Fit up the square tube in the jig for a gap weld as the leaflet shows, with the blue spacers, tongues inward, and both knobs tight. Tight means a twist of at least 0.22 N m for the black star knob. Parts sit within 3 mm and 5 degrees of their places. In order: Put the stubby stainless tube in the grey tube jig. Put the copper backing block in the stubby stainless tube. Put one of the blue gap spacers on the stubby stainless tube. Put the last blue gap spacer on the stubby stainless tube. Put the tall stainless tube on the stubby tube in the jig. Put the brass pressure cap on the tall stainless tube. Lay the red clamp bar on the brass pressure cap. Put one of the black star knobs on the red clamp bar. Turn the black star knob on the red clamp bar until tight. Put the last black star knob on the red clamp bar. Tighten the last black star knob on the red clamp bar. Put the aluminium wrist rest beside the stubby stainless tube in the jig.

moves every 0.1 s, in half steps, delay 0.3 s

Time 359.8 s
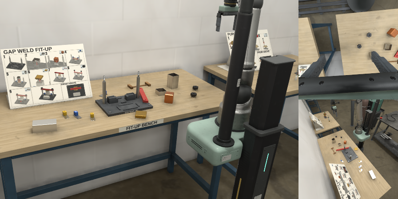C523 R605577685500600500413500451110e603529596

hold
R494506500500498500500
R486514498500494500500
R472526495499486499500
R456540492499476499500
R442556492499470499500
R433566493499466499463
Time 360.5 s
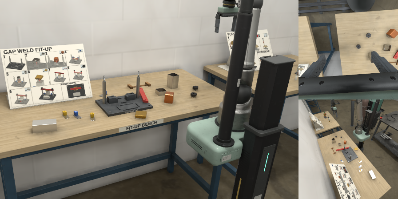C523 R600581685501600499417500444110e603529595

R429572494499464499500
R430572493499464499500
R427572490499462499500
R426572489499462499500
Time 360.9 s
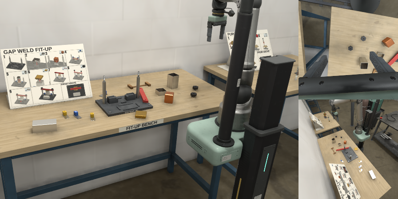C523 R585596683502600499435500424073e601529595

R426570489499464499500
R425568490499464499500
R423568492500462497500
R423568492500462497500
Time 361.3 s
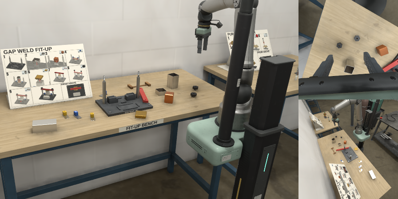C523 R568612681504600498459500409073e599530600

R425570490499462499500
R425574490500464500500
R425574490501464499500
R425572490500462497500
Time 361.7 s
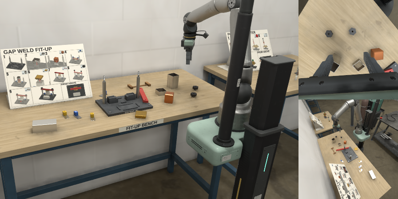C523 R553626679507600499484500401073e594533609

R425572493500462497500
R428572496501462499500
R435566497501466499500
R442556498501470499500
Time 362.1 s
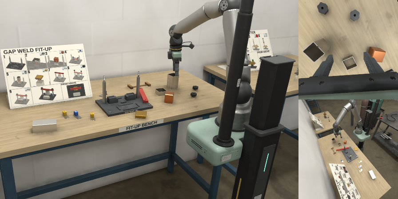C523 R537643677509600501513500401073e586539621

R455544496501478499500
R470530497501486501500
R486516498501492501500
hold
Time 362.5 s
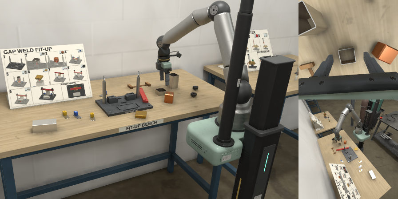C523 R524656676510599503536500407073e578546630

R499500499
hold
hold
R500508500
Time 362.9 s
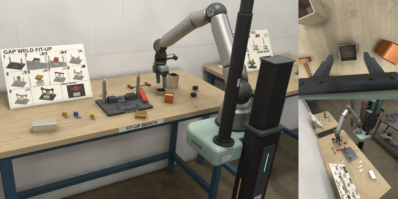C523 R522658676509599504539500408073e576547631

R500520500500498500500
R500536503e497516521
R500548503500498500500
R500542503
R499524501500498500500
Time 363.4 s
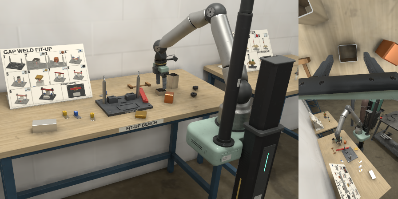C523 R522661676509599505540500408073e576549634

R500510500
R500504500
hold
R500500500500500500460
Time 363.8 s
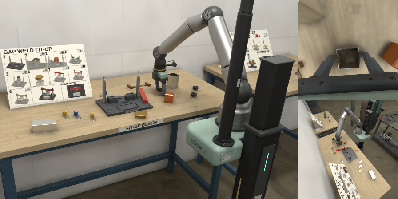C523 R522669676509599504541500409073e574552636

R500500500500500500460
R500500500500500500460
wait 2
R500500500500500500460
R500500500500500500490
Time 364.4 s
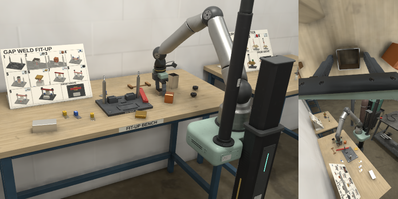C523 R521669676509599505541500409056e574552636

R500500500500500500490
R500500500500500500490
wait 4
R497492500
R494480500
R486464501
R473450502
R455442499500498500500
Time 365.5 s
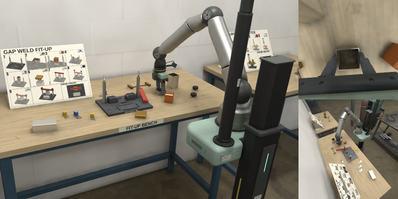C523 R521667676509599504541500409050e574551636

R436442495
R423452492
R415462486500498500500
R412466481
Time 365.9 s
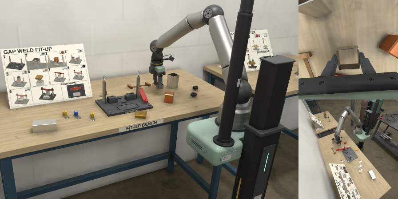C523 R513656676509599505542500409050e572550633

R410468479
R414476472
R419484461
R426494448500498500500
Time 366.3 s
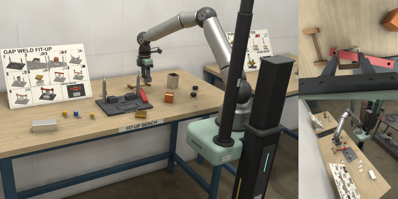C523 R494647673509599505543500410050e561555633

R434504436
R448514424500498500500
R460520419499496501500
R474530422499494501500
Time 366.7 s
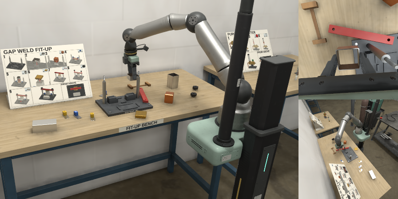C523 R477645663510599504543500410050e550560629

R484536426500494500500
R492534441500494500500
R496530458
R499522477499498501500
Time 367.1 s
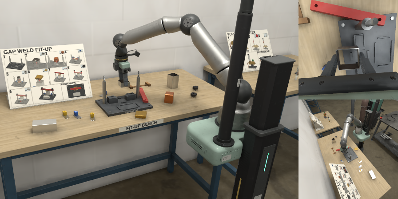C523 R469650646509599505546500411050e545560624

R500514492
hold
R500502500
hold
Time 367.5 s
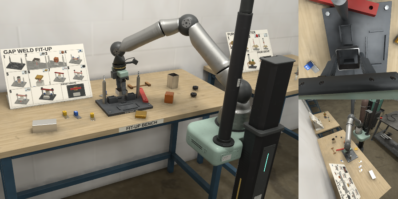C523 R468656637508600505549500413050e544560622

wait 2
R500504503501500499500
R499508504
R500510503
R501510501
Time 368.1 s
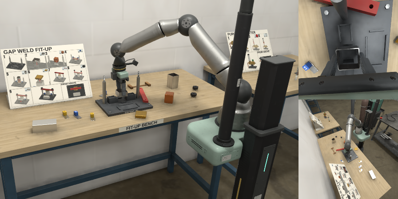C523 R468657637508600505549500413050e544561622

R501510501
R500510500
R500512500
R499512501
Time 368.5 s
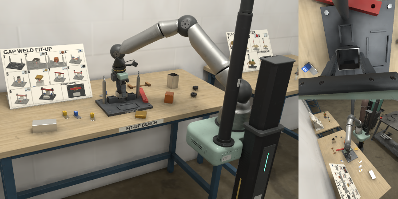C523 R468659638509599505549500413050e543562623

R500510500
R500508500
R500510500
R500510500
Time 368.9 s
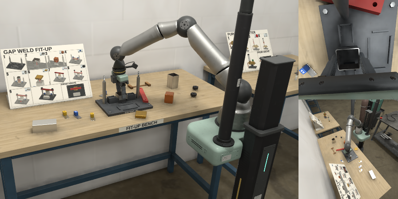C523 R468662638509599505549500413050e542563623

R500510500
R500510500
R499510501
R500510500
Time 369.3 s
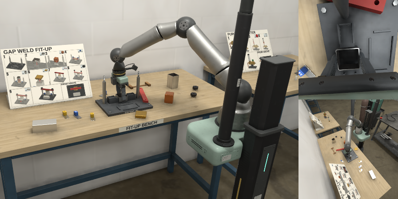C523 R468664638509599505549500413050e541564623

hold
R500500500
hold
hold
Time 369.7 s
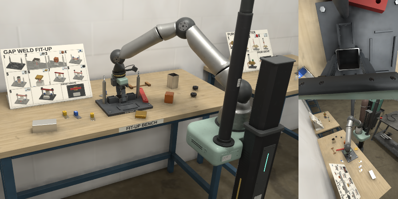C523 R468665638509599505549500413050e541564624

hold
hold
hold
R500500500500500500514
R500500500500500500512
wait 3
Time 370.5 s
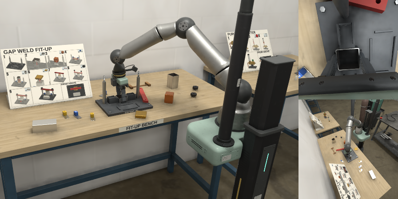C523 R468665638509599505549500413063e541564624

R500492500
R501482501
R503464503
R509452508500504500500
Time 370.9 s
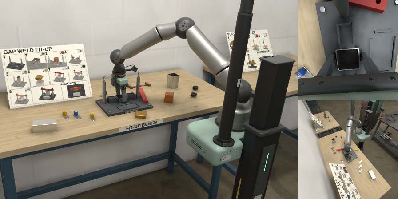C523 R468664638509599505549500413062e541564623

R523446516500510500500
R536446525499516501506
R552450532499522504500
R568460536497526506500
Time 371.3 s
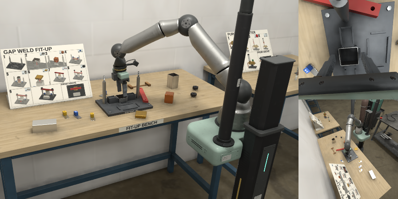C523 R471653641509600505544500410064e546559622

R579470535497528506500
R582478532497530506500
R589490522499530504500
R594500513499530504500
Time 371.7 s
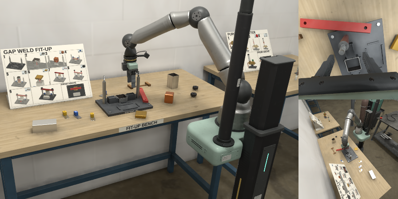C523 R485646648505600502527501404068e559549622

R595508506500528503500
R595512503499526501500
R592516501499526501500
R588518497499522501500
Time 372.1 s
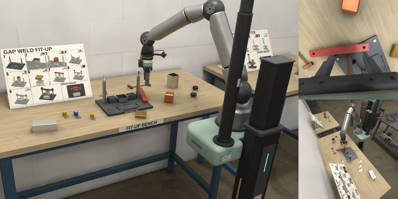C523 R505645651502600501505501400068e573540616

R578520493500518500500
R563522493500514500500
R544516497500508500500
R527508498500504500500
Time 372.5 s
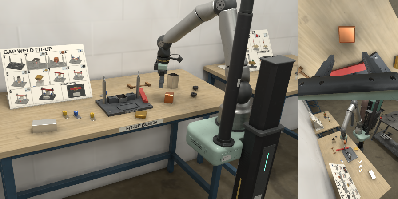C523 R525649650500600500487500401068e583535610

R513504498
R503502500500502500500
hold
hold
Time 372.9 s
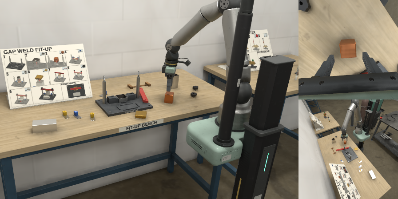C523 R531652650500600500483500401068e585533608

R501514499
R501530499
R500542500
R500546500
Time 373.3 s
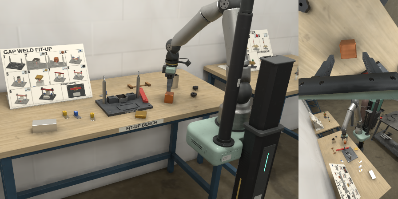C523 R532653650500600500482500402068e585534609

R501538499500498500500
R501522499
R500508500
hold
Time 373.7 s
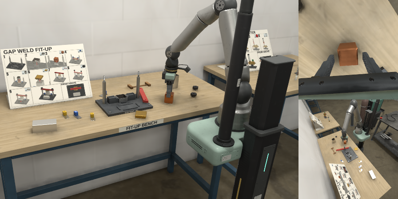C523 R532663649500600500483500401068e581537614

hold
R500500500500500500460
R500500500500500500460
R500500500500500500460
R500500500500500500490
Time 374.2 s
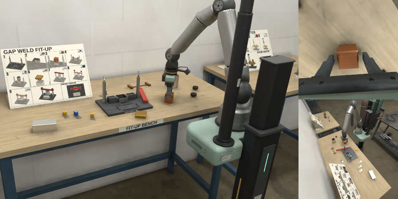C523 R532663649500600500483500401068e581537615

R501500499500500500490
R501500499500500500490
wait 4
R500490497
R497480497500502500500
R487462493501508501500
R475450488502512504500
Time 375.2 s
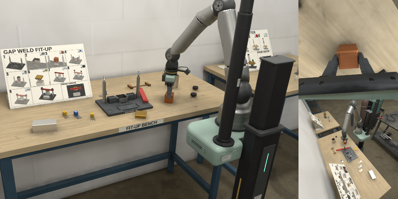C523 R532663649500600500483500401046e581537615

R457444476502518504500
R439448468502526504500
R425456460502532504500
R416464458502534504500
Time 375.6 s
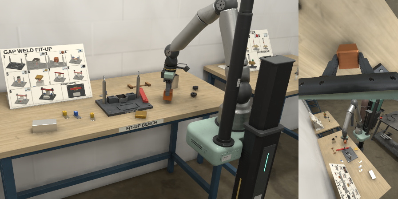C523 R528656647498600501476500403046e582534608

R412470462502536504500
R411472467500538503500
R407474471500538500500
R403478478499540499500
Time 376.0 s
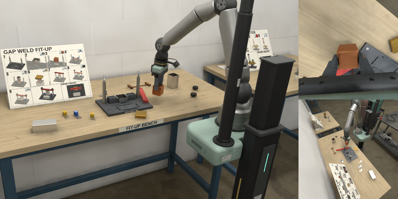C523 R510647638496600503453500412046e576534605

R405488488499540499500
R409496498499536499500
R415508509497530500500
R424520517497524500500
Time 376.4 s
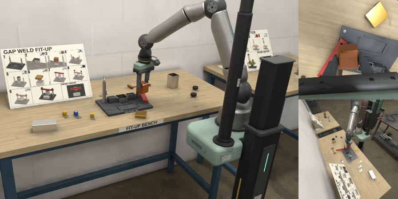C523 R487643632498600503425501433046e563540607

R443526521497516500500
R461526518499510499500
R482516513500506500500
R495508506
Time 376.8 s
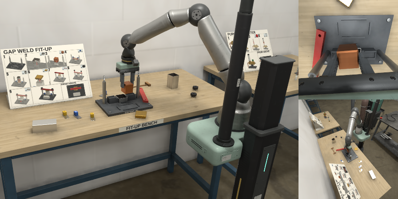C523 R470648635500600501414500449046e549551612

hold
hold
hold
hold
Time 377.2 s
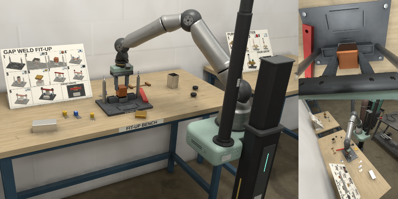C523 R467652637500600501413500451046e545554613

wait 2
R501498501
R502502504
R502502504
R501502501
R500504500
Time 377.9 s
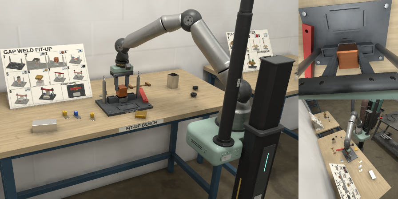C523 R467652637500600501413500451046e545554613

R500504500
R500504500
R500504500
R500504500
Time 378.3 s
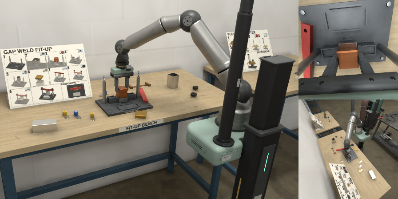C523 R467654638500600501413500451046e545555614

R501504499
R501504499
R500504500
R500502500
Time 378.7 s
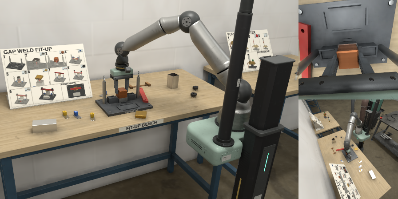C523 R467657638500600501413500451046e544556614

R500502500
R501504501
R501504501
hold
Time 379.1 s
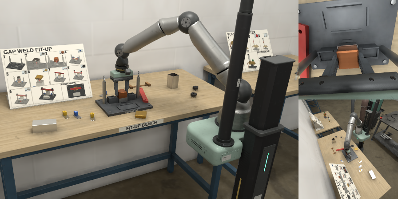C523 R467659638500600501413500451046e543556615

hold
R500494500
hold
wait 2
R500500500500500500514
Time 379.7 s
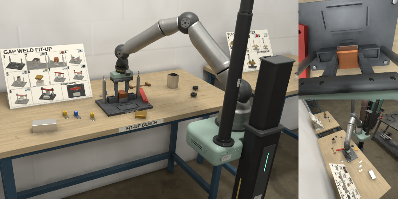C523 R467660638500600501413500451046e543557615

R500500500500500500511
hold
hold
R501500499
R503496500
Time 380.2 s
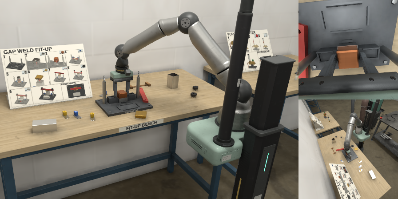C523 R467660638500600501413500451057e543557615

R503484500
R503466500501500501500
R500450494
R495444482504498501500
R487450464506496503480
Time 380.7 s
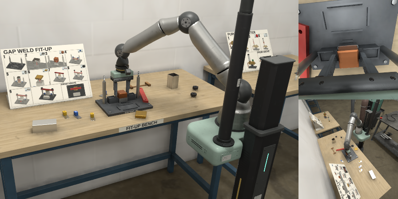C523 R468657638500600501413500451057e545555614

R479464443506494503500
R470476429506494503500
R464484418504494504500
R461490415504494504500
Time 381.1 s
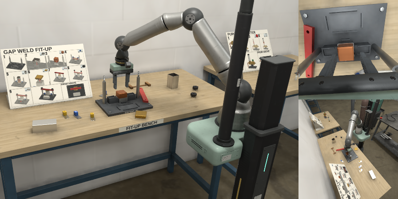C523 R466646632498600504414500449037e547550608

R454498420507494504500
R443506429507494504500
R433512440506494505500
R425520452506496505500
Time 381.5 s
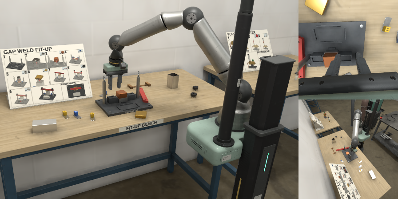C523 R456643612494599509417500445037e543550599

R420526456507494504500
R419530461506494505500
R421530465506494505500
R424534473506492505500
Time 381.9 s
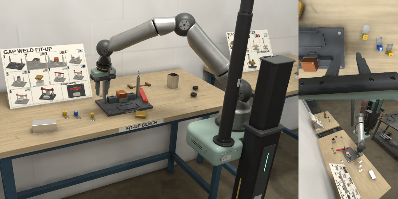C523 R440647600491599514419501441037e531560593

R433538484506490505500
R447536492504492504500
R465526497503494503500
R479516499502496504500
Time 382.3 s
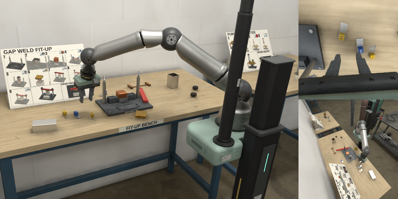C523 R425653594487598517422501437037e519576587

hold
R499500501
R499500501500500500500
hold
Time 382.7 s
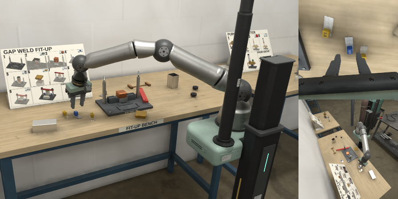C523 R418658593484597518425500434037e516583586

hold
R497514500
R493528502
R492542503
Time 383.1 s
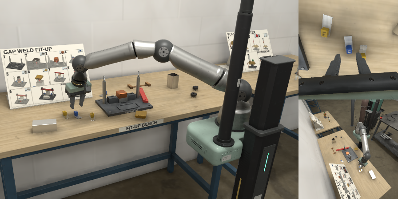C523 R418658593484597518425500434037e516583586

R492544503500502500500
R494536503
R497520500
R500508500
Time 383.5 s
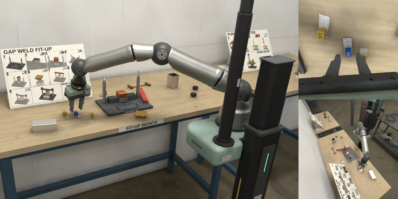C523 R416665594484597518424500434037e513589586

hold
hold
R500498500500500500463
hold
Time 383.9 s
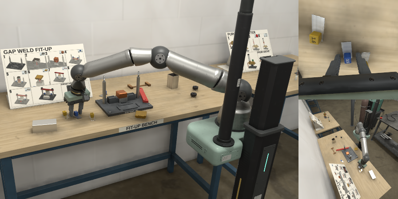C523 R416670594485597518424500435037e513590586

R500500500
hold
hold
hold
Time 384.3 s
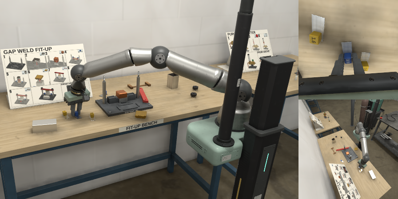C523 R416669594485597518424500435015e513590586

R500492503500498500500
R502480504500496500500
R506462508500490500500
R510446515500482500500
R516428521499474499500
R524416525499468499500
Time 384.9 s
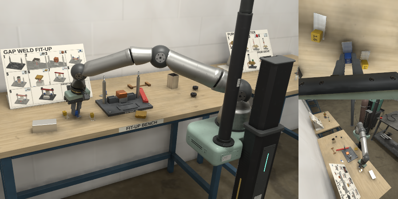C523 R416665595484597518427500432015e514587587

R528412531499464499500
R530414536498460496500
R531418537497456494500e536462547
R534420537497454494500e536466547
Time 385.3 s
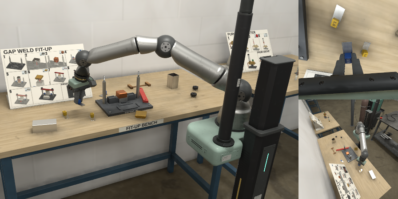C523 R421647601480597513445500416015e522573594

R540422542498452493500
R544428544500450492500
R553442549498450493500
R561454551498452493500
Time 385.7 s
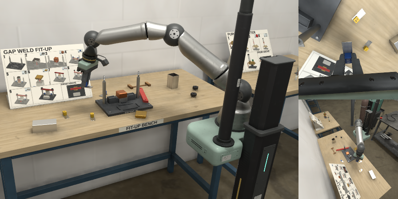C523 R428631608481598505473500404015e530565603

R571468552501454493500
R574482552501456496500
R568500547500462497500
R555520537500468497500
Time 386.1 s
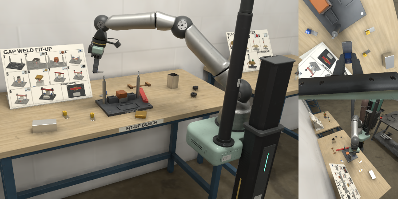C523 R443618621486599498515500401015e540558612

R532548524499476501500
R513570512497484506500
R500588506496488507500
R494594500496492507500
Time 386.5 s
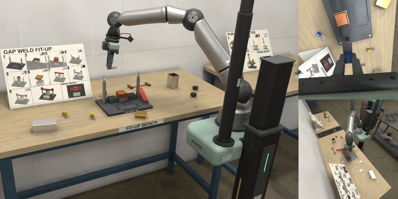C523 R455623629487599495540500408015e550553618

R494594500496494507500
R493588499496494507500
R493574499496496507500e491528527
R497558500499498504500e494522521
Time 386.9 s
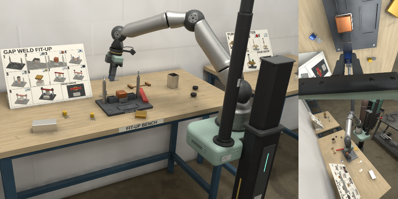C523 R454643630483598491546500411015e549557624

R500536500500498503500
R501518499
hold
hold
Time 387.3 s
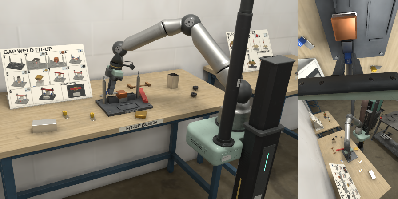C523 R453656630480597489548500412015e547562628

R500500500
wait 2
R500502500
R501502501
R503504500
hold
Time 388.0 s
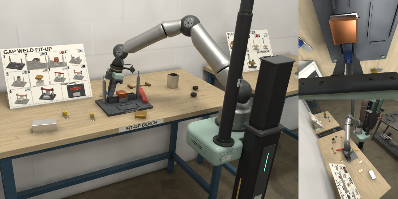C523 R453658630479597489549500413015e547562629

R499504501
R499504504
R501504501
R504502498
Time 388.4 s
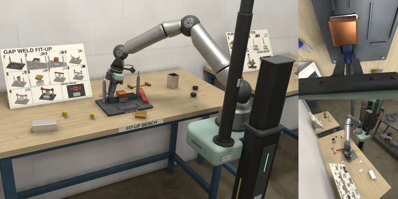C523 R453659630479597488549500413015e547563629

R501502501
R499502501
R499504501
R499504499
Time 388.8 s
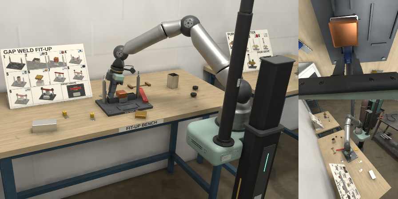C523 R454659630479597489549500413015e547563629

R499504499
hold
hold
R500500500
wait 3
R500500500500500500514
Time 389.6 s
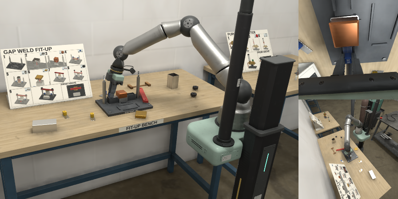C523 R454659630479597489549500413015e547563629

R500500500500500500511
hold
hold
R499500499
R499494499
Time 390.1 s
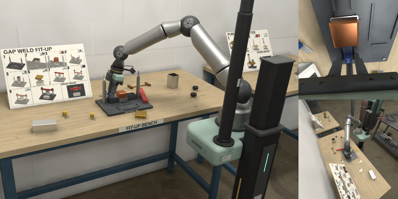C523 R454659630479597488549500413026e547563629

R500484500
R501466501
R505454507501496499500
R503452517503488494500
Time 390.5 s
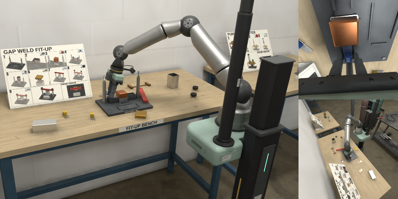C523 R454657630479597489549500413026e547562629

R503462530505478491511
R497482544511468485500
R492498555515462481500
R484514561518462481500
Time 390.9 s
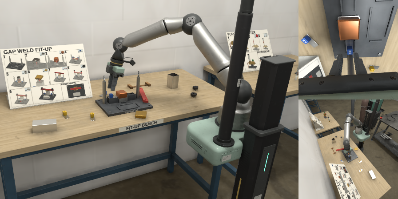C523 R454647635486598490560501420037e548561629

R479522567518464484500
R470528568517466488500
R464534565514470491500
R464536557511476494500
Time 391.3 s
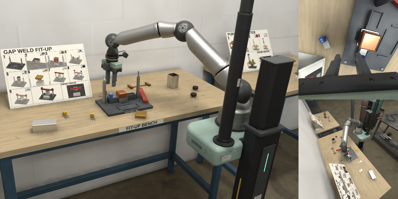C523 R451650648499600499578500438037e538573630

R466532545508480497500
R474524531507486498500
R487514518506490500500
R493506507
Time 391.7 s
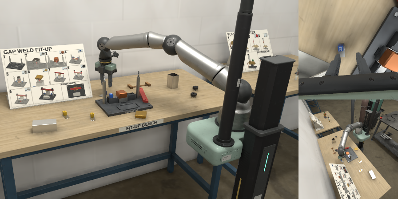C523 R444657660504600507589500454037e527590628

hold
hold
hold
R501514501500508500500
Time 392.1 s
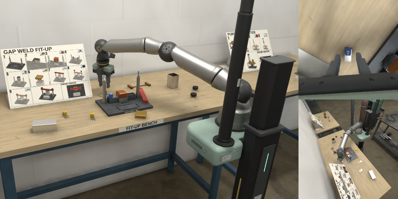C523 R442659663504599510591500458037e524595627

R500530503500516500500
R500542503500518500500
R500546503500514500500
R502536504500508500500
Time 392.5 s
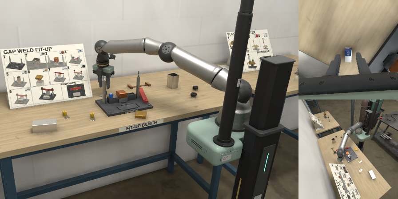C523 R442663663505599509587500451037e524596627

R500518503
R500506500
hold
R500500500500500500463
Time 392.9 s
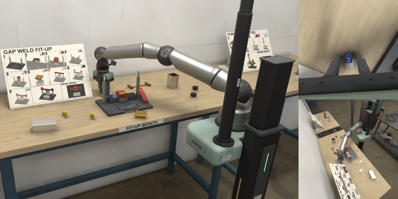C523 R442669664505599509585500447037e523600628

hold
hold
hold
hold
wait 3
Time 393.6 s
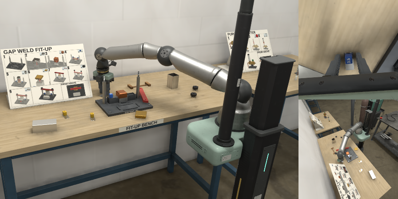C523 R442670663505599509585500447023e523600628

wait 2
R501492499
R504482496500502500500
R510464490497506500500
R516448482496510502500
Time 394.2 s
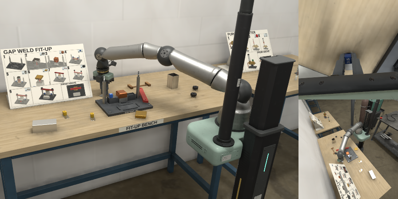C523 R442669663505599509585500447015e523599628

R526432475494516503500
R536424470494522503500
R548428468494526503500
R558434464496528504500e567406504
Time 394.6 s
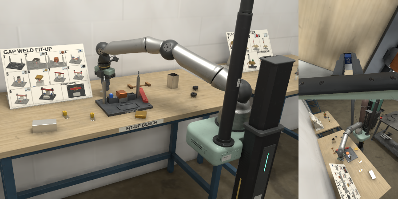C523 R447656659504600506579500438015e528588629

R568444465499530501500
R575454466499530499500
R580468470499526499500
R581484477500522497500
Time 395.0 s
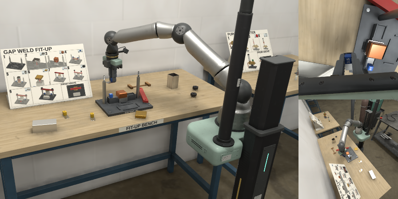C523 R460642651503600504563501422015e543567629

R574506484503518494500
R562528492503512494500
R539550496501506493500
R521562498
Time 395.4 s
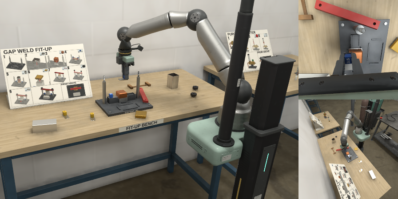C523 R477641646506600504550501414015e556553624

R506562497501500496500
R503550497
R500534500501500499500
R500518500
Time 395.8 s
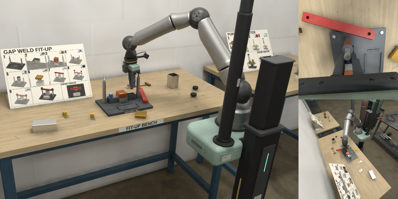C523 R482654646509599505549500413015e555554625

hold
R500502500
hold
hold
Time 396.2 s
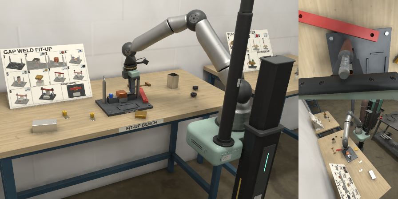C523 R482658646510599505549500413015e553555626

hold
R499500499
R497502497
R497504497
R499504499
hold
R499502501
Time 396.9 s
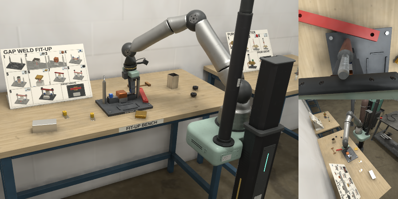C523 R481658646510599505549500413015e553556626

R499504501
R500504497
R500504497
R499502501
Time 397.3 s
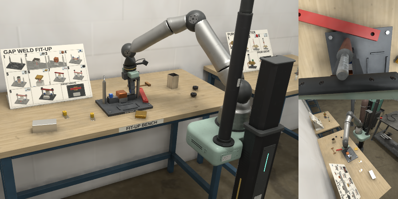C523 R481659646510599505549500413015e552556626

R499502501
R501502501
R501504501
hold
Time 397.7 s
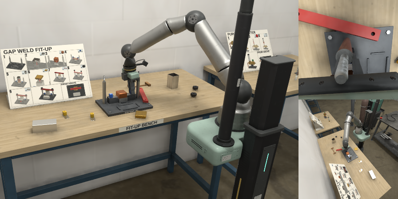C523 R481659645510599505549500413015e552557626

hold
R500504500500500500515
R500504500500500500511
R499504504
hold
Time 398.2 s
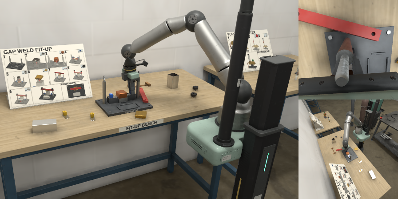C523 R481660645510599505549500413023e552556626

R500500503
R500492503
R499474499
R496454496
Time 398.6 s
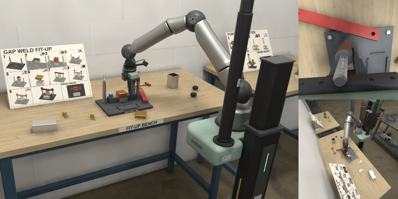C523 R481660645509599505549500413026e552556626

R494436495500498500500
R490420493
R491412492
R493410493500498500500
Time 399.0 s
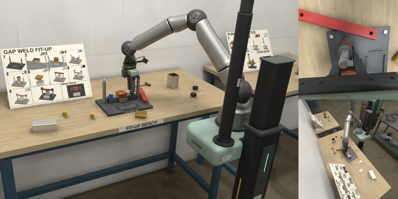C523 R480650645509599505549500413026e555553624

R501420501499498501500
R518436513499498501500
R539458528497498503540
R557478542497498503540
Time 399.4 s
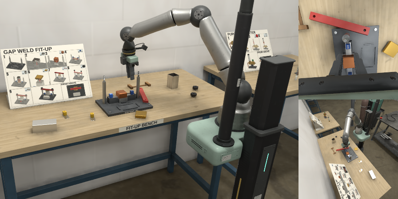C523 R479633644508599505550500414026e559548620

R569492553497496506540
R576500554497496506511
R579502556497496503500
R576506559497496503500
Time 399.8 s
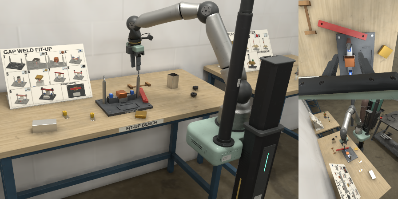C523 R489625651506600504552500414071e569543620

R573510562496496504500
R572514564497494503500
R568522565499492501500
R566526567500492500500
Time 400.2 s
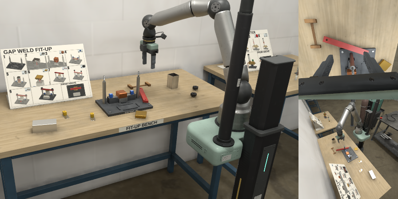C523 R506626664502600502555500416073e580539620

R565530568500490500500
R559534568500490500500
R557536571500492500500e523522543
R555538573500494500500e523526546
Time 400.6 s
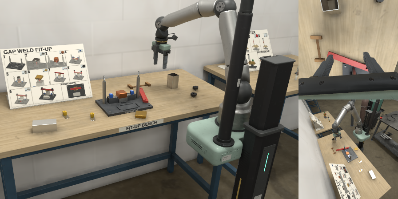C523 R523631681501600501561500421073e586541625

R549540570500496500500e519528545
R539536561
R529528548501498501500
R517518532
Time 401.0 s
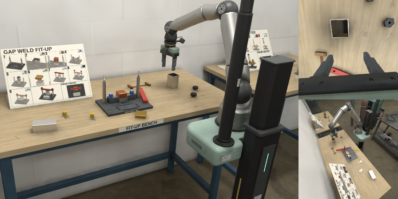C523 R534639695501600500564500423073e591546635

R511510518
R505504507500500500500
hold
hold
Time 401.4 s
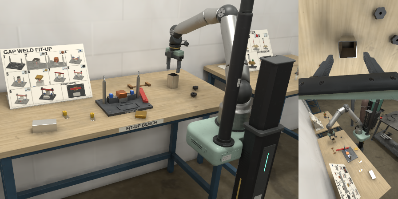C523 R539645705500600500565500424073e592550640

R500510500500504500500
R501524501500506500500
R503542500500508500500
R501552499500508500500
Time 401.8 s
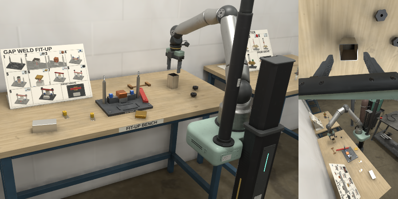C523 R540645705500600500565500424073e592550641

R500550497
R500542497
R500528497
R500516500
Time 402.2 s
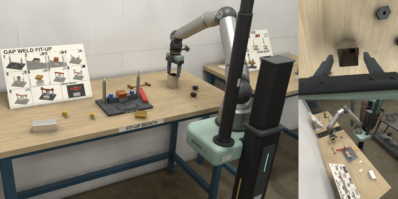C523 R540656705500600500561500421073e591553644

hold
hold
R500500500500500500460
R500500500500500500460
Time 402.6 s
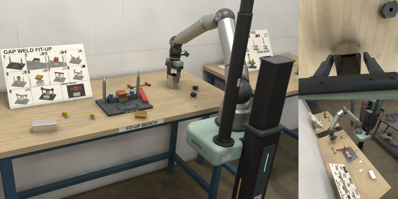C523 R540660704500600500561500421073e590555645

R500500500500500500460
R500500500500500500490
R500500500500500500490
R500500500500500500490
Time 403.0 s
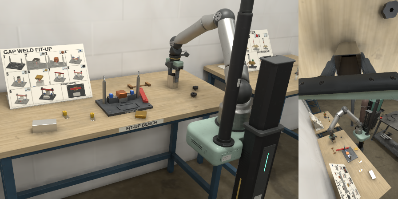C523 R540660704500600500561500421051e590555645

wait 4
R499490501
R497480500
R486466495499500501500
R471456487
R454456476499502501500
R438460467
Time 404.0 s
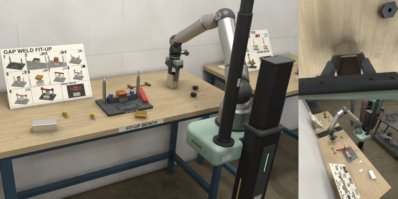C523 R539656704500600500561500421051e590554644

R425464460500502500500
R418468456501502499500
R415470457501502499500
R415470454500502500500
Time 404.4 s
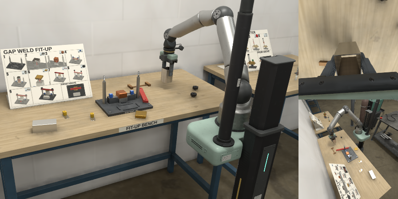C523 R523646696499600499560500420051e585551640

R415472451500504500500
R416476449500504500500
R416478447499504501500
R419480444499504504500
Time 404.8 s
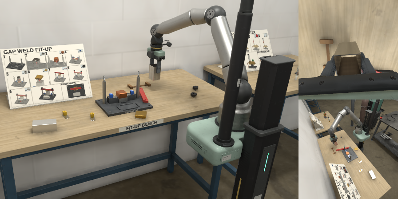C523 R504640685500600500558500418051e575551636

R423480439499504504500
R427480435499504501500
R429484432499504501500
R431488431499506504500
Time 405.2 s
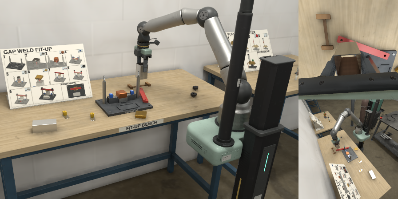C523 R488636674498600499555500417051e565553633

R442494424499506501500
R453502418501504499500
R467516418501504499500
R480526424501504499500
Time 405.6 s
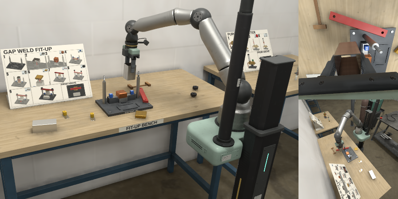C523 R472634656497600498551500414051e557554627

R489526441501502496500
R493524455500502497500
R498518476
R501510493
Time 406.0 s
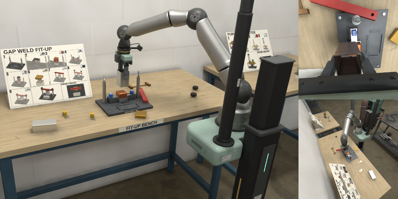C523 R468638642499600500550500413051e552553621

R501504499500500500500
hold
hold
hold
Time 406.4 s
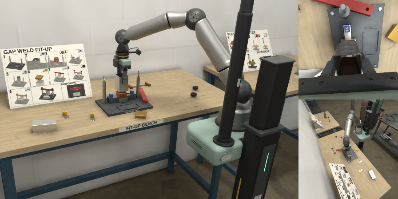C523 R468642638499600500549500413051e551553621

R500502500
R499506499501500499500
R500510497
R500510500
R501510501
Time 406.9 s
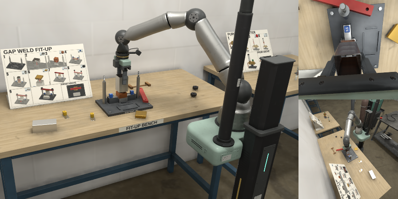C523 R468642638500600500549500413051e551554621

R500510500
R500510500
R500508500
R500508500
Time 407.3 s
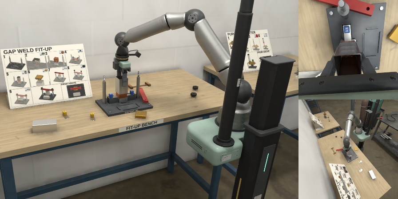C523 R468645638500600500549500413051e550554621

R500510500
R500510500
R500510500
R500510500
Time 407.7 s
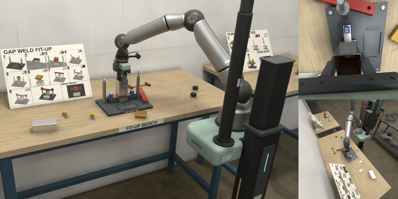C523 R468647638500600500549500413051e550555621

R501510499
R500508497
hold
R500500500500500500500
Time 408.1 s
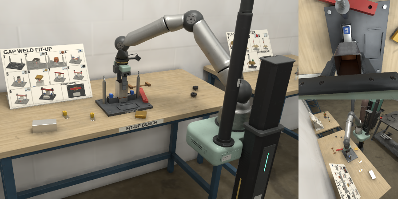C523 R468649638500600501549501413051e549556622

hold
hold
hold
hold
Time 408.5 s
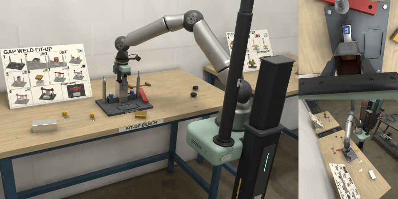C523 R468649638500600501549501413051e549555621

hold
R500500500500500500515
R500500500500500500511
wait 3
R500492500
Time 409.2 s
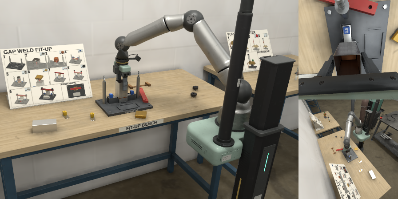C523 R468649638500600501549501413062e549555621

R500482500
R500468500
R500456500500502500500
R500442500500506500500
R503434497499510499500
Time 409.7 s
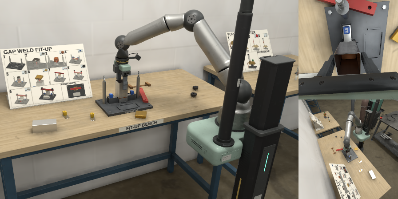C523 R468647638500600501549501413062e550554621

R511434483500514497500
R520442467501518499514
R533454446501520499500
R544468435500518500500
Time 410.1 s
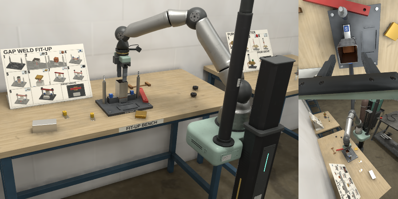C523 R469632636500600500542500409062e553550617

R548490430499518499500
R548510433499518499500
R544534437500516500500
R544552443500516500500
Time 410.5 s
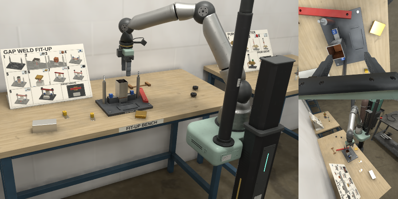C523 R476624625500600501530501405076e562541608

R541566450499516501500
R535574456499516501500
R531580461500516500500
R527582468500516500500
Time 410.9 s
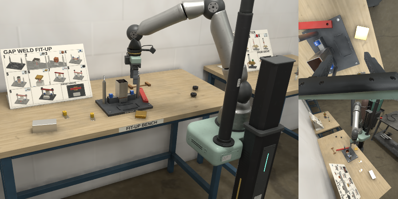C523 R487635610500600501516501401076e568536601

R523576475500512500500
R518564484500510500500
R512544487499508501500
R507526493499504501500
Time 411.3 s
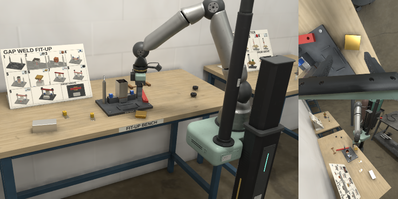C523 R493651603500600501505501400076e564538601

R503512497500502500500
hold
hold
R500500500
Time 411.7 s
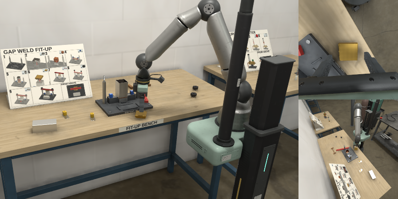C523 R495660601500600500500500400076e561539601

R499512499500504500500
R497526500500508500500
R496538502500508500500
R499540501500508500500
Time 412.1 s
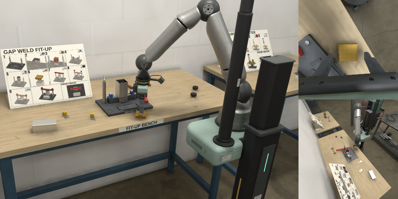C523 R495662601500600500498500400076e560540601

R499530499
R500516500
R500508500
R500502500
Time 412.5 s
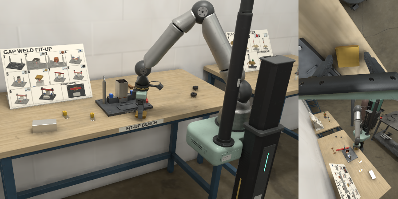C523 R495669601500600500494500400076e555543603

hold
R500498500500500500460
R500500500500500500460
R500500500500500500460
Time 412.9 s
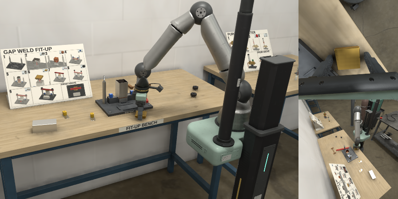C523 R495670601500600500494500400076e554543603

R500500500500500500490
R500500500500500500490
R500500500500500500490
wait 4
R500492500
R497480503500498500500
R492460512500494500500
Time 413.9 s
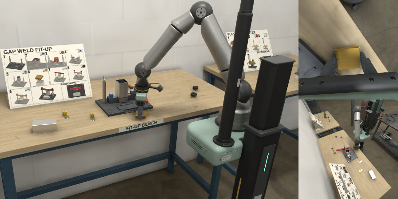C523 R495670601500600500493500400054e554543603

R487440520500490500500
R481426529500484500500
R476420538500480500500
R469420545500476500500
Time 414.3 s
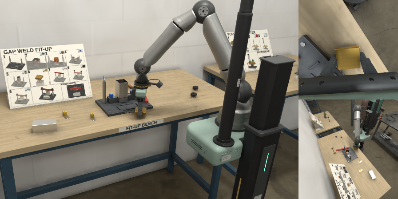C523 R493662603500600500498500400054e559541603

R465424549499474501500
R461428554500474503500
R458432560500474503500
R453442563499474501500
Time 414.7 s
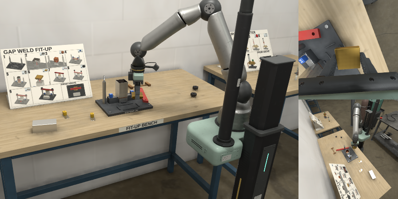C523 R487644613500600500516500401054e564539605

R450454566500476500500
R450478563501478501500
R453502557501480501500
R464522545501482499500
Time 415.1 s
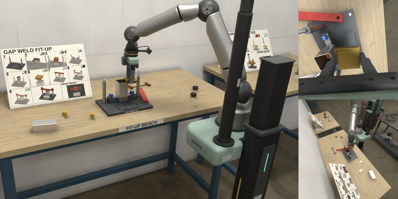C523 R476631627499600499535500406054e561543612

R474528531501486499500
R485520516
R495512506
R499504501
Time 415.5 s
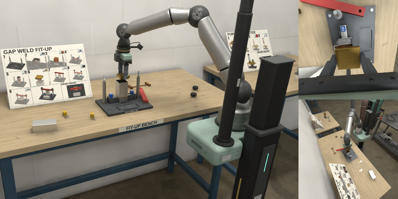C523 R468635637500600500548500412054e553551619

R500500500500498500500
hold
hold
hold
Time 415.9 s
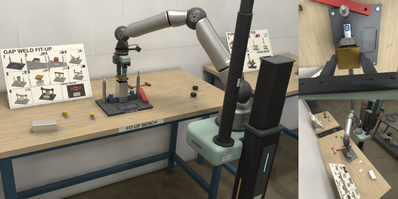C523 R467637638500600500549500413054e552552619

R501500501
R503506500
R503508500
R501508501
R501508501
R501508499
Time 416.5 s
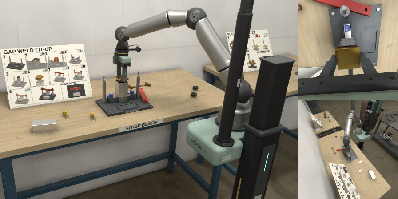C523 R467638638499600500549500413054e552552620

R501508499
R501506499
hold
hold
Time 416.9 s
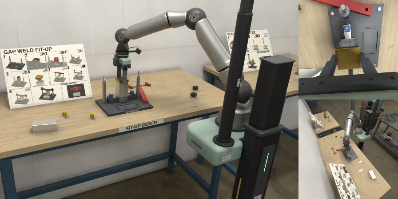C523 R468641638499600500549500413054e551553620

R500498500500500500500
hold
hold
hold
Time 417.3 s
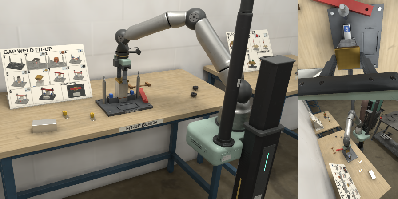C523 R468641638499600500549500413054e551553620

R500500500500500500514
R500500500500500500511
hold
R500496500
R503490500
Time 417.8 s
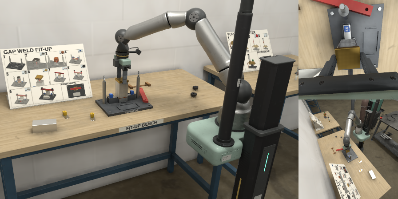C523 R468641638499600500549500413065e551553620

R503474503
R500456508500498503500
R501448520503490506500
R501450531502480507485
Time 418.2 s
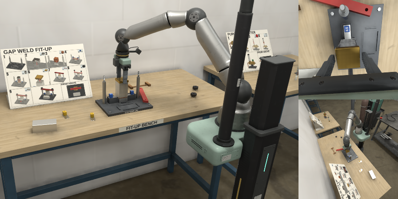C523 R468638638499600500549500413065e552552619

R504468542500468508500
R509492552499458513500
R515508557498450514500
R519516559496446513500
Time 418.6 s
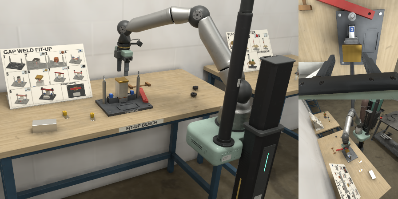C523 R468628645494600501562504421050e557550621

R522524556495444514500
R527530550495444514500
R537536542495446512500
R544542532493448510500
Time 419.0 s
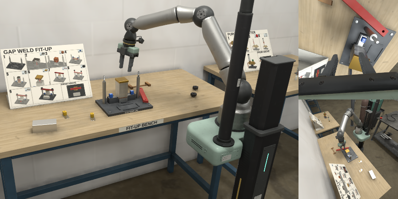C523 R472631658484599493587511452050e564552631

R551548525493452507500
R557552520495456506500
R556552516495464506500
R551550512494470503500
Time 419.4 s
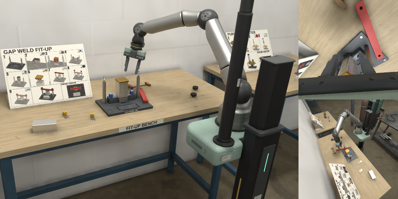C523 R480639665481597483598516485050e572558643

R537538507496478502500
R523524505497486500500
R513512501
R504504501500498500500
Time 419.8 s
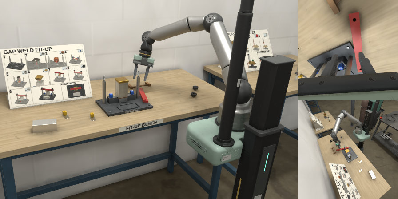C523 R492650668484595474598519511050e579563650

hold
hold
R501510490
R505522477
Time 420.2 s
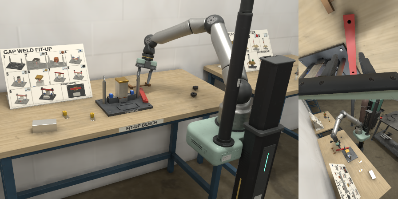C523 R494652669485595473597520515050e580563651

R507536463
R508546456
R504550466499500501500
R502546480
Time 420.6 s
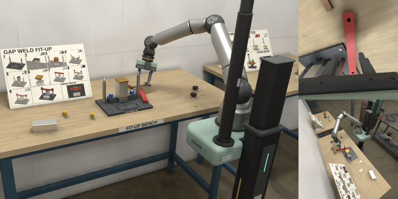C523 R495657664485595473597520515050e580563650

R501534490
R498518496
hold
hold
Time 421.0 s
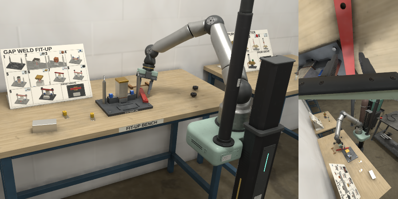C523 R496667658484595472597520515050e579565652

R500500500500500500460
R500500500500500500460
R500500500500500500460
R501500501500500500490
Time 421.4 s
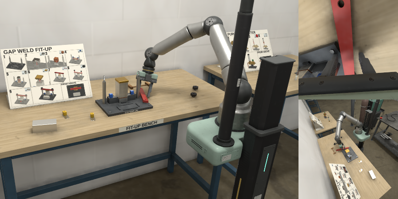C523 R496668658484595472597520515048e579565652

R501500501500500500490
R500500500500500500490
hold
hold
hold
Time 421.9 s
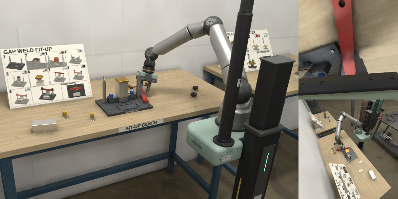C523 R496668658485595472597520515028e579565652

hold
R500492500
R501482501500504500500
R508460500499508499500
R517440499499514499500
R527420503500520497500
R533412503500526497500
R528412496498532496500
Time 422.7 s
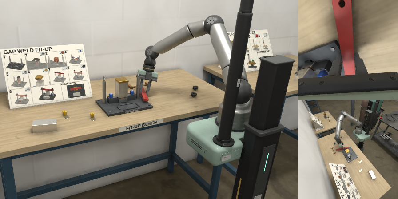C523 R498660658484595473598519509028e582561649

R519414488498536496500
R503414479498540493500
R486416471498544493500
R463424466500546492500
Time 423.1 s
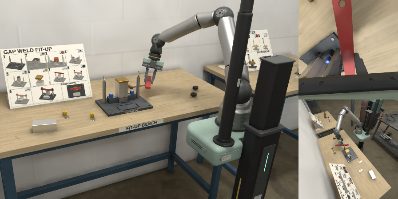C523 R503644658481595476598517488028e590548637

R448434462500548492500
R433450463501550490500
R428466463502550489500
R419480463502546489500
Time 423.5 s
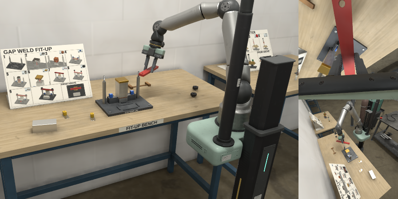C523 R498627651479596482588511455028e586539623

R418490465500544489500
R418504471497538492500
R425516475496530496500
R444522481496520499500
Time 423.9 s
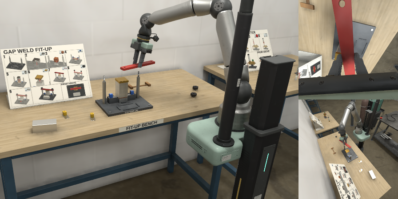C523 R482620643483598491566505425028e572541619

R463522487497512500500
R481516494
R494510497
hold
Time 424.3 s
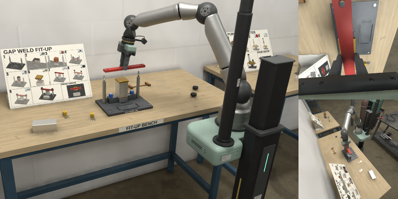C523 R467625637484598491550500413028e561548621

hold
R500496500
hold
hold
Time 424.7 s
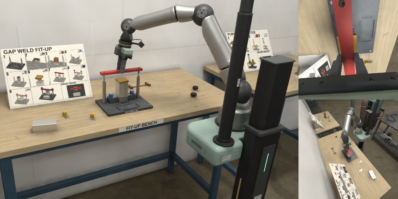C523 R465627637484598491549500413028e560548621

R501500499
R501504499501502499500
R501506499
R501508499500500500500
R500508500
R500506500
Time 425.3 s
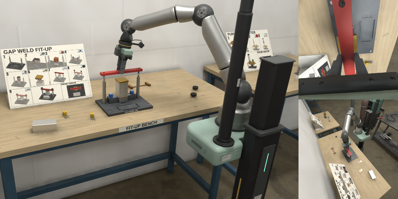C523 R465628637484598492548500412028e559548621

R500506500
R501508499
R501508499
R501508499
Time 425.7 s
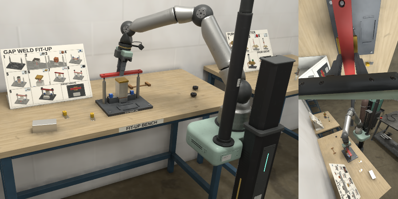C523 R465631637484598491548500412028e559549622

R501506501
R503506500
R501506499
R501506499
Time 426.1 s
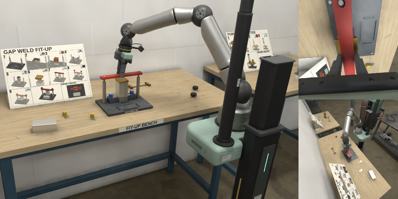C523 R465633636484598491548500412028e559549622

R499508499
R499510499
R500510500
R500496500500500500500
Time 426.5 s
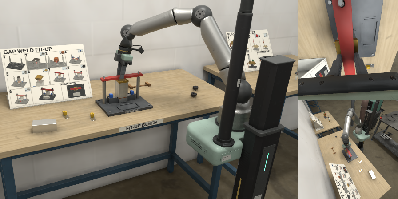C523 R465636636485599492548500412028e558550622

hold
hold
hold
hold
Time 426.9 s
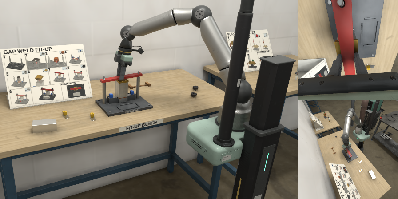C523 R465636636485599492548500412028e558550623

hold
R501498499499500501500
hold
R503500500499502501500
R501504501
R501506501500502500500
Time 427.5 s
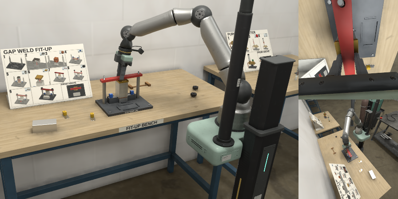C523 R465636636484598491549500413028e558550623

hold
R500496500500500500500
hold
hold
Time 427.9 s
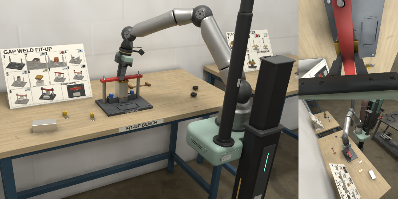C523 R465637636483598490548500412028e559550623

hold
hold
hold
R500500500501500499514
R501500501501500499511
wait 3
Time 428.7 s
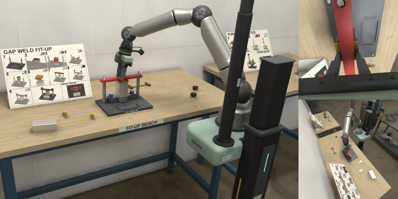C523 R465636637483598491548500412039e559550623

R501494499
R501484499501502499500
R503470503503504497500
R510462507503504494500
R527464515502504491500
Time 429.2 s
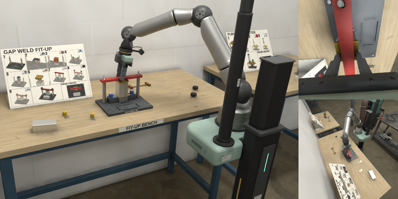C523 R466635636484598492548500412039e559549622

R542468525504506493518
R564480537503506494500
R581492545501506496500
R585500549
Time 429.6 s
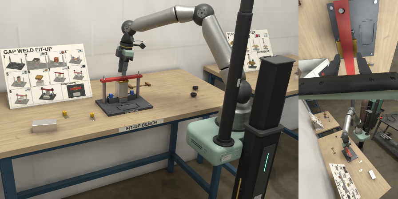C523 R470628639488599494545500411039e562546620

R581502551500504497500
R584502553501504496500
R588500552
R590500550501504499500
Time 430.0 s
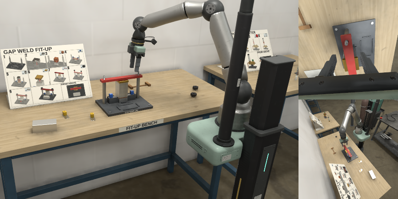C523 R489626651490599496541500409057e574540618

R590506547501506496500
R587516545501506496500
R582524546500506497500
R583532549500508497500
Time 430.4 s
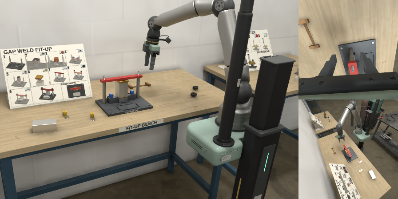C523 R509627662492600497538500407057e584537616

R583536549501510496500
R582534546501508496500
R584534545501508496500
R582534546503510497500
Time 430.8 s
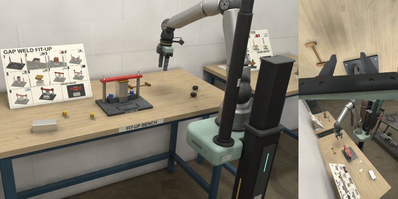C523 R528634673494600498532500405057e589536617

R578534545503508497500
R577536547501508496500
R578540545500508497500
R577544544500508497500
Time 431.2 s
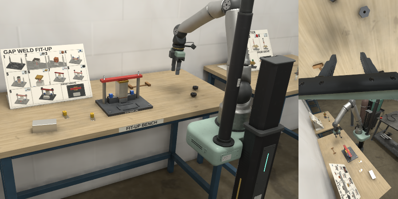C523 R546641683496600499526500403057e594537620

R575548540501506496500
R569548537503506497500
R561542532501506499500
R545530522
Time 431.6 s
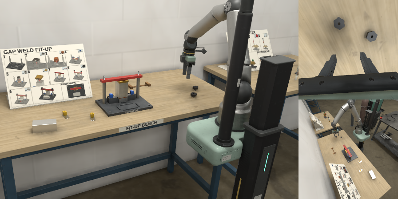C523 R561650692498600499521500402057e598540627

R527520515
R513510507
hold
hold
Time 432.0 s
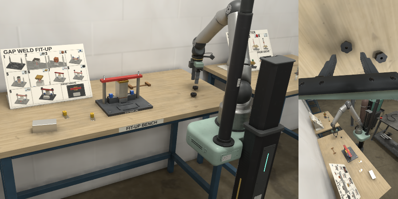C523 R573658698499600500518500402057e601544633

hold
hold
R501514501
R501528501
R500542500
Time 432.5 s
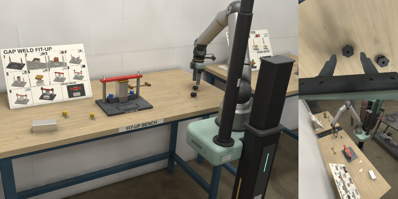C523 R574659698500600500518500402057e601544633

R500546497501498499500
R500534500
R500520500
hold
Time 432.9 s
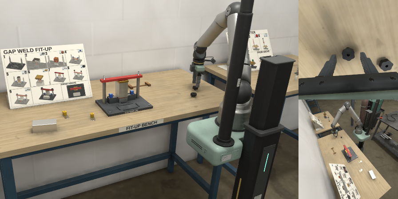C523 R575667698500600500519500402057e600547637

R500502500
R500500500500500500460
R500500500500500500460
R500500500500500500460
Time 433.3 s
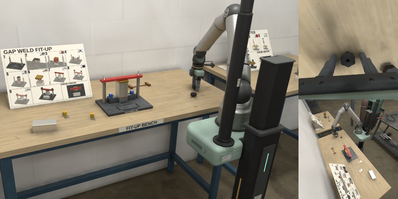C523 R575670698500600501519501402057e600548638

R500500500500500500490
R500500500500500500490
R500500500500500500490
hold
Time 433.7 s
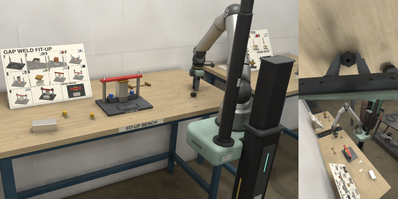C523 R574670698500600501519501402035e600548638

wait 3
R499492499
R496480499500498500500
R488460495500494500500
R478444491499488501500
R462434482499478501500
R449430472499470499500
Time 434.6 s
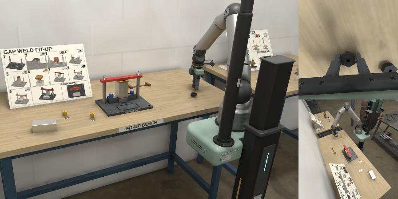C523 R573665698500600501521501402035e600546636

R436432466500462497500
R429436462501454499500
R426444459501448499500
R422448455501444499500
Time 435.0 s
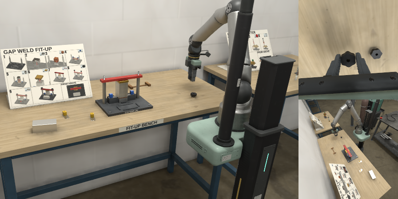C523 R560648691501600501547500412035e598540627

R419452455501444499500
R420452456501446499500
R423454456501446499500e490494488
R425456455501446499500
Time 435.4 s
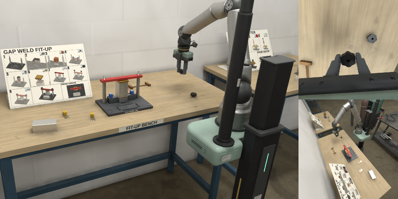C523 R545638682501600502576501435035e595536619

R422460455503446500500
R416464455503446500500
R413470455500448500500
R411478455500450500500
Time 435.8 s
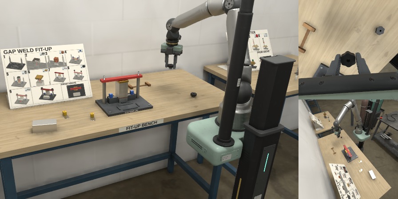C523 R528628672501600505596500472035e592535616

R411484455500450500500
R413488452497450500500
R418498454496452499500
R425510455494458500500
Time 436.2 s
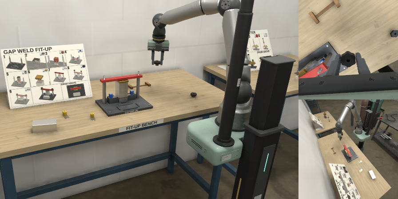C523 R508622662500600505599500512035e585538620

R440518461494468500500
R462520473496478499500
R480518484496488499500
R491512495497494500500
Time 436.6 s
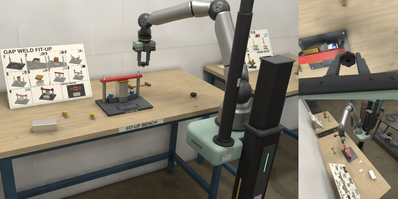C523 R491624652499600501590500543035e576544626

R497506500
hold
hold
hold
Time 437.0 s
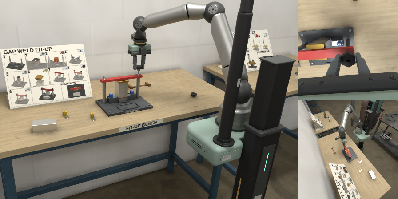C523 R488627650500600499587501549035e573546628

R501502499
R501506499
R500508500
R500510500
R500512500501500499500
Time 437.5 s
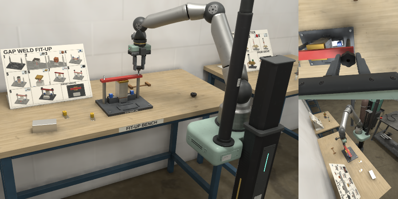C523 R488627650500600499587501549035e573546628

R500512500
R499512501
R499510501
R499510501
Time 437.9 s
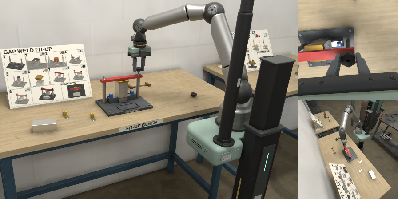C523 R488630650500600500587500549035e573546629

R499510501
R500508503
R499500501
hold
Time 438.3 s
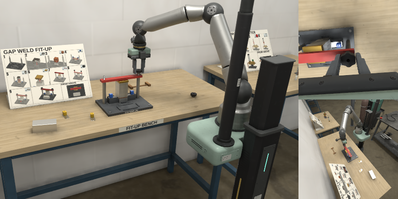C523 R488632650500600500587500549035e572547629

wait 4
R500500503501544501500
R500500503501588501500
R500500503500602500500
R500500503500602500500
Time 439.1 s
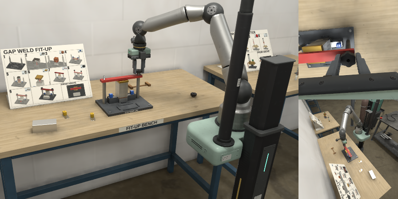C523 R488632650500600500593500536035e572546628

R500500503503602500500
R500500503503604500500
R500500503500604500500
R503500503500602500500
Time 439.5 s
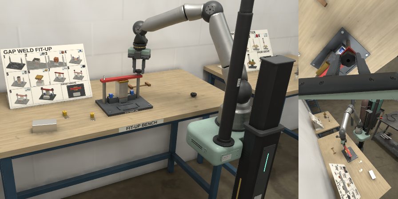C523 R489632650500600500587500451035e569544622

R503500503501602499500
R501500501501602499500
R501500501501602499500
R501500501500602500500
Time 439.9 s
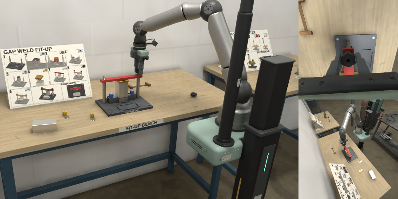C523 R489632650500600500526500403035e567542617

R501500501500602500500
R501500501501602499500
R501500501501602499500
R501500501500602500500
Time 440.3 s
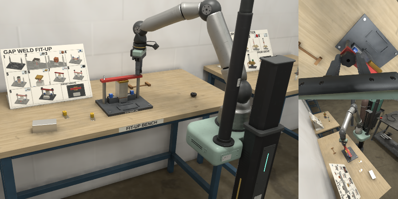C523 R489632649500600500449500414035e565541613

R501500501501602499500
R501500501501602499500
R501500501500602500500
R501500499500602500500
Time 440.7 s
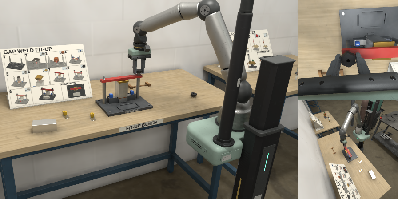C523 R488632649500600500406500466035e563541609

R501500499501600499500
R501500499500600500500
R500500500500602500500
R500500500499602499500
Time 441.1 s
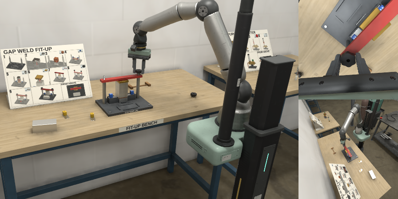C523 R488632649500600500414500551035e560541605

R501500501500602500500
R501500501500602500500
R501500501499602499500
R501500501499594499500
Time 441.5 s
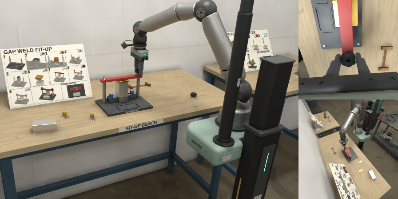C523 R488632650500600500467500594035e558541601

R501500501500558500500
hold
hold
hold
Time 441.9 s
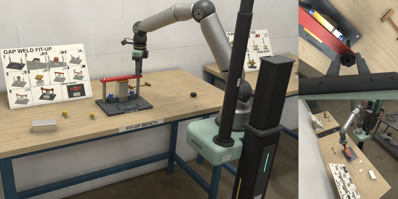C523 R488632650500600500531500595035e556541598

R501500501500500500514
R501500501500500500510
hold
R499502499
R499502499500474500500
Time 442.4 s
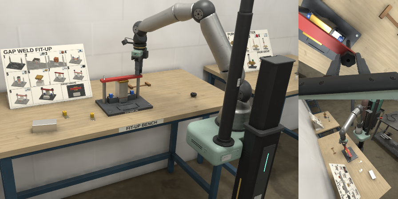C523 R489632650500600500532500595045e556541598

R500500500500432500500
R499498501500404500500
R499500501500394500500
R500500500499394499500
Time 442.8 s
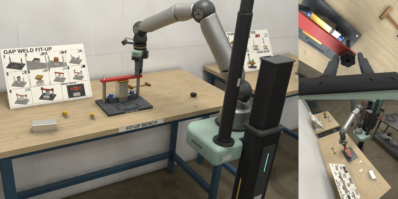C523 R488632650500600500516500599045e557541600

R500500500500394500500
R499500499500394500500
R500500500500394500500
R501500501500394500500
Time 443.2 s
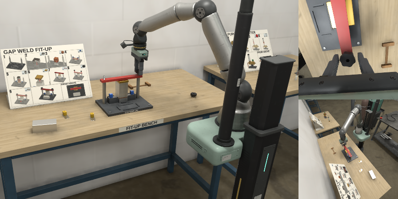C523 R488632650501600500440501580045e559541603

R501498501500394500500
R500498500500394500500
R499500499499394499500e512502525
R500500500499394499500
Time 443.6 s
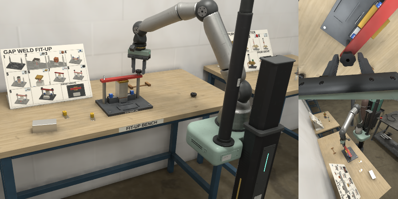C523 R488632650500600500400500499045e561541607

R501500501500396500500
R499500499500394500500
R499500499500394500500
R500502500500394500500
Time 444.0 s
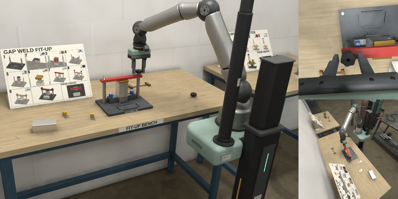C523 R489632650500600500425500434045e564541612

R500500500500394500500
R500500500500394500500
R501500501500396500500
R501500501500396500500
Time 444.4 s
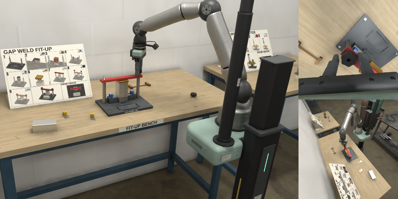C523 R489632650500600500498500400045e566542616

R500500500499394499500
R500500497499394499500
R500500500500394500500
R500500500500394500500
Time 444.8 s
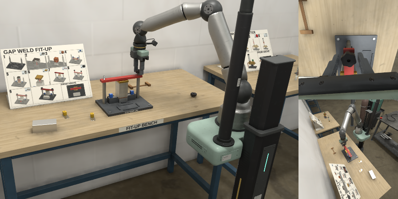C523 R489632650500600500571500430045e568543621

R500500500500394500500
R500500500499394501500
R500502500499394501500
R500502500500420500500
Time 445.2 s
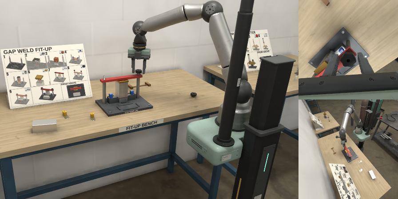C523 R488632650500600500600500505045e571545626

R500500500500464500500
hold
R500500500500500500500
R499500499500500500460
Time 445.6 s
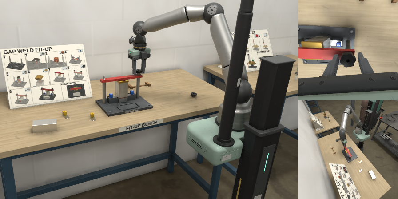C523 R488632650500600500575500566045e573547630

R500500500500500500460
R500500500500500500460
hold
R500500500500526500500
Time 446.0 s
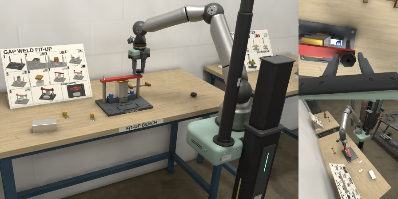C523 R488632650500600500574500567035e573547630

R500502500500568500500
R500502500500596500500
R500502500500606500500
R500502500500606500500
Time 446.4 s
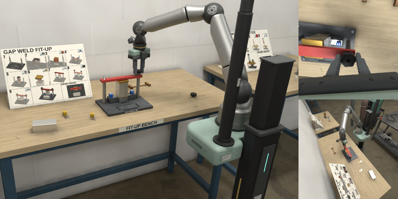C523 R488632650500600500589500546035e572546628

R500502500500606500500
R500502500500606500500
R500502500500606500500
R500502500500606500500
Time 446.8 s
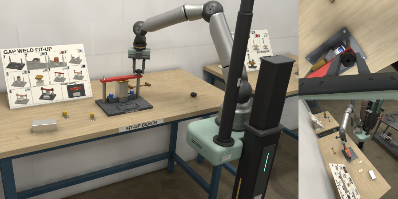C523 R489632650500600500597500477035e569544622

R500502500500606500500
R500502500500606500500
R500502500500606500500
R500502500500606500500
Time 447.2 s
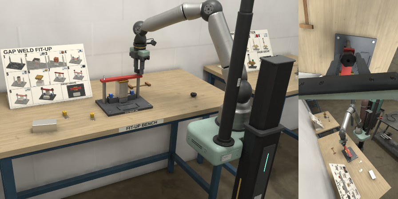C523 R489632650500600500540500408035e567542617

R499502501500604500500
R499502501500606500500
R499502501500606500500
R499502501500606500500e493500490
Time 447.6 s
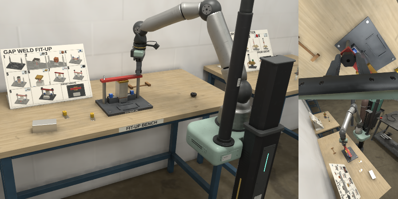C523 R489632649500600500469500405035e565541612

R499502501500606500500
R500502503500606500500
R500502503500606500500
R500502503500606500500
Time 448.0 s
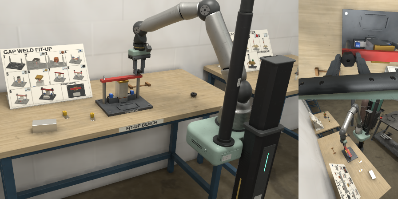C523 R489632649500600500409500458035e563541609

R500502503500606500500
R500502503500606500500
R501502501500606500500
R501502501500606500500
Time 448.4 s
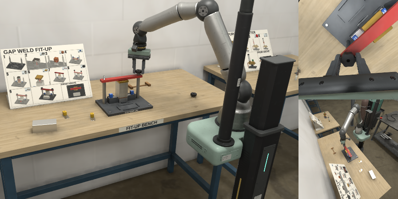C523 R488632649500600500407500538035e560541605

R501502501500606500500
R501502501500606500500
R501502501500606500500
R501502501500582500500
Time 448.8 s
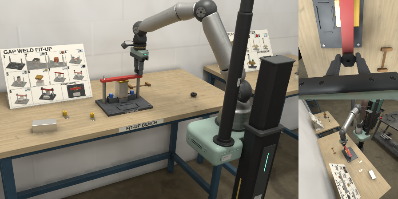C523 R488632650500600500474500597035e558541601

R501502501500538500500
hold
hold
R501502501500498500514
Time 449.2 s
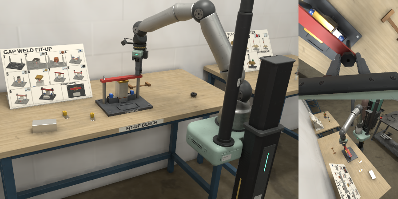C523 R488632650500600500530500595035e556541599

R501502501500498500510
hold
hold
R499500499500492500500
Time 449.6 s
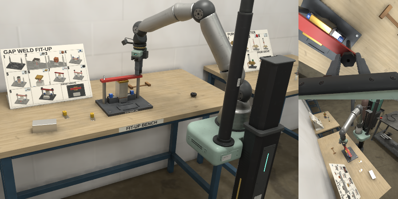C523 R488632650500600500531500595049e556541599

R500500500500454500500
R500500500500414500500
R500500500500398500500
R500498500500394500500
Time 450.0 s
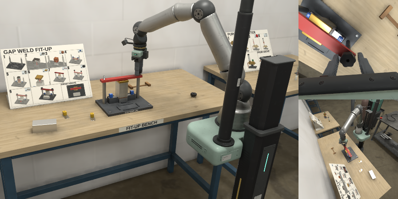C523 R488632650500600500524500597045e556541600

R500498500500394500500
R500500500500394500500
R500500500500394500500
R500500500500394500500
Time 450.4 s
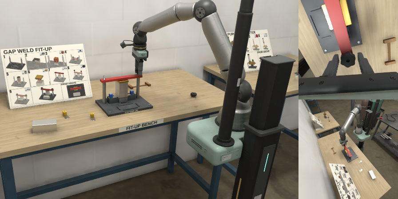C523 R488632650500600500448500586045e559541603

R500500500500394500500
R500500500499394499500
R500500500499396499500
R500500500500396500500
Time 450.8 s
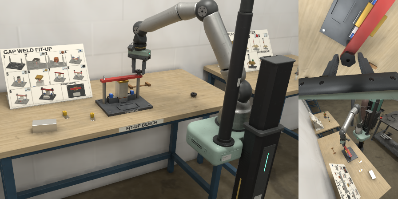C523 R488632650500600500400500510045e561541607

R500500500500394500500
R500500500500394500500
R500500500500394500500
R500500500500394500500
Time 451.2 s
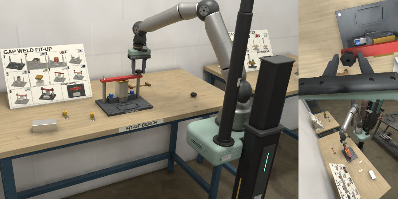C523 R489632650500600500425500434045e563541611

R500502500500394500500
R500502500500394500500
R500500500500394500500
R500500500500394500500
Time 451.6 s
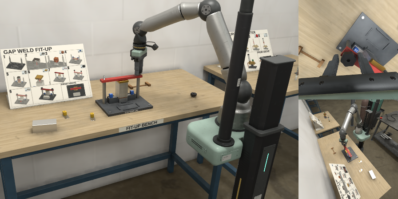C523 R489632650500600500487500401045e566542615

R501500501500396500500e514508529
R501500501499396499500
R500500500500394500500
R499500499500394500500
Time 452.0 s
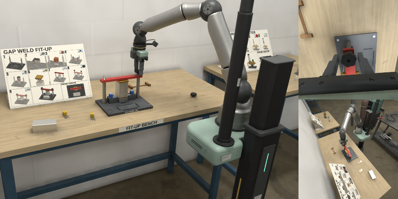C523 R489632650500600500572500430045e568543620

R500500500500394500500
R500500500500394500500
R501500499500394500500
R500500500500402500500
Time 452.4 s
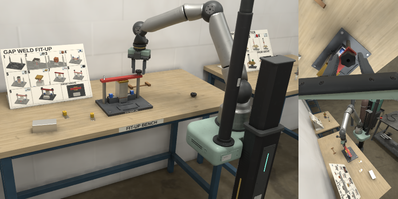C523 R489632650500600500600500495045e571545626

R499500501500440500500
R500500500
hold
R500500500499500499460
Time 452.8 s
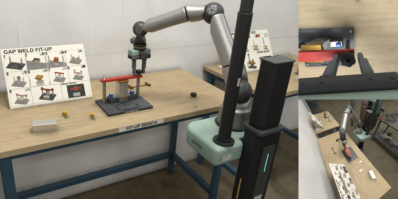C523 R488632650500600500577500564045e573547631

R500500500499500499460
R500500500500500500460
R500500500
hold
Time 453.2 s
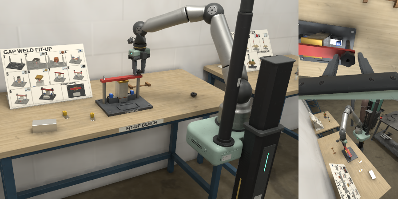C523 R488632650501600500574500567045e573548631

R501500501500502500490
R501500501500508500490
R501500501500546500490
R501502501500586500500
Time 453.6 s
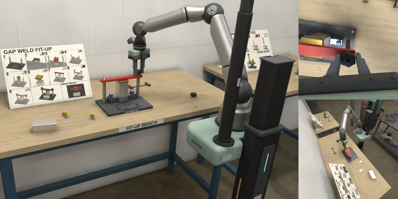C523 R488632650500600500574500567035e573548631

R500502500500604500500
R500502500500608500500
R500500500500606500500
R500500500500606500500
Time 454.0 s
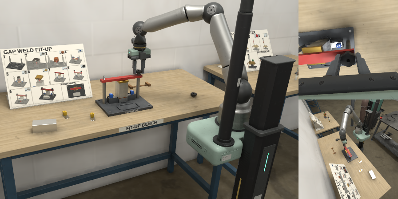C523 R489632650500600500596500528035e571545626

R500500500500606500500
R500500500501606499500
R499500501501606499500
R499500501500606500500
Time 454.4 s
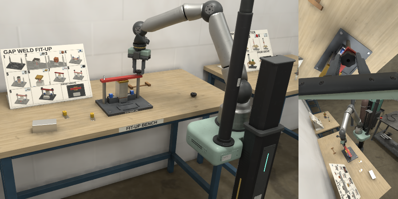C523 R489632650500600500580500440035e569543621

R499500501500606500500
R499500501501606499500
R499500501501606499500
R500500500500606500500
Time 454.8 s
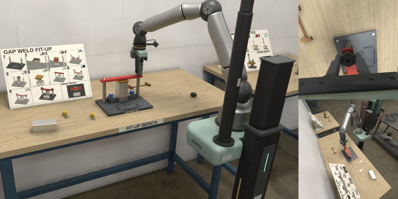C523 R489632650500600500520500402035e566542616

R500500500501604501500
R501500501501604499500
R501500501501606499500
R501500501501606499500
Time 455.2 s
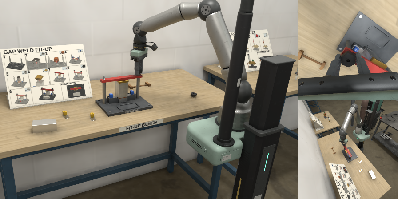C523 R489632649500600500434500425035e564541611

R501500501501606499500
R501500501501606499500
R501500501501606499500
R501500501501606499500
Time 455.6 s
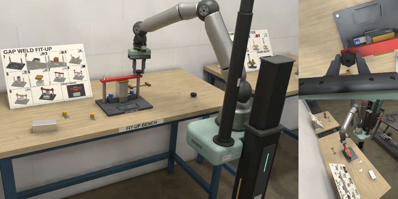C523 R488632649500600500401500487035e561541607

R500500500501606499500
R500500500501606499500
R500500500500606500500
R500502500500606500500
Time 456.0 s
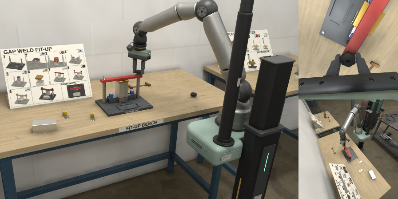C523 R488632650500600500423500564035e559541603

R501502501500606500500
R501500501500598500500
R501500501500560500500
R500500500500520500500
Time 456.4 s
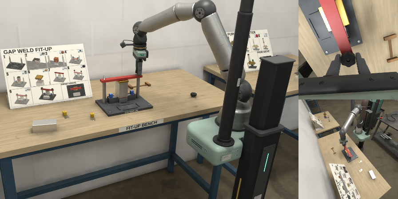C523 R488632650500600500494500600035e556541599

hold
hold
R501500501500500500515
R501500501500500500510
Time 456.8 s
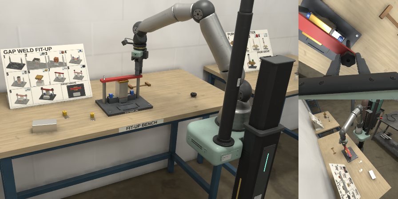C523 R488632650500600500531500595035e555541598

R500500500
hold
R499500499500474500500
R500500500500432500500
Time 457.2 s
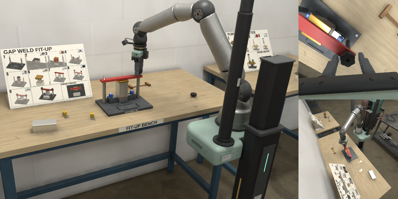C523 R489632650500600500531500595045e556541598

R500500500500404500500
R500500500499394499500e515500525
R500500500499394499500
R501500501500394500500
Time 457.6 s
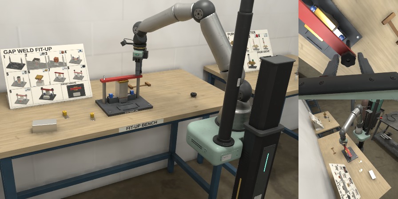C523 R488632650500600500487500599045e557541600

R500500500500394500500
R500500500500394500500
R500500500499394501500
R500500500499394501500
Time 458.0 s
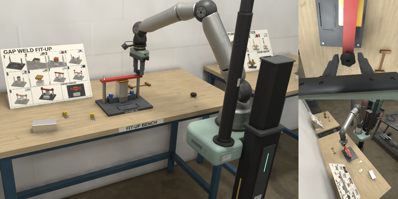C523 R488632650501600500424500566045e560541605

R500500500500394500500
R500500500501396499500
R500500500499396499500
R499500501499394499500
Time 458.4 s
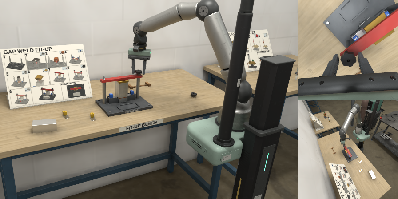C523 R488632650500600500401500489045e562541609

R499500501500394500500
R499500499500394500500
R500500500500394500500
R500500500500394500500
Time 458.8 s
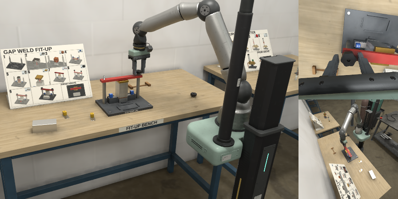C523 R489632650500600500449500414045e564542613

R500500500500394500500
R500500500500394500500
R500500500500396500500
R500502500500396500500
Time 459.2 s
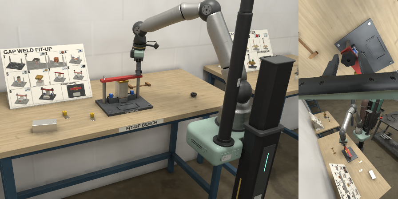C523 R489632650500600500528500404045e566542617

R501502501499394499500
R503500500499394499500
R500500500499394501500
R500500500499394501500
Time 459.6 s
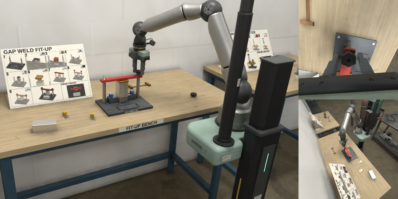C523 R489633650500600500589500455045e569544622

R500500500500394500500e514514532
R499500499500394500500
R500500500500420500500
R500500500500462500500
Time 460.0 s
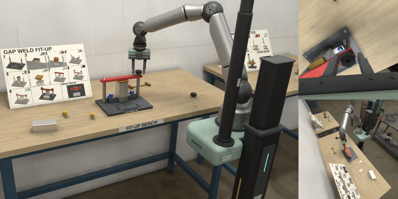C523 R489632650500600500594500535045e572546628

hold
hold
R500500500500502500460
R501500499500502500460
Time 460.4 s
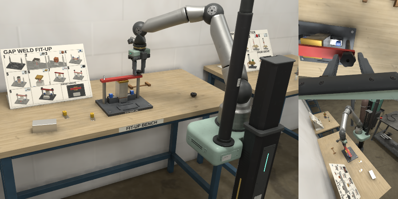C523 R488632650500600500574500567045e573548631

R503500500500500500464
hold
R501500499500524500500
R501500501500568500500
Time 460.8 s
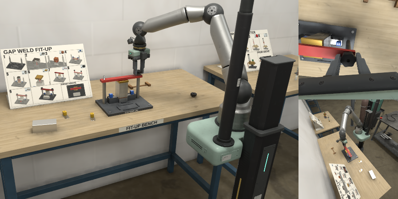C523 R488632650500600500574500567035e573548631

R501500501500598500500
R501500501500606500500
R501500501500608500500
R500500500500606500500
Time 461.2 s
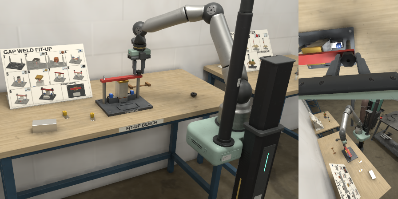C523 R488632650500600500596500528035e571546627

R500500500500606500500
R500500500501606499500
R500500500501606499500
R500500500501606499500
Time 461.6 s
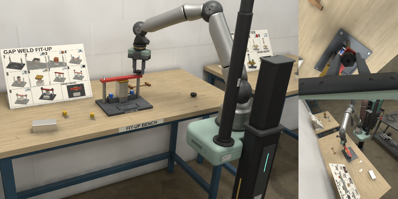C523 R489632650500600500586500448035e569544621

R500500500500606500500
R499500501500606500500
R499500501500606500500
R499500501500606500500
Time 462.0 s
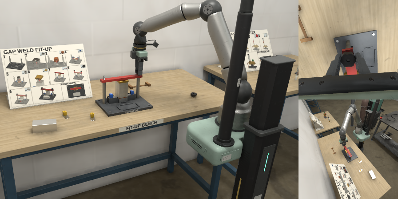C523 R489633650500600500510500401035e566542616

R499500501500606500500
R499500501500606500500
R500500500500606500500
R500500500500606500500
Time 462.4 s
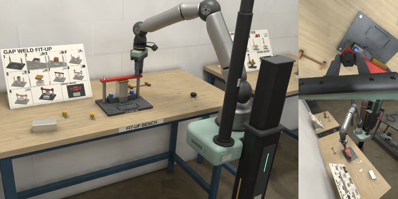C523 R489633649500600500434500425035e564541612

R500500500500606500500
R500500500500606500500
R501500501500606500500
R501500501500606500500
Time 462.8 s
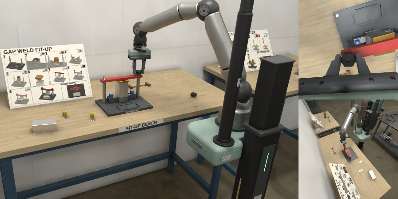C523 R488633649500600500400500497035e562541608

R501500501500606500500
R501500501500606500500
R501500501500606500500
R501500501500606500500
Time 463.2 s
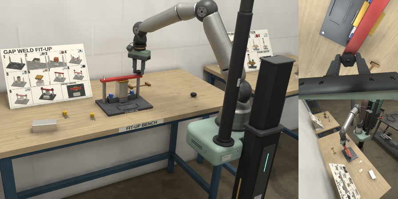C523 R488633649500600500423500564035e559541604

R501500501500606500500
R503500500500606500500
R503500500500582500500
R503500500499538499500
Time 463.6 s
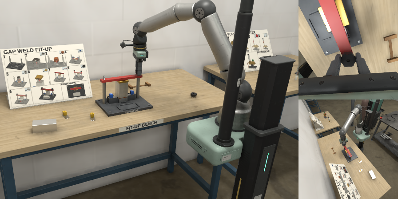C523 R488633650500600500495500600035e557541600

hold
hold
R503500500500498500514
R503500500500498500510
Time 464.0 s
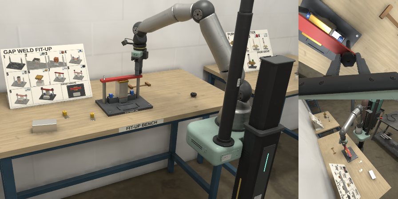C523 R488633650500600500532500595035e555541598

hold
hold
R499500499499492499500
R500500500499454499500
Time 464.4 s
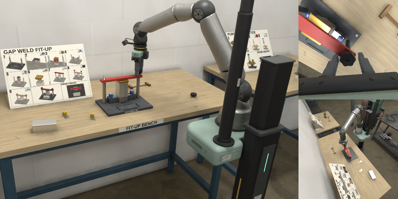C523 R489633650500600500531500595045e556541598

R500502500500414500500
R500500500501398501500
R499500499500396500500
R500500500499396499500
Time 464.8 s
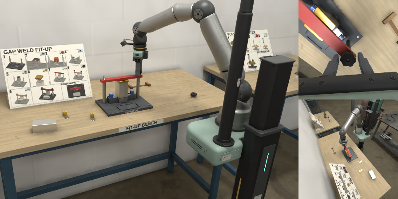C523 R488633650500600500487500599045e556541600

R501500501500396500500
R500500500499396501500
R500500500500396500500
R499500501500396500500
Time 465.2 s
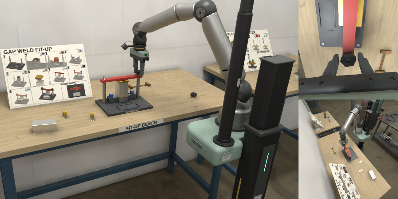C523 R488633650500600500425500567045e559541603

R499498499499394499500
R500500500500394500500e514502524
R500500500500396500500
R501500501500396500500
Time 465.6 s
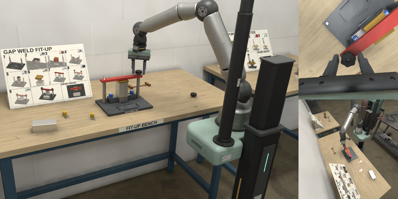C523 R488633649501600500400501491045e561541607

R500502500500396500500
R500502500500396500500
R500500500499396499500
R500500500499396499500
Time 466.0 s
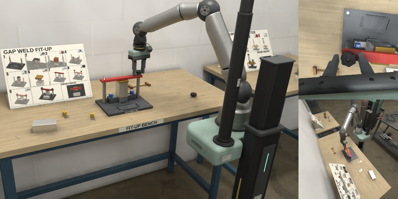C523 R489633650500600501446500416045e564541612

R500500500500402500500
R500500500500440500500
R500500500500480500500
hold
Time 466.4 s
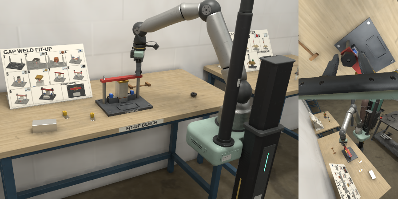C523 R489633650500600500517500402045e566542616

R500500500500502500460
R500500500500502500460
R500500500500500500460
R499500501500500500490
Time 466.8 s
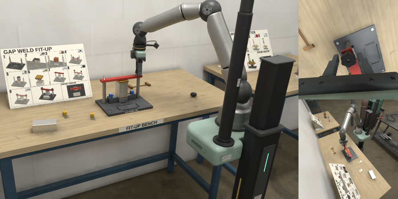C523 R489633650500600500521500402044e566542616

R499500501500508500490
R499500501500546500490
R499500501500586500500
R499500501501602501500
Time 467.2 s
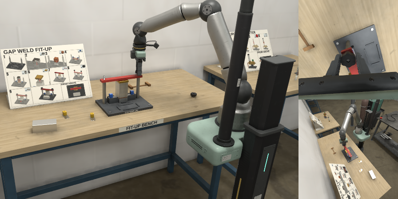C523 R489633650500600500513500401035e566542616

R499500501501606501500
R499500501500606500500
R499500501500606500500
R499500501501606499500
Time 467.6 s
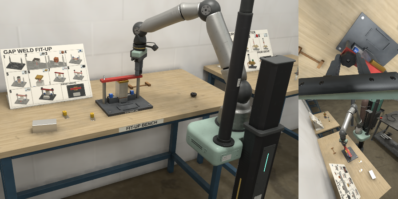C523 R489633649500600500448500414035e564542612

R499500501501606499500
R500500503501606499500
R500500503501600499500
R500500503501572499500
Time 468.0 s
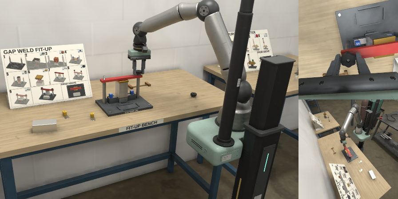C523 R488633649500600499401500489035e562541608

R500500503501544499500
R500500503501532499500
R500500503501530499500
R500500503501528499500
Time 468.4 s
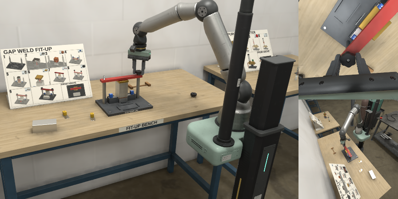C523 R488633649500600500407500538035e560541606

R500500503501528499500
R500500503500530500500
R500500503500530500500
R500498503500530500500
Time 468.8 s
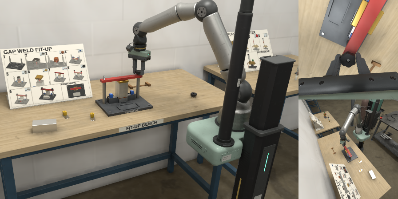C523 R488633649500600500418500557035e559541604

R500498503500530500500
R500498503500530500500
R501500501500530500500
R501500501500522500500
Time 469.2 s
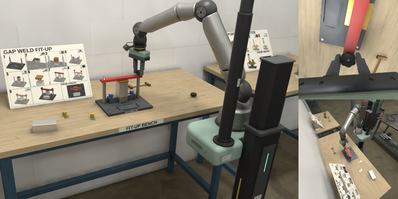C523 R488633649500600500433500574035e559541603

R501500501500516500500
R500498500500514500500
R500498500500512500500
R500498500500512500500
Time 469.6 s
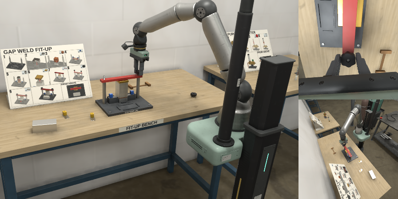C523 R488633650500600500443500582035e558541603

R500498500500512500500
R499498499500512500500
R500500500500512500500
R500500500500510500500
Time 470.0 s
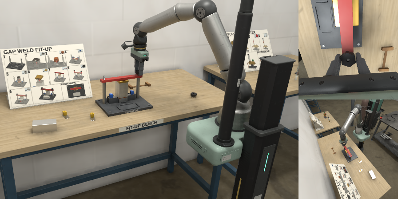C523 R488633650500600500450500586035e558541602

R500500500500510500500
R500500500500512500500
R500500500500514500500
R500500500500520500500
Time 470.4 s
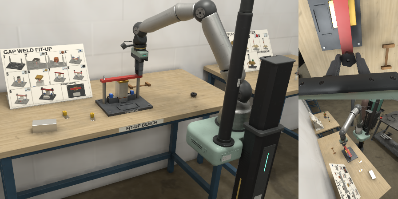C523 R488633650500600500456500590035e558541602

R500500500500526500500
R500500500500530500500
R500500500500490500500
hold
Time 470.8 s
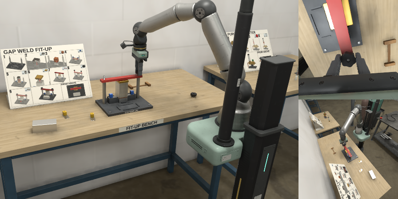C523 R488633650500600500471500596034e558541601

hold
R500500500500498500500
hold
R500500500500498500514
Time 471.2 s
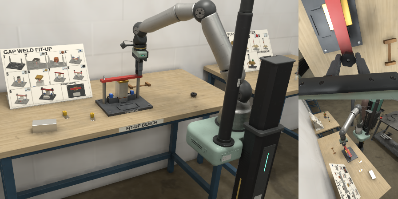C523 R488633650500600500466500594034e558541601

R500500500500498500512
hold
hold
R500496500
R500490500
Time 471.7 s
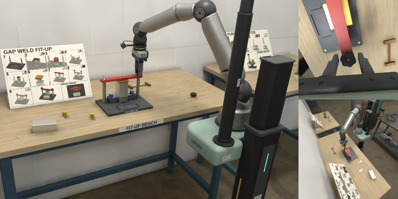C523 R488633650500600500465500594046e558541601

R501476501500498500500
R506460503499494501500
R514452505500488503500
R529456507500480503500
R546472510497470503511
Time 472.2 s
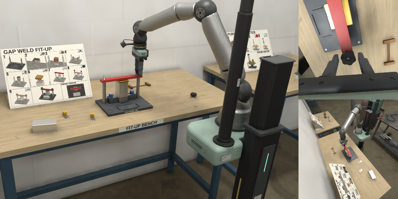C523 R488629650500600499464500593046e560540601

R564496513497464503500
R580516517499460501500
R587526518499456501500
R591530519499456501500
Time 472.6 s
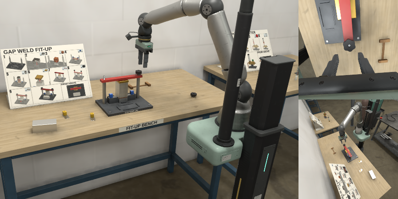C523 R497621652497600498447500585057e569536600

R590532518497454500500
R588534516499452499500
R586540519500448500500
R584544521501446499500
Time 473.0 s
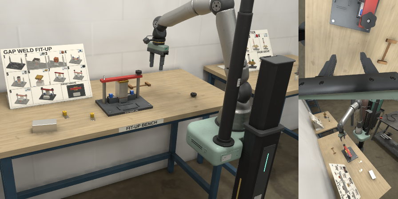C523 R516627656497600496422500562057e578532599

R583550525501444499500
R580552525503442500500
R580554525504444498500
R579554524504448498500
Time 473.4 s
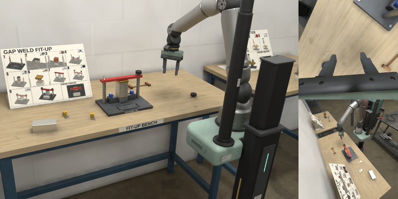C523 R538638661499600496402500521057e583532601

R577554525503452500500
R575550525503456500500
R563544523503460500500
R547534519503468500500
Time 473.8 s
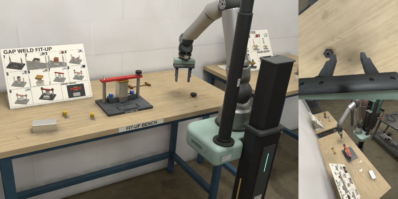C523 R556650667500600498402500480057e585533606

R532524513503480500500
R519514509500490500500
R509506502500496500500
hold
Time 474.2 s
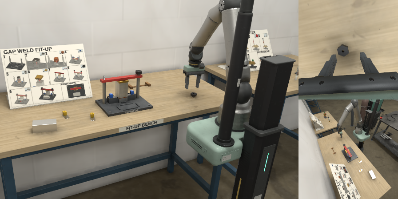C523 R567659671500600500410500457057e587534612

hold
hold
R500512500
R500526500
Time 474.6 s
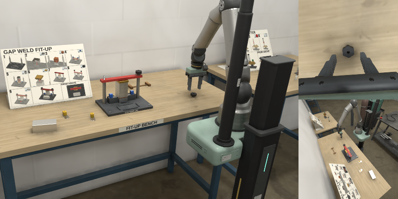C523 R568659671500600500410500455057e587534613

R499538501
R499542501
R500532500
R501518501
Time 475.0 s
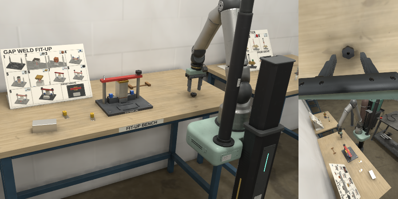C523 R568664671500600500410500456057e586536616

hold
R499502501
R500500500500500500460
R500500500500500500460
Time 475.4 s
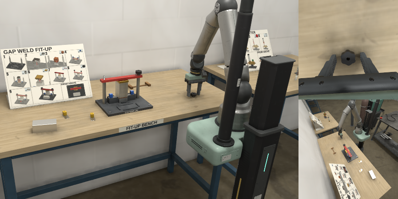C523 R568669671500600500410500456057e584538620

R500500500500500500460
R500500500500500500490
R500500500500500500490
R500500500500500500490
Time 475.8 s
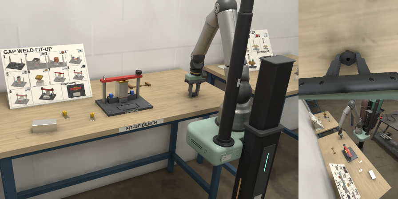C523 R568669671500600500410500456035e584538620

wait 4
R499492499500498500500
R496482499500494500500
R490464496500484500500
R481446494500472500500
R473432491501456501500
R467426491501444501500
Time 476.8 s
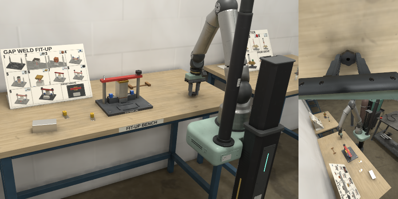C523 R567665671500600500413500450035e585536617

R463424490501440501500
R457426490501438501500
R450432484499436501500
R441440478499436501500
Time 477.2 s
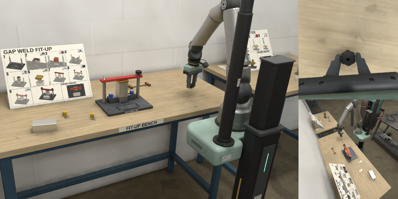C523 R561651669499600501435500424035e590532606

R429452470500438500500
R419460464500438497500
R412466462500436497500
R411468464500436497500
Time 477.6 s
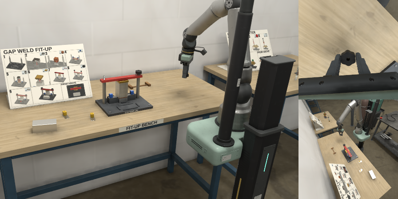C523 R549636665498600501479500402035e591530600

R412466465500438497500
R412466465500438497500
R412468462501436499500
R411468461501436499500
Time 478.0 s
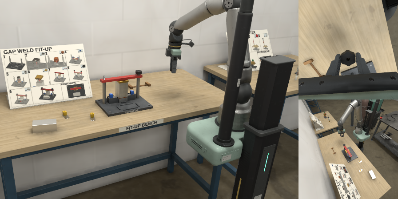C523 R527627656501600500534500406035e586531600

R412470460501438499500
R411476461501438499500
R409480462500436500500
R409486465500436500500
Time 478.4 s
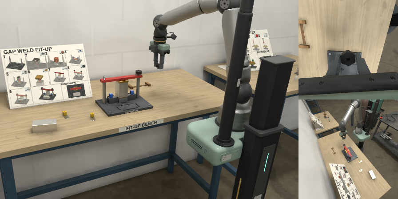C523 R507620647502600502575500434035e580533603

R408488467501438501500
R405488467501438501500
R405490467500436500500
R405496467499436501500
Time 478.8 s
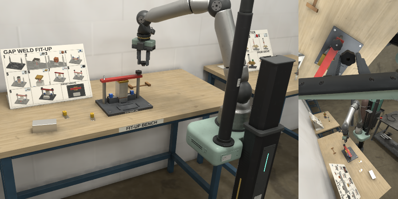C523 R487616639501600503597500478035e569538608

R408508467499438501500
R411520469497438500500
R415530474497440500500
R427538479497444500500
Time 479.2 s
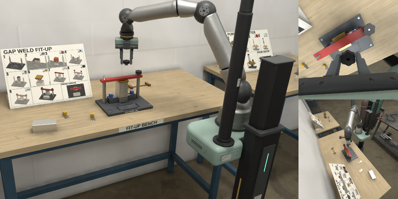C523 R465616632500600503596499527035e554548614

R443536482497456500500
R460532487497470500500
R478522491500484500500
R491512498500494500500
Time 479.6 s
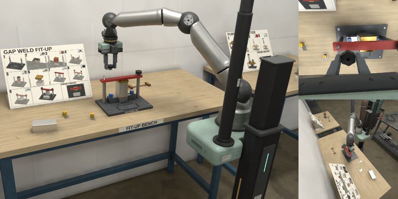C523 R449623627500600500577500564035e539561616

hold
hold
hold
R500500500
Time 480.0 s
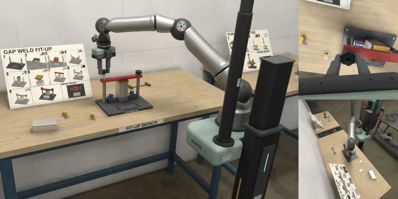C523 R446626626500600500572500570035e536565616

R501504499
R503508500
R503510500
R501512499
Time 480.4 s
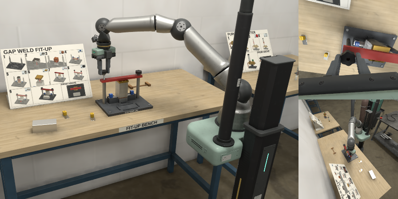C523 R446627626500600500572500570035e536565616

R501512499
R500510500
R500510500
R500512500
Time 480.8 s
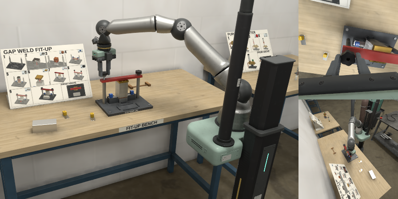C523 R447629626500600500572500570035e536565617

R500510500
R500508500
R500500500
hold
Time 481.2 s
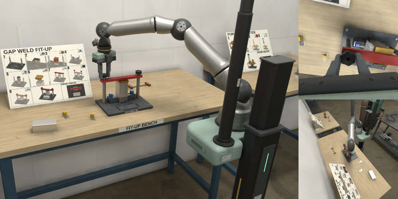C523 R447631626500600500572500570035e536565617

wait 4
R499500499500542500500
R499500499500586500500
R499498499500600500500
R499498499500602500500
R499498499500602500500
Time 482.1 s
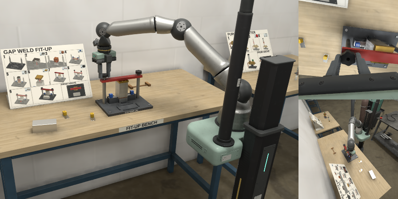C523 R446631626500600500586500551035e536564615

R499498499500602500500
R499498499501602499500
R500498500501602499500
R500498500500602500500
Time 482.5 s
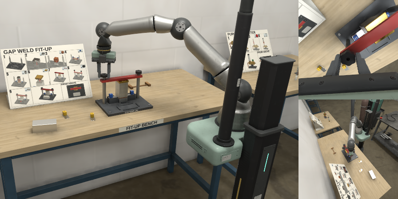C523 R446631625500600500597500475035e535563611

R500498500500602500500
R501498501500602500500
R501498501500600500500
R501498501500600500500
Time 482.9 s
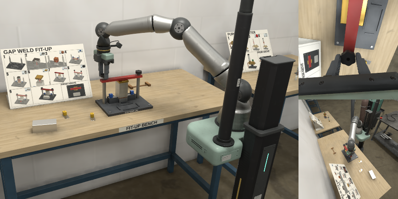C523 R446631626500600500550500414035e534562607

R501498501500602500500
R501498501500602500500
R503498500500602500500
R503498500500602500500
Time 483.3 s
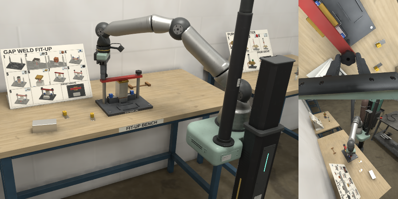C523 R446631626500600500474500403035e533562603

R503498500500602500500
R503498500499602499500
R504498498500602500500
R504498498500602500500
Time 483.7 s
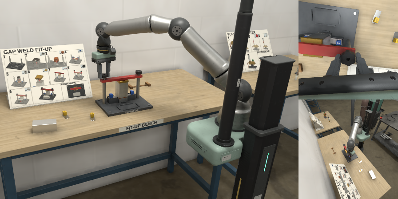C523 R446631626500600500409500459035e532561599

R504498498500602500500
R503498497500600500500
R503498497499600499500
R501498499500602500500
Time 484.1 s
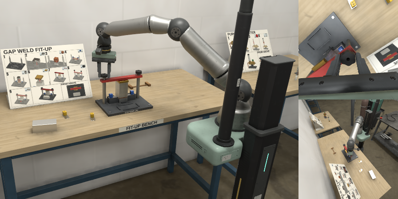C523 R446631626500600500404500527035e531561595

R501496499500602500500
R501496499500602500500
R501496499500594500500
R501496499500558500500
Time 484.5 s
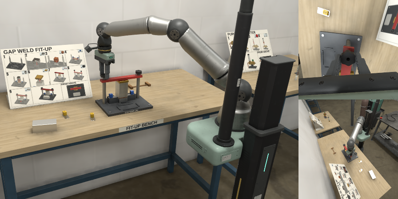C523 R446632626500600500451500587035e530562591

R500496500500520500500
hold
hold
R500500500
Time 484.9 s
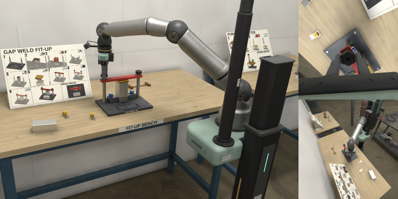C523 R447632626500600500505500600035e529562589

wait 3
R500500500500500500514
R500500500500500500510
hold
hold
R500500500500498500500
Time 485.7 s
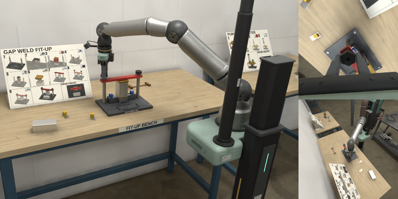C523 R447631626500600500505500600049e529562589

R500500500500464500500
R500498500500420500500
R500498500500398500500
R500498500500394500500
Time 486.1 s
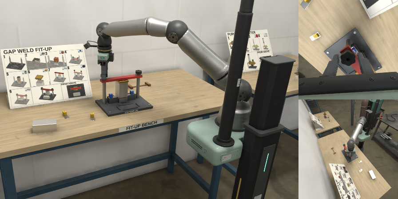C523 R446632626500600500493500600045e529562589

R500500500500394500500
R500500500500394500500
R500500500500394500500
R500500500500394500500
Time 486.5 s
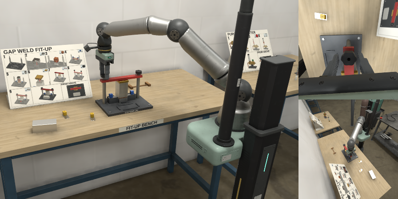C523 R446631626500600500430500572045e531561594

R500502500500394500500
R500502500500394500500
R500500500499394499500
R500498500499396499500
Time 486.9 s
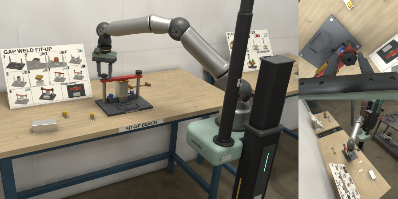C523 R447631626500600500401500487045e532560598

R499500499500396500500
R499500499500394500500
R500500500500394500500
R499500501500394500500
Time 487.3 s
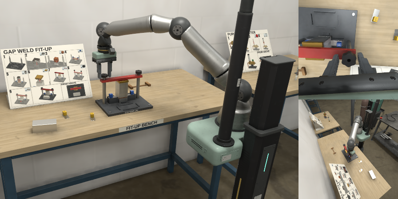C523 R447631626500600500434500425045e533561602

R500500500500394500500
R500502500500394500500
R500500500500394500500
R499500501500394500500
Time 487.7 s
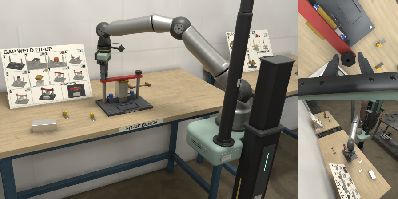C523 R447631626500600500520500402045e534562607

R499500501500394500500
R500500500500394500500
R500500500500394500500
R500500500500394500500
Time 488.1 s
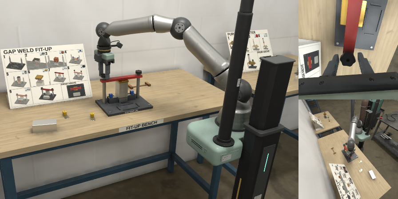C523 R446631626500600500580500440045e535563611

R500500500500394500500
R500500500500396500500
R500500500499396501500
R500500500499396501500
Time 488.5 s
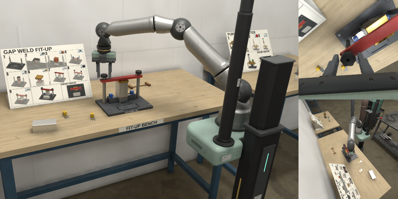C523 R446631626500600500598500518045e536564615

R500500500500430500500
hold
R500500500500496500500
R500500500500500500460
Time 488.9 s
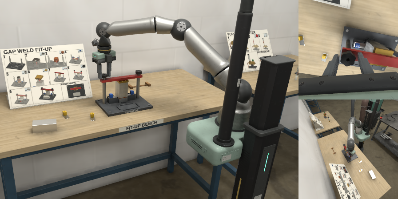C523 R446631626500600500558500581045e536566619

R500500500500500500460
R500500500500500500465
hold
R500500500500504500500
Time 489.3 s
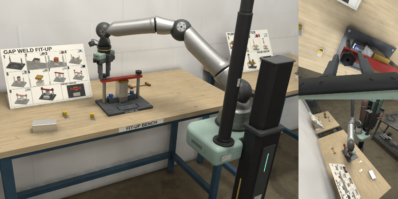C523 R446631626500600500554500584035e536566619

R500500500500538500500
R500500500500580500500
R500502500500600500500
R500502500500606500500
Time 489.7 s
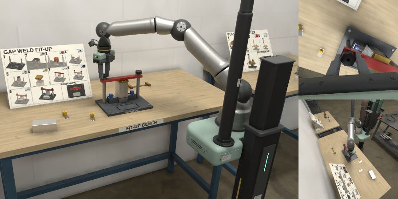C523 R446631626500600500558500581035e536566618

R500500500500606500500
R500500500500606500500
R500500500500606500500
R500500500500606500500
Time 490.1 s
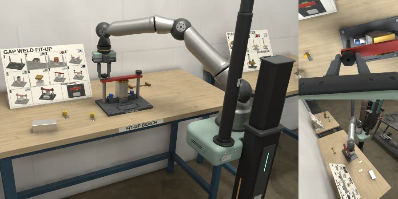C523 R446631626500600500600500508035e535564614

R500500500500606500500
R500500500500606500500
R500500500500606500500
R500500500500606500500
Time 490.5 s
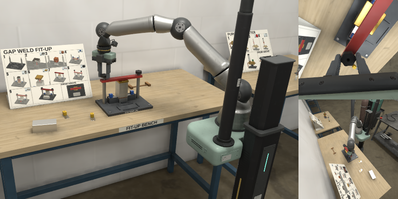C523 R446631626500600500580500440035e535562610

R500500500500606500500
R500500500500606500500
R500500500500606500500
R500500500500606500500
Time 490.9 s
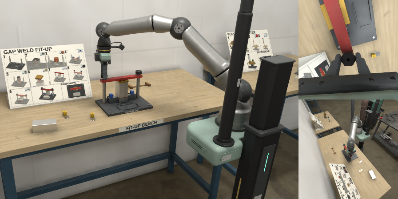C523 R446631626500600500510500401035e534562605

R500500500500606500500
R500500500500606500500
R500500500500606500500
R500500500500606500500
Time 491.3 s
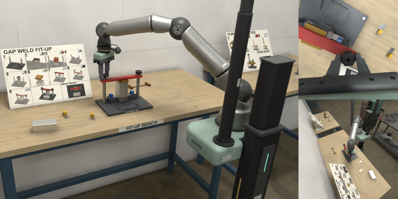C523 R446631626500600500427500432035e532561601

R500500500500606500500
R500500500500606500500
R500500500500604500500
R500500500500604500500
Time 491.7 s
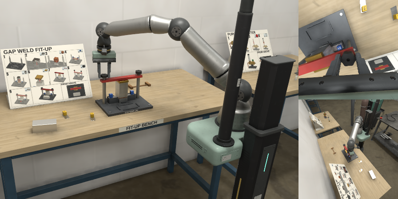C523 R446632626500600500400500497035e531561597

R500500500500606500500
R500500500500606500500
R500500500500606500500
R500500500500604500500
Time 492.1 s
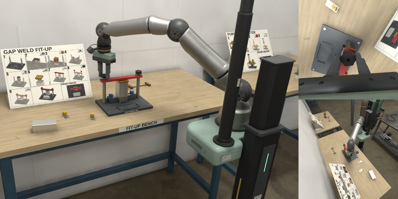C523 R446632626500600500437500578035e530562593

R500500500500570500500
R500500500500526500500
hold
hold
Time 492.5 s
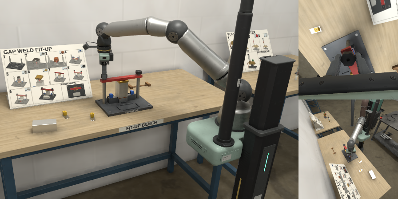C523 R446632626500600500499500600035e528563589

R500500500500500500514
R500500500500500500510
hold
hold
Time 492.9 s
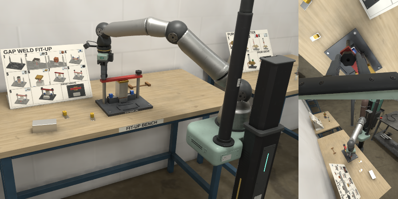C523 R446632626500600500505500600039e528563589

R500500500500482500500
R500500500500440500500
R500500500500408500500
R500500500500396500500
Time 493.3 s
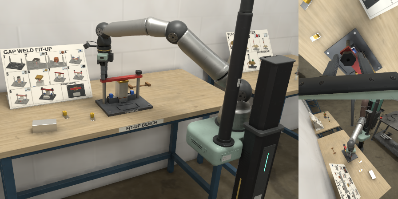C523 R446632626500600500499500600045e528563590

R500500500500394500500
R500498500500394500500
R500498500500394500500
R500500500500394500500
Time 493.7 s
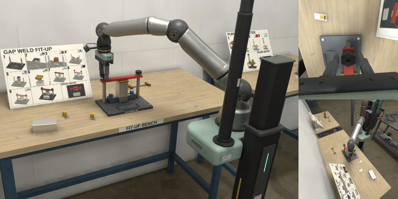C523 R446632626500600500430500571045e530562593

R500502500499394499500
R500500500499394499500
R500500500500396500500
R500500500500396500500
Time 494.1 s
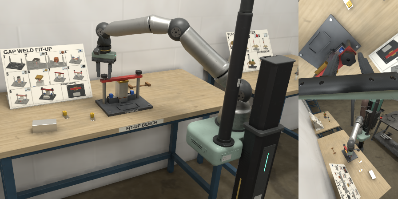C523 R446632626500600500400500497045e531561598

R500500500500394500500
R501500501500394500500
R500500500500394500500
R500500500500394500500
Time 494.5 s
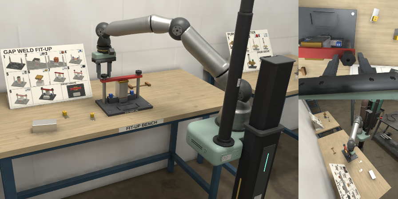C523 R446632626500600500434500425045e533561602

R500500500500394500500
R500498500500394500500
R500500500500394500500
R500500500500394500500
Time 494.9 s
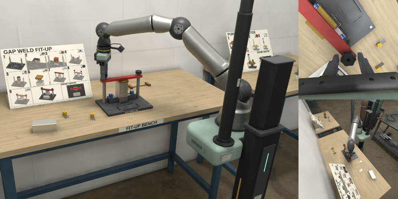C523 R446631626500600500521500402045e534562606

R500500500500396500500
R499502499500394500500
R500500500500394500500
R500500500500394500500
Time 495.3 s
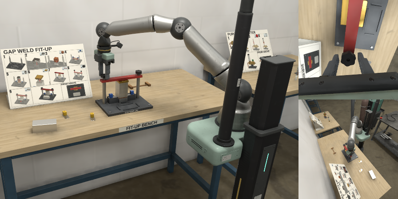C523 R446631626500600500580500440045e535563611

R500500500500394500500
R500500500500396500500
R500500500500394500500
R500502500500394500500
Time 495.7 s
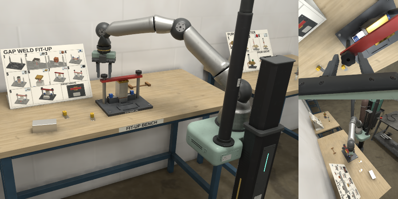C523 R446631626500600500598500518045e535564615

R500500500500412500500
R500500500500454500500
hold
hold
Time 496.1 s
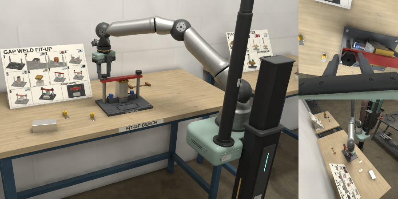C523 R446631626500600500559500581045e536566619

R500500500500500500460
R500500500500500500460
R500500500500500500490
R500500500500500500490
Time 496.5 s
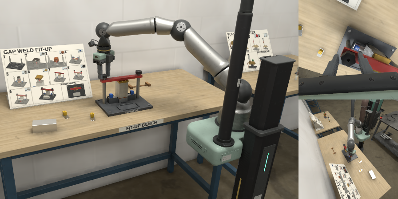C523 R446632626500600500554500584035e536566619

R500500500500518500490
R500500500500560500500
R499500499500592500500
R499500499500604500500
R499500499500606500500
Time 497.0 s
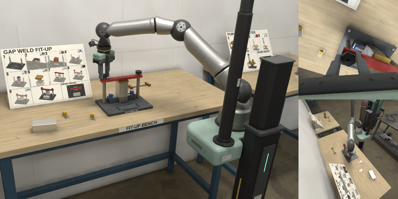C523 R446632626500600500571500571035e536566618

R499500499500606500500
R500500500500606500500
R500500500500606500500
R499500499500606500500
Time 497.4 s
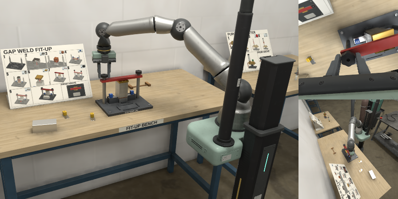C523 R446632626500600500600500508035e535564614

R499500499500606500500
R499500499500606500500
R499500499500606500500
R500500500500606500500
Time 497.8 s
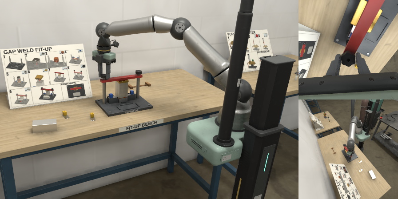C523 R446632626500600500573500432035e534563609

R500500500500606500500
R500500500500606500500
R500500500500606500500
R500500500500606500500
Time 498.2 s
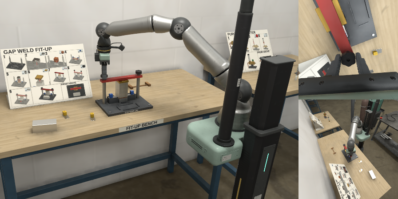C523 R446632626500600500500500400035e533562605

R500500500500606500500
R500500500500606500500
R500500500500604500500
R501500501500606500500
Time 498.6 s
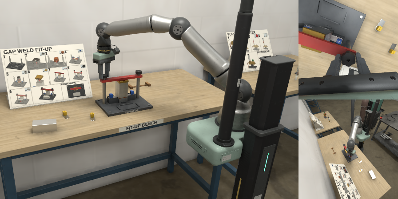C523 R446632626500600500420500440035e532561601

R501500501500606500500
R500500500500606500500
R500500500500606500500
R500500500500606500500
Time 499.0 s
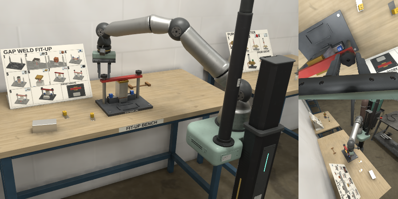C523 R446632626500600500400500507035e531561597

R500500500500606500500
R500500500500606500500
R500500500500606500500
R500500500500588500500
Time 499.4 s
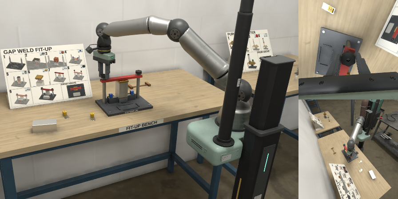C523 R446632626500600500446500584035e530562592

R500500500500546500500
R500500500500514500500
hold
hold
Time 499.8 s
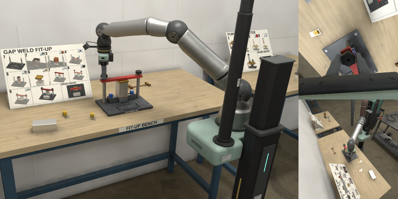C523 R446632626500600500502500600035e528563589

R500500500499498499514
R500500500499498499510
R500500500500500500500
hold
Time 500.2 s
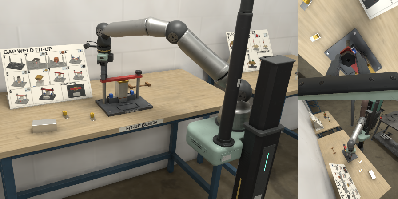C523 R446632626500600500505500600049e528563590

R500500500500484500500
R500500500500440500500
R500500500500406500500
R501500501500396500500
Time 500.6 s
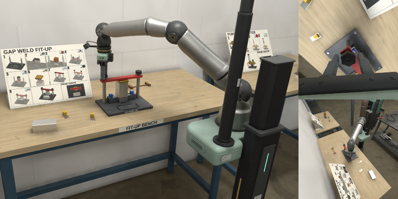C523 R446632626500600500503500600045e528563590

R500500500500394500500
R500498500500394500500
R500500500500394500500
R500500500500394500500
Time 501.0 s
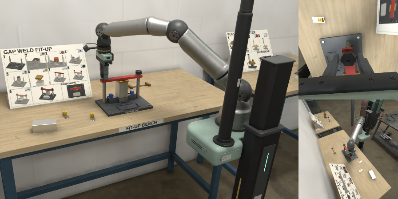C523 R446632626500600500430500571045e530562594

R500500500499396499500
R500500500499396499500
R500502500500394500500
R500500500499394501500
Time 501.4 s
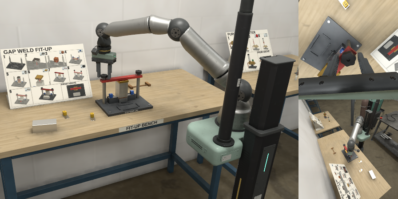C523 R446632626500600500400500507045e531561598

R500500500500394500500
R500500500500394500500
R499500499500394500500
R499500501500394500500
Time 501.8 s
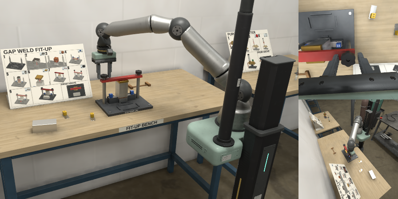C523 R446632626500600500427500432045e533561602

R500500500500394500500
R501500501500394500500
R501500501500394500500
R500500500500396500500
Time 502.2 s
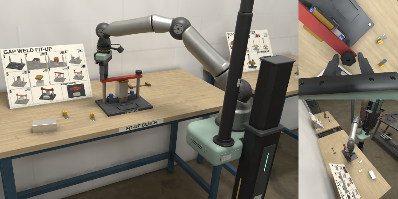C523 R446632626500600500500500400045e534562607

R500500500500396500500
R500500500500394500500
R500500500500394500500
R500500500500394500500
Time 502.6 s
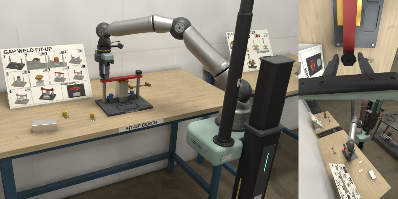C523 R446632626500600500580500440045e535563611

R501500499500394500500
R501500499500394500500
R500500500500394500500
R499502501500394500500
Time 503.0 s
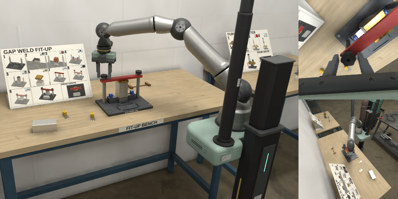C523 R446632626500600500598500518045e536564615

R500500500500412500500
R500500500500454500500
R500500500
hold
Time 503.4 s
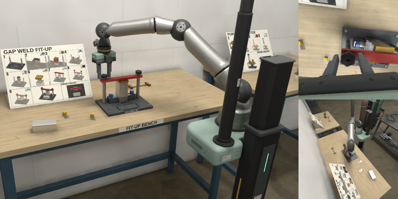C523 R446632626500600500558500581045e536566619

R501500499499500501460
R500500500500500500460
R500500500500500500463
hold
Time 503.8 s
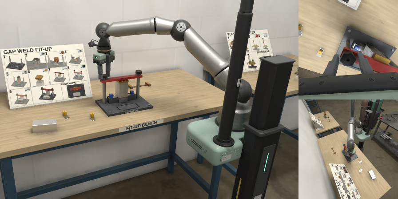C523 R446632626500600500554500584045e536566619

R500500500500518500500
R500500500500560500500
R499500501500594500500
R499500501500604500500
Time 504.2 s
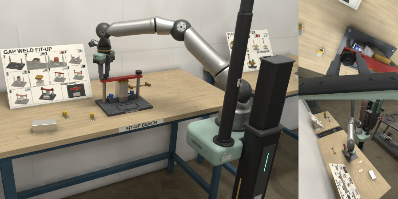C523 R446632626500600500555500583035e536566619

R499500501500606500500
R499500501500606500500
R499500501500606500500
R499500501500606500500
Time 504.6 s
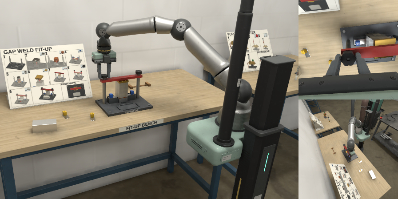C523 R446632626500600500596500528035e536564615

R499500501500606500500
R499500501500606500500
R501500501500606500500
R501500501500606500500
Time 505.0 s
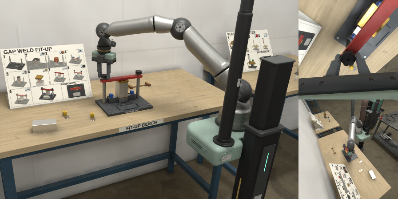C523 R446632626500600500580500440035e535563611

R501500501500606500500
R501500501499606499500
R503500500499606499500
R503500500500606500500
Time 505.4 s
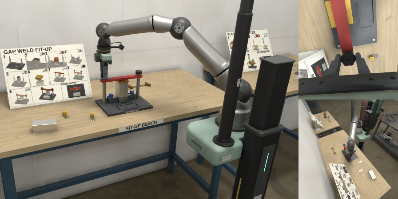C523 R446632626499600500511500401035e534562606

R503500500500606500500
R501500499499606499500
R501500499499606499500
R501500499500606500500
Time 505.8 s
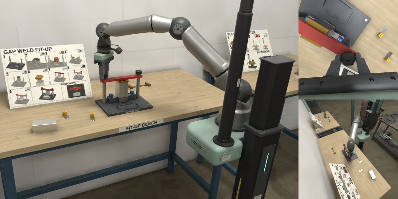C523 R446632626500600500442500418035e533561602

R501500499500606500500
R501500499500606500500
R501500499500606500500
R501500499500606500500
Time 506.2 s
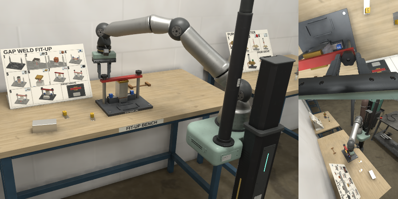C523 R446632626500600500400500497035e531561598

R501500499500606500500
R501500499500606500500
R500500500500606500500
R500500500500606500500
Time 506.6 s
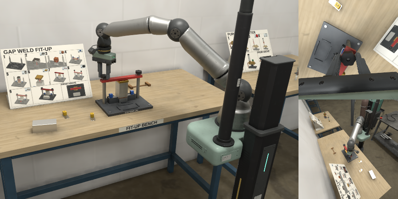C523 R446632626500600500423500564035e530562594

R500500500500588500500
R500500500500546500500
hold
hold
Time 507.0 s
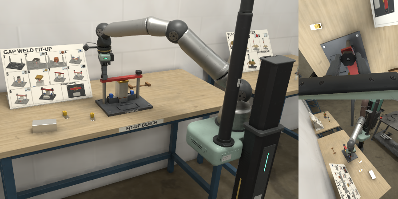C523 R446632626500600500492500600035e529563590

R500500500500500500515
R500500500500500500510
R500500500500496500500
R500500500500464500500
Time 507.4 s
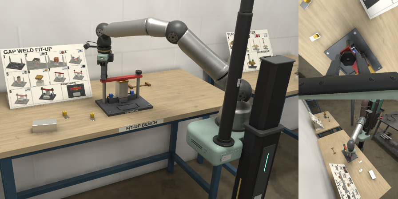C523 R446632626500600500505500600050e528563589

R500500500500422500500
R500500500500400500500
R500498500500396500500
R500498500500394500500
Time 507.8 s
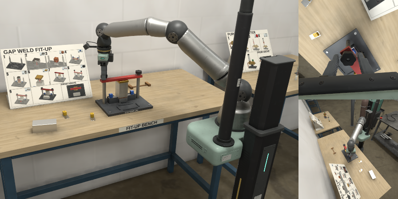C523 R446632626500600500484500599045e529562591

R500500500500394500500
R500500500499396499500
R500500500499396499500
R500502500500396500500
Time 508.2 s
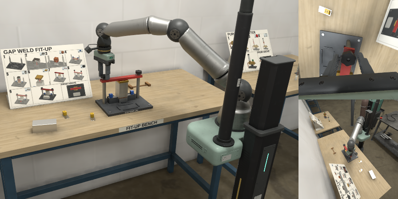C523 R446632626500600500417500556045e531561595

R500500500500396500500
R500500500500394500500
R500500500500396500500
R500500500500396500500
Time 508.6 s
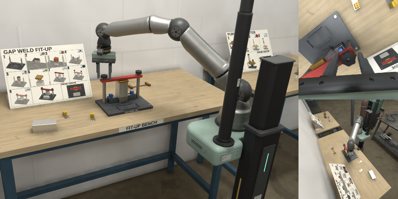C523 R446632626500600500402500479045e532561599

R500500500500394500500
R500500500500396500500
R500500500500396500500
R500500500499396499500
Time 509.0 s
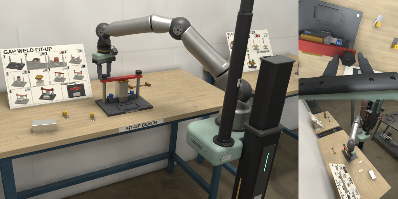C523 R446632626500600500449500414045e533561604

R500500500499398499500
R500500500500432500500
R500500500500474500500
R500500500
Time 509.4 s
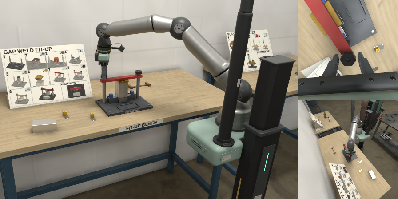C523 R446632626500600500536500407045e534562608

R500500500500500500460
R500500500501502501460
R500500500500502500460
R500500500500500500490
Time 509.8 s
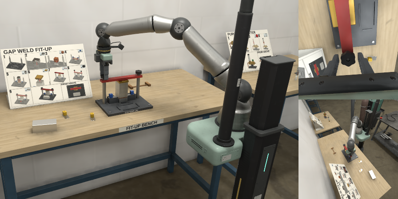C523 R446632626500600500546500411045e534562609

R500500500500502500490
R500500500500536500490
R500500500500580500500
R500500500500602500500
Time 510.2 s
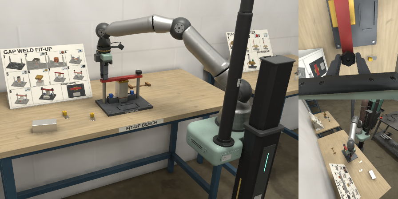C523 R446632626500600500545500411035e534562609

R500500500500606500500
R500500500500604500500
R500500500500604500500
R500500500500606500500
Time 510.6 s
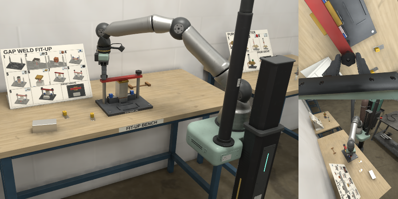C523 R446632626500600500486500401035e533562605

R500500500500606500500
R500500500500604500500
R500500500500602500500
R500502500500578500500
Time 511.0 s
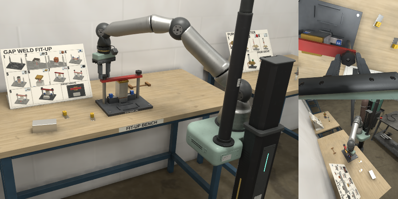C523 R446632626500600500419500442035e532561601

R500502500500548500500
R500500500500534500500
R500500500500530500500
R500500500500528500500
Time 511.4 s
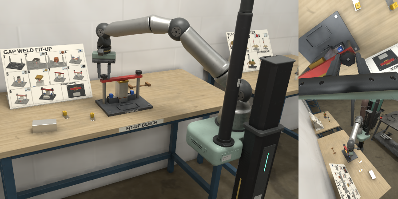C523 R446632626500600500400500508035e531561598

R500500500500528500500
R500500500500530500500
R500500500500530500500
R500500500500528500500
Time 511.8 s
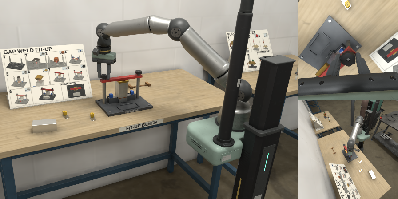C523 R446632626500600500405500530035e531561596

R500500500500528500500
R500500500500530500500
R500500500500530500500
R500500500500524500500
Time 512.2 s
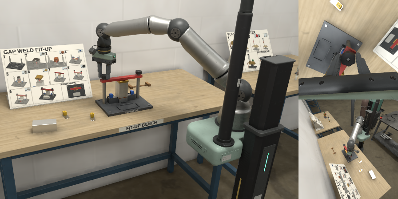C523 R446632626500600500412500548035e531561595

R500500500500516500500
R500500500500514500500
R500500500500498500500
hold
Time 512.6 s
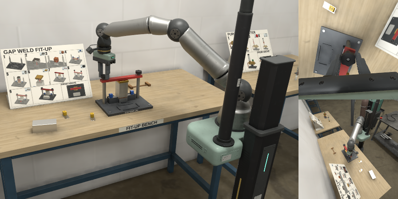C523 R446632626500600500422500563035e530562594

hold
hold
hold
R500500500500498500515
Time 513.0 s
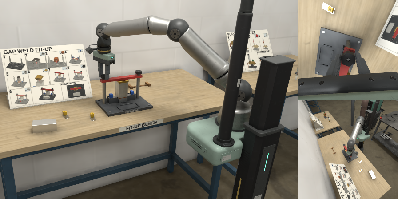C523 R446632626500600500423500564035e530562594

R500500500500498500511
hold
hold
R500498500
R500492500
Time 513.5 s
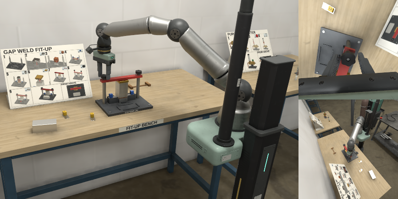C523 R446632626500600500422500563046e530562594

R499482499
R497466497
R494454495499502501500
R486454479497504503500
R476464458494506503526
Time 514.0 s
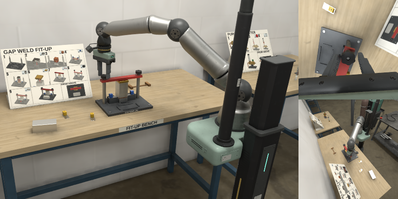C523 R446628626500600500422500563046e531561594

R465484438493508505500
R459500424493508507500
R454504414492510509500
R451508414490512507500
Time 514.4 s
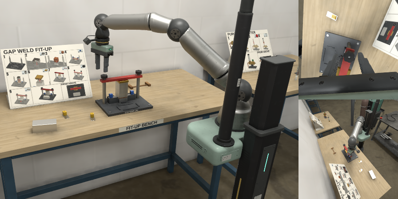C523 R442620619498600497425500566063e529563592

R450516416488512510500
R449522417486514515500
R446530420482518522500
R442538424478522529500
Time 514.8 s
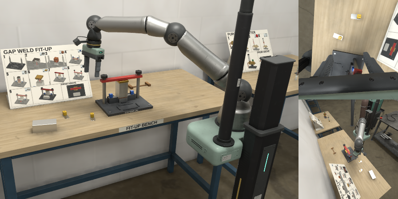C523 R431622600491599491430500572072e525567587

R441544429476526535500
R438546432476528538500
R439550436479526535500
R441552440482524535500
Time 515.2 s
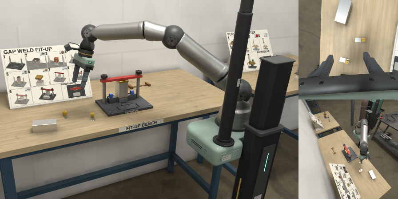C523 R417630580467592478444500583072e526565582

R444556446487522532500
R449558450490520529500
R453554454491516524500
R462544465492512520500
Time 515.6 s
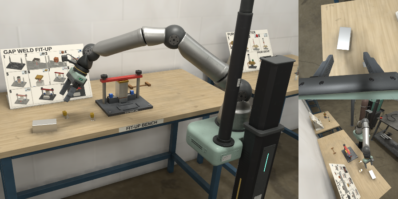C523 R405640568444579474459501591072e524568579

R474530476496510516500
R484518488499506510500
R493506493499502504500
hold
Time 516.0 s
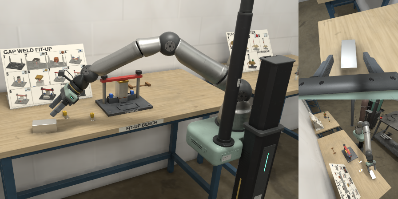C523 R396651559429567477470501595072e519575577

hold
hold
R492512500
R483524501
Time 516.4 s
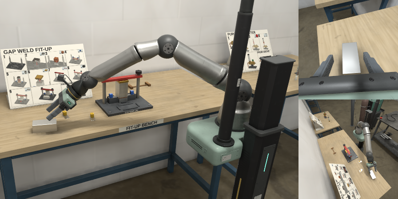C523 R394652558427564478471500596072e519576578

R476540500
R474546498
R479548497
R484542496
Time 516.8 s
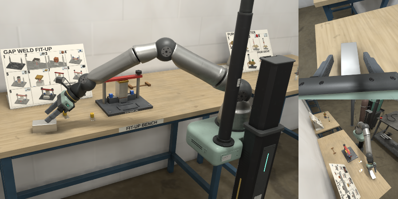C523 R391658558427565478471500596072e516582577

R490528499
R494516500
hold
hold
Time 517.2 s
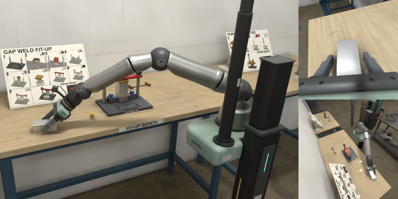C523 R387667557427565478471500596072e512590576

R500500500500502500460
R500500500500502500460
R501500499500500500460
R500500500500500500490
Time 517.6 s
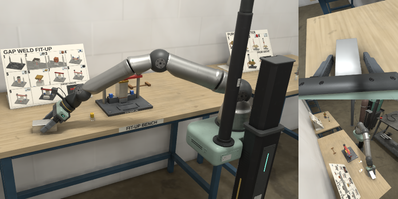C523 R387667557427564478472500596061e512591576

R500500500500500500490
R500500500500500500490
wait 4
R500492500
R503482503500498500500
R512460505501494499500
R522444512501492496500
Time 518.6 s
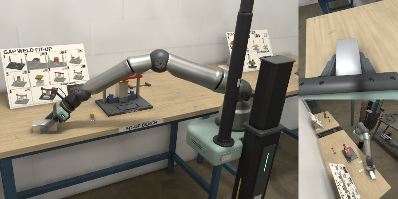C523 R387667557427565478472500596050e512591576

R539440523501490496500
R555446535503490494500
R570456543503490494500
R578470545501490496500
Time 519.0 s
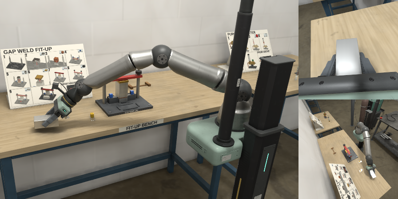C523 R391659559430567476467500595050e516581579

R583478549501492496500
R585480549501492496500
R584482551500492497500
R581486553500492497500
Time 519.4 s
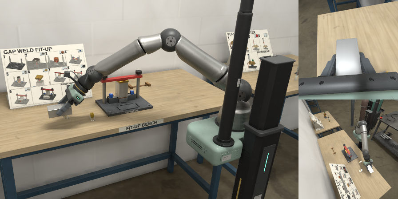C523 R406651569434569472461500592050e527565591

R586490552500494497500
R590494550501496499500
R588500552500496500500
R585508549497498503500e564490584
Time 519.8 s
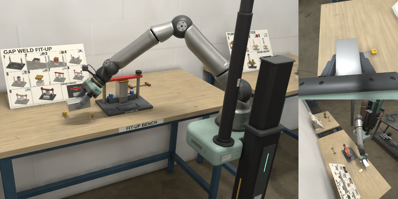C523 R425648580437571469456500590050e539555605

R585512549497498503500e569500591
R588512552497498503500
R588512552
R586512552497498503500
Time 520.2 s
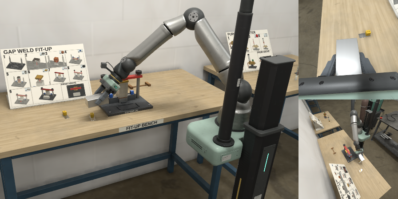C523 R447649593437570468454500589050e554552622

R584510551497498503500
R578510554497498503500
R561518551496498504500
R539526552496498507500
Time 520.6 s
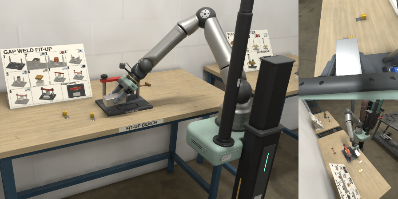C523 R466652604435568466454500589050e572554638

R517528546497496506500
R504526534497496503500
R498520520497500503500
R500512508
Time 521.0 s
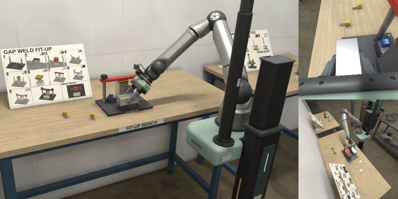C523 R475657616433565463452500587050e583562650

R501504501
hold
hold
hold
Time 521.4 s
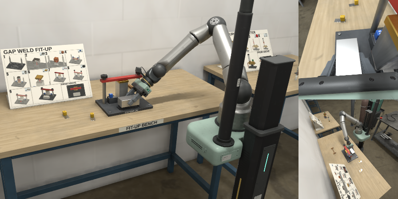C523 R475661618433564463452500587050e584566654

R500500500
R500504500
R500508500
R501508501
R501508501
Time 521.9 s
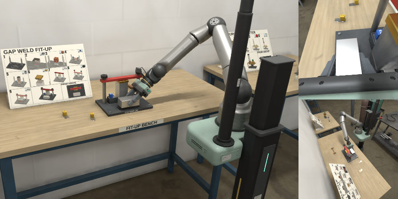C523 R475662618433564463452500587050e583567654

R501508501
R501506501
R501498501
hold
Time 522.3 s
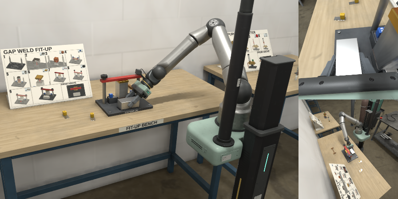C523 R475664618433564462451500587050e583569656

hold
hold
hold
hold
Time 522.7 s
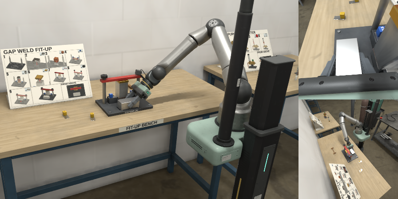C523 R475664618433564462451500587050e583569656

R501500501500500500515
R501500501500500500511
hold
hold
hold
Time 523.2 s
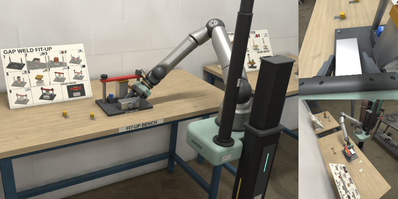C523 R475664618433564462451500587062e583569656

R499494499
R499484499
R499472499501500499500
R500460500501500496500
R506450500504500493500
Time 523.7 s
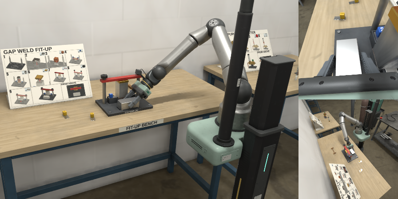C523 R475662618433564462451500587061e583567655

R514446497508502488500
R528452488509502481500
R543460483512502478500
R557470482513502477500
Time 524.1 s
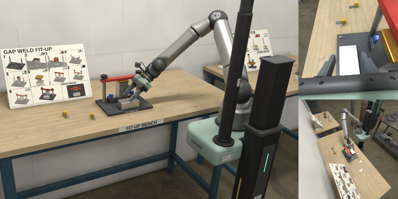C523 R477650617438570466452500588061e582552640

R567480480515500473500
R564486483515498473500
R556490489512498475500
R544496497509498481500
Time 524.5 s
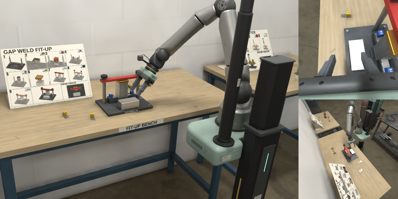C523 R488645614450582473453500588061e583535613

R527498498507498487500
R513500498
R503502500
hold
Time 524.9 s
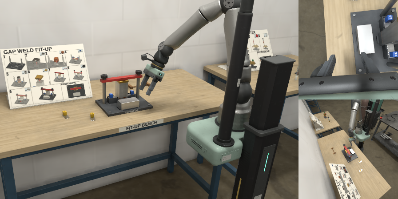C523 R498643612463590479452500588061e585531601

hold
hold
hold
hold
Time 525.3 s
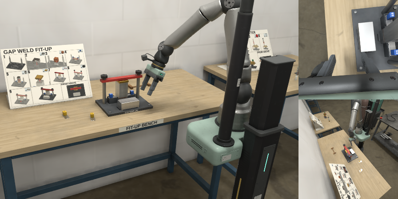C523 R498643612463591479452500588061e585531601

hold
hold
hold
hold
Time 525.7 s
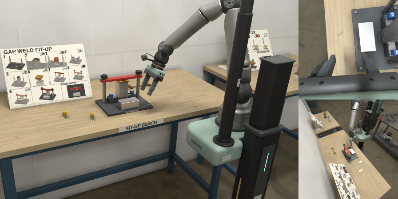C523 R498643612463591479452500588061e585531601

hold
hold
hold
hold
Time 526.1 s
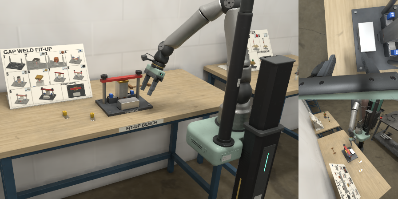C523 R498643612463591479452500588061e585531601

done
